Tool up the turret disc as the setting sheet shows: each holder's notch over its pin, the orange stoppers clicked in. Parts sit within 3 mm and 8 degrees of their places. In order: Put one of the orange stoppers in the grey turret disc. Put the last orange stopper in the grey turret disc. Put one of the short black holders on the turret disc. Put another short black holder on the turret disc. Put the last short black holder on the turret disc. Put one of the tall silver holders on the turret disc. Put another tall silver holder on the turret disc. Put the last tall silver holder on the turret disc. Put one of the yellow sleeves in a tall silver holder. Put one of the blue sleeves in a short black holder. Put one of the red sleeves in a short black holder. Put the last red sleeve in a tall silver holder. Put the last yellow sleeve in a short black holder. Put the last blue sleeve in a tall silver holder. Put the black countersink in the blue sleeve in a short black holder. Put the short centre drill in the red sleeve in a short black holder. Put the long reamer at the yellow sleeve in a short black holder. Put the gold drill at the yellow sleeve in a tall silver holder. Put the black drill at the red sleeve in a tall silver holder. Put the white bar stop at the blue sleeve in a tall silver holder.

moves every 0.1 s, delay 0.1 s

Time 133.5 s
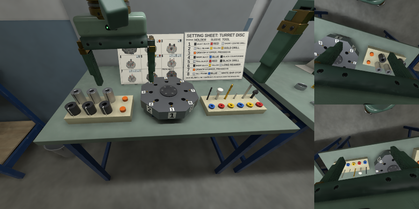C545 R558527295500600500401500489110e619505272 L480539310500600500401500489110e415494280 E494544

hold
R500496499 L500496499
R500489498e500489496 L500489498e501489496
R500481497501500500500e500479493 L500480498e502479493
R500474497e499472491 L500474498501500500500e504472491
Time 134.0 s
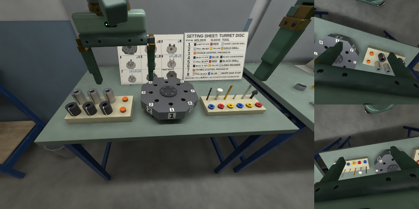C545 R558526296500600500401500489110e618504271 L480538311500600500401500489110e416493279 E494544

R500473498e498470490 L500473498e504476493
R500476501e498472491 L500476500e503477493
R500481502e499475493 L500481501e503477494
R500487501e500479496 L500487501e502481497
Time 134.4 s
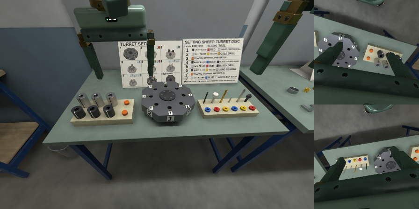C545 R558526300500600500401500489110e617501271 L480538315500600501401500489110e417492280 E494544

R500494500499500500500e500488498 L500495501e501491500
hold
R500500501500500500500
hold
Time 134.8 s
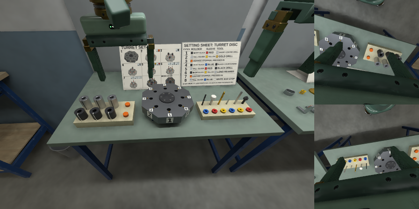C545 R557528301500600500401500489110e617501272 L480540316500600501401500489110e417493281 E494544

L500498499500500500500
L500498498
B502499500
B506497499
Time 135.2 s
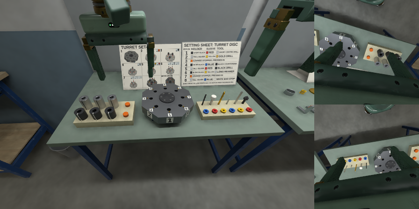C545 R557527301500600500401500489110e617501272 L480540316500600501401500489110e417493282 E494544

R500500501 B509495498
B512494497
B516492497
B520491497
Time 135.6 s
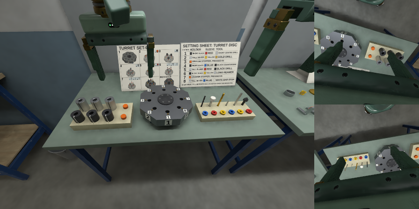C545 R557527301500600500401500489110e617501271 L480540316500600501401500489110e416493280 E494544

B522489496
B524488495
B526487495
B528486495
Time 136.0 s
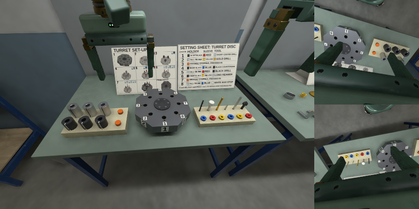C545 R557527301500600500401500489110e617501271 L480540316500600501401500489110e416493280 E494544

B528486495
B529486495
B529486494
B528486494
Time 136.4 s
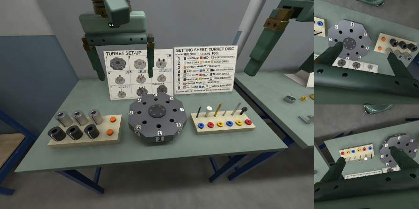C545 R557527301500600500401500489110e617501271 L480540316500600501401500489110e416493279 E494544

B527486495
B525487496
B523489496
B521490496
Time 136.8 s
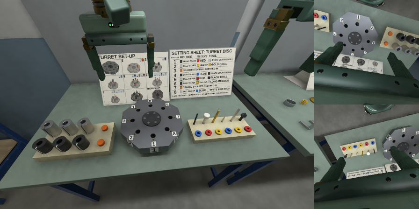C545 R557528301500600500401500489110e617501271 L480540316500600500401500489110e416493279 E494544

B518491496
B515493497
B511495498
B507496499
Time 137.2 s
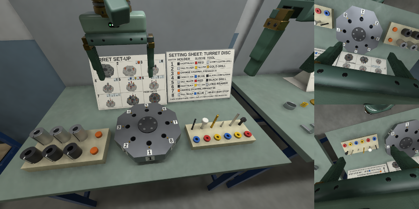C545 R557528301500600500401500489110e617501272 L480540316500600500401500489110e417493281 E494544

B504498499
hold
hold
hold
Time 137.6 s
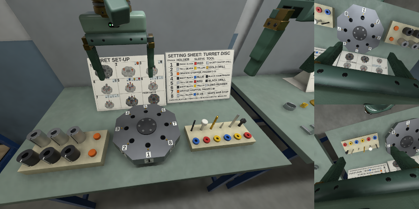C545 R557527301500600500401500489110e617501272 L480540316500600500401500489110e417493281 E494544

E508502
E521505
E529508
E524506
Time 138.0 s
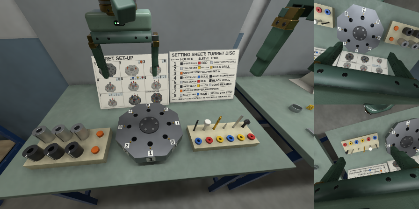C546 R561527298500600500400500494110e619501267 L484539317500600501400500493110e419492285 E496545

hold
hold
hold
hold
hold
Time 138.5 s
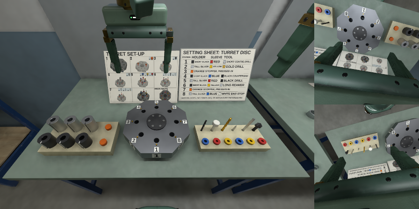C546 R565527294500600500400500500110e621501259 L490539318500600501400500500110e423492290 E500546

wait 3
R498500499500501501500
R496501499499501503500
R494502499499502504500e501501499
R492503498498502505500e501500498
R489503497498503507500e502502499
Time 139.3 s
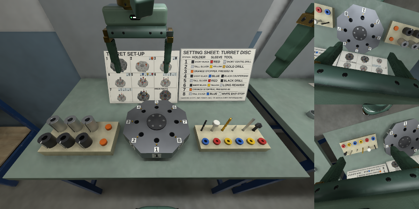C546 R564527294497600499400497502110e622501259 L490539318500600501400500500110e423492290 E500546

R486503496497505509500e502504500
R483503496496506510500e503505500
R480503495495507512500e503505500
R476501494493508514500e504506500
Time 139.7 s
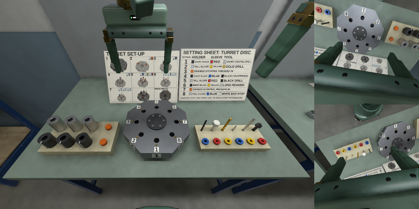C546 R557529293483598494402483510110e623503259 L490539318500600501400500500110e423492290 E500546

R473499492491510517500e504506498
R470495492489512519500e504507499
R468491491486515520500e505508499
R466486490483517521500e505508499
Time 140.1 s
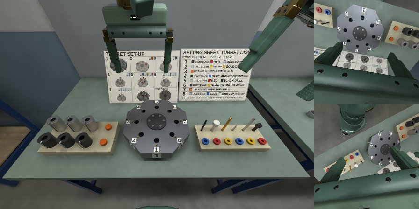C546 R547529290462591487410466526110e624505259 L490539318500600501400500500110e423492290 E500546

R464480491479519523500e505508498
R464474493475521525500e505509498
R466467497470523525500e506511498
R470461502465524526500e506512498
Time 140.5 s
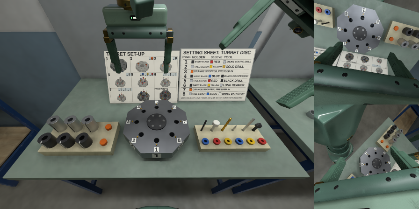C546 R530519287427564477440454565110e626509259 L490539318500600501400500500110e423492290 E500546

R474456509461525526500e506511497
R480453517456525526500e505509497
R488453526451525526500
R497456536446524527500
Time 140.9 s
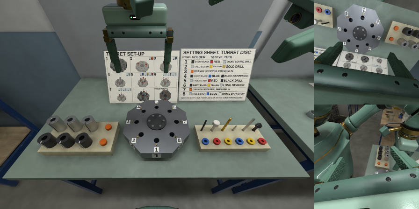C546 R520501292403520483481491598110e628512258 L490539318500600501400500500110e423492290 E500546

R506463545442523527500
R514473553439522527500
R521485559437521527500
R528500562435521528500
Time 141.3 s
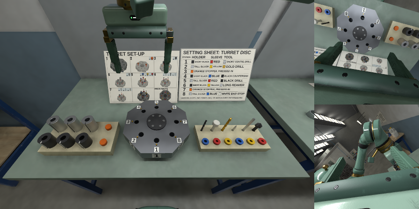C546 R523487312403482517500568574110e630517257 L490539318500600501400500500110e423492290 E500546

R533516562434521529500
R538533560435521529500
R541548553437522527500
R543558543439524525500
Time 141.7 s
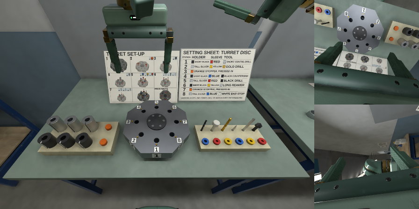C546 R535494335421481558478598502110e631520255 L490539318500600501400500500110e423492290 E500546

R544564531443525522500
R544568520448526518500e502509499
R543568509452526515500e503511499
R541565499456525512500
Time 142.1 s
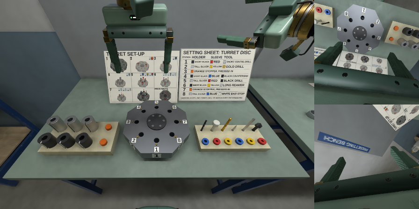C546 R555524349450526583436553445110e633524253 L490539318500600501400500500110e423492290 E500546

R539560489460524508500
R537554481462523505500
R534549475465522503500e500504501
R530543471468520502500e500505501
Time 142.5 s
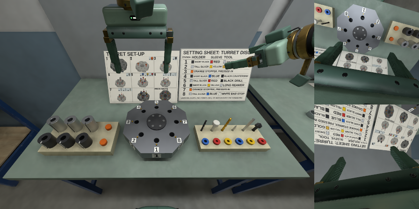C546 R571548344471566569413512452110e634526252 L490539318500600501400500500110e423492290 E500546

R528537469470518500500e501505500
R526530468472516499500
R523524468475515498500
R521519469478513497500
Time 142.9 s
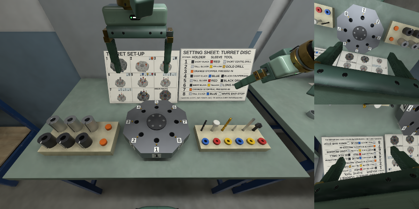C546 R581562332483588545404496472110e634528251 L490539318500600500400500500110e423492290 E500546

R519516470480511496500
R517512473482509496500e500503502
R515509477485507496500e501504500
R513507480487506497500e500503501
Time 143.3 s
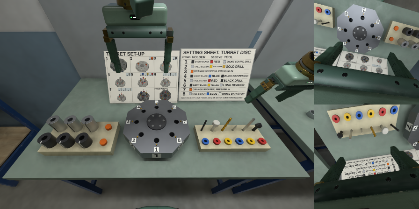C546 R590569319494598518401495491110e634529250 L490539318500600501400500500110e423492290 E500546

R511504483489505497500
R509503485491504497500
R507502489493503497500
R506501492495502498500
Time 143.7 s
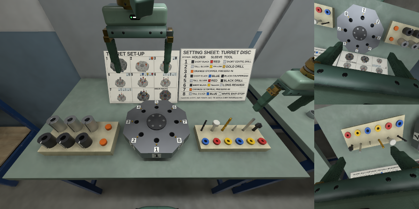C546 R595571312498600504400499498110e634529250 L490539318500600501400500500110e423492290 E500546

R504501494497501499500
hold
hold
hold
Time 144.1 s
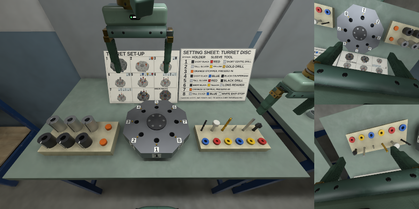C546 R596572310500600500400500500110e634529250 L490539318500600501400500500110e423492290 E500546

R500499500 L492508497500500500460
L483518495500500500460
L473528494500500500460
L467535494500500500472
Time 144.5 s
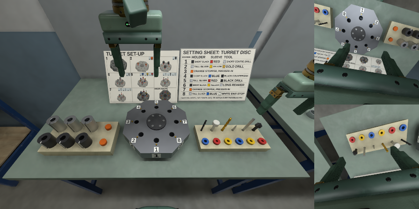C546 R596571310500600500400500500110e634529250 L485544317500600501400500500070e416496291 E500546

L464538493
L464538492
L464538491
L462538491
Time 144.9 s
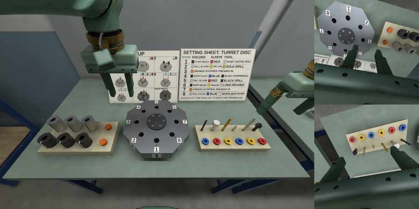C546 R596571310500600500400500500110e635529250 L472558314500600501400500500042e404503290 E500546

L462538491
L464538492
L467540493
L470542494
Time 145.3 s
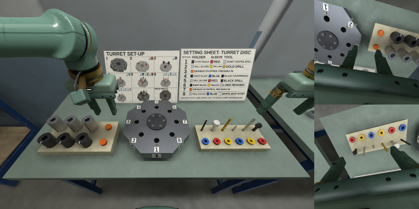C546 R596571310500600500400500500110e635529250 L456575311500600501400500500042e389515285 E500546

L474545495
L478547495
L483549495
L487548496
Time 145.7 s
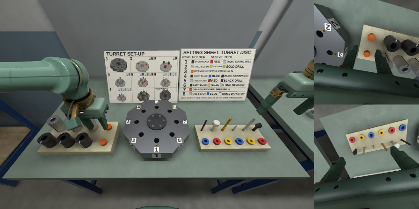C546 R596571310500600500400500500110e635529250 L445594309500600500400500500042e380528280 E500546

L492541497
L497531499
L500516500
L500505500
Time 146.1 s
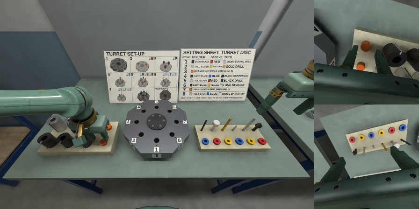C546 R596571310500600500400500500110e635529250 L441613308500600500400500500042e378539279 E500546

hold
hold
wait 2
L500499500
hold
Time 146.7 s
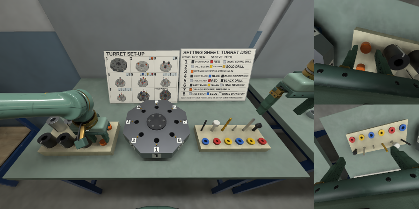C546 R596571310500600500400500500110e635529250 L441613308500600501400500500042e378539279 E500546

L500499500
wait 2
L501504500
L501510499
L501513499
L500512499
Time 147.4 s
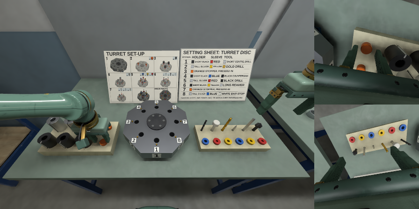C546 R596571310500600500400500500110e635529250 L441615308500600501400500500042e378540279 E500546

L500507499
hold
hold
L500500500500500500475
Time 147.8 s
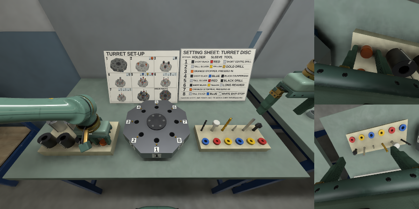C546 R596571310500600500400500500110e635529250 L442619308500600500400500500042e379542280 E500546

hold
hold
L500499499
hold
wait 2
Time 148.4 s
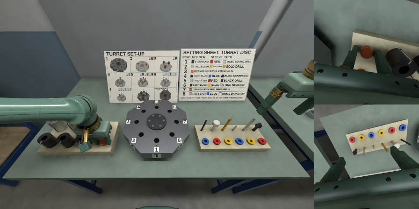C546 R596571310500600500400500500110e635529250 L442618308500600500400500500027e379542280 E500546

hold
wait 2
L500494500500504500500
L500487500500510500500
L500476499500515500500
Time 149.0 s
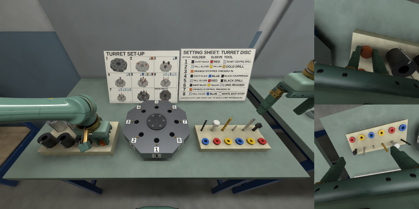C546 R596571310500600500400500500110e635529250 L442617308500600501400500504027e378540279 E500546

L502466500500518500500
L509461504499517500500
L517462509499515500500
L529469515500514500500
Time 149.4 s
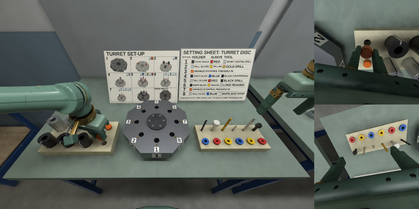C546 R596571310500600500400500500110e635529250 L444603309500600500404500528027e380533281 E500546

L539477519500514500500
L544486522500514500500
L546492523500513500500
L547497522501512499500
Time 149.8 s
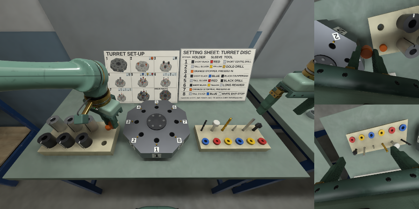C546 R596571310500600500400500500110e634529250 L460594317500600500412500547027e396529294 E500546

L548499520501512499500
L549500517501512499500
L550500514501511500500
L551500511501511499500e547509515
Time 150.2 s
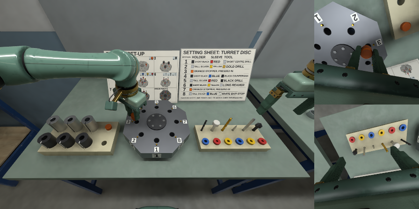C546 R596571310500600500400500500110e635529250 L481594325500600499422500562027e416529304 E500546

L551500508501512499500
L551501504501512499500
L551501501501512499500
L550504499501513500500
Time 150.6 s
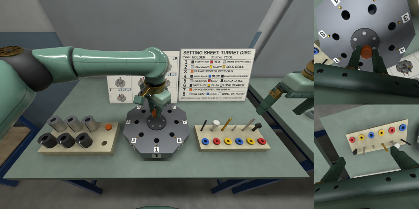C546 R596572310500600500400500500110e635529250 L503594328500600499434501575027e437533307 E500546

L546509497501513500500
L533515498501511499500
L518519499501508499500
L506514500500504499500
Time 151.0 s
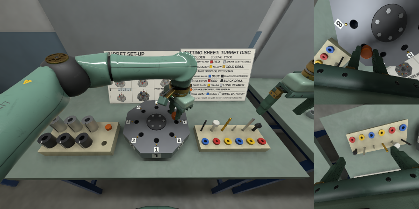C546 R596572310500600500400500500110e634529250 L519599328500600500448500585027e451538307 E500546

hold
hold
L500500500501500500500
hold
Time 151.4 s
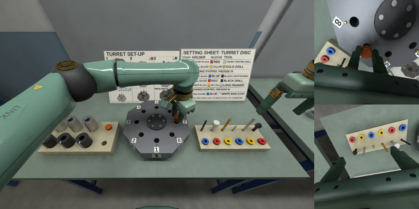C546 R596572310500600500400500500110e634529250 L521601327501600499450501586027e451540307 E500546

hold
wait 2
L499502500
L500505500
L500506500
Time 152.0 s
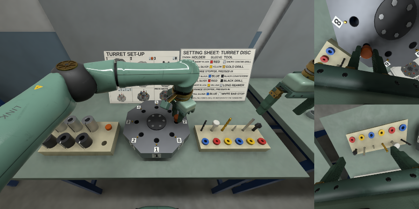C546 R596572310500600500400500500110e634529250 L521602328500600500450500586027e451540307 E500546

L500507500
L500510500
L500512500
L500509500
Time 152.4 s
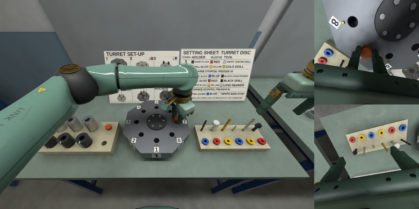C546 R596572310500600500400500500110e634529250 L521606328500600500450500586027e452543307 E500546

L500503500
L500500500
L500497500
hold
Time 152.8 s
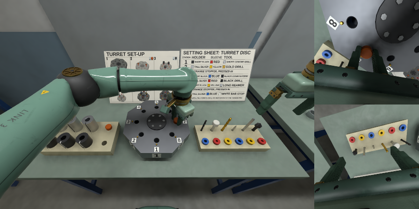C546 R596572310500600500400500500110e634529250 L521607328500600500450500586027e452543307 E500546

hold
hold
L500497500500500500515
hold
L500497500
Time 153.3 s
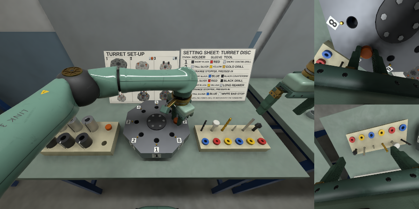C546 R596572310500600500400500500110e634529250 L521607328500600500450500586032e452543306 E500546

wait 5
L500500499
hold
hold
hold
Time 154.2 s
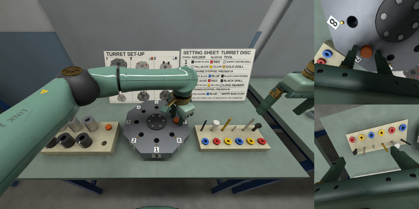C546 R596572310500600500400500500110e634529250 L521606328500600500450500586042e452543306 E500546

L496489498
L490478497
L475474494
L460478491
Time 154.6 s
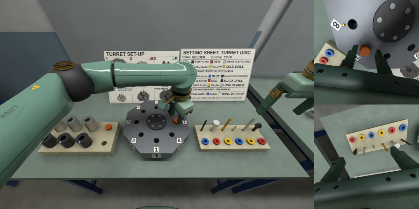C546 R596572310500600500400500500110e634529250 L516599327501600501450500586042e446538307 E500546

L450488489
L447497488
L445503488
L445505490
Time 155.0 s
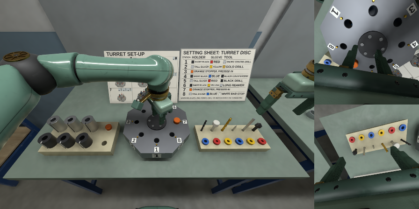C546 R596572310500600500400500500110e635529250 L497596323501600501450500586042e429535307 E500546

L444505493
L444505496e450508482
L443505499
L444506503
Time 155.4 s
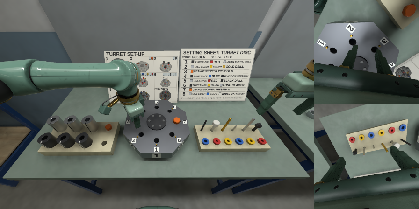C546 R596571310500600500400500500110e635529250 L471598320501600501450500586042e402537298 E500546

L444507508
L446509511
L451517513
L458526512
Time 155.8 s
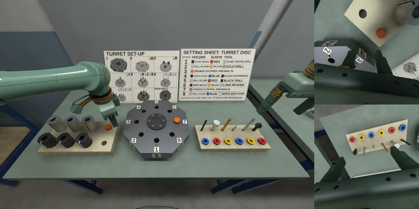C546 R596571310500600500400500500110e635529250 L449603325501600500450500586042e387541288 E500546

L473529508
L488526504
L497516501
hold
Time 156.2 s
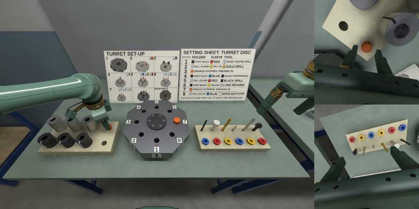C546 R596571310500600500400500500110e635529250 L441613327501600500450500586042e384547284 E500546

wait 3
L500500500
hold
L500499500
hold
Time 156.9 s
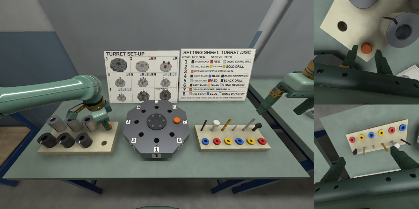C546 R596571310500600500400500500110e635529250 L441613327500600500450500586042e384547285 E500546

hold
hold
L501505499
L501510499
L500512499
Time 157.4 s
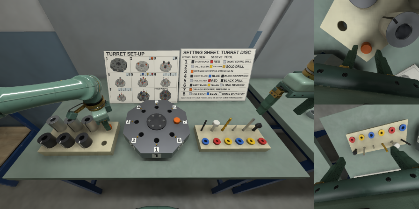C546 R596571310500600500400500500110e635529250 L442615327500600500450500586042e384548285 E500546

L500511499
L500507499
hold
hold
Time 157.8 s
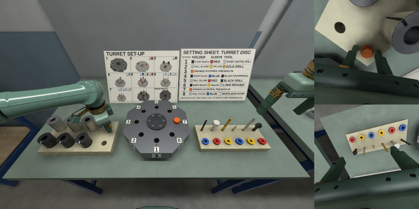C546 R596571310500600500400500500110e635529250 L442619327500600500450500586042e384550285 E500546

L500499499500500500475
hold
hold
L500500500
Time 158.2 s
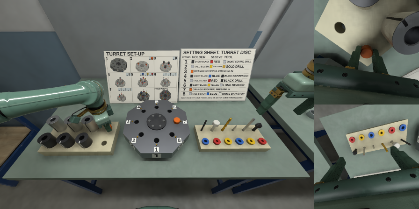C546 R596571310500600500400500500110e635529250 L442618327500600500450500586027e384550285 E500546

hold
hold
L500494500
L500487500
L499476500
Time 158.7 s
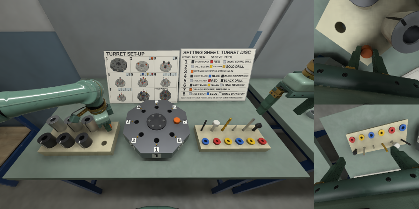C546 R596571310500600500400500500110e635529250 L442616327500600500450500586027e384548285 E500546

L499467499
L504464499
L512468500
L526478500
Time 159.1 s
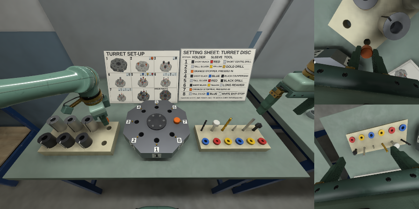C546 R596571310500600500400500500110e635529250 L443604327501600501450500586027e383543285 E500546

L538488501
L545493502
L547495502
L548496501
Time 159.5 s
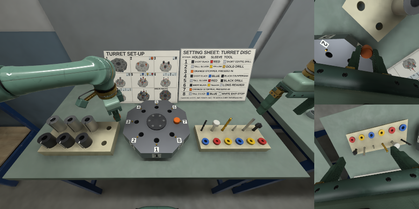C546 R596571310500600500400500500110e634529250 L461599328500600500450500586027e397538295 E500546

L545499500
L533505500
L519510500
L508508499
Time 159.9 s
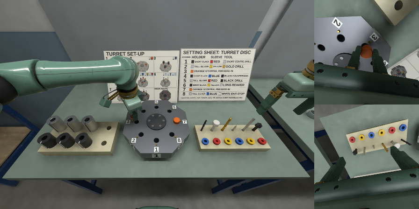C546 R596571310500600500400500500110e634529250 L475600328500600500450500586027e407538301 E500546

hold
hold
hold
L499502500
L498505500
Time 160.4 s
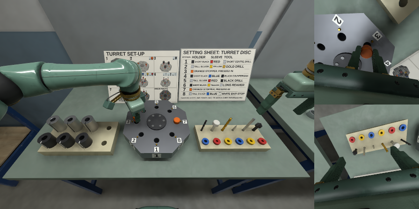C546 R596571310500600500400500500110e634529250 L477601328500600500450500586027e409539302 E500546

L498507499
L499507499
L500510500
L500512500
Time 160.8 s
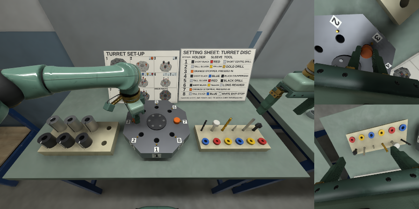C546 R596571310500600500400500500110e635529250 L476604328500600500450500586027e409541302 E500546

L500509499
hold
L500500500
L500498500
hold
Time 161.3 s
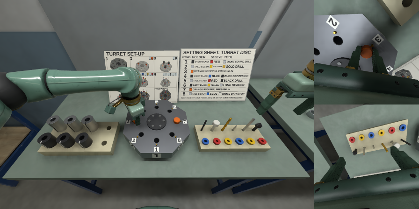C546 R596571310500600500400500500110e635529250 L476607328500600500450500586027e409542302 E500546

hold
L500498500500500500515
hold
hold
L500499499
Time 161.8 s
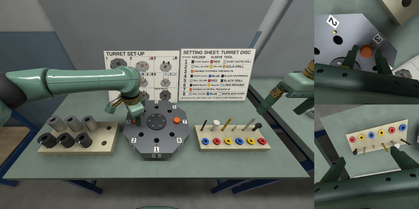C546 R596571310500600500400500500110e634529250 L476606328500600500450500586042e409542302 E500546

hold
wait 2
L496490498500503500500
L490479496500506500500
L477475491500510500500
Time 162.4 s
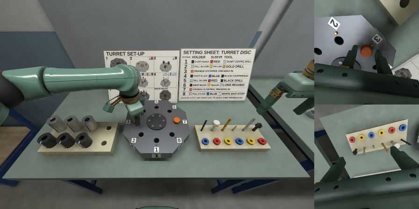C546 R596571310500600500400500500110e634529250 L474602327500600500453500588042e407540301 E500546

L464478485500513500500
L455486481500513500500
L451494479500513500500
L451500479499512500500
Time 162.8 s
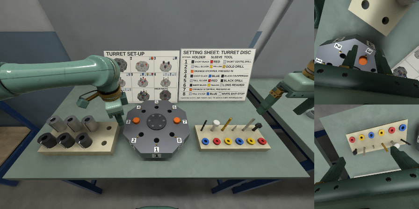C546 R596571310500600500400500500110e635529250 L457596320501600501471499596042e390537291 E500546

L451503479499511500500
L451505480499511501500
L450505482499511501519
L449505484499511501500
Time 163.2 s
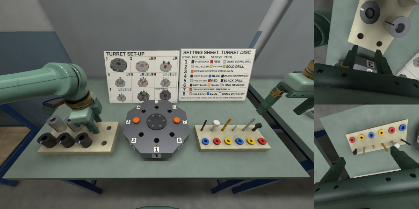C546 R596571310500600500400500500110e635529250 L436597312501600500487500599054e374540274 E500546

L449505485500511501500
L448504488500511500500
L448504491500510500500
L447505495499510501500
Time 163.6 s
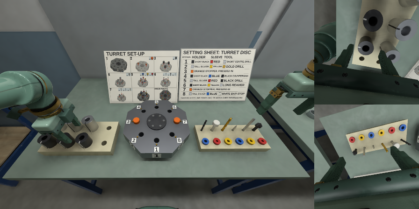C546 R596571310500600500400500500110e635529250 L415599307501600500503500600061e364541254 E500546

L448505498500511501500
L448506500500511501500
L450508501500511501500
L460511502500510500500
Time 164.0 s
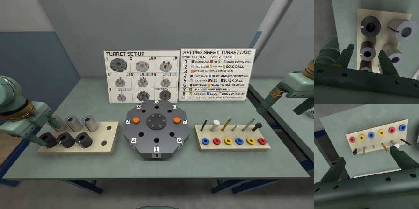C546 R596571310500600500400500500110e635529250 L395601307501600500516500599061e362541244 E500546

L474512501500507500500
L487507501500504501500
L496502500
hold
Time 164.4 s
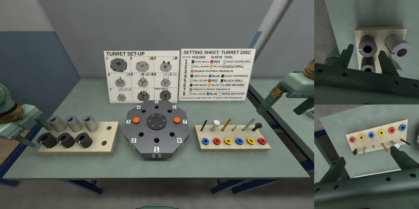C546 R596571310500600500400500500110e635529250 L385605307501600499526501597061e361540240 E500546

hold
L500508501
L501516502
L501519501
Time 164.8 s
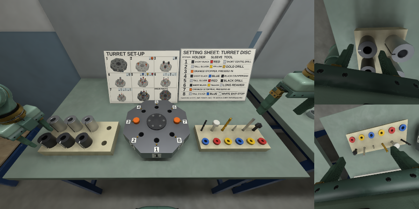C546 R596571310500600500400500500110e635529250 L386609308500600499525501597061e361541241 E500546

L501518500
L501511499
hold
hold
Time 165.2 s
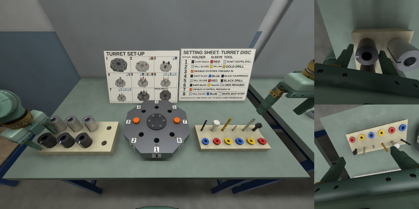C546 R596571310500600500400500500110e635529250 L386614308500600499525501597061e361542242 E500546

hold
L500500500501500500476
hold
hold
hold
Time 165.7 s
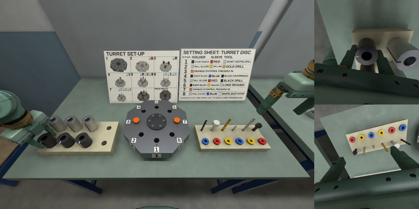C546 R596571310500600500400500500110e634529250 L386614308500600500525500597047e361542241 E500546

hold
hold
L500494500500495500500
L500487500500490500500
L500481500500485500500
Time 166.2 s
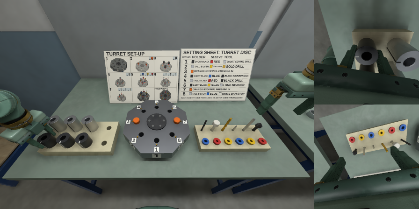C546 R596571310500600500400500500110e635529250 L386612308500600500518500598047e362542241 E500546

L500478500500482500500
L501474500500481500500
L501470501500481500500
L500465500500480500500
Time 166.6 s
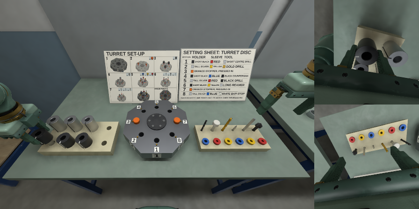C546 R596571310500600500400500500110e635529250 L386602308500600500491500600047e361540240 E500546

L501461500500480500500
L510463501501481500500
L522470503500482500500
L534479505500481500500
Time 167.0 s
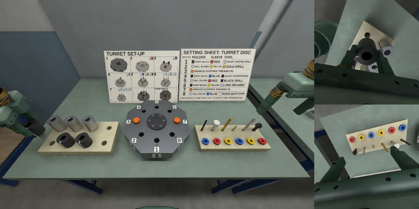C546 R596571310500600500400500500110e635529250 L389589308500600500467500594047e361539240 E500546

L544485507500480500500
L550490507500481500500e508495533
L553493507500481500500e512493538
L556495508500480499500e514494539
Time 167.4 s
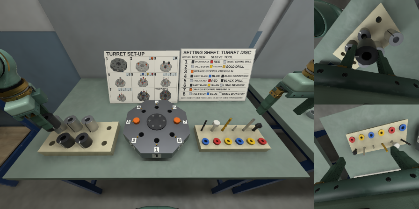C546 R596571310500600500400500500110e635529250 L410584312500600500439500579047e365537255 E500546

L557496509500480499500e519493543
L558496509500480500500
L559496508500480500500
L558496508500480499500
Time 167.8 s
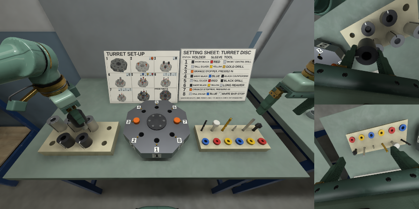C546 R596572310500600500400500500110e635529250 L431584315500600500420500560047e372535269 E500546

L556496508500480499500
L555496509501480500500
L556496511501480500500
L556497515500480499500
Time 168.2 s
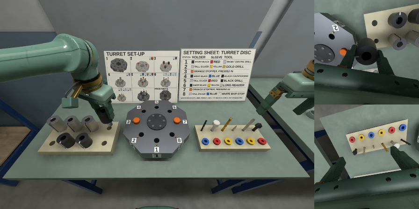C546 R596572310500600500400500500110e635529250 L458584320499600500405500531047e392529291 E500546

L556498518500480499500
L555498520501480499500
L554497521501480500500
L553496522501480500500e552498517
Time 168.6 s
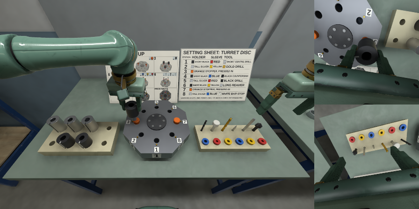C546 R596572310500600500400500500110e635529250 L481584328499600499400499502047e414525302 E500546

L552496524501480499500e553499513
L550498524501481499500
L547499524501480499500
L543502522501480499500
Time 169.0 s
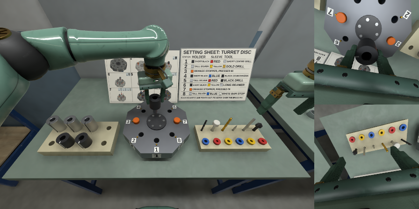C547 R596571310500600500400500500110e634529250 L502584337500600500404499473047e437524306 E500546

L538506520501481499500
L527510514501484500500
L516512508501488500500
L507508504501493499500
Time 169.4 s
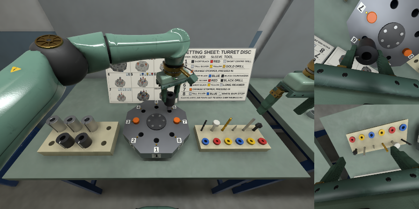C547 R596571310500600500400500500110e634529250 L514588343499600500413499451047e453528305 E500546

hold
hold
hold
L499500499500501500500
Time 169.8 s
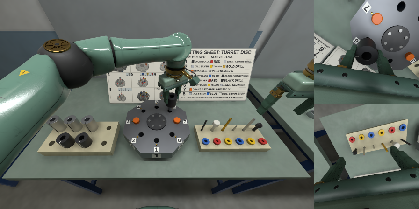C546 R596571310500600500400500500110e634529250 L515590344500600500414500449047e454528305 E500546

L498503498500502500500
L498504498
L498504499
L499507500
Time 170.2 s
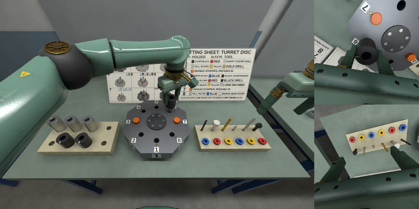C546 R596571310500600500400500500110e634529250 L514592344500600500413500451047e453530306 E500546

L499511499
L499515500
L499515500
L499513500
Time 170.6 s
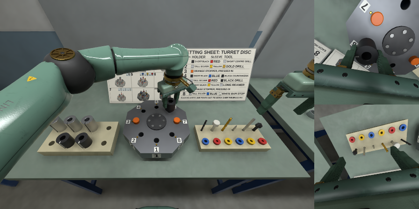C546 R596571310500600500400500500110e634529250 L514599344501600500413500451047e453534306 E500546

L499510500
L499504500
L499500500
hold
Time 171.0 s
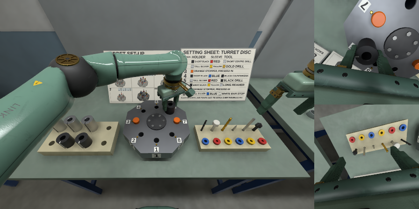C546 R596571310500600500400500500110e634529250 L514602344500600500413500451047e453536306 E500546

hold
L499501500500500500514
L499501500500500500510
hold
hold
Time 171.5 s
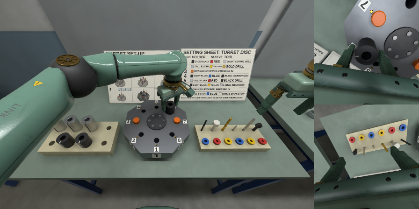C546 R596571310500600500400500500110e634529250 L514602344500600500413500451057e453536306 E500546

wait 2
L500487500
L499475499
L492471496
L481475492
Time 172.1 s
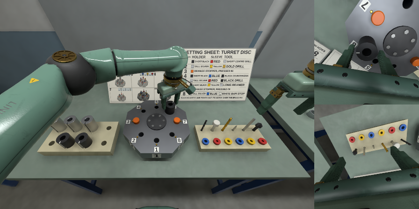C546 R596571310500600500400500500110e634529250 L514597344500600500413500451057e452533306 E500546

L466485487
L454496482
L448503480
L447505479
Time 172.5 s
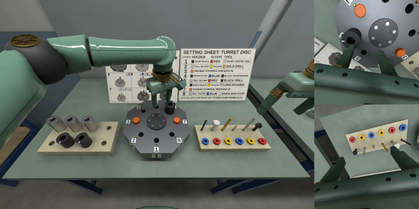C546 R596571310500600500400500500110e634529250 L501591339501600501413501451057e436527307 E500546

L447506478499499501500
L447505477499499501504
L446504477
L446504478
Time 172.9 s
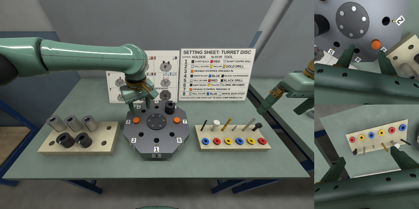C546 R596571310500600500400500500110e634529250 L476593329501600501413501450061e407525300 E500546

L447504478
L448504479
L448505479
L447505479
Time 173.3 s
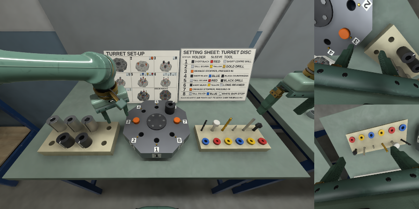C546 R596571310500600500400500500110e634529250 L454594320501600501413501450061e387527287 E500546

L447504479
L448504478
L452509480
L458514483
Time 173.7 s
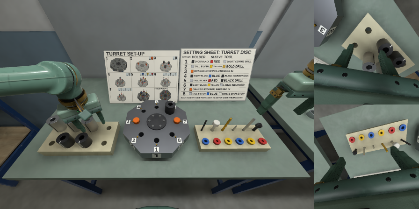C546 R596571310500600500400500500110e635529250 L433596312501600501413501450061e372531269 E500546

L472520488
L487522494
L496516498
L499506499500499500500
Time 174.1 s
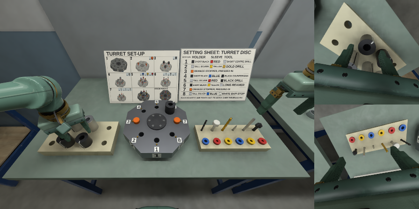C546 R596571310500600500400500500110e635529250 L423605308500600500413500450061e368536263 E500546

hold
hold
L500508500
L501516500
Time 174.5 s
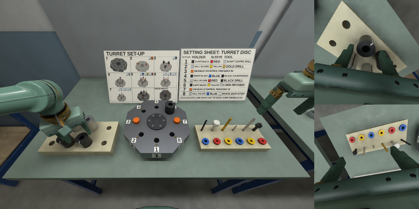C546 R596571310500600500400500500110e635529250 L423605308500600501414501450061e368536263 E500546

L501519500
L501517500
L500510500
hold
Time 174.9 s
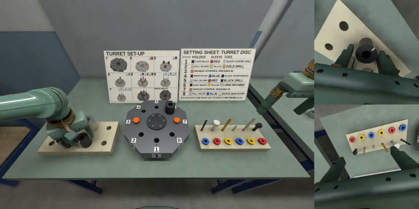C546 R596571310500600500400500500110e635529250 L423613308500600500414500450061e369538264 E500546

L500500499
L500500499500500500476
hold
L500499500
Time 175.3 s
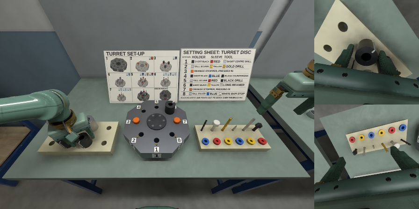C546 R596571310500600500400500500110e635529250 L423614308500600500414500449047e369539264 E500546

hold
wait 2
L500494500
L500488500
L500481500
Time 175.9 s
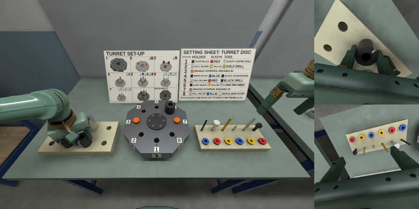C546 R596571310500600500400500500110e635529250 L423612307500600500414500450047e369538264 E500546

L500477500
L500473500
L501472499
L501467499
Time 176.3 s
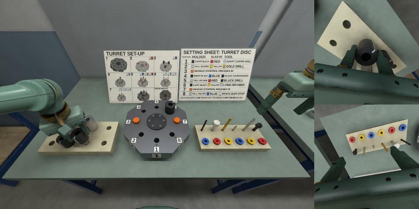C546 R596571310500600500400500500110e635529250 L423603308500600500414500449047e368536262 E500546

L502462500
L511463503
L523469505
L537479508
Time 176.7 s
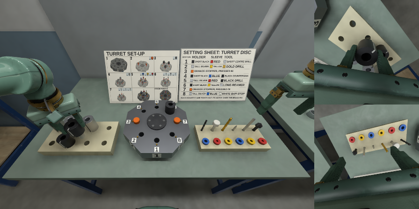C546 R596571310500600500400500500110e635529250 L428588309500600500414500449047e370529265 E500546

L547487509
L552493509e533482541
L552496509e537483539
L553497507e539489537
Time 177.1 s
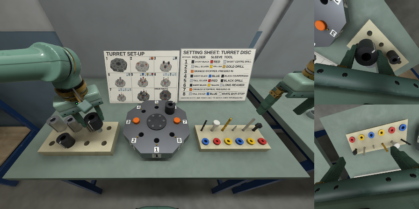C546 R596572310500600500400500500110e635529250 L445586312500600500414500449047e379524278 E500546

L554498505e542490534
L555498502e545491531
L554499497
L553500491
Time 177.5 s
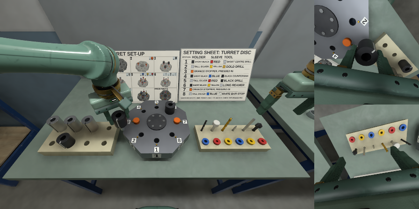C546 R596572310500600500400500500110e635529250 L468586314500600500414500450047e397520293 E500546

L553500487
L551499484
L547499483
L537504486
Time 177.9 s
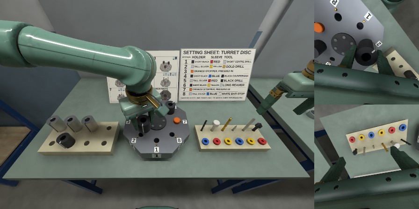C546 R596571310500600500400500500110e634529250 L492587308500600500414500449047e422516302 E500546

L525508490
L512506495
L503501498
hold
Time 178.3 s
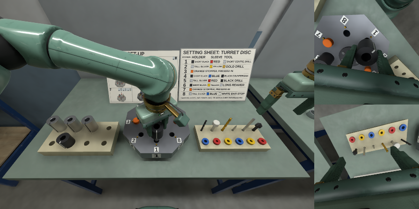C546 R596571310500600500400500500110e634529250 L499590305500600500414500450047e429517304 E500546

hold
L500500499500499500500
L500503499
L499505499
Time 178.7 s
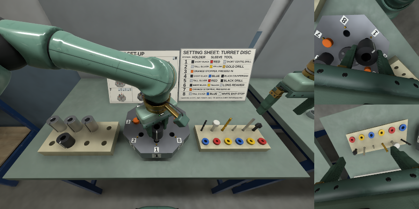C546 R596571310500600500400500500110e634529250 L499591305500600500414500449047e429518304 E500546

L499505499
L499507499
L500510499e500513503
L501514500e500516504
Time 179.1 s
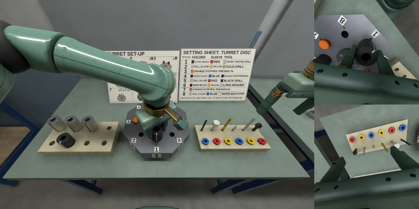C546 R596571310500600500400500500110e634529250 L499595305500600500414500449047e429521305 E500546

L500515500e501513503
L500513500e502509502
L500510499e502507501
L500506499e501502500
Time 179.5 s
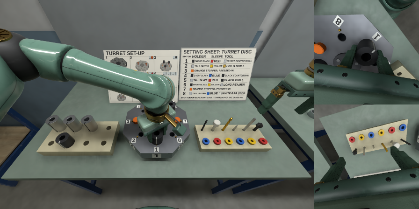C546 R596571310500600500400500500110e635529250 L499601305500600500414500449047e429526306 E500546

hold
hold
hold
L500501500500500500514
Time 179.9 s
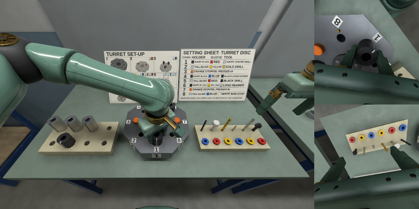C546 R596572310500600500400500500110e634529250 L499602305500600500414500449047e430526306 E500546

L500501500500500500510
hold
hold
hold
hold
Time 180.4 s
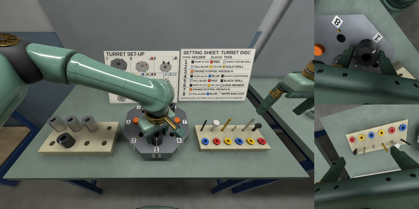C546 R596572310500600500400500500110e634529250 L499603305500600500414500449057e430526306 E500546

L499487499
L497474499
L489470499
L477476500
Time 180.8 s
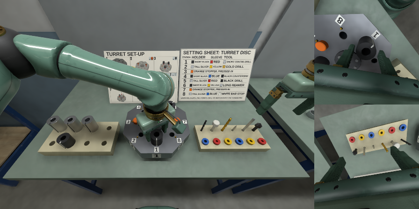C546 R596572310500600500400500500110e634529250 L497594305500600500414500449057e427520305 E500546

L462488500
L450500499e450505487
L444506499
L442506501
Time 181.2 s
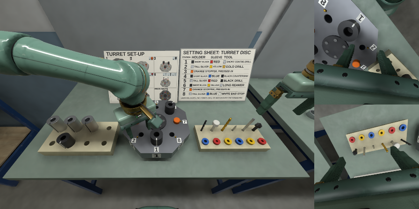C546 R596571310500600500400500500110e635529250 L478592305501600500414501449057e407520299 E500546

L442506502
L442507501500500501504
L442508501
L441508501500501501500
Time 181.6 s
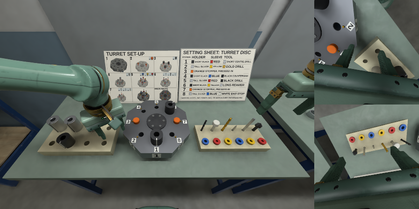C546 R596571310500600500400500500110e635529250 L454595306501600500414501449061e385525285 E500546

L441508501
L441509501
L442508502
L441506503
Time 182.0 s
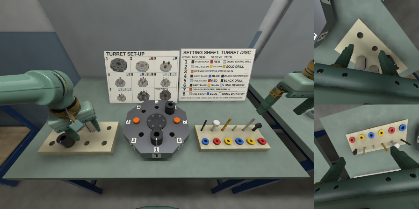C546 R596571310500600500400500500110e635529250 L432598306501600501414501449061e373530271 E500546

L441507502
L444509501
L457514501
L473516501
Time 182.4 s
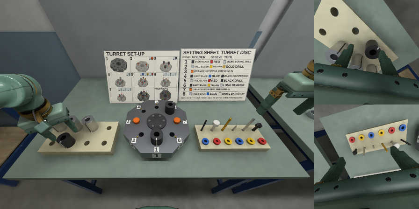C546 R596571310500600500400500500110e635529250 L407602307501600500414501449061e363537251 E500546

L487511501
L495504500
hold
hold
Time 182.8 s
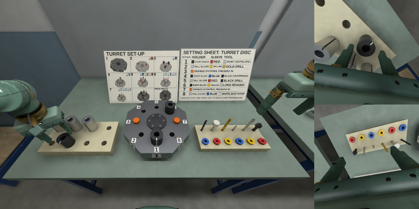C546 R596571310500600500400500500110e635529250 L404605308500600500414500449061e363538249 E500546

L501508500
L501516501
L500519501
L500517500
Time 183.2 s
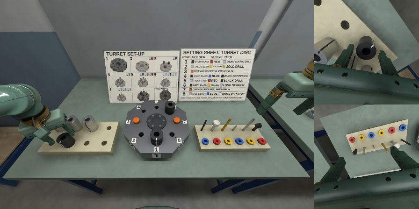C546 R596571310500600500400500500110e635529250 L404611308500600500414500449061e363539250 E500546

L500510500
L500504500
L500500500
hold
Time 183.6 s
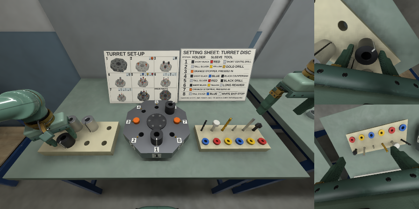C546 R596571310500600500400500500110e635529250 L404614308500600500414500449061e363539251 E500546

L500499500500501500476
hold
L500499500500500500500
hold
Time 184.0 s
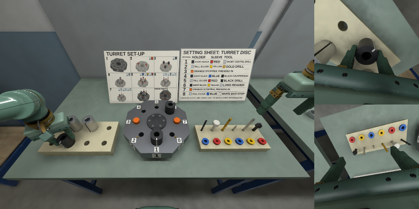C546 R596571310500600500400500500110e635529250 L404613308500600500413500450047e363539251 E500546

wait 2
L500494499500505500500
L500488499500510500500
L501482500500515500500
L501479499500518500500
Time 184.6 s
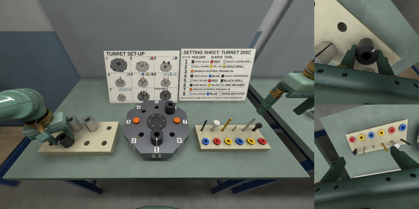C546 R596571310500600500400500500110e635529250 L404611308500600500409500459047e363539250 E500546

L502475499500520500500
L501472500500520500500
L501466500500519500500
L502461499500519500500
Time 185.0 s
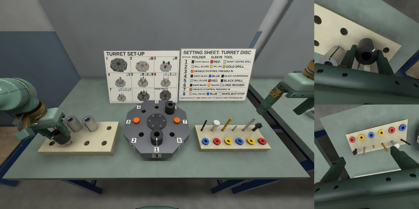C546 R596571310500600500400500500110e635529250 L404601308500600500401500486047e363537249 E500546

L510467501500519500500
L519479504500519500500
L527487506500519500500e506489523
L531490508500519500500e509489525
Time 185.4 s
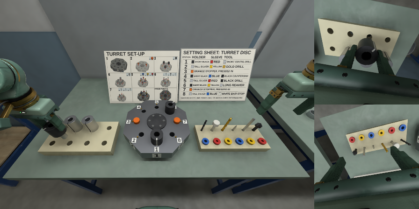C546 R596571310500600500400500500110e635529250 L410590309500600500401500514047e365533254 E500546

L533492508501520500500e512490528
L535493508501520500500e514490529
L537493508500520500500
L538493508500519499500
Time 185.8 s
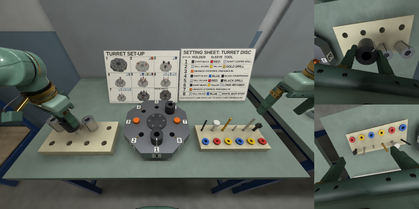C546 R596571310500600500400500500110e635529250 L422588312500600500408500539047e369530263 E500546

L537495508500519499500
L535495509500520500500
L534495510500520500500
L534494511501519500500
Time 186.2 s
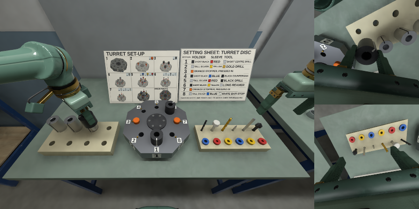C546 R596571310500600500400500500110e635529250 L438586316500600500423500564047e377528276 E500546

L535495513501519500500
L535495514500520500500
L535494515500520499500
L533495516500519499500
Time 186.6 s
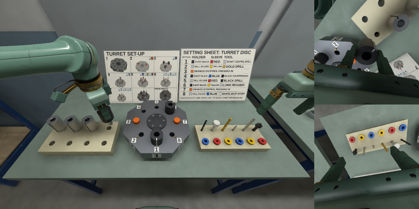C546 R596571310500600500400500500110e635529250 L454585322500600499448501586047e392527291 E500546

L531495519501519500500
L529495522501520500500
L528495523501520499500
L526496524501519500500
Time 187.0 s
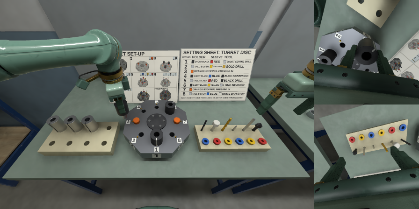C546 R596571310500600500400500500110e634529250 L468584331500600499475501597047e404528299 E500546

L525498523501519500500
L523500522501520500500
L521504518501520500500
L517507515501519500500
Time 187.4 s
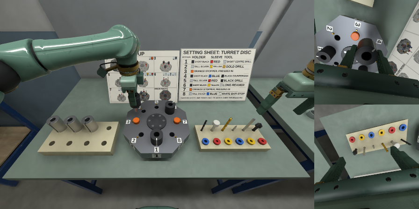C546 R596571310500600500400500500110e634529250 L478584340500600500504500600047e417532304 E500546

L511510510500515500500
L505510506500511500500
L501506503501506499500
hold
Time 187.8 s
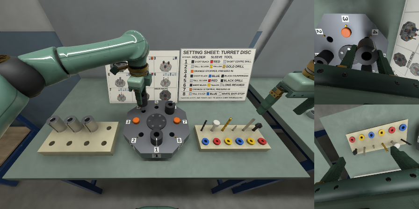C546 R596571310500600500400500500110e634529250 L483589344500600499525500597047e421537305 E500546

L499497499500501500500
hold
hold
L500500499
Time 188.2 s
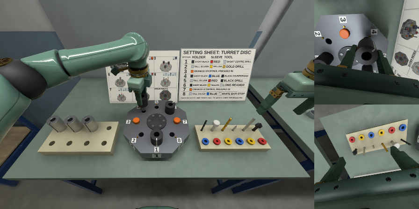C546 R596571310500600500400500500110e634529250 L483590344501600500526500597047e421538306 E500546

L499502498500499500500
L499504498
L500505498
L500508498
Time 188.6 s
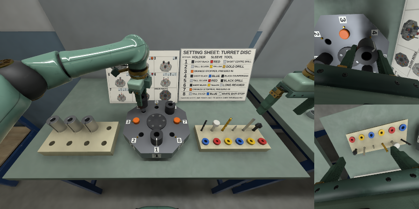C546 R596571310500600500400500500110e635529250 L483592344500600500525500597047e421539305 E500546

L500510498
L500514499
L500514499
L500513499
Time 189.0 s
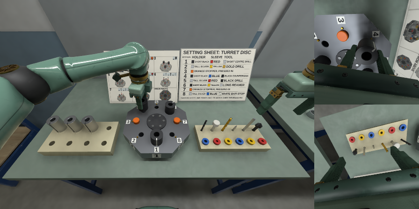C546 R596571310500600500400500500110e635529250 L483598343500600499525500597047e421543305 E500546

L500510499
L500504499
L500499499
hold
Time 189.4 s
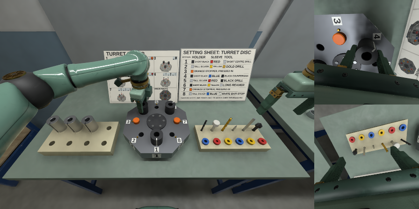C546 R596571310500600500400500500110e635529250 L483602344500600500525500597047e421545305 E500546

hold
L500501499500500500514
L500501499500500500510
hold
hold
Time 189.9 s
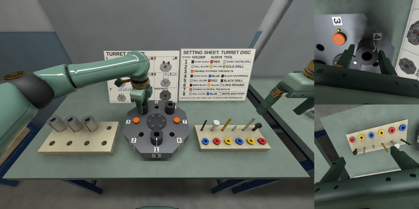C546 R596571310500600500400500500110e634529250 L483602343500600500525500597057e421545305 E500546

hold
hold
L500487500
L499475499
L492470498
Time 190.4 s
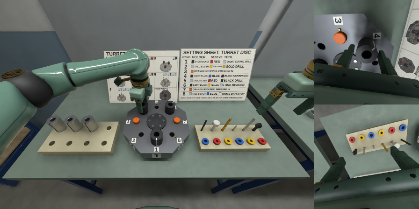C546 R596571310500600500400500500110e634529250 L483597343500600500525500597057e421542305 E500546

L483475496
L468486494
L456497492
L448502491
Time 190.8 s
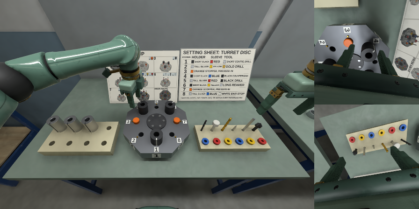C546 R596571310500600500400500500110e634529250 L471591341500600500525500597057e409538302 E500546

L446503490
L446504489
L445504489500500500504
L445504490
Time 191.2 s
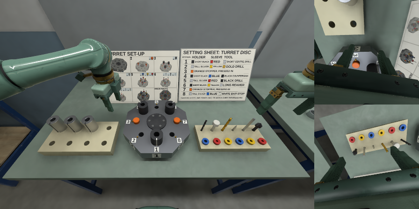C546 R596571310500600500400500500110e634529250 L451592338501600500525499597057e395540294 E500546

L445505490
L447505490
L448504491
L447504491
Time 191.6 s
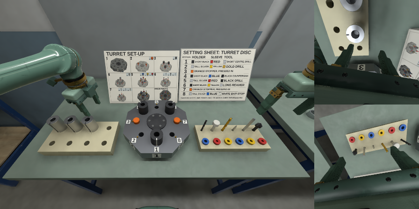C546 R596571310500600500400500500110e635529250 L425594333501600501525499597061e377542278 E500546

L446504491
L447505490
L448504490
L448503490
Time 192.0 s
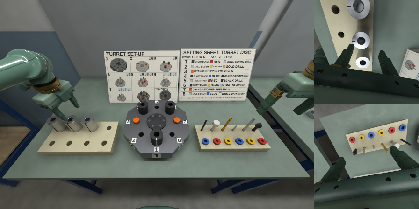C546 R596571310500600500400500500110e635529250 L405596330501600500525499597061e371543268 E500546

L450503491
L462509493
L477513495
L490510498
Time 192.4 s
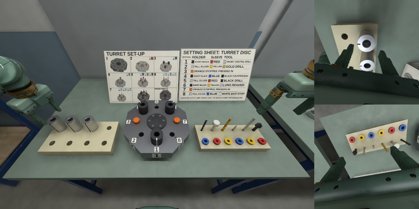C546 R596571310500600500400500500110e635529250 L387600326501600500525500597061e366543257 E500546

L497503500500500501500
hold
hold
L501508500
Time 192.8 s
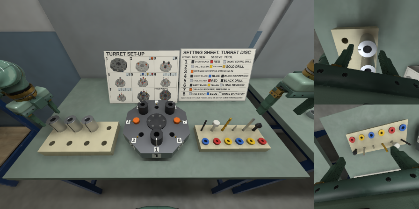C546 R596571310500600500400500500110e635529250 L386601326500600500525500597061e365544257 E500546

L501515500
L500519500
L500518500
L500511500
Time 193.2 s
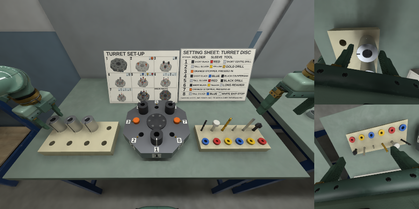C546 R596571310500600500400500500110e635529250 L386607327500600500525500597061e366545257 E500546

hold
hold
L500499500500500500476
hold
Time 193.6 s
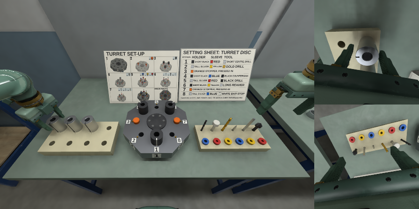C546 R596571310500600500400500500110e635529250 L386609327500600500525500597056e366546257 E500546

hold
hold
hold
hold
L500494500500496500500
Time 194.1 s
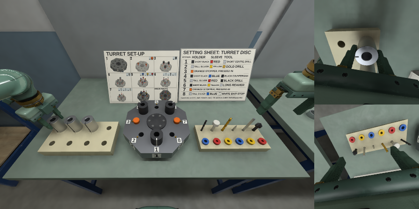C546 R596571310500600500400500500110e635529250 L386609327500600500525500597047e366546257 E500546

L500488500500490500500
L501480500500485500500
L502476499501482500500
L501470499501481500500
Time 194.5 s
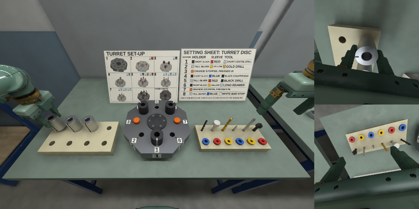C546 R596571310500600500400500500110e635529250 L386603327500600500506500600047e366544257 E500546

L501468500500480500500
L500464500500480500500
L501461501500480500500
L504461501500481500500
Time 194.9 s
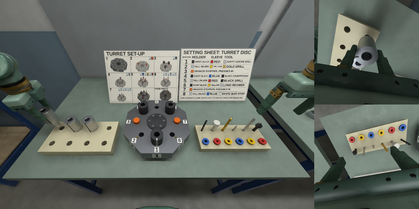C547 R596571310500600500400500500110e635529250 L386592327500600500480500598047e366541257 E500546

L509466502500481500500
L515473504501481500500
L519477507501481500500
L523481508500481500500
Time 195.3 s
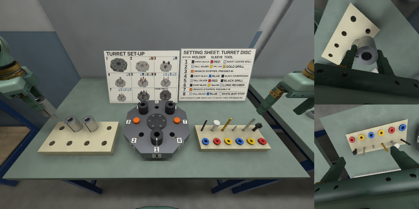C546 R596571310500600500400500500110e635529250 L390580328500600500453500588047e367537260 E500546

L526484510500481500500
L529488511500481500500
L531490511500481500500
L533491511501482500500
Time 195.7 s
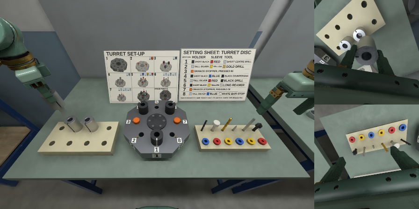C546 R596571310500600500400500500110e635529250 L403575333500600500428500569047e372533269 E500546

L534491511501482500500
L534493511500481499500
L534494511500481499500
L534494511500481500500
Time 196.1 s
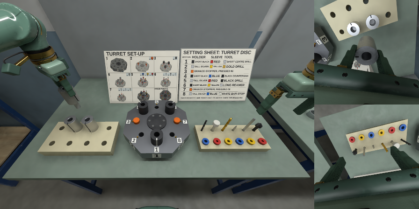C546 R596571310500600500400500500110e635529250 L417573338501600500412501547047e378530278 E500546

L535493511500481500500
L536493511500481500500
L536494511501481500500
L535494511501481500500
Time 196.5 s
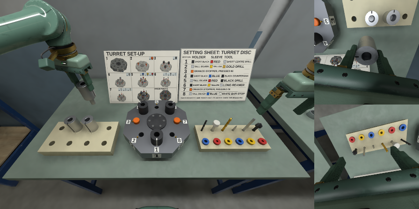C547 R596571310500600500400500500110e635529250 L432572344500600500402500520047e387526287 E500546

L535493510500481500500
L536492508500481500500
L536493507500481500500
L536493505501481500500
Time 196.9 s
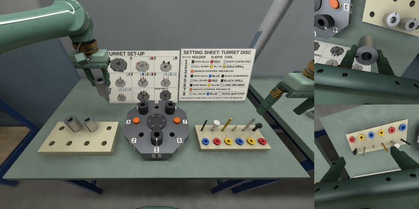C547 R596571310500600500400500500110e635529250 L445571347500600500400500495047e396522292 E500546

L535493504501481500500
L536493504500482500500
L536493503500482499500
L537494502501481500500
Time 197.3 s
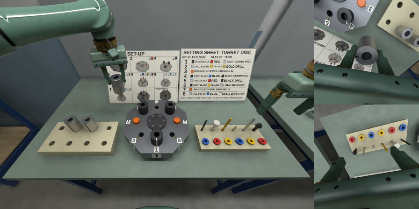C546 R596571310500600500400500500110e635529250 L460570350500600500405500468047e408518298 E500546

L537494501500481500500
L537494500500481500500
L537495499501481500500
L534497498501481500500
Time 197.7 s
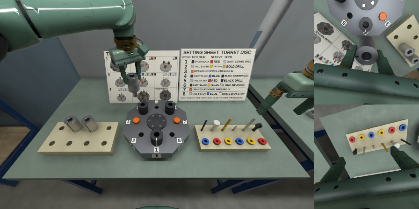C547 R596571310500600500400500500110e634529250 L476569351500600500418500442047e421514301 E500546

L531499498500481499500
L528502499500481499500
L525506500500481500500
L522510499500482500500
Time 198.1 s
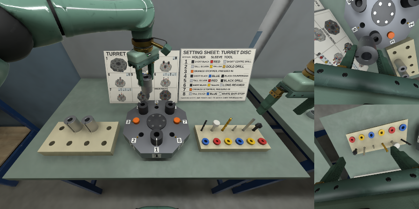C547 R596571310500600500400500500110e634529250 L490571351500600500441500419047e436513303 E500546

L519513498501482500500
L514517499501481500500
L509519499500481500500
L505519499500485500500
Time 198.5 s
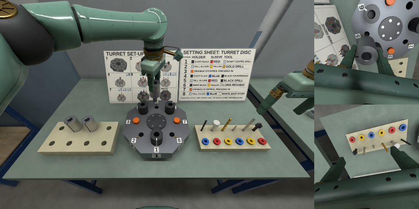C546 R596571310500600500400500500110e634529250 L497579350500600500465500406047e442515304 E500546

L502515499500489500500
L500507498500494500500
hold
hold
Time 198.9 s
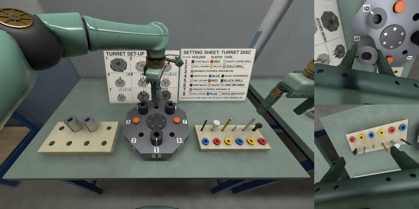C547 R596571310500600500400500500110e634529250 L498585350500600500475500403047e443517304 E500546

hold
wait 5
L500499498
L500502497500501500500
L500504498
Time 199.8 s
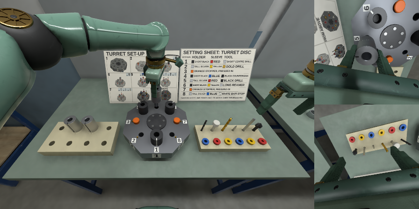C547 R596571310500600500400500500110e634529250 L498585350500600500475500403047e443518304 E500546

L501504499
L501507499
L500510498
L500514499
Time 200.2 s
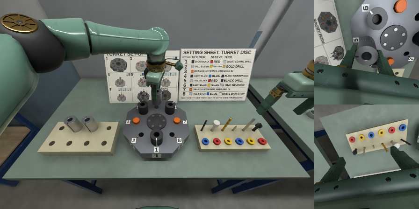C546 R596571310500600500400500500110e634529250 L498589350500600500474500403047e443520305 E500546

L500514499
L500512498e502504501
L500509498
L500503498
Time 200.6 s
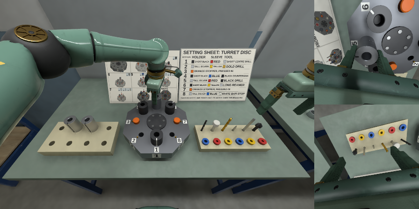C547 R596571310500600500400500500110e635529250 L498596350500600500474500403047e444523306 E500546

hold
L500499499
hold
hold
L500502499500500500514
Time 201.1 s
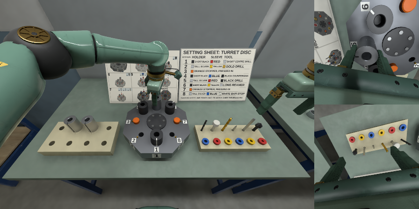C546 R596571310500600500400500500110e634529250 L498597350500600500474500403047e444523306 E500546

L500502499500500500510
hold
hold
hold
L499499499500500500506
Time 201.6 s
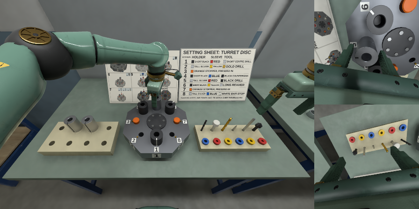C546 R596571310500600500400500500110e634529250 L498598350500600500474500403061e444524306 E500546

hold
hold
hold
hold
L500488499500502500500
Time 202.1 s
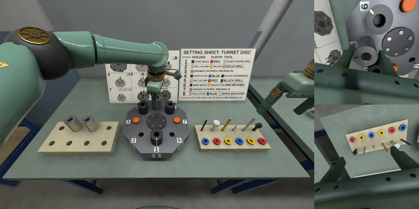C546 R596571310500600500400500500110e634529250 L498597350500600500474500403057e444524306 E500546

L498476499500505500500
L492470498500507500500
L484474495500509500500
L469487492500509500500
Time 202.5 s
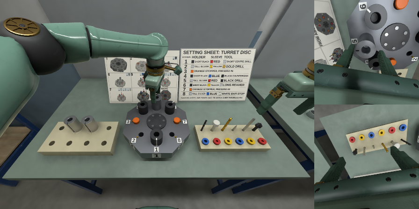C546 R596571310500600500400500500110e634529250 L497590349500600500468500405057e441519305 E500546

L457500490500510500500
L450506488499510500500
L449506486499511500500
L448505485500511500500
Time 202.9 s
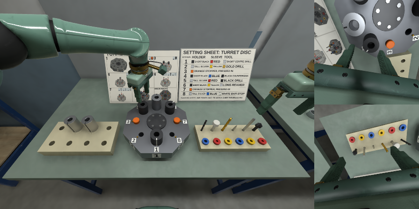C546 R596571310500600500400500500110e635529250 L478588345500600500453500412057e419517302 E500546

L448505485500510500504
L448506486499510501500
L448507486499511501500
L449507486499511501500
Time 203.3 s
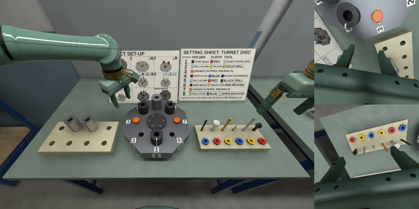C546 R596571310500600500400500500110e635529250 L457590339500600501440501420059e399519294 E500546

L449507485499510500500
L448507486499510500500
L447507487500511501500
L447507487500511501500
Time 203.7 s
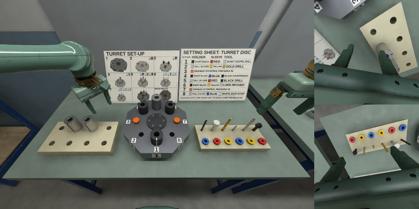C546 R596571310500600500400500500110e635529250 L435593334501600500428501430061e382524282 E500546

L447507486500510501500
L448507486499510501500
L452507487499510500500
L464511490500509500500
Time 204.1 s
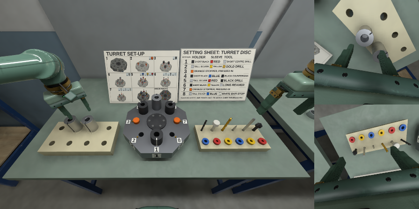C546 R596571310500600500400500500110e635529250 L413596328500600500418500443061e371530268 E500546

L478515495500507501500
L490511498500504501500
hold
hold
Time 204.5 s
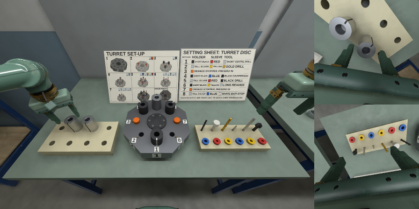C546 R596571310500600500400500500110e635529250 L404601326500600500413500450061e369532264 E500546

L500499500
L500500500
L500507501e501498502
L500514502
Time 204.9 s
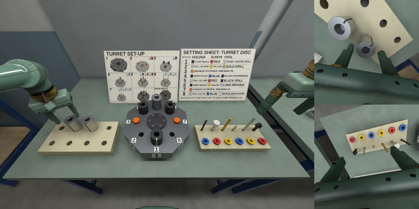C546 R596571310500600500400500500110e635529250 L404601326500600500414500450061e369532264 E500546

L499517502
L499517501
L500511500
hold
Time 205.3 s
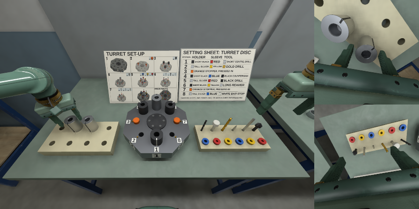C546 R596571310500600500400500500110e635529250 L404608327500600500414500450061e370534266 E500546

hold
L500499499500500500476
hold
hold
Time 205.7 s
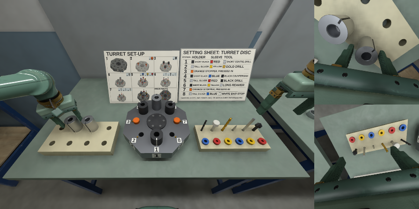C546 R596571310500600500400500500110e635529250 L404609327500600500413500450047e370534266 E500546

hold
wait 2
L499493500
L499487500
L500480501
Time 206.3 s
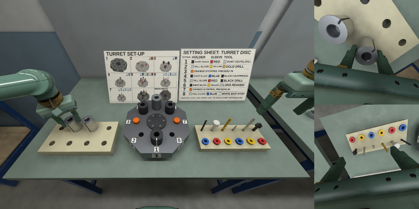C547 R596571310500600500400500500110e635529250 L404608326500600500414500450047e370534265 E500546

L501477500
L501475500
L500470500
L500463499
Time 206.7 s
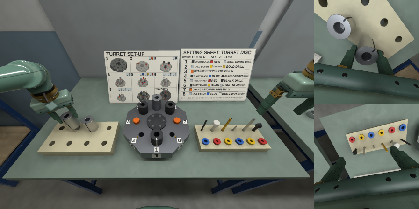C546 R596571310500600500400500500110e635529250 L404599327500600500414500450047e369531264 E500546

L503457498501501500500
L512456495501506500500
L523458492500512500500
L535468486500515500500
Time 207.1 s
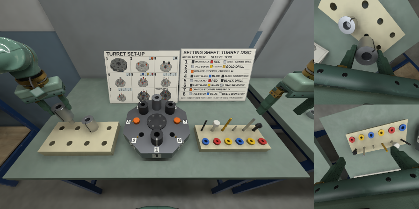C546 R596571310500600500400500500110e635529250 L407583325500600500411500455047e370525264 E500546

L545479482500516500500
L550490479500515500500
L552497478500514500500e513487517
L553500479500514499500e517488521
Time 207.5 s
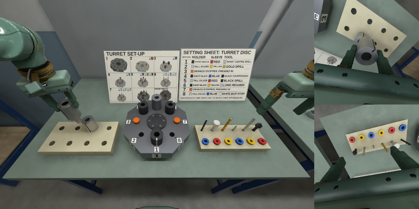C546 R596571310500600500400500500110e635529250 L425577318500600500403500475047e374520269 E500546

L553499481500514499500e522487525
L554499484500513500500e527487529
L555498487500513500500e533487532
L557500491500513499500e539490534
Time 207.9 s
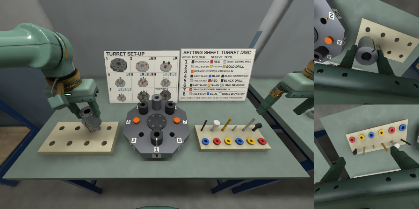C546 R596571310500600500400500500110e635529250 L445578312500600500400500492047e381516278 E500546

L558501496500513499500e544491534
L557503501500514500500
L554504505500514500500
L544508505500512499500
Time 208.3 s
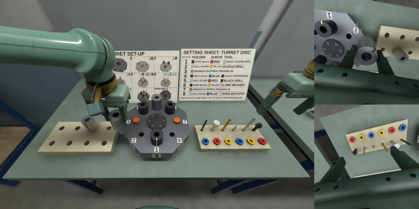C546 R596571310500600500400500500110e635529250 L468580310500600500401500512047e399513292 E500546

L531510503500509499500
L516507501
L506500500501502499500
hold
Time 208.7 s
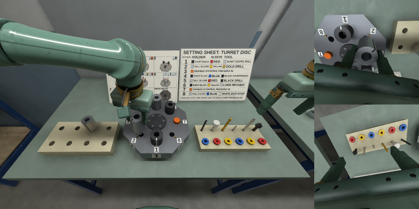C546 R596571310500600500400500500110e634529250 L482584312500600500403500525047e412516299 E500546

L500496499500500500500
hold
L500497499
hold
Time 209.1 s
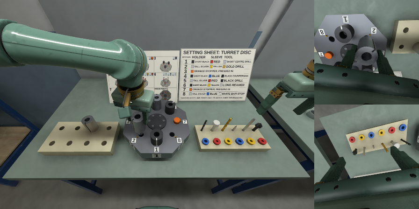C546 R596571310500600500400500500110e634529250 L482584312500600500403500525047e412516299 E500546

L500500498
L500503498
L500504498
L500504499
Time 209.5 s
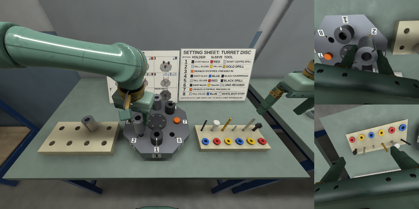C546 R596571310500600500400500500110e635529250 L482586311500600500403500525047e412517300 E500546

L501507499
L501510499
L500513499
L500513499
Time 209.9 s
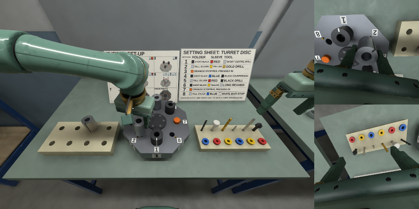C546 R596571310500600500400500500110e635529250 L483591312500600500403500525047e413520301 E500546

L500512499
L500509499
L500504499
hold
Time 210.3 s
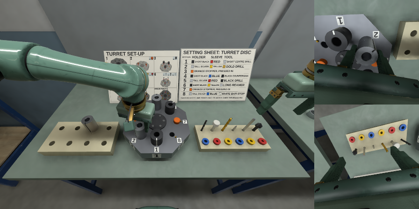C546 R596571310500600500400500500110e635529250 L483597312500600500403500525047e413524302 E500546

hold
L500502498500499500515
L500502498500500500510
L499501499500500500500
hold
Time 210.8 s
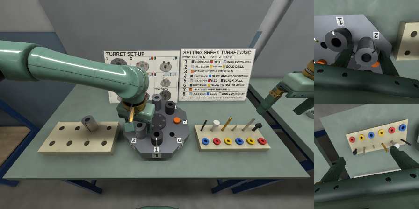C546 R596571310500600500400500500110e634529250 L483597311500600500403500525062e413524302 E500546

hold
L500500499
hold
hold
hold
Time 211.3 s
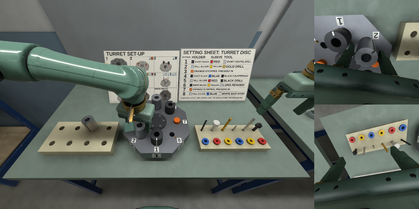C546 R596571310500600500400500500110e634529250 L482597311500600500403500525057e413524302 E500546

hold
hold
L500500501
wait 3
L500486499
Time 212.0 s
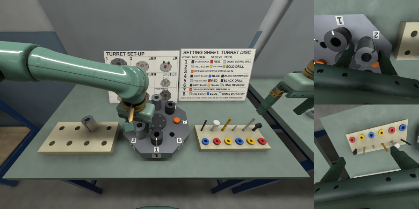C546 R596571310500600500400500500110e634529250 L483597312500600500403500525057e413524302 E500546

L499474500
L492470502
L481476504
L465488507
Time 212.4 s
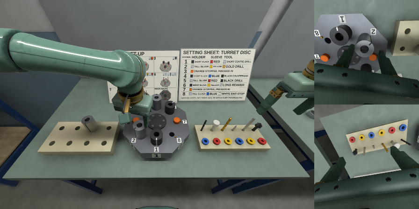C546 R596571310500600500400500500110e634529250 L480588312500600501403500525057e411519300 E500546

L453500510
L447506512
L447507513500500500504
L448507515
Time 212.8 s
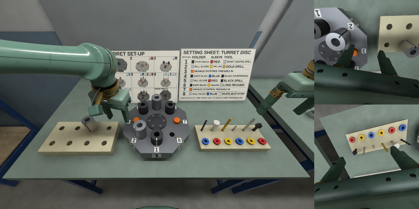C546 R596571310500600500400500500110e635529250 L458588318501600500403501525059e392522290 E500546

L448507515
L447507515
L447508514500500501500
L451512512
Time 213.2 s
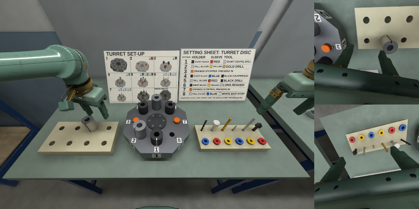C546 R596571310500600500400500500110e635529250 L436591324501600500403501525061e379527279 E500546

L457515510
L472520507
L486523504
L496516501
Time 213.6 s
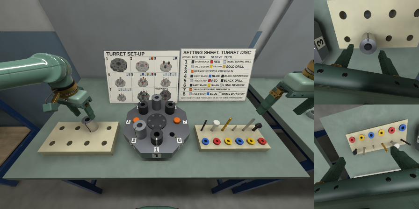C546 R596571310500600500400500500110e635529250 L423598327501600500403501525061e375532274 E500546

hold
hold
L500499500500501500500
L500500500
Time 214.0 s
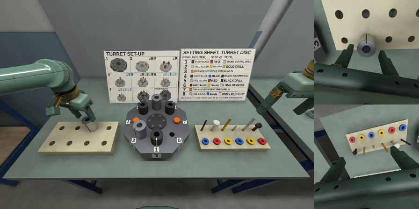C546 R596571310500600500400500500110e635529250 L423601327500600500403500526061e375534274 E500546

L501500500500500500500
hold
L500499499
L500501499
L500507499
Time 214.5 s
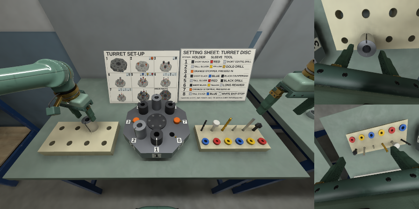C546 R596571310500600500400500500110e635529250 L423601327500600500403500526061e375534274 E500546

L500514500
L500517500
L500516499
L500510498
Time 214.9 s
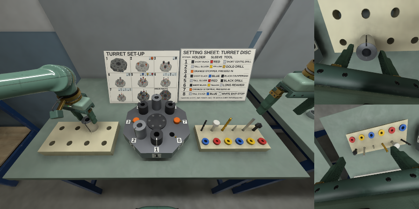C546 R596571310500600500400500500110e635529250 L423607327500600500403500526061e375537275 E500546

hold
hold
L500499500
L500499500500500500476
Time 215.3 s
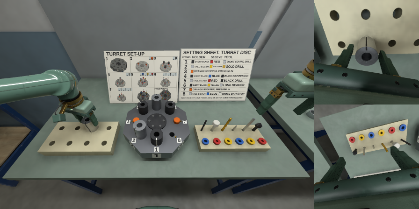C546 R596571310500600500400500500110e635529250 L423609327500600500403500526061e375537275 E500546

hold
hold
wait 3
L500494500
L500488499
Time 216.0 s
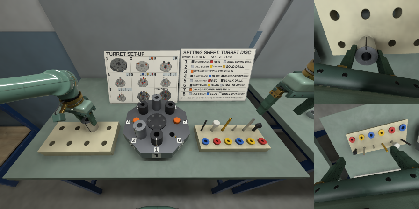C546 R596571310500600500400500500110e635529250 L423608327500600500403500526047e375537275 E500546

L500480500
L500475500
L500470500
L500469500
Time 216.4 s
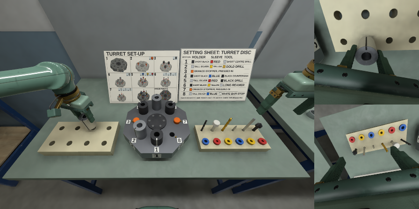C546 R596571310500600500400500500110e635529250 L423601327500600500403500526047e375535274 E500546

L500465500
L502461499501499500500
L511460499501495500500
L523463500500491500500
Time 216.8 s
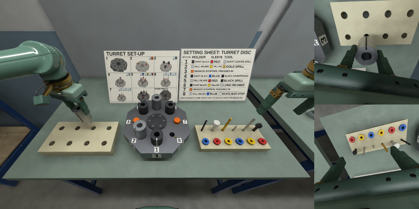C546 R596571310500600500400500500110e635529250 L424586327500600500403500523047e375527273 E500546

L537473501500489500500
L548482502501489500500
L554488501500489500500
L556490500500489500500
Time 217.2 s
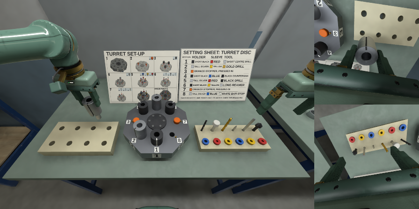C547 R596571310500600500400500500110e635529250 L443578327500600500400500507047e385519283 E500546

L555492499500490500500
L555493498501490500500
L554493498501489499500
L553493497500489499500
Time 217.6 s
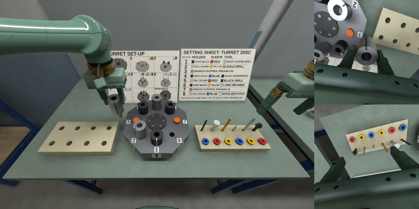C546 R596571310500600500400500500110e635529250 L466577327500600500400500491047e402513293 E500546

L552492495500489500500
L551492491501489500500
L551491485501489499500
L551491481500489499500
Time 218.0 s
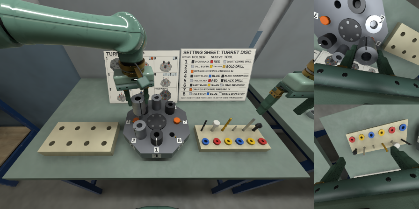C547 R596571310500600500400500500110e634529250 L485575324500600500403500478047e416509298 E500546

L552490479500489500500
L551493479501489500500
L545504480501489500500
L536516483500488499500
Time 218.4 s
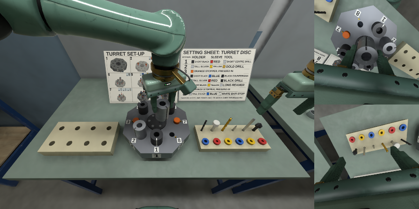C546 R596572310500600500400500500110e634529250 L508575315499600500408500460047e440503299 E500546

L522523489500489499500
L509522495500492499500
L502513497500496500500
hold
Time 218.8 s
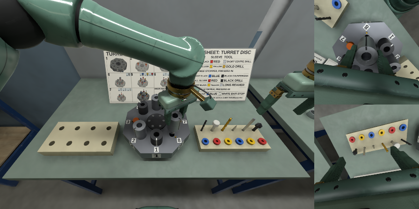C547 R596571310500600500400500500110e634529250 L514584312500600500413500450047e446506300 E500546

hold
hold
L500499500
L501502499
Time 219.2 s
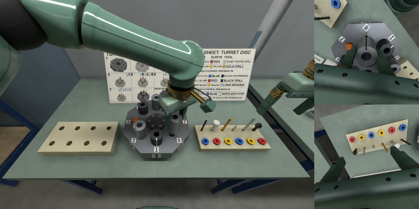C546 R596571310500600500400500500110e634529250 L514585312500600500414500450047e447507300 E500546

L501504499
L500504499
L499506499
L499510499
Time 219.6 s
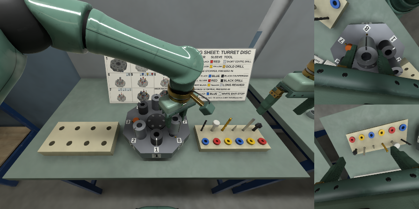C546 R596571310500600500400500500110e634529250 L515588312500600500414500450047e447508301 E500546

L500514499
L500514499
L499512500
L499509500
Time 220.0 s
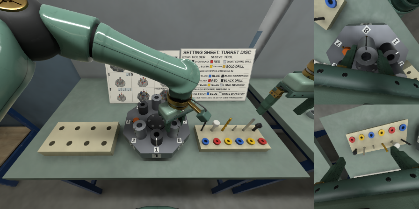C546 R596571310500600500400500500110e634529250 L515595312500600500414500450047e448511302 E500546

L499504500
hold
hold
hold
L499501500500500500514
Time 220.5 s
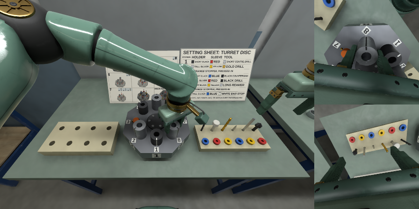C546 R596571310500600500400500500110e634529250 L514597312500600500414500450047e448513303 E500546

L499501500500500500510
hold
hold
L500500499
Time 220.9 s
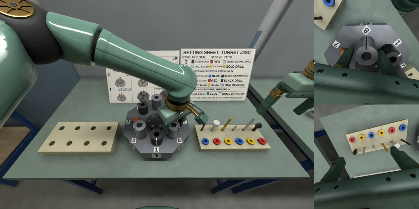C546 R596571310500600500400500500110e634529250 L514597312500600500414500450057e448514303 E500546

hold
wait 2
R503511499500500499460 L499487499
R507524499500500499460 L497474499
R509537499500500500460 L488469499
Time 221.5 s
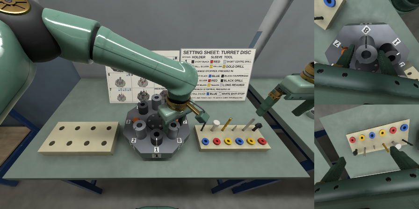C546 R597577310501600500400501500077e635531249 L514592312500600500414500450057e447510302 E500546

R509545500500500500464 L477472498
R509551500 L461481499
R508552500 L447491499
R505552499 L441496499e444497492
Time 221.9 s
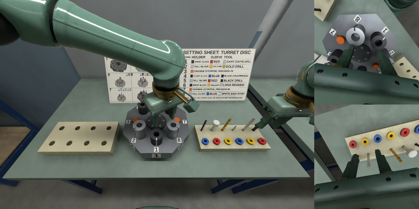C546 R601597310501600499400501500041e636536248 L499584312501600501414501450057e431504299 E500546

R503550499 L441496498e444499488
R502542498 L442497497e445501484
R501531498 L442497498500500501540e446503480
R500516499 L442496499500500501540e447505476
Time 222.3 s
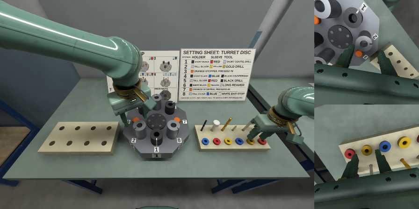C546 R602614310501600499400501500041e635539249 L477583311501600501414501450062e413504295 E500546

L440497498499500501532
L440497498
L441498499
L442498499
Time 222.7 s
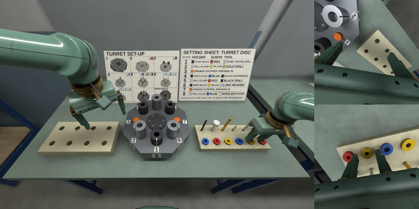C546 R602617310501600500400501500041e635540250 L450581311501600501413501450109e386509279 E500546

L442497499
L442496499
L444496499
L452498499
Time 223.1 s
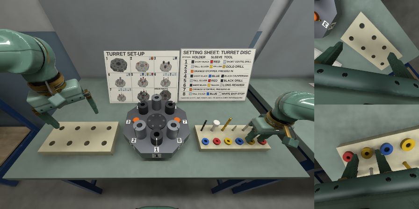C546 R602617310501600500400501500041e635540250 L426579311501600500413501450109e371517263 E500546

L464499499
L480500499
L493500499
hold
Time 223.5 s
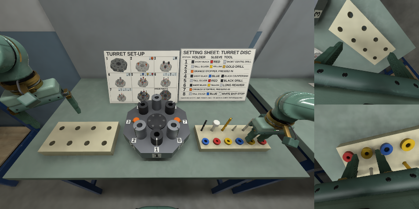C546 R602617310501600500400501500041e635540249 L416579310501600500413501450109e368521257 E500546

hold
R500504500 L499500500
R500509499
R500511500
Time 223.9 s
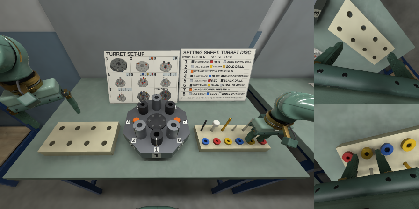C546 R602619310501600500400501500041e635540250 L416579310500600500413500450109e368521257 E500546

R500510501
R500506500
hold
hold
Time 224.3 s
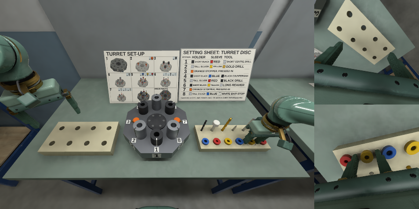C546 R602622310501600500400501500041e635541251 L416579310500600500414500450109e368521257 E500546

R500499500500500500478
hold
hold
hold
hold
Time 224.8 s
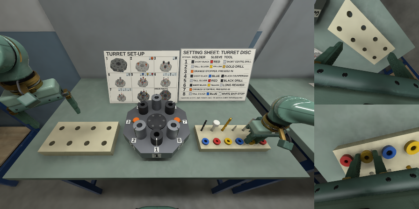C546 R602621310501600500400501500029e635541251 L416579310500600500414500450109e368521257 E500546

hold
R500492500
R500481500
R499464499
R497453498
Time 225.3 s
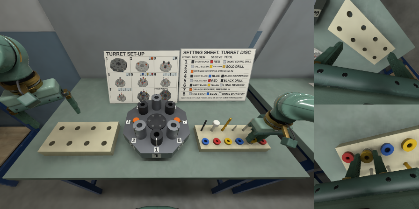C546 R602614310501600500400501500029e635539249 L416579310500600500414500450109e367521257 E500546

R487459497
R475471497
R462479497
R453481496
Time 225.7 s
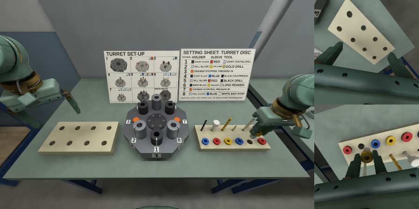C546 R595601309501600500400501500029e635537249 L416579310500600500414500450109e367521257 E500546

R448482494
R446484493e486484534
R446485492e482481536
R447485492
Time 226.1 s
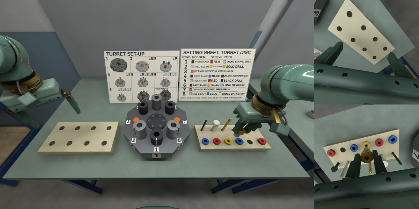C546 R570593306501600500400501500029e629530265 L416579310500600500414500450109e368521257 E500546

R447486492
R447486493
R446486495
R446486497
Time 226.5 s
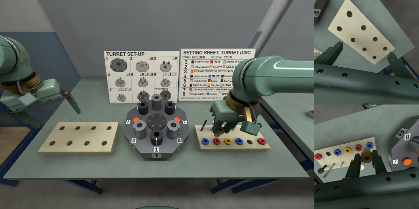C546 R548587304501600500400501500029e616522282 L416579310500600500414500450109e368521257 E500546

R446485499
R446483500
R446482502
R446483503
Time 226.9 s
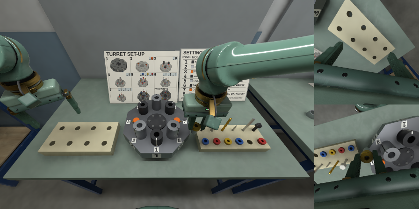C546 R528582304502600499400502500029e601516292 L416579310500600500414500450109e368521257 E500546

R446483506
R445484509
R445486511
R446490511
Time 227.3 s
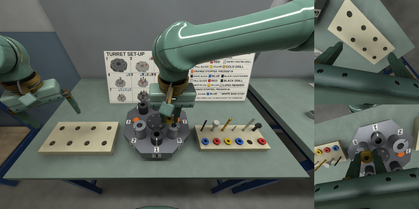C546 R506575306502600499400502500029e579509299 L416579310500600500414500450109e368521257 E500546

R449498511
R453507510
R467516507e470517506
R482521504
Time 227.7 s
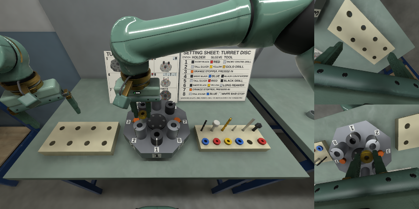C546 R484577311502600499400502500029e555511302 L416579310500600500414500450109e368521257 E500546

R494515502
R499505501
hold
hold
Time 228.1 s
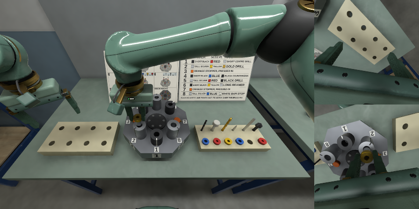C546 R482581311501600500400501500029e553513303 L416579310500600500414500450109e368521257 E500546

R500502501
R501505501
R501507500
R500508500
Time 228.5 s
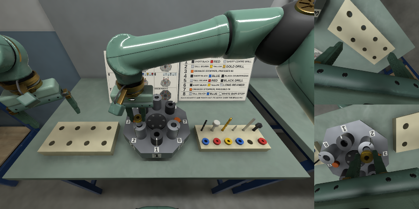C546 R483583311501600500400501500029e553515304 L416579310500600500414500450109e368521257 E500546

R500512499
R500517500
R500517500
R500514500
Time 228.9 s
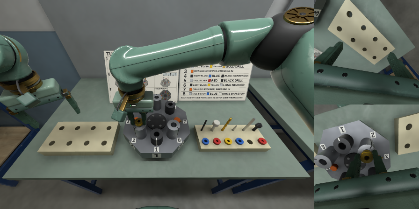C546 R483589311501600499400501500029e553518305 L416579310500600500414500450109e368521257 E500546

R500509500
hold
hold
R500504500500500500514
R500504500500500500512
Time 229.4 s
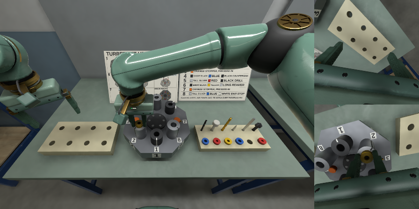C546 R483590311501600500400501500029e553519305 L416579310500600500414500450109e368521257 E500546

hold
hold
hold
hold
R501490500
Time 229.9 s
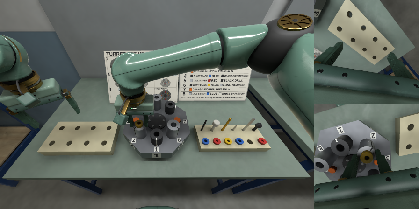C546 R483590311500600500400500500041e553519305 L416579310500600500414500450109e368521257 E500546

R503477501
R512465502
R524463502
R538475504
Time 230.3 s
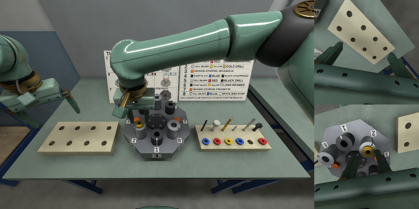C546 R486580312500600500400500500041e559511303 L416579310500600500414500450109e368521257 E500546

R548491506
R552506507
R552515507e550516496
R553520506e548520494
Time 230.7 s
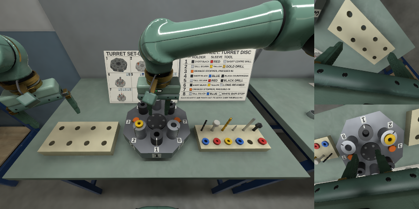C546 R503577314500600500400500500041e573511301 L416579310500600500414500450109e368521257 E500546

R553522506
R553522506
R552522505
R551521504
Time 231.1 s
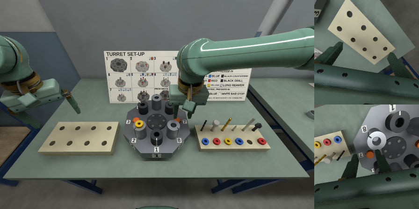C546 R528587318500600500400500500041e598522295 L416579310500600500414500450109e368521257 E500546

R551521502
R552520499
R553520497
R552520495
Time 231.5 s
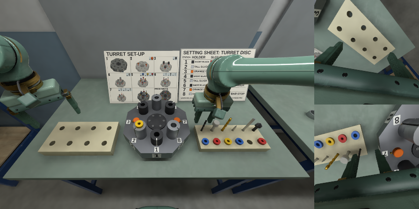C546 R550596318500600500400500500041e615529284 L416579310500600500414500450109e368521257 E500546

R551521493
R549521490
R548521489
R547523488
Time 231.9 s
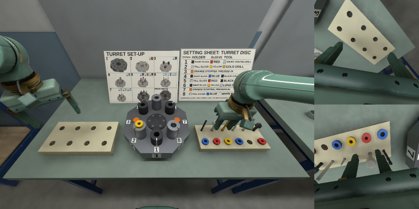C546 R571605315500600500400500500041e627536269 L416579310500600500414500450109e368521257 E500546

R545524488
R536523490
R524519493
R511511497
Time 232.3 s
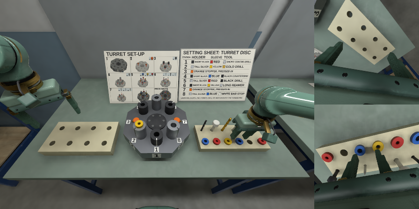C546 R588615311500600499400500500041e633541257 L416579310500600500414500450109e367521257 E500546

R503504499
hold
hold
R500503500
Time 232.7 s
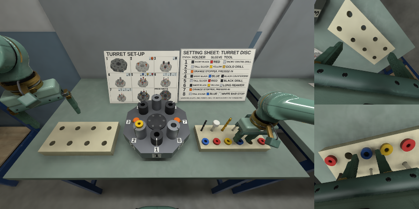C546 R590617310501600500400501500041e633541257 L416579310500600500414500450109e368521257 E500546

R500507500
R501509500
R501508500
R500505500
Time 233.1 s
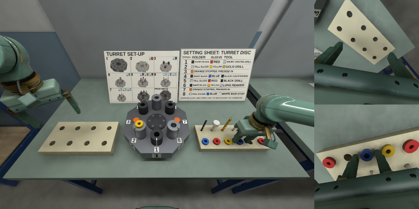C546 R590621310501600499400501500041e633542257 L416579310500600500414500450109e368521257 E500546

hold
hold
R500500499500500500478
hold
hold
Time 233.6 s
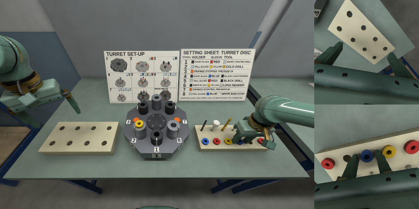C546 R590621310501600500400501500030e633542257 L416579310500600500414500450109e368521257 E500546

R500499500
hold
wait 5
R500491500
R500480500
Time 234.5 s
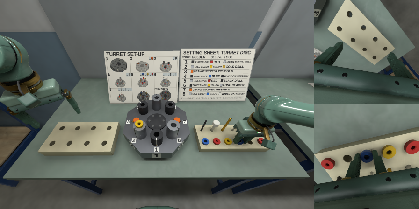C546 R590621310501600499400501500029e633542257 L416579310500600500414500450109e368521257 E500546

R501465500
R499454501
R489460502
R476473504
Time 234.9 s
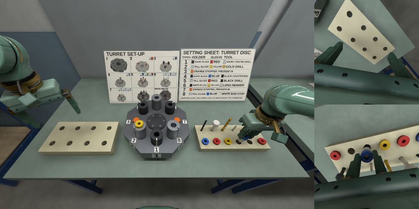C546 R589606311501600500400501500029e633538256 L416579310500600500414500450109e367521257 E500546

R461482506
R451484506e482486537
R447486506e478485540
R447487507e473486541
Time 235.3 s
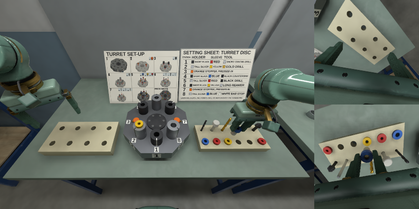C546 R572599313501600499400501500029e626533270 L416580311500600500414500450109e368521257 E500546

R446489507e468486541
R445488509e465486539
R445489508e461487537
R445489509
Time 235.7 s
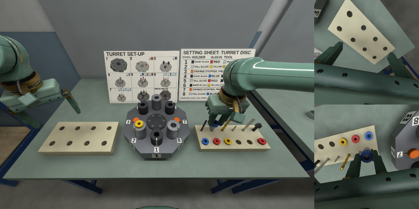C546 R549593316501600499400501500029e611527287 L416579310500600500414500450109e368521257 E500546

R446488511
R448488514
R450488516
R451488517
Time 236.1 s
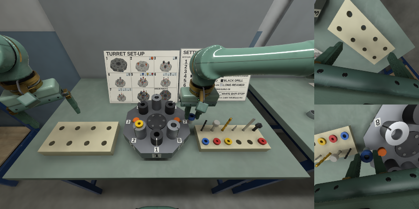C546 R527589321501600499400501500029e591522299 L416579310500600500414500450109e368521257 E500546

R451488520
R451487523
R451488526
R452489527
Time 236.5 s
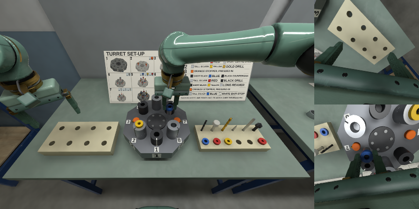C546 R506584330501600499400501500029e569520305 L416579310500600500414500450109e368521257 E500546

R452494528
R454499527
R465508520
R479513513
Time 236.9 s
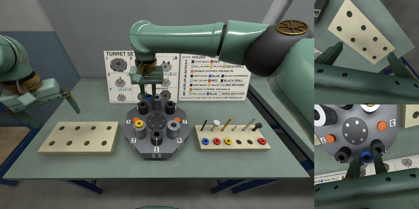C546 R486582341501600498400501500029e547524305 L416579310500600500414500450109e368521257 E500546

R492511506
hold
hold
R501499501
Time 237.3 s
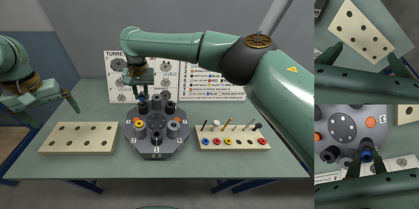C546 R482586343501600499400501500029e543526305 L416579310500600500414500450109e368521257 E500546

hold
hold
hold
hold
R500502499
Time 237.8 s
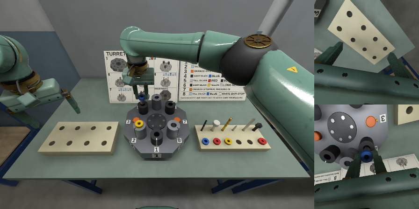C546 R483586343501600499400501500029e543526305 L416579310500600500414500450109e368521257 E500546

R500504499
R500506499
R501506499
R501510499
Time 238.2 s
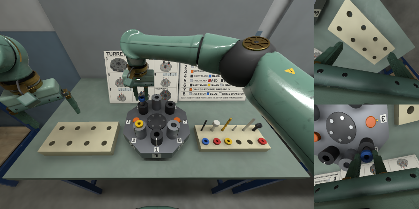C546 R483588343501600499400501500029e544528305 L416579310500600500414500450109e368521257 E500546

R500515500
R500517500
R500514500
R500508499
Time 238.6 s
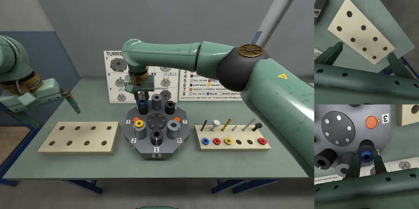C546 R483595343501600499400501500029e544532306 L416579310500600500414500450109e368521257 E500546

hold
hold
R500502499500500500514
R500502499500500500512
R500502500
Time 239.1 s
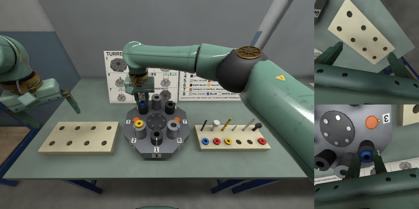C546 R483595343501600500400501500034e544532306 L416579310500600500414500450109e368521257 E500546

hold
hold
hold
R501487499
R504474498
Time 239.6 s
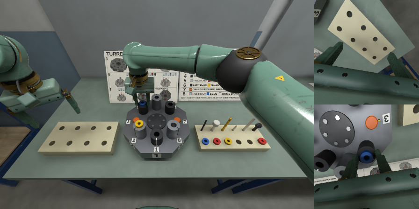C546 R483595343501600499400501500041e544531306 L416579310500600500414500450109e368521257 E500546

R514463495
R525460490
R537470485
R546485481
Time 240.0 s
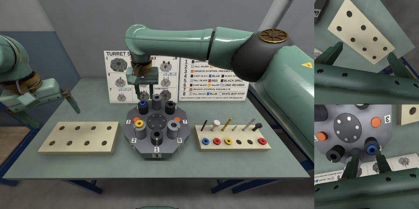C546 R488582341501600500400501500041e551523306 L416579310500600500414500450109e368521257 E500546

R551499480
R552509479
R552514479
R551516478
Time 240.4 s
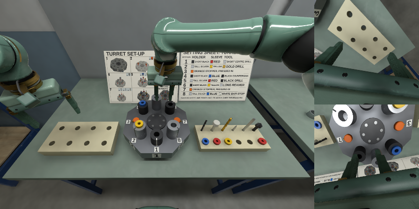C546 R511581332500600501400500500041e580519302 L416579310500600500414500450109e368521257 E500546

R551516478
R552516479
R552517481
R552517482
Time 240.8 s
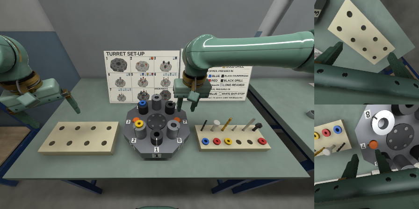C546 R530586325500600500400500500041e596522297 L416579310500600500414500450109e368521257 E500546

R553517483
R553517483
R553517485
R552517487
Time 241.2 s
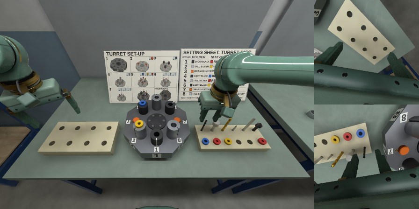C546 R554594317500600500400500500041e619529280 L416579310500600500414500450109e368521257 E500546

R553518489
R554517490
R554515492
R554514494
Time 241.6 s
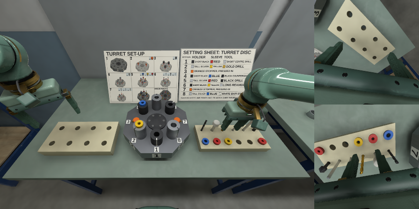C546 R577602313500600500400500500041e631536262 L416579310500600500414500450109e368521257 E500546

R554515495
R553516495
R552518496
R549519496
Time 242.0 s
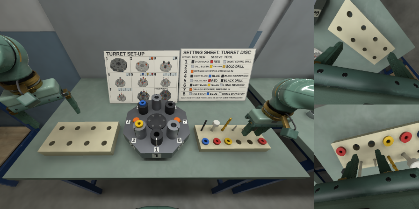C546 R599608311500600499400500500041e636540248 L416579310500600500414500450109e368521257 E500546

R540519497
R529517498
R515511499
hold
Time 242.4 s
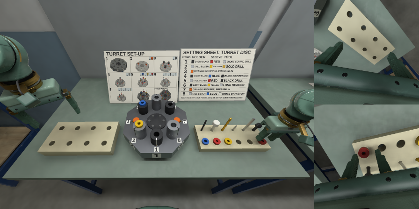C546 R615616310500600499400500500041e636541244 L416579310500600500414500450109e367521257 E500546

hold
hold
R500504500
R500508501
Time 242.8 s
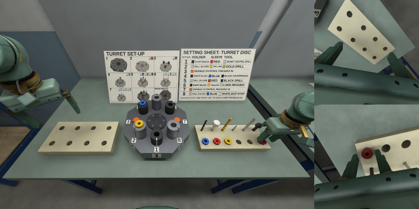C546 R615617310501600500400501500041e636541244 L416579310500600500414500450109e368521257 E500546

R499510501
R499509501
R500506500
hold
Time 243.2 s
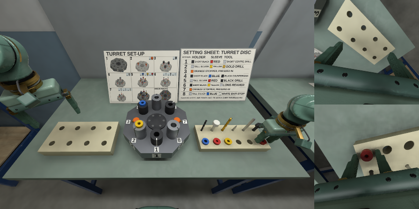C546 R615620310501600499400501500041e636542246 L416579310500600500414500450109e368521257 E500546

hold
R500499500500500500478
hold
hold
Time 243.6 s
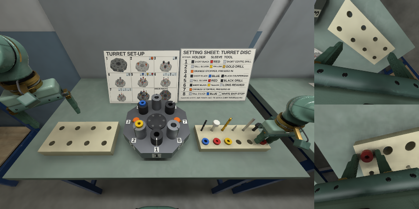C546 R615621310501600499400501500029e636542246 L416579310500600500414500450109e368521257 E500546

hold
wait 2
R499492500
R499482500
R499465500
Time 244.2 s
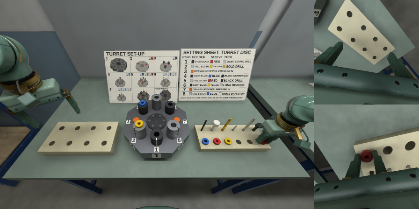C546 R615619310501600500400501500029e636541245 L416579310500600500414500450109e367521257 E500546

R498454499
R489460498
R478473495
R464481494
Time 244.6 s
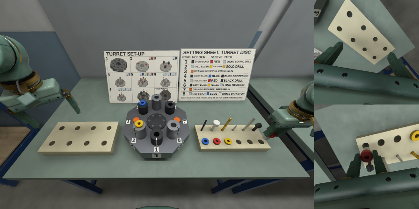C546 R612603310501600500400501500029e637539243 L416579310500600500414500450109e367521257 E500546

R453482492
R448483491e496493520
R447485490500500501500e494490523
R447486490
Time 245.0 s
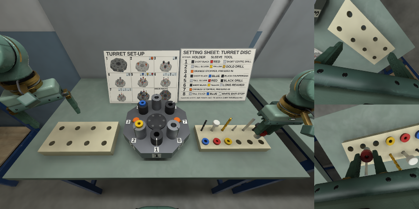C546 R592596307501600500400501500029e635537250 L416579310500600500414500450109e368521257 E500546

R446486489
R447487489
R448486490
R448486491
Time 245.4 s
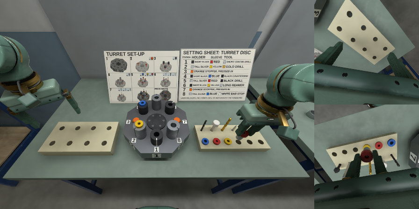C546 R573591303501600500400501500029e631533261 L416579310500600500414500450109e368521257 E500546

R447486492
R447486495
R447486497
R448486499
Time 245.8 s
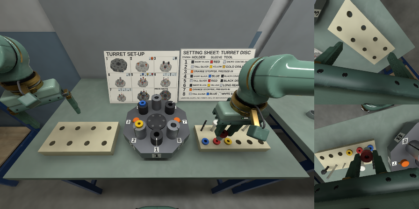C546 R548585300501600500400501500029e615524283 L416579310500600500414500450109e368521257 E500546

R448486501
R447487504
R447489505
R447490507
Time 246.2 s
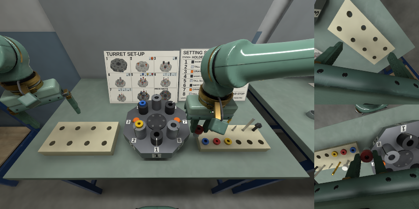C546 R526580301501600500400501500029e595516295 L416579310500600500414500450109e368521257 E500546

R447493508
R449501508
R454510507
R468518505
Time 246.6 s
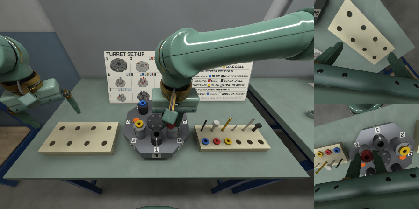C546 R505579304501600499400501500029e574514302 L416579310500600500414500450109e368521257 E500546

R483522503
R494515501
hold
R500500499
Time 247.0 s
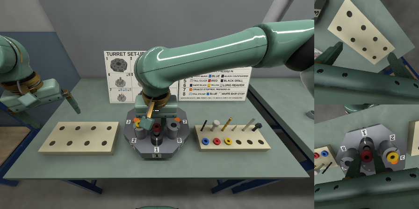C546 R498586305501600500400501500029e570518304 L416579310500600500414500450109e368521257 E500546

hold
hold
hold
R500502500
R500505500
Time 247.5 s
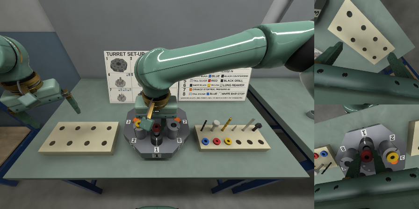C546 R498586305500600500400500500029e570519304 L416579310500600500414500450109e368521257 E500546

R501506500
R501506500
R501510500
R500515500
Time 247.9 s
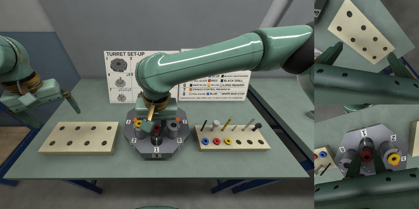C546 R499589305500600500400500500029e570521305 L416579310500600500414500450109e368521257 E500546

R500517500
R501514500
R501508500
hold
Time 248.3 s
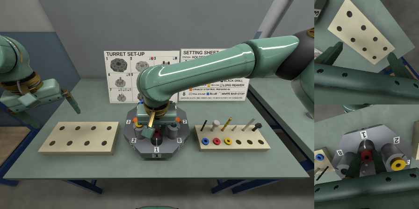C546 R499595305500600500400500500029e570524306 L416579310500600500414500450109e368521257 E500546

hold
hold
R501501500500500500515
R501501500500500500512
hold
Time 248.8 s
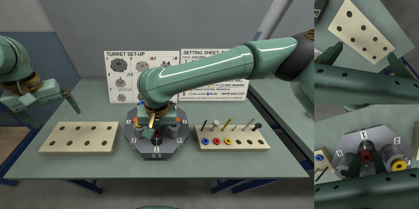C546 R499595305500600500400500500043e570525306 L416579310500600500414500450109e368521257 E500546

hold
hold
hold
R501487499e502496499
R503474499e505485496
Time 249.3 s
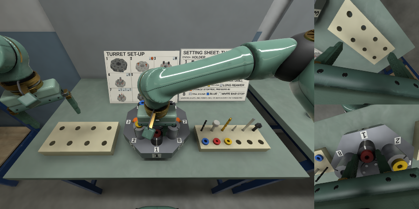C546 R499593305500600500400500500041e570524305 L416579310500600500414500450109e368521257 E500546

R510464498e512476492
R520462496e521474489
R534477492e533486488
R544496492
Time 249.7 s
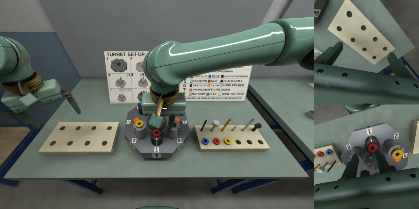C546 R507580304500600500400500500041e579515302 L416579310500600500414500450109e368521257 E500546

R549512492
R550522491
R549526493
R548527497
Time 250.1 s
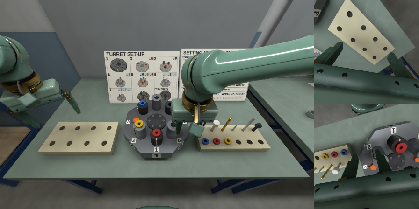C546 R525586301500600500400500500041e594519297 L416579310500600500414500450109e368521257 E500546

R548528501
R547528505
R546527511e536527471
R544527515
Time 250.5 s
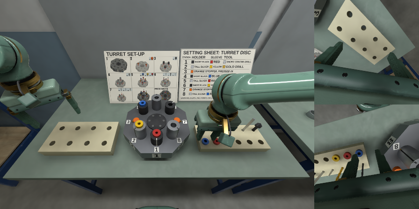C546 R547599303500600500400500500041e616532283 L416579310500600500414500450109e367521257 E500546

R542530518
R538532518
R528531512
R516526506
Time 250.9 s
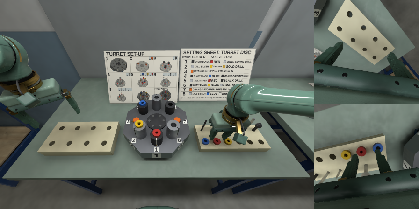C546 R562611309500600499400500500041e623539275 L416579310500600500414500450109e367521257 E500546

R506515503
hold
hold
hold
R500504499
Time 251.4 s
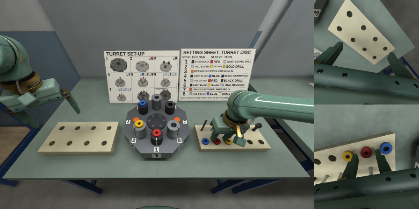C546 R565616310500600500400500500041e624542274 L416579310500600500414500450109e368521257 E500546

R501509499
R501511499
R501510499
R500507499
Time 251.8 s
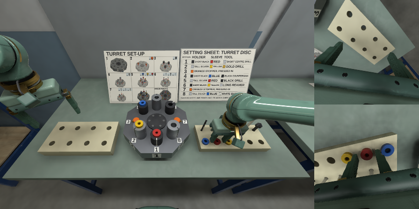C546 R565620310500600499400500500041e624545274 L416579310500600500414500450109e368521257 E500546

hold
hold
R500499500500500500478
hold
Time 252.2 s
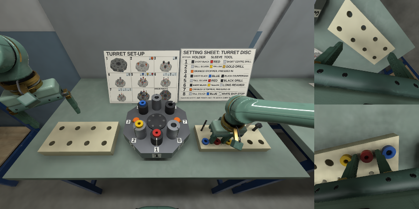C546 R565621310500600500400500500041e624545274 L416579310500600500414500450109e368521257 E500546

hold
hold
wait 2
R500492500
R500482500
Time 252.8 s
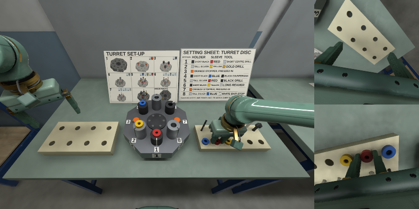C546 R565620310500600499400500500029e624544274 L416579310500600500414500450109e368521257 E500546

R501466499
R499454499
R489453502
R477461507
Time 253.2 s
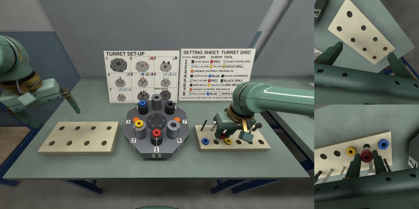C546 R564606310500600500400500500029e625539272 L416579310500600500414500450109e367521257 E500546

R464470512
R455476516
R451480517
R450482519
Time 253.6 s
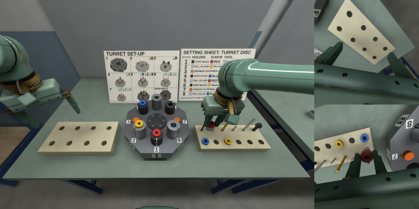C546 R546593316501600499400501500029e611529287 L416579310500600500414500450109e368521257 E500546

R450483521
R451484523
R452485525
R453485527
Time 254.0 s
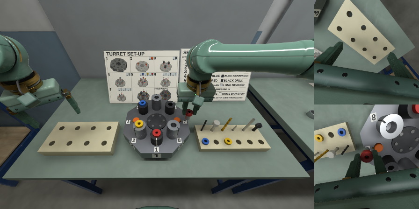C546 R525586326501600499400501500029e592524299 L416579310500600500414500450109e368521257 E500546

R456484530
R459484534
R462485538
R465488539
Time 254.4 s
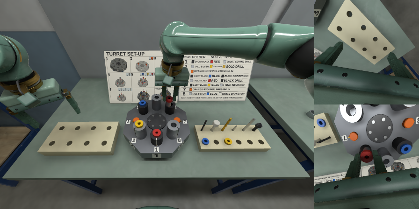C546 R509581338501600498400501500029e576522304 L416579310500600500414500450109e368521257 E500546

R473497531
R482504521
R492505511 L501499499
hold
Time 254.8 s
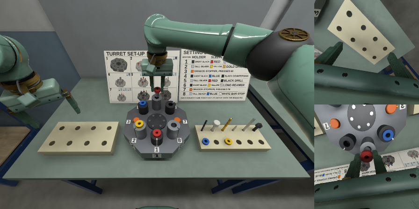C546 R499580350501600499400501500029e556525306 L416579310500600500414500450109e368521257 E500546

hold
hold
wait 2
R501500500
R501500501
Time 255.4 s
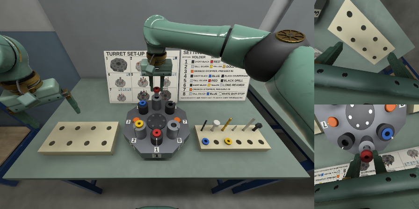C546 R499580350500600500400500500029e557525306 L416579310500600500414500450109e368521257 E500546

hold
hold
hold
R500501498
R499504498
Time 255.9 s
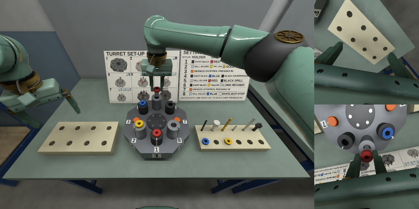C546 R499581350500600500400500500029e556525306 L416579310500600500414500450109e368521257 E500546

R500506498
R500507499
R500511499
R500515499
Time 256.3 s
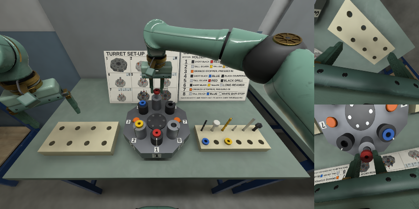C546 R499584350500600499400500500029e557528307 L416579310500600500414500450109e368521257 E500546

R500516499
R500513499
R500507499
hold
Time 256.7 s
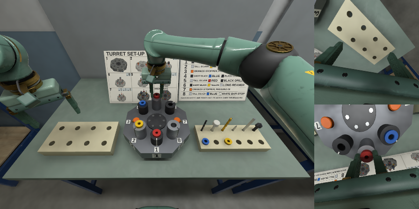C546 R498590350500600499400500500029e557530307 L416579310500600500414500450109e368521257 E500546

hold
hold
R500501499500500500514
R500501499500500500512
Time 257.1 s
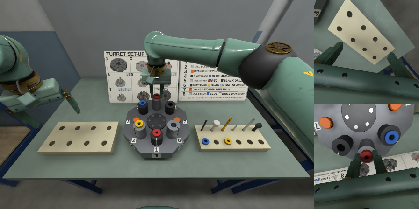C546 R498590350500600499400500500043e557531307 L416579310500600500414500450109e368521257 E500546

hold
hold
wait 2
R502487499
R506476496
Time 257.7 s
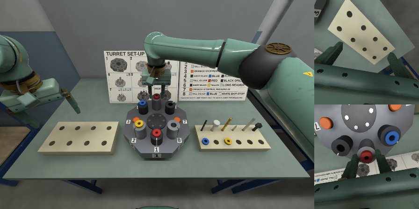C546 R499590349500600499400500500041e557530307 L416579310500600500414500450109e368521257 E500546

R516473488
R527480480
R536494473
R541508468
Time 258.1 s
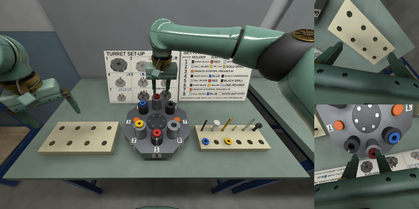C546 R507581344500600500400500500041e571523305 L416579310500600500414500450109e368521257 E500546

R542517467
R541521467
R542523467
R543523469
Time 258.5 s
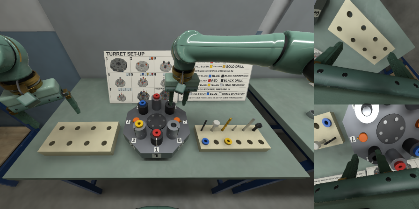C546 R524588330500600500400500500041e592526299 L416579310500600500414500450109e368521257 E500546

R544523472
R544523475
R546523478
R548523481
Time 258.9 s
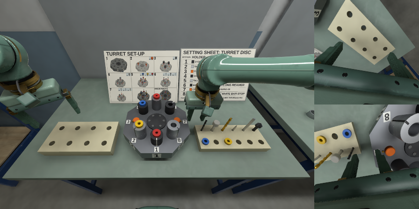C546 R542597319500600500400500500041e610532289 L416579310500600500414500450109e368521257 E500546

R550523484
R550523486
R549524489
R546524491
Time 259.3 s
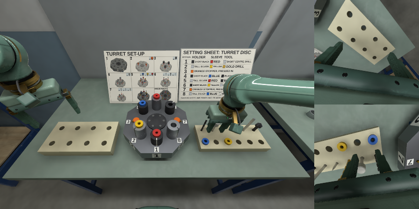C546 R563607313500600500400500500041e625539273 L416579310500600500414500450109e367521257 E500546

R537523493
R525519495
R513511497
hold
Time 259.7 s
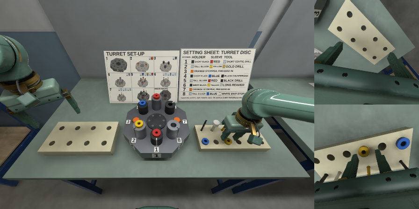C546 R577616310500600499400500500041e630542264 L416579310500600500414500450109e367521257 E500546

R500500500
hold
hold
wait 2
R499499499
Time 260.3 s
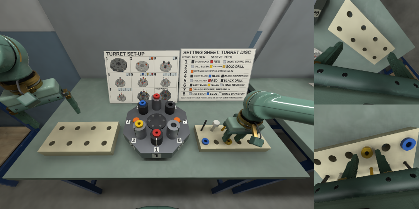C546 R577617310500600499400500500041e630542264 L416579310500600500414500450109e368521257 E500546

hold
hold
hold
R500504500
R500508500
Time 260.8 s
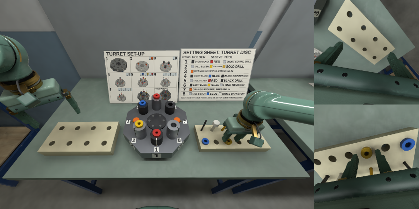C546 R577617310500600499400500500041e629542265 L416579310500600500414500450109e368521257 E500546

R500510500
R501509500
R500506499
hold
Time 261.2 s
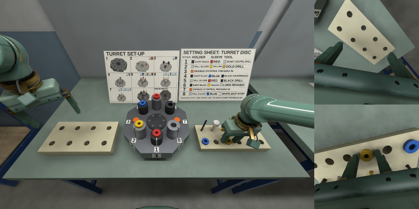C546 R577621310500600499400500500041e629544265 L416579310500600500414500450109e368521257 E500546

hold
hold
R501499500500500500478
hold
hold
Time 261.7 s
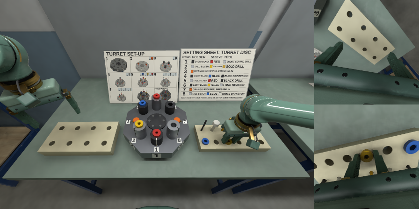C546 R577621310500600499400500500029e629544265 L416579310500600500414500450109e368521257 E500546

hold
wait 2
R500492499
R500482499
R500465500
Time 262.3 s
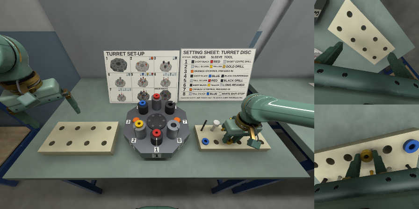C546 R577618310500600500400500500029e630543264 L416579310500600500414500450109e368521257 E500546

R498452502
R490454503
R478463505
R466473509
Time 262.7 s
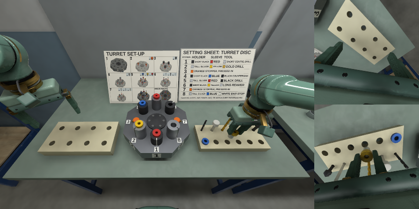C546 R573600312500600500400500500029e629536266 L416579310500600500414500450109e367521257 E500546

R458479512
R454484512
R452487511
R452489513
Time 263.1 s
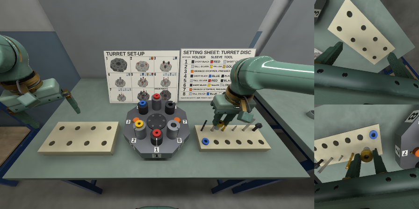C546 R557593316501600499400501500029e621532278 L416579310500600500414500450109e368521257 E500546

R453488516
R454488520
R456487524
R459487528
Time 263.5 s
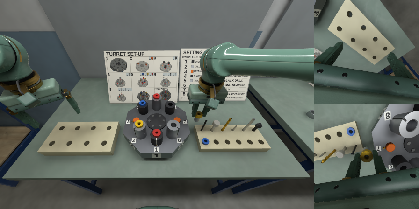C546 R535588325501600499400501500029e600526295 L416579310500600500414500450109e368521257 E500546

R461488530
R463490533
R466492534
R474499527
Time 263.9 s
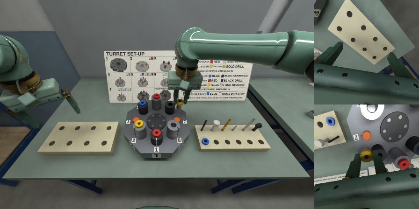C546 R519584338501600498400501500029e582525303 L416579310500600500414500450109e368521257 E500546

R483505518
R492505509
hold
hold
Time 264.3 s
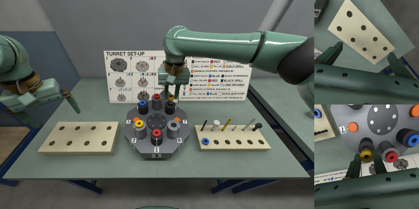C546 R514585343501600499400501500029e575526305 L416579310500600500414500450109e368521257 E500546

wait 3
R501499500
hold
R501499500
hold
hold
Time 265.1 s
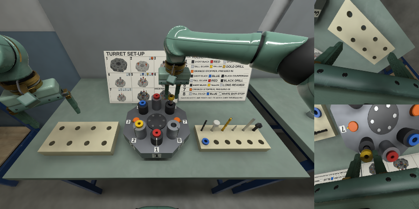C546 R514585343500600499400500500029e576526305 L416579310500600500414500450109e368521257 E500546

hold
R500502499
R499505500
R500506500
R500507500
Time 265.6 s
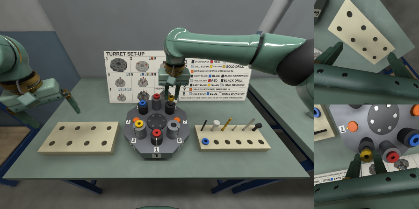C546 R514587344500600499400500500029e575528305 L416579310500600500414500450109e368521257 E500546

R501511499
R501515499
R501517499
R500515499
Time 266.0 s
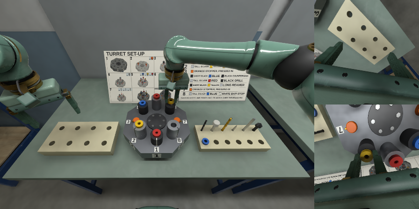C546 R514593343500600499400500500029e576531306 L416579310500600500414500450109e368521257 E500546

R500508500
hold
hold
hold
R500502499500500500514
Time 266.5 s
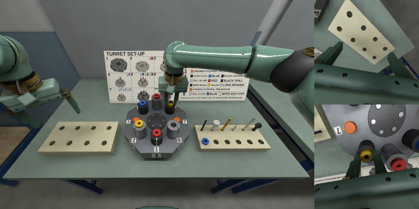C546 R514595344500600500400500500029e576532306 L416579310500600500414500450109e368521257 E500546

R500502499500500500512
hold
R501499500
hold
hold
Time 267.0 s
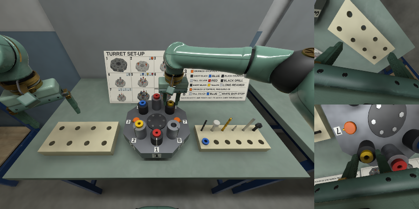C546 R515595343500600499400500500041e576533306 L416579310500600500414500450109e368521257 E500546

hold
R502487498
R506476495
R515477487
R525488477
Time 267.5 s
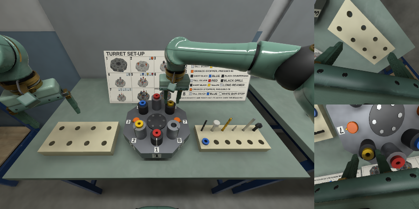C546 R516589342500600500400500500041e580528304 L416579310500600500414500450109e368521257 E500546

R534502471
R538514468
R539520466
R539520465
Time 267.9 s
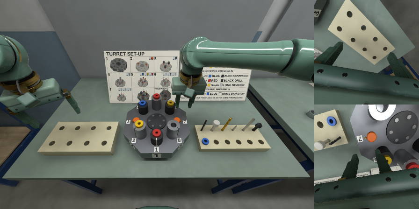C546 R530591330500600500400500500041e597529297 L416579310500600500414500450109e368521257 E500546

R538521465
R537524466
R533532469
R527539473
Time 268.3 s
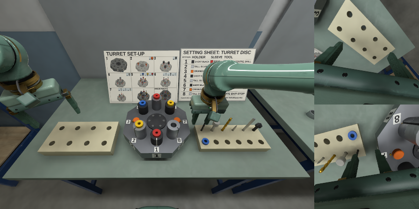C546 R544599318500600500400500500041e610533289 L416579310500600500414500450109e368521257 E500546

R517539483
R509532492
R503518497
R501506499
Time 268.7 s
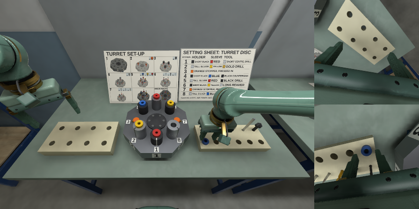C546 R553616310500600499400500500041e617543283 L416579310500600500414500450109e368521257 E500546

hold
hold
R500504499
R499509499
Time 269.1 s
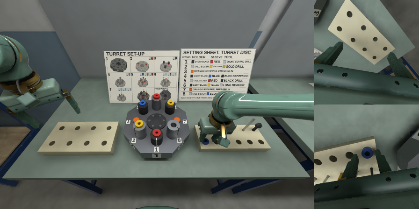C546 R553617310500600500400500500041e617543283 L416579310500600500414500450109e368521257 E500546

R499511500
R499509500
R500505499
hold
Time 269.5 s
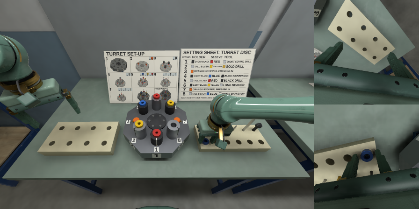C546 R552621310500600499400500500041e616545283 L416579310500600500414500450109e368521257 E500546

R500500500
R500500500500500500478
hold
hold
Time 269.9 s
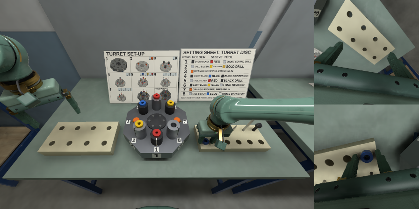C546 R552621310500600499400500500029e616545283 L416579310500600500414500450109e368521257 E500546

hold
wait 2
R500491500
R500481500
R501465500
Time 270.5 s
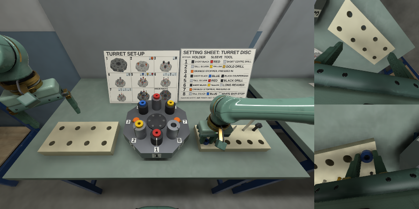C546 R552619310500600500400500500029e617543283 L416579310500600500414500450109e368521257 E500546

R499451499
R492446500
R483449501
R472455502
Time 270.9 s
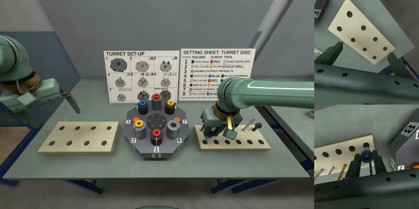C546 R551602310500600500400500500029e617535282 L416579310500600500414500450109e367521257 E500546

R462460502
R455467502
R451473502
R449478502
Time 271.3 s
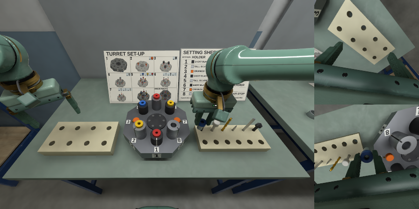C546 R534584311501600499400501500029e601520293 L416579310500600500414500450109e368521257 E500546

R451484501
R463496500
R477506499
R490507500
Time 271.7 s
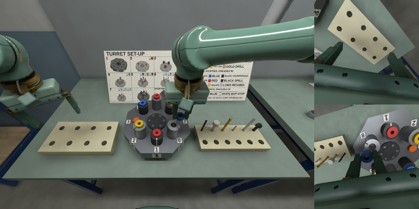C546 R516579311501600499400501500029e586516299 L416579310500600500414500450109e368521257 E500546

hold
hold
hold
R500502499
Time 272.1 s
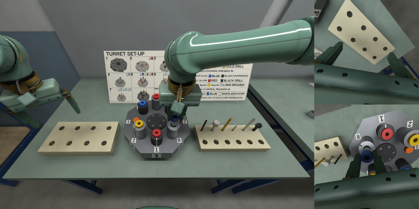C546 R514581312500600499400500500029e585516300 L416579310500600500414500450109e368521257 E500546

R500504499
R500506499
R500507499
R500511499e502511503
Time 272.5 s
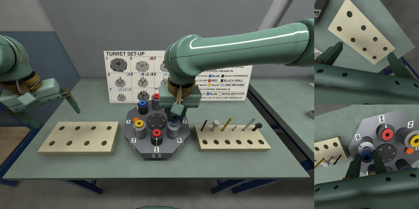C546 R514582311500600499400500500029e585517300 L416579310500600500414500450109e368521257 E500546

R501514500
R501516500
R501514499
R501508499
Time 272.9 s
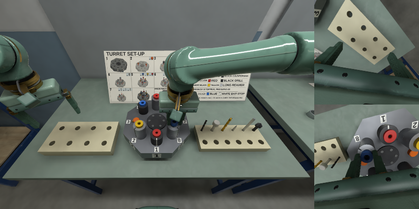C546 R514588311500600499400500500029e585522301 L416579310500600500414500450109e368521257 E500546

hold
hold
R501502499500500500514
R501502499500500500512
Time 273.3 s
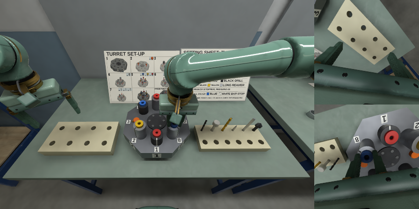C546 R515590311500600500400500500031e586523302 L416579310500600500414500450109e368521257 E500546

hold
R500500500
hold
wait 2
R500487500
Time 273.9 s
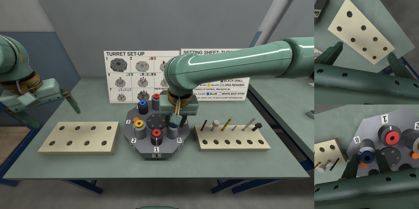C546 R515591311500600499400500500041e586524302 L416579310500600500414500450109e368521257 E500546

R501475500
R508471501
R518476502
R533488504
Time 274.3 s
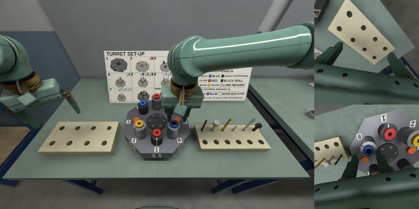C546 R518580312500600500400500500041e589517299 L416579310500600500414500450109e368521257 E500546

R546501506
R553507506
R554508506
R555508507
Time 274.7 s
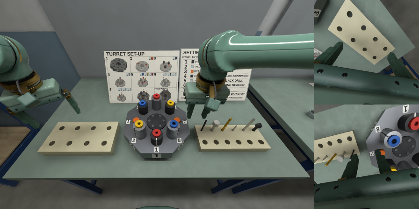C546 R536581314500600500400500500041e602519292 L416579310500600500414500450109e367521257 E500546

R556508507
R556507507
R556506507500500499497
R555507507
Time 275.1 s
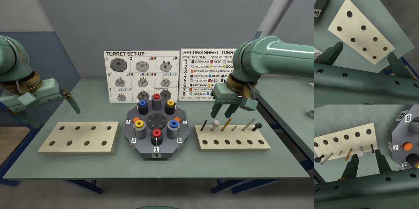C546 R562585318500600500400500500038e622527276 L416579310500600500414500450109e367521257 E500546

R554509507
R554508507
R554507507
R554508507
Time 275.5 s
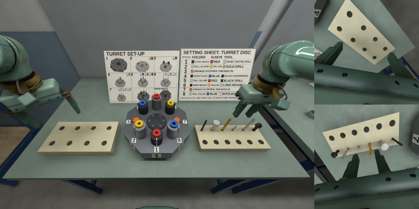C546 R582588320500600499400500500038e628531266 L416579310500600500414500450109e368521257 E500546

R554508507
R554508507
R552509506
R541517505
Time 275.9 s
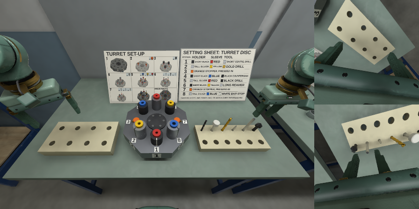C546 R608592323500600499400500499038e633536256 L416579310500600500414500450109e368521257 E500546

R528525504
R514530503
R505529502
R500518500
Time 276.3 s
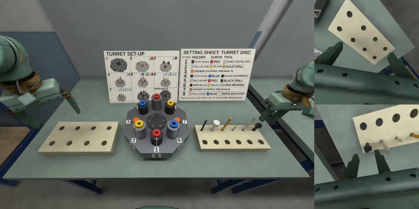C546 R616603325500600499400500500038e633539256 L416579310500600500414500450109e368521257 E500546

hold
hold
hold
R500500500
hold
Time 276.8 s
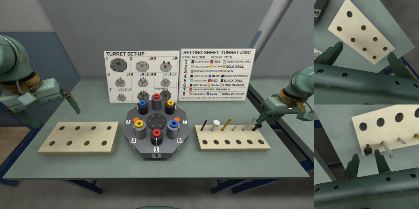C546 R615605325500600499400500500038e633539256 L416579310500600500414500450109e368521257 E500546

R500506500
R499516500
R498524501
R499526501
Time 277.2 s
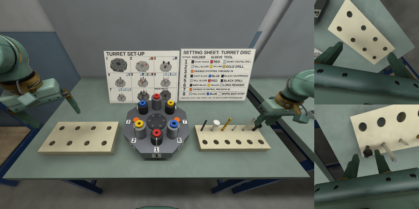C546 R615611325500600499400500500038e633541257 L416579310500600500414500450109e368521257 E500546

R500520501
R500510500
hold
hold
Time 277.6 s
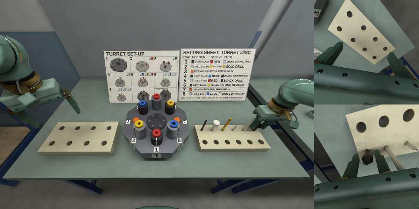C546 R615617325500600499400500500038e632542258 L416579310500600500414500450109e368521257 E500546

hold
R500499500500500500476
hold
hold
hold
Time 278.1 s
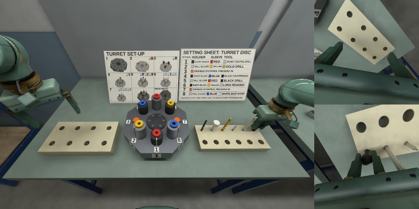C546 R615616325500600499400500500024e632542258 L416579310500600500414500450109e368521257 E500546

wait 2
R500494500
R499487500
R499481500
R500478500
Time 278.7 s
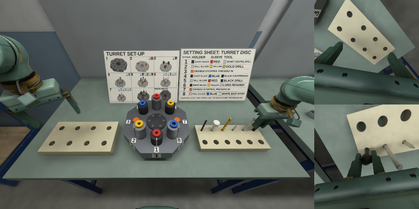C546 R615613325500600499400500500024e633542258 L416579310500600500414500450109e368521257 E500546

R500470500
R499463500
R498455500
R496449500
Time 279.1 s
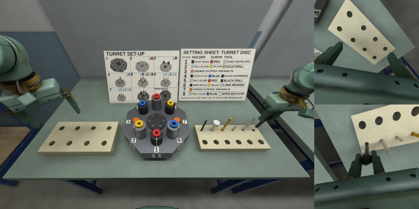C546 R615600325500600500400500500024e633539256 L416579310500600500414500450109e368521257 E500546

R489448499
R480451499e497483507
R468458499e494481511 Le500498499
R459466500
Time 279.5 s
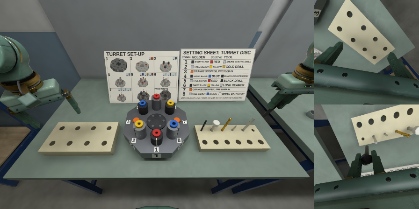C546 R607577325500600500400500500024e632531258 L416579311500600500414500450109e368521257 E500546

R452478500
R448487501
R446494499
R445498499
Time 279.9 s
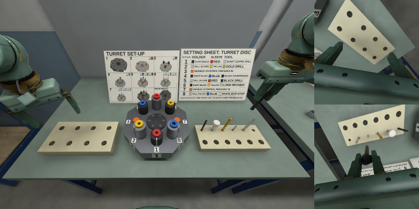C546 R586570325501600499400501500024e627525267 L416579310500600500414500450109e368520257 E500546

R445500499
R445500500
R446500500
R446499500
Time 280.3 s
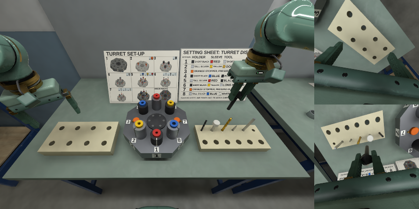C546 R565570326501600499400501500024e620522276 L416579310500600500414500450109e368520257 E500546

R445499501
R444500504
R445501507
R446502509
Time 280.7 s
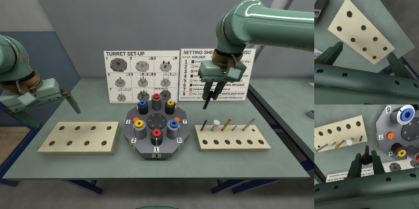C546 R542571327501600499400501500024e606517288 L416579310500600500414500450109e368520257 E500546

R446503511
R446503512501500501500
R447502513
R447501514
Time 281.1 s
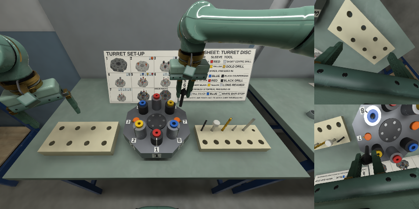C546 R517572332501600499400501500024e582515301 L416579310500600500414500450109e368520257 E500546

R448501516
R448502517
R448505517
R450507516
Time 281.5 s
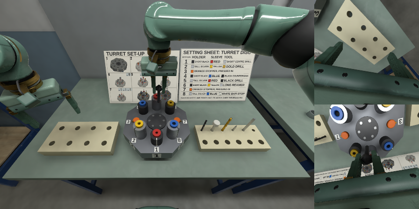C546 R495573339501600499400501500024e558518305 L416579310500600500414500450109e368520257 E500546

R460509512
R473510508
R487507505
hold
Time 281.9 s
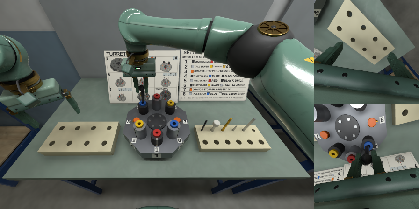C546 R483577343501600499400501500024e544522304 L416579310500600500414500450109e368520257 E500546

hold
R500499500
hold
hold
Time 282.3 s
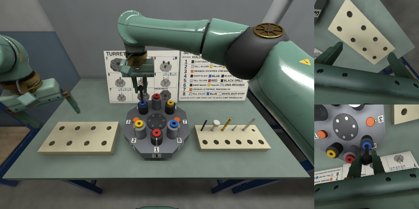C546 R483577343500600500400500500024e544522304 L416579310500600500414500450109e368520257 E500546

R501502500
R501505500
R500506500
R500507500
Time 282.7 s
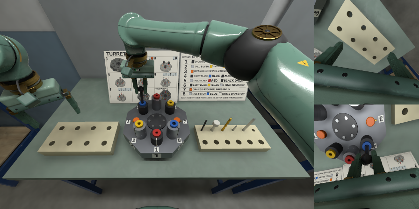C546 R483579343500600500400500500024e544523304 L416579310500600500414500450109e368520257 E500546

R500510500
R501514500
R501518500
R501519500
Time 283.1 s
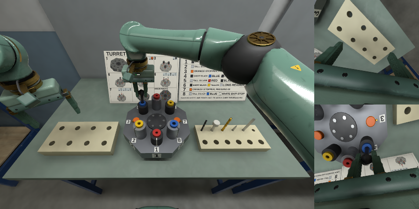C546 R483585343500600500400500500024e544527305 L416579310500600500414500450109e368520257 E500546

R501517500
R501514500
R500508500
hold
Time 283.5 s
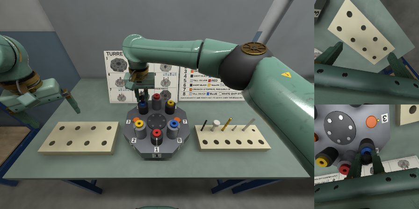C546 R483591344500600499400500500024e544530306 L416579310500600500414500450109e368520257 E500546

hold
R501502500500500500514
hold
hold
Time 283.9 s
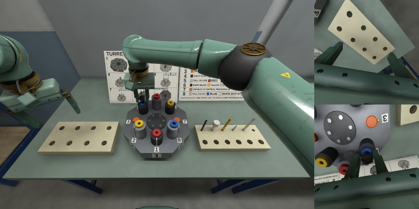C546 R483591344500600499400500500038e544530306 L416579310500600500414500450109e368520257 E500546

R500499499
hold
hold
hold
R500487500
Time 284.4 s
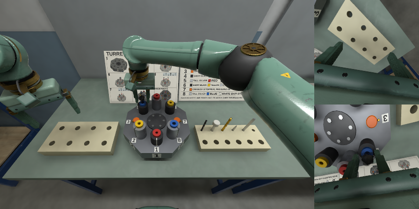C546 R483591343500600500400500500038e544530306 L416579310500600500414500450109e368520257 E500546

R500474499
R503463498
R508462498
R522473497
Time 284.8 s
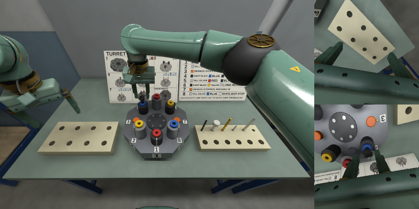C546 R484580343500600500400500500038e546523305 L416579310500600500414500450109e368520257 E500546

R535488494
R547498492
R553502489
R555504489
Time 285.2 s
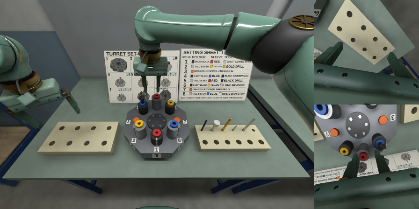C546 R499575341500600500400500500038e566519305 L416579310500600500414500450109e368520256 E500546

R555505489
R554507490
R554508491
R555508490
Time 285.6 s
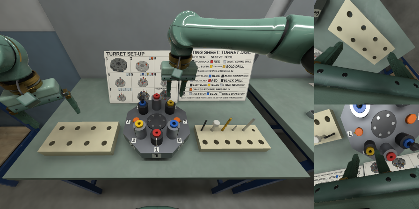C546 R519577337500600500400500500038e583520302 L416579310500600500414500450109e368520257 E500546

R556507489499501499486
R556507491
R555506492
R555507491
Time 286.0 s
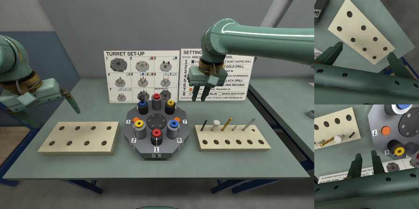C546 R545580333500600500400500500024e607523290 L416579310500600500414500450109e368520257 E500546

R555507490
R555506490
R555505490
R555505490
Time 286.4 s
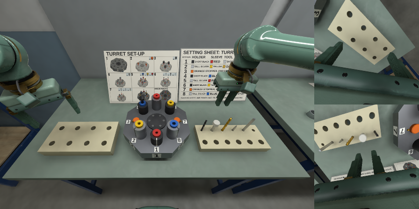C546 R565582330500600500400500500024e618527280 L416579310500600500414500450109e368520257 E500546

R553508490
R543516492
R530526495
R515540498
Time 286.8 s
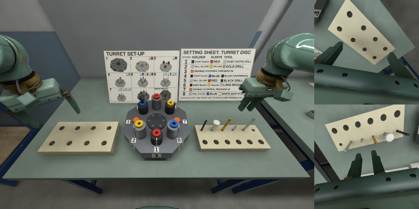C546 R586586326500600500400500500024e628532267 L416579310500600500414500450109e368520257 E500546

R505549499
R500544499
R498533499
R498518499
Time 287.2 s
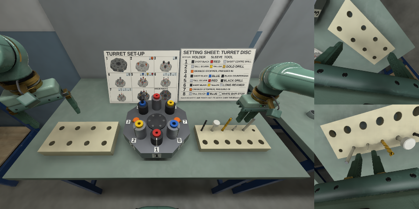C546 R590606325501600499400501500024e629540266 L416579310500600500414500450109e368520257 E500546

hold
hold
hold
hold
R500507500
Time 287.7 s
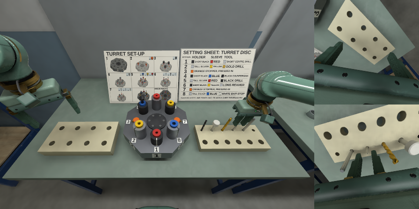C546 R590609325501600499400501500024e629540266 L416579310500600500414500450109e368520257 E500546

R499516500
R499520499
R500518499
R500511500
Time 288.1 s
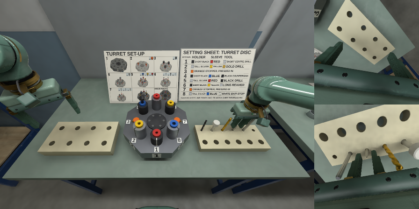C546 R590616325501600499400501501024e628543267 L416579310500600500414500450109e368520257 E500546

hold
hold
R500499499501500500476
hold
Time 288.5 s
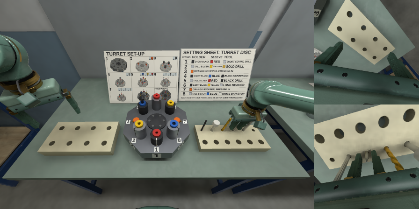C546 R590618325501600499400501500024e628543267 L416579310500600500414500450109e368520257 E500546

hold
hold
hold
hold
R500494500
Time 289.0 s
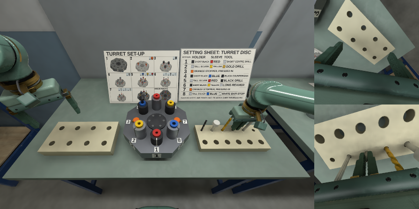C546 R590617325501600500400501500006e628543267 L416579310500600500414500450109e368520257 E500546

R500487500
R500481500
R501478499
R501472500
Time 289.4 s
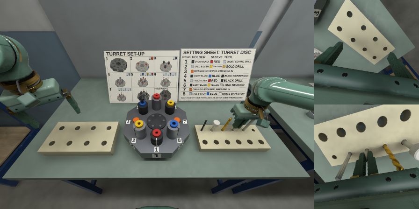C546 R590612325501600500400501500006e629541266 L416579310500600500414500450109e368520257 E500546

R499465500
R495456499
R491451496
R481451491
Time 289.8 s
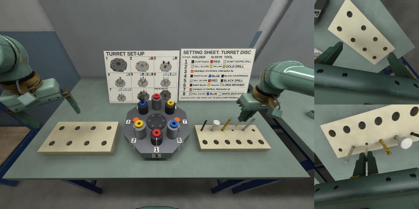C546 R589596325500600501400500501006e629535265 L416579310500600500414500450109e368520257 E500546

R471456487
R461465484
R456473481
R451483479
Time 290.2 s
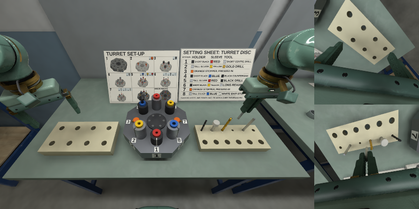C546 R578580320501600501400501500006e628530267 L416579310500600500414500450109e368520257 E500546

R448490477
R445494479
R444495482
R443495484
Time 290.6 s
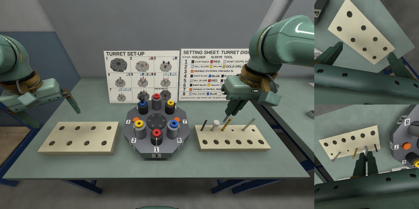C546 R554574311501600500400501500006e617521280 L416579310500600500414500450109e368520257 E500546

R443495485
R443495487
R443495490
R443496494
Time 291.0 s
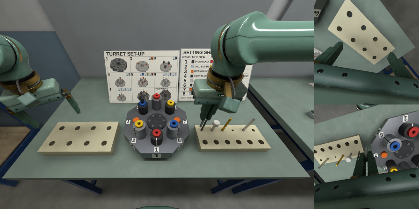C546 R531572305502600500400502500006e598513292 L416579310500600500414500450109e368520257 E500546

R443498497
R444501500
R447506501
R460514501
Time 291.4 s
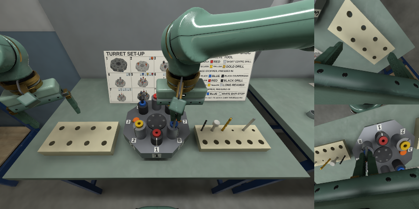C546 R507572304502600500400502500006e576509300 L416579310500600500414500450109e368520257 E500546

R475519501
R489513501
R496505500
hold
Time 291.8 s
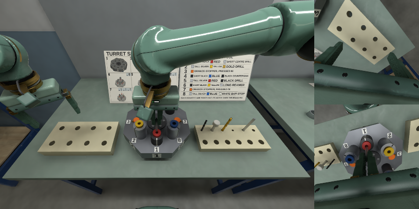C546 R498578305501600500400501501006e570512302 L416579310500600500414500450109e368520257 E500546

hold
R500500499
hold
R501501499
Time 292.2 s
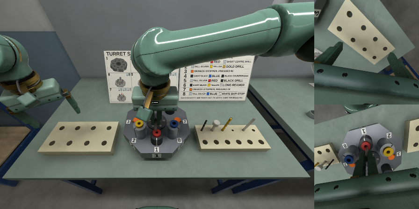C546 R498578305501600500400501500006e570512302 L416579310500600500414500450109e368520257 E500546

R502504499500499500500
R502507499
R502507499
R501509499
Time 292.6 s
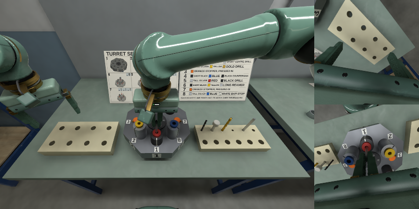C546 R499580305501600500400501500006e570514303 L416579310500600500414500450109e368520257 E500546

R500513499
R500516499
R501519499e501516505
R501519500
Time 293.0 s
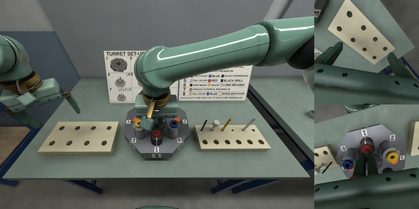C546 R499587305501600500400501499006e570519304 L416579310500600500414500450109e368520257 E500546

R501517500
R501511500
R501505500
hold
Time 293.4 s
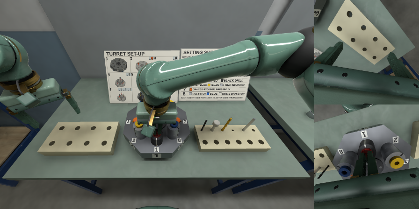C546 R499592305500600500400500499006e570522305 L416579310500600500414500450109e368520257 E500546

hold
R501501500500500500517
hold
hold
hold
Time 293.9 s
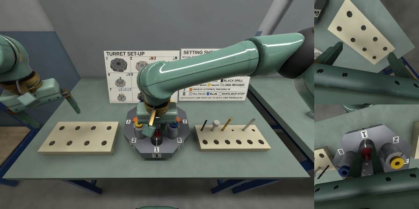C546 R499592305500600500400500499023e570523305 L416579310500600500414500450109e368520257 E500546

hold
hold
R500487499
R501473499
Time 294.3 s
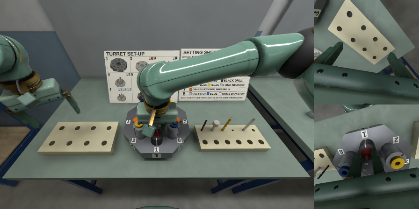C546 R499590305500600500400500500023e570521305 L416579310500600500414500450109e368520257 E500546

R503463500
R507462501
R520474504
R533490507e532498492
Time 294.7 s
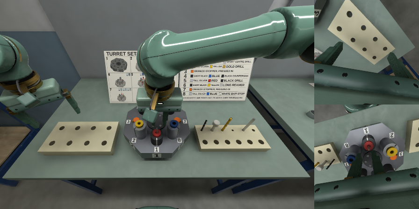C546 R503576306500600500400500500023e575512301 L416579310500600500414500450109e368520257 E500546

R545502509e542509491
R551508510e548515488
R554510510
R553510510
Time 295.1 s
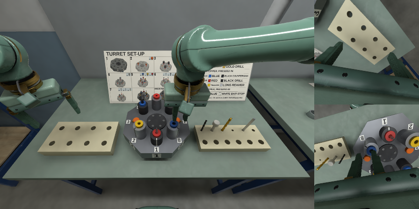C546 R523579310500600500400500499023e594517296 L416579310500600500414500450109e368520257 E500546

R553510510
R554511511
R554511510
R553510509
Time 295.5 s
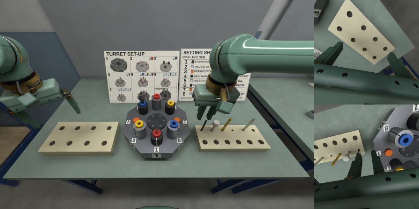C546 R546583314500600500400500499023e612524285 L416579310500600500414500450109e368520257 E500546

R553510509
R554509510
R554509510
R554508510500501499500
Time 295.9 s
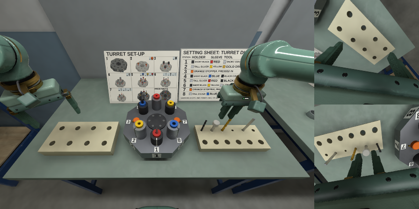C546 R568587318500600500400500499023e624530272 L416579310500600500414500450109e368520257 E500546

R554509510
R553511510
R553511510
R549511509
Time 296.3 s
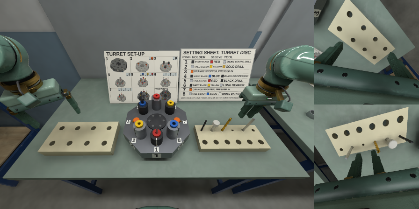C546 R588591322500600500400500500023e630534264 L416579310500600500414500450109e368520257 E500546

R537513507
R524515505
R511511503
R503504501
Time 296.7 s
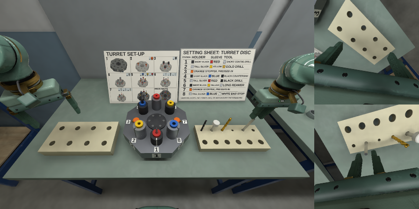C546 R602597325500600500400500500023e632537259 L416579310500600500414500450109e368520257 E500546

hold
hold
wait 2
R499499500
hold
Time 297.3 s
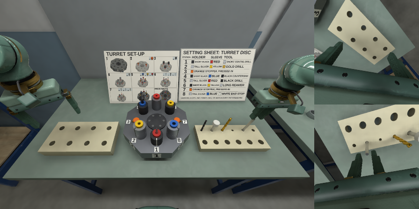C546 R602597325500600500400500500023e632537259 L416579310500600500414500450109e368520257 E500546

hold
hold
R500508499
R501518499
R501526500
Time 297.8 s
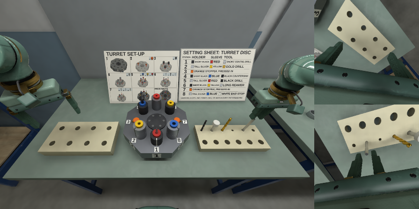C546 R602600325501600500400501500023e632538260 L416579310500600500414500450109e368520257 E500546

R501529500
R501526500
R501520500
R500511500
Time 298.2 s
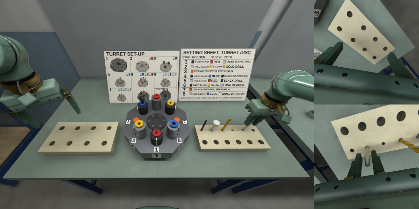C546 R603610325500600499400500500023e631541260 L416579310500600500414500450109e368520257 E500546

R500504499
R500500499
hold
hold
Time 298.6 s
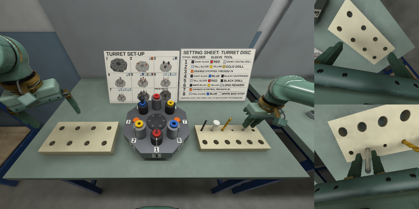C546 R603613325501600500400501500023e631542261 L416579310500600500414500450109e368520257 E500546

R500499500500500500476
hold
hold
hold
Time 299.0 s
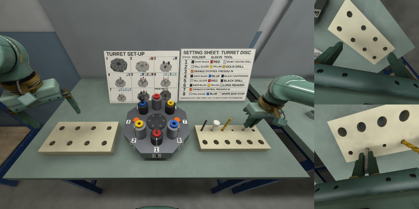C546 R603613325500600500400500500009e631542261 L416579310500600500414500450109e368520257 E500546

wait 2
R501494500
R501488500
R501481500
R501477500
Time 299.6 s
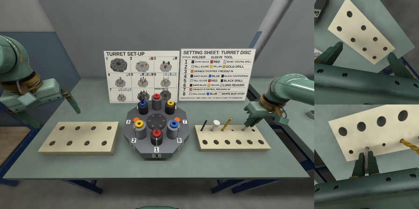C546 R603610325500600500400500500009e632541260 L416579310500600500414500450109e368520257 E500546

R501471499
R499466500
R488469504
R476475509
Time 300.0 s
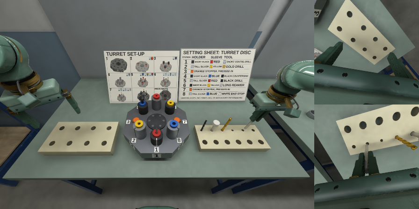C546 R602597325500600500400500500009e631537260 L416579310500600500414500450109e368520257 E500546

R464479515
R456481519
R451482521e477486536
R450484520e474484535
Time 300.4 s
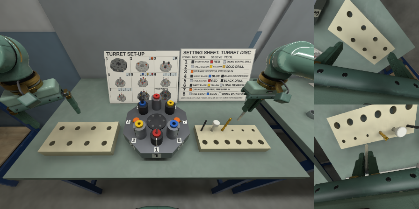C546 R586589332501600500400501500009e624533273 L416579310500600500414500450109e368520257 E500546

R449484518
R448485517
R448485515
R449486513
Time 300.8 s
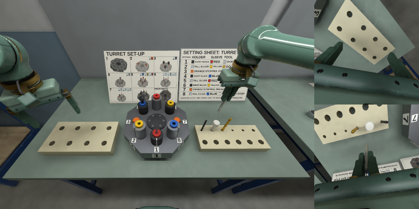C546 R567583339501600499400501500009e614528285 L416579310500600500414500450109e368520257 E500546

R448486510
R447485507
R446486503
R446487500
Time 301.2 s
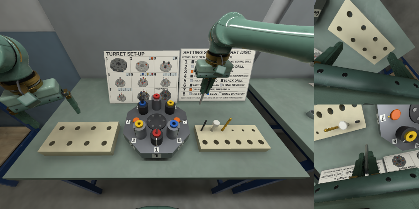C546 R545577344501600499400501500009e598523295 L416579310500600500414500450109e368520257 E500546

R447487498
R450488496
R460495497
R471502498
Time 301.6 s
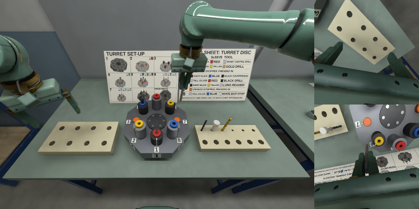C546 R520572343501600500400501500009e578517302 L416579310500600500414500450109e368520257 E500546

R485504499
hold
hold
hold
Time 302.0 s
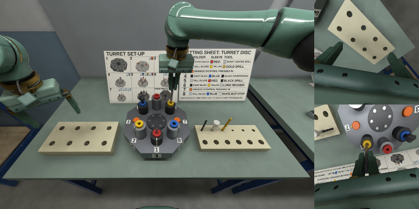C546 R515573343501600500400501500009e575518303 L416579310500600500414500450109e368520257 E500546

hold
hold
R500502500
R499505501
R499506500
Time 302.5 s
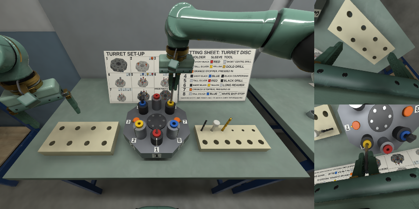C546 R515574343501600500400501500009e575518303 L416579310500600500414500450109e368520257 E500546

R499507500
R499511500
R500515500
R500518500
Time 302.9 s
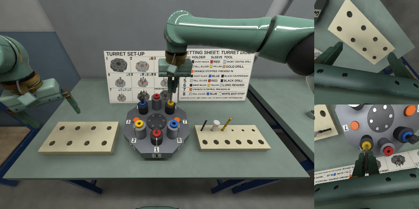C546 R514579344501600500400501500009e575521304 L416579310500600500414500450109e368520257 E500546

R500520500
R500518500
R500515500
R500508500
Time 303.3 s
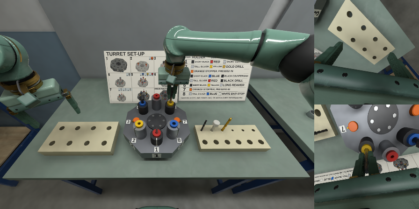C546 R514587344501600500400501500009e575526305 L416579310500600500414500450109e368520257 E500546

hold
hold
R500501500500500500515
hold
hold
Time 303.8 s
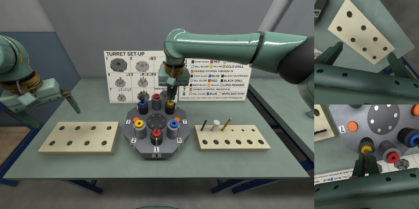C546 R514587344501600500400501500024e575526305 L416579310500600500414500450109e368520257 E500546

hold
hold
hold
hold
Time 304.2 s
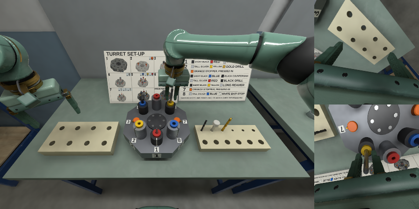C546 R514587344501600500400501500024e575526305 L416579310500600500414500450109e368520257 E500546

R500489499
R500476499
R500461499
R500454498
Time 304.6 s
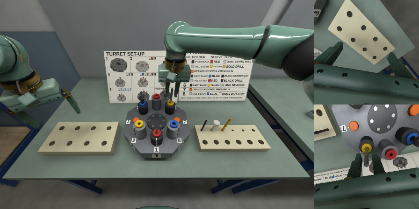C546 R514578343501600500400501500024e575521304 L416579310500600500414500450109e368520257 E500546

R505460498
R512473497
R524491494
R535506490
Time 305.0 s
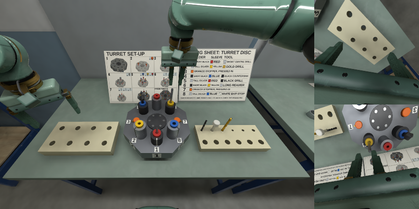C546 R518566343501600500400501500024e576514302 L416579310500600500414500450109e368520257 E500546

R543516487
R547519486
R548520485
R548520485
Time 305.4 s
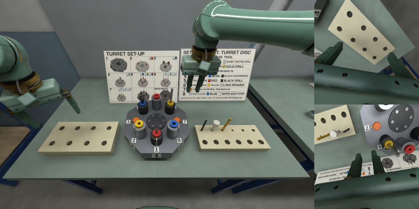C546 R538574337500600500400500500024e598519295 L416579310500600500414500450109e368520257 E500546

R548521486
R548522487
R548521486
R547520485
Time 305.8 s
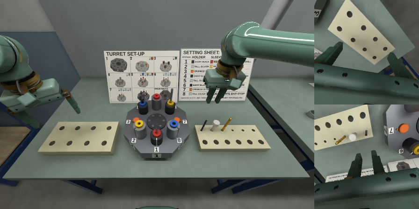C546 R559583331500600500400500500024e614526284 L416579310500600500414500450109e368520257 E500546

R545519486
R541520488
R530521492
R519520495
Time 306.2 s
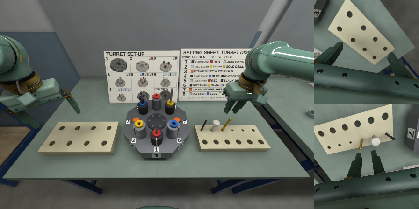C546 R575592326500600500400500500024e624532273 L416579310500600500414500450109e368520257 E500546

R509513498
hold
hold
hold
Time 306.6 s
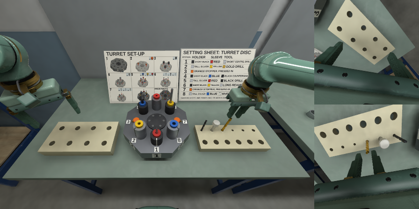C546 R578595326501600500400501500024e625534272 L416579310500600500414500450109e368520257 E500546

R500508499
R500518499
R499527499
R498531499
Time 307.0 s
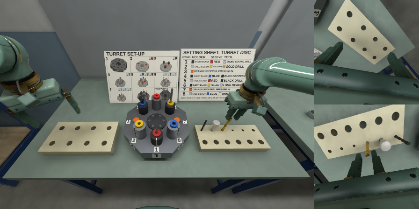C546 R578602325501600499400501500024e625537272 L416579310500600500414500450109e368520257 E500546

R498528499
R499522499
R500513499
hold
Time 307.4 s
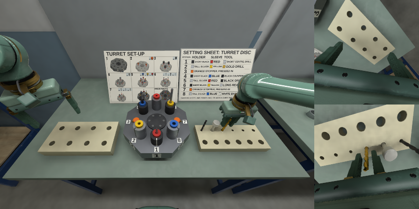C546 R577612325501600499400501500024e624541273 L416579310500600500414500450109e368520257 E500546

hold
hold
R500499500500500500476
hold
hold
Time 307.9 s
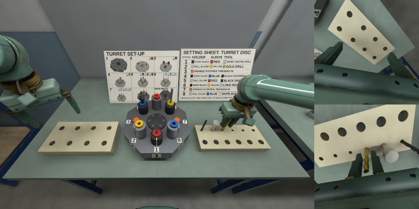C546 R577612325501600500400501500009e624541273 L416579310500600500414500450109e368520257 E500546

hold
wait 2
R500494499
R500488499
R500482500
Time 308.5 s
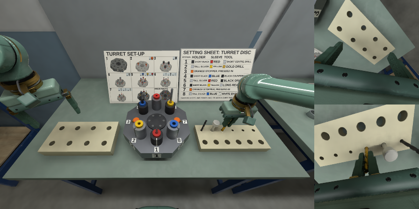C546 R577610325501600500400501500009e625540273 L416579310500600500414500450109e368520257 E500546

R499478500
R500470500
R500462500
R496454499
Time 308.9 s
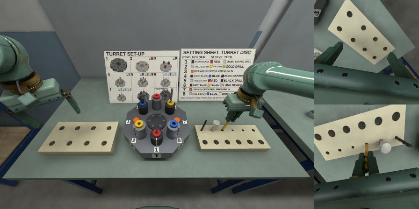C546 R577597325501600500400501500009e625535272 L416579310500600500414500450109e368520257 E500546

R490450498
R480450499
R469455501
R459465502
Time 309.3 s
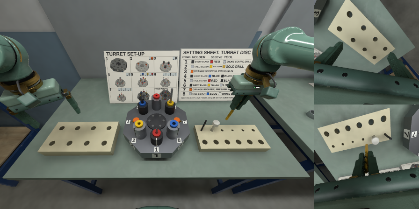C546 R569577325501600500400501500009e621525275 L416579310500600500414500450109e368520257 E500546

R452476502
R446485501
R444490500
R443494499
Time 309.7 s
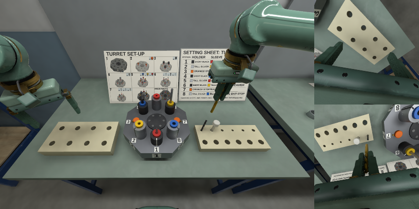C546 R547570326501600499400501500009e608517287 L416579310500600500414500450109e368520257 E500546

R443495499
R444495498
R445495496
R445495493
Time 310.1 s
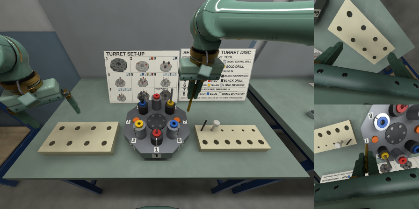C546 R524568325502600499400502500009e589511296 L416579310500600500414500450109e368520257 E500546

R445495490
R446495486e455494510
R446495482e455495507
R447496480
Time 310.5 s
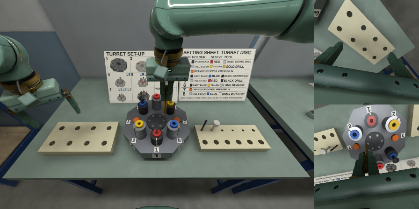C546 R503566320502600499400502500009e575509300 L416579310500600500414500450109e368520257 E500546

R450498480
R460503483
R473507488
R487505494
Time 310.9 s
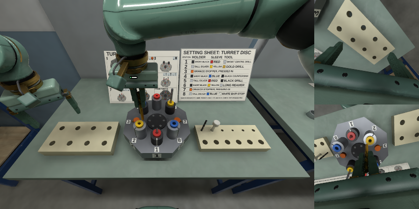C546 R484567312501600500400501500009e555507301 L416579310500600500414500450109e368520257 E500546

hold
hold
hold
R500500499
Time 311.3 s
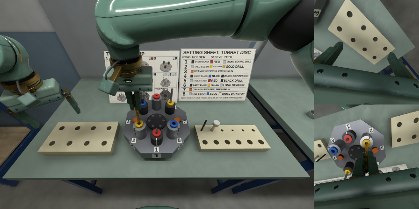C546 R482568312501600500400501500009e554507301 L416579310500600500414500450109e368520257 E500546

hold
R500501499
R500503499
R501506499
R501507499
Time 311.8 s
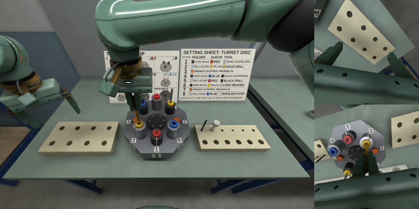C546 R482569312501600499400501500009e554508301 L416579310500600500414500450109e368520257 E500546

R501508499
R500511499
R500515499
R501518500
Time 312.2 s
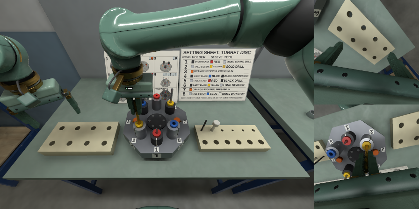C546 R482574312501600500400501500009e554511302 L416579310500600500414500450109e368520257 E500546

R501518500
R501516500
R501511500
R501505499
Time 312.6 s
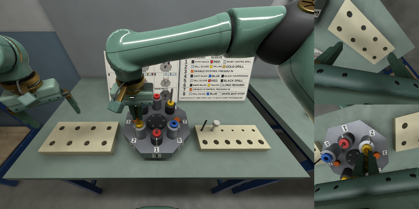C546 R483581312501600499400501500009e554515304 L416579310500600500414500450109e368520257 E500546

hold
hold
hold
R501501500500500500515
hold
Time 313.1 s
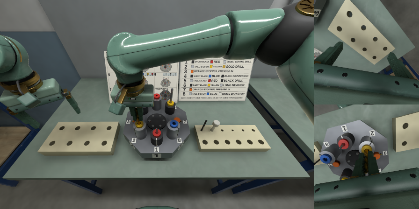C546 R483581312500600500400500500014e554515304 L416579310500600500414500450109e368520257 E500546

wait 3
R500499499
hold
hold
R500487499
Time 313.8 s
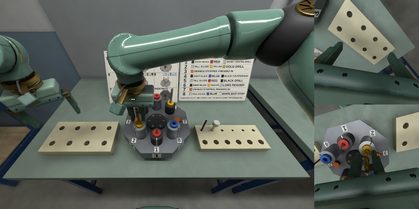C546 R483582312500600500400500500024e554515304 L416579310500600500414500450109e368520257 E500546

R500472499
R501459499
R502454499
R509463500
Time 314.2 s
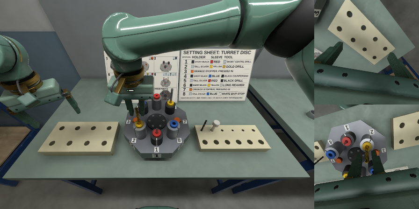C546 R483569311500600500400500500024e555506300 L416579310500600500414500450109e368520257 E500546

R518480502e517492497
R531501505e530504502
R542517507e538512504
R548525508e545518503
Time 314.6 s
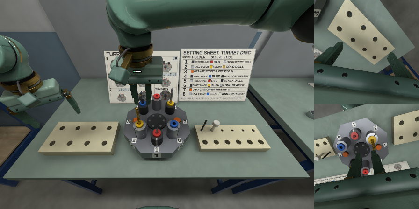C546 R493563313500600500400500500024e567506300 L416579310500600500414500450109e368520257 E500546

R550526508
R550526509
R549525510
R549525511
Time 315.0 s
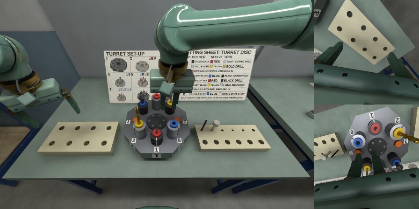C546 R511573316500600500400500500024e582512300 L416579310500600500414500450109e368520257 E500546

R548525511
R548526510
R548527508
R547526508
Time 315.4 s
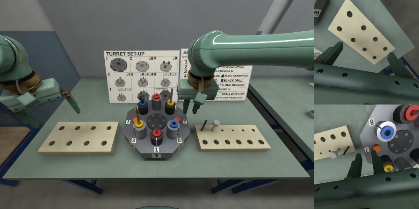C546 R534585321500600500400500500024e603524293 L416579310500600500414500450109e368520257 E500546

R545525508
R534525506
R522523504
R510514502
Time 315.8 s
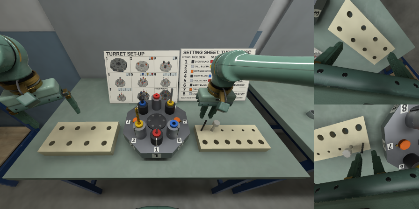C546 R550597324500600499400500500024e612532287 L416579310500600500414500450109e367520257 E500546

hold
hold
hold
R500508500
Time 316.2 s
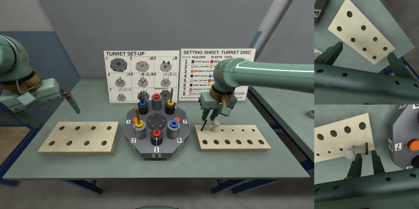C546 R552599325500600500400500500024e613532287 L416579310500600500414500450109e368520257 E500546

R501518500
R500526500
R499528500
R499526500
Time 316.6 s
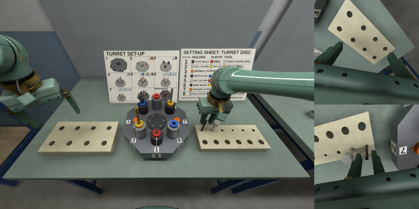C546 R552607325501600499400501500024e612536287 L416579310500600500414500450109e368520257 E500546

R500521500
R500512500
hold
hold
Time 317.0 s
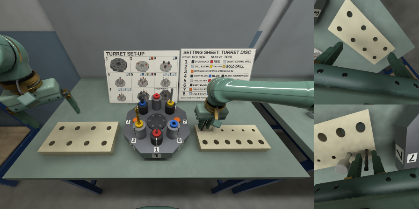C546 R552615325500600500400500500024e611541288 L416579310500600500414500450109e368520257 E500546

R500499499500500500476
hold
hold
hold
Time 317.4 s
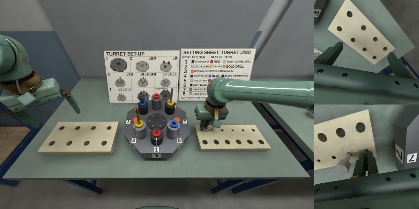C546 R552614325500600500400500500006e611541288 L416579310500600500414500450109e368520257 E500546

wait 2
R500494500
R500488500
R500482499
R501478499
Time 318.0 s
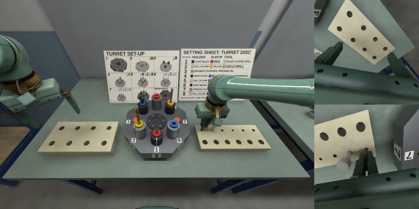C546 R552610325500600500400500500006e612539288 L416579310500600500414500450109e368520257 E500546

R501471500
R499463500
R492456501
R482452502
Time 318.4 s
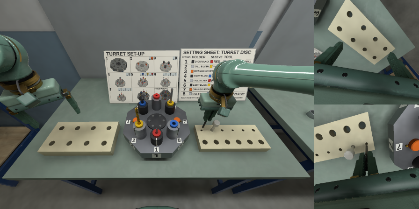C546 R552598325500600500400500500006e612533287 L416579310500600500414500450109e368520257 E500546

R470457504
R460465506
R453472508
R450475510e458486521
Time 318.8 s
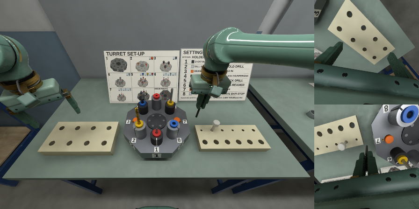C546 R536580328501600499400501500006e599520294 L416579310500600500414500450109e368520257 E500546

R449477514e454487519
R450479518e451490517
R452480523e449492514
R456481528
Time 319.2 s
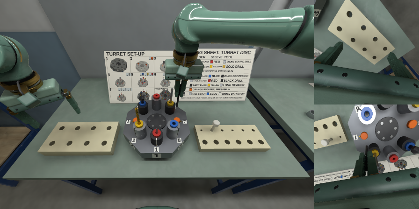C546 R514571335501600499400501500006e578515302 L416579310500600500414500450109e368520257 E500546

R461485533
R465491535
R476503527
R487513516
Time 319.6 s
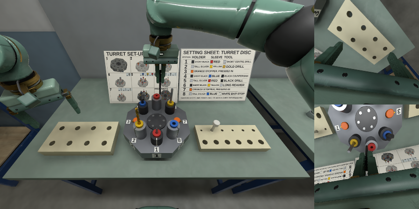C546 R500567348501600498400501500006e557517304 L416579310500600500414500450109e368520257 E500546

R496511507
hold
hold
R500500500
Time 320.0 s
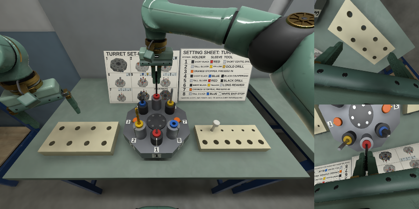C546 R498570350500600499400500500006e555519305 L416579310500600500414500450109e368520257 E500546

hold
hold
R501502499
R501504499
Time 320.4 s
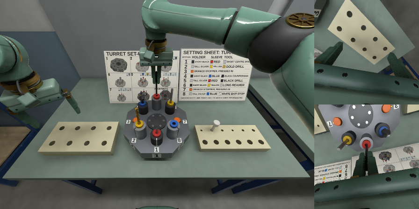C546 R498570350500600499400500500006e555519305 L416579310500600500414500450109e368520257 E500546

R501506499
R500507500
R500510500
R501514499
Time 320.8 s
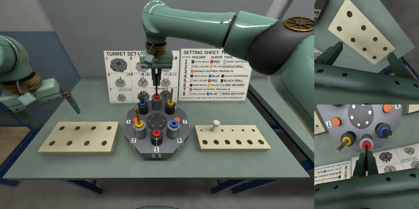C546 R498573350501600499400501500006e555520305 L416579310500600500414500450109e368520257 E500546

R501518500
R501519500
R500518500
R500515500
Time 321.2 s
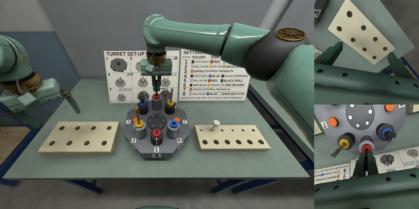C546 R498582350501600499400501500006e556525306 L416579310500600500414500450109e368520257 E500546

R500508500
R500502500
hold
hold
R500501500500500500517
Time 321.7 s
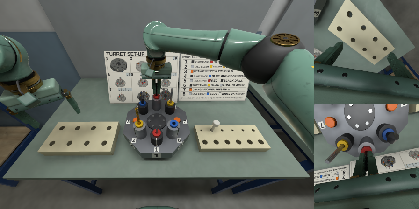C546 R498584350501600499400501500006e556527307 L416579310500600500414500450109e368520257 E500546

hold
hold
hold
hold
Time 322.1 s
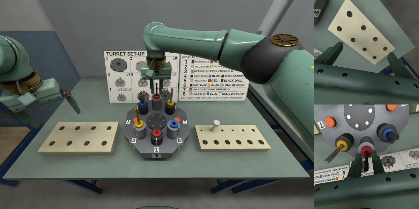C546 R498584350501600499400501500023e556527307 L416579310500600500414500450109e368520257 E500546

hold
hold
R500487499
R501473498
R501458498
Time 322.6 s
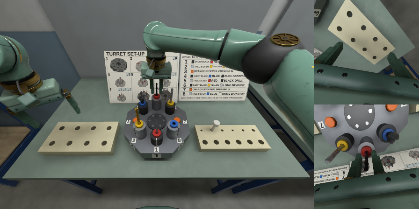C546 R498581350501600499400501500023e556524306 L416579310500600500414500450109e368520256 E500546

R501451499
R505452498
R512461495
R526480491
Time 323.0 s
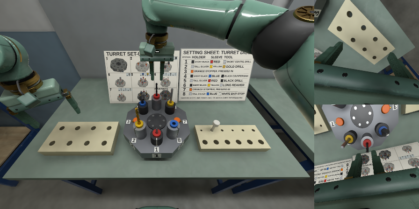C546 R500562349500600500400500500023e557513303 L416579310500600500414500450109e368520257 E500546

R537499487500500500500
R544514484
R546521482500500500516
R547525481
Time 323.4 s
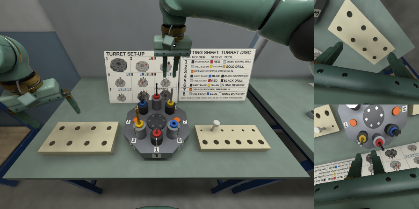C546 R515562344500600500400500500026e577514301 L416579310500600500414500450109e368520257 E500546

R547527480
R547527481
R546526483
R544526483
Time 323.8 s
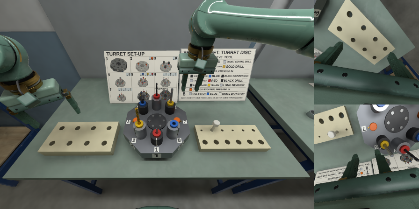C546 R535573336500600501400500500039e598520295 L416579310500600500414500450109e368520257 E500546

R543526483
R543527482
R542528483
R537534486
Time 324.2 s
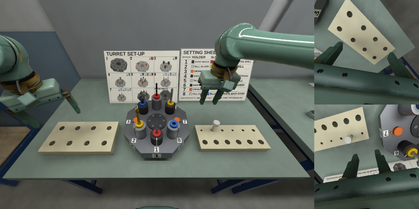C546 R551583330500600500400500500039e610526288 L416579310500600500414500450109e368520257 E500546

R528539489
R517537493
R509530497
R503517499
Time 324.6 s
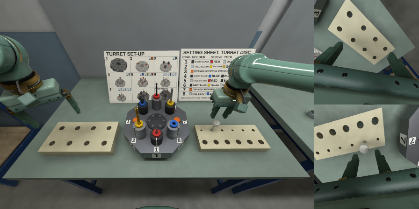C546 R564600325500600500400500500039e619536280 L416579310500600500414500450109e368520257 E500546

hold
hold
hold
R501508499
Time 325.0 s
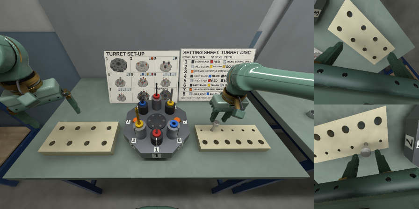C546 R564602325500600500400500500039e620537280 L416579310500600500414500450109e368520257 E500546

R503517499
R503521499
R501519498
R500511498
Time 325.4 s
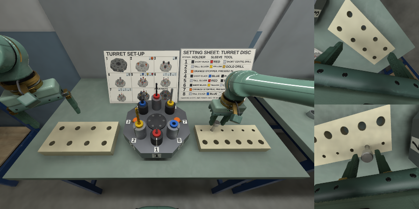C546 R565609325500600500400500500039e620540280 L416579310500600500414500450109e368520257 E500546

hold
hold
R500499500500500500477
hold
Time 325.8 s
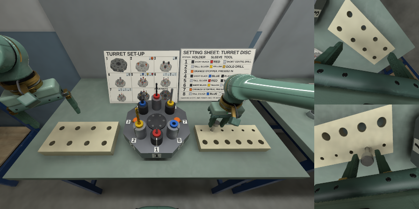C546 R565611325500600500400500500027e620541280 L416579310500600500414500450109e368520257 E500546

hold
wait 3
R500494499
R500488499
R500483500
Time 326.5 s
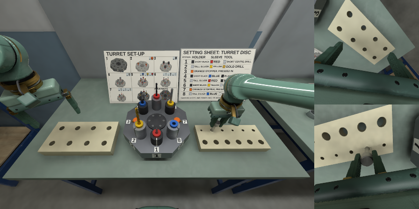C546 R565610325500600500400500500027e620540279 L416579310500600500414500450109e368520257 E500546

R500479500
R500471500
R498464499
R490459494
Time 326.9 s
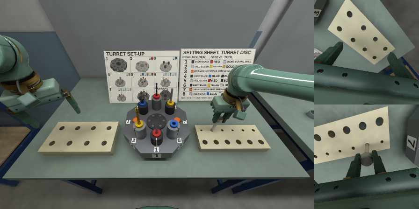C546 R565599325500600500400500500027e620535279 L416579310500600500414500450109e368520257 E500546

R480458487
R469463479
R462469474
R457472473
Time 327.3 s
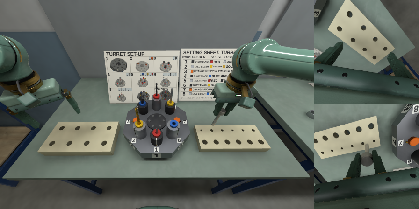C546 R555583318501600500400501500027e616525282 L416579310500600500414500450109e368520257 E500546

R454473474
R452475480
R451476487
R449476496
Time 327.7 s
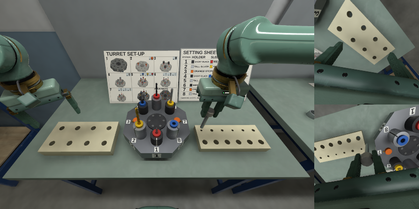C546 R536573309501600500400501500027e603514289 L416579310500600500414500450109e368520257 E500546

R449478503
R459488506
R471498505
R486502503
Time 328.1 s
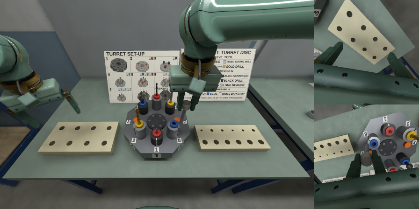C546 R518566310501600500400501500027e587507296 L416579310500600500414500450109e368520257 E500546

R495501501
hold
hold
R499502500
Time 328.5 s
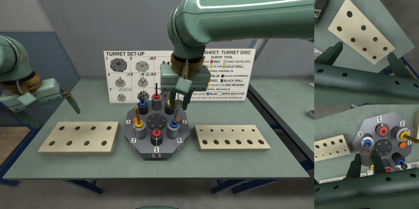C546 R515566311500600500400500500027e586508296 L416579310500600500414500450109e368520257 E500546

R499505501
R499507501
R499508500
R499510500
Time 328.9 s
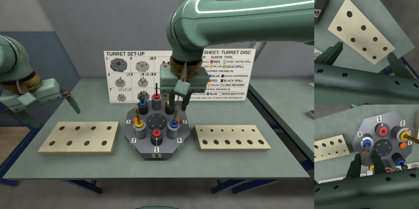C546 R515569311501600500400501500027e585509297 L416579310500600500414500450109e368520257 E500546

R499514499
R499518499
R499520499
R499519500
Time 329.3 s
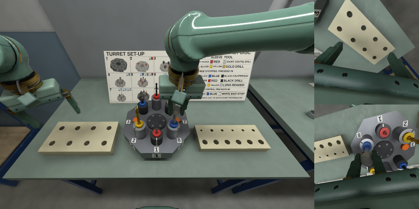C546 R514576311501600500400501500027e585514299 L416579310500600500414500450109e368520257 E500546

R500515500
R500508500e501511503
Re502505501
hold
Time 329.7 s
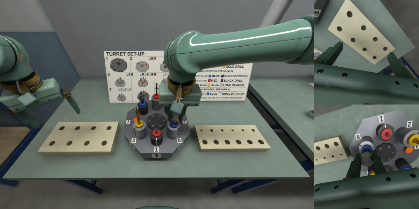C546 R514581311501600500400501500027e585517300 L416579310500600500414500450109e368520257 E500546

hold
R500502500500500500515
R500502500500500500513
hold
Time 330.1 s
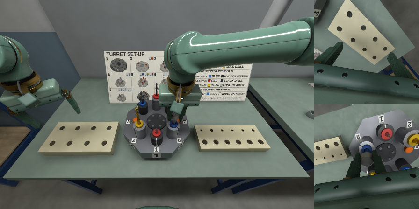C546 R514581312501600500400501500041e585517300 L416579310500600500414500450109e368520257 E500546

hold
R500499499
hold
hold
R500487500
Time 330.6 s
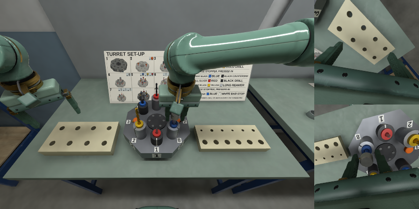C546 R514581311501600500400501500040e585517300 L416579310500600500414500450109e368520257 E500546

R501475500
R508469499
R517472498
R532481500
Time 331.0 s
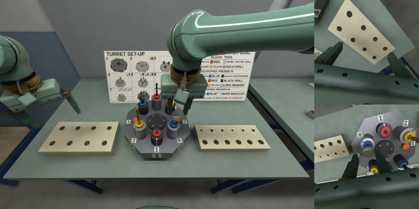C546 R517571311501600500400501500040e587512298 L416579310500600500414500450109e368520257 E500546

R545491502500500500540
R552496502500500500540e544511478
R554497501499500500540
R553497502499500499534
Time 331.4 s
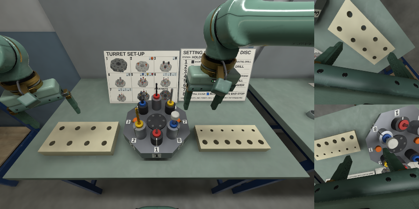C546 R538567312500600500400500500084e606513287 L416579310500600500414500450109e368520257 E500546

R553496502
R552497501
R550499501
R538505500
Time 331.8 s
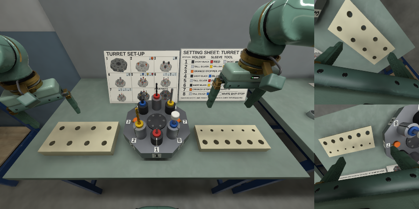C546 R560566313500600500400500500110e620518274 L416579310500600500414500450109e368520257 E500546

R523511499
R510509499
R503503500
hold
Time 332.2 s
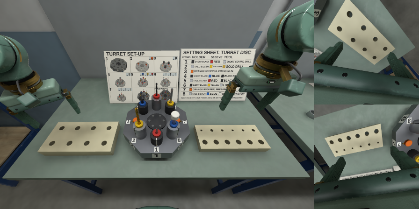C546 R566569313500600500400500500110e624521270 L416579310500600500414500450109e368520257 E500546

hold
hold
hold
hold
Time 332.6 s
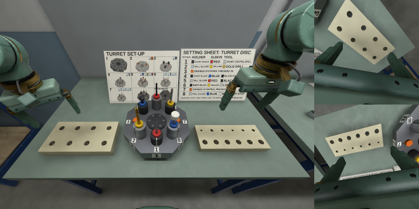C546 R566569313501600500400501500110e624521270 L416579310500600500414500450109e368520257 E500546

hold
hold
hold
hold
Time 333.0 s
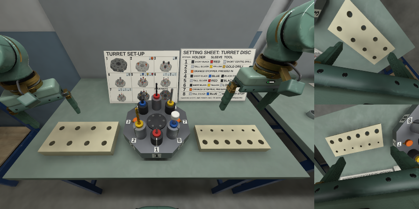C546 R566569313501600500400501500110e624521270 L416579310500600500414500450109e368520257 E500546

done
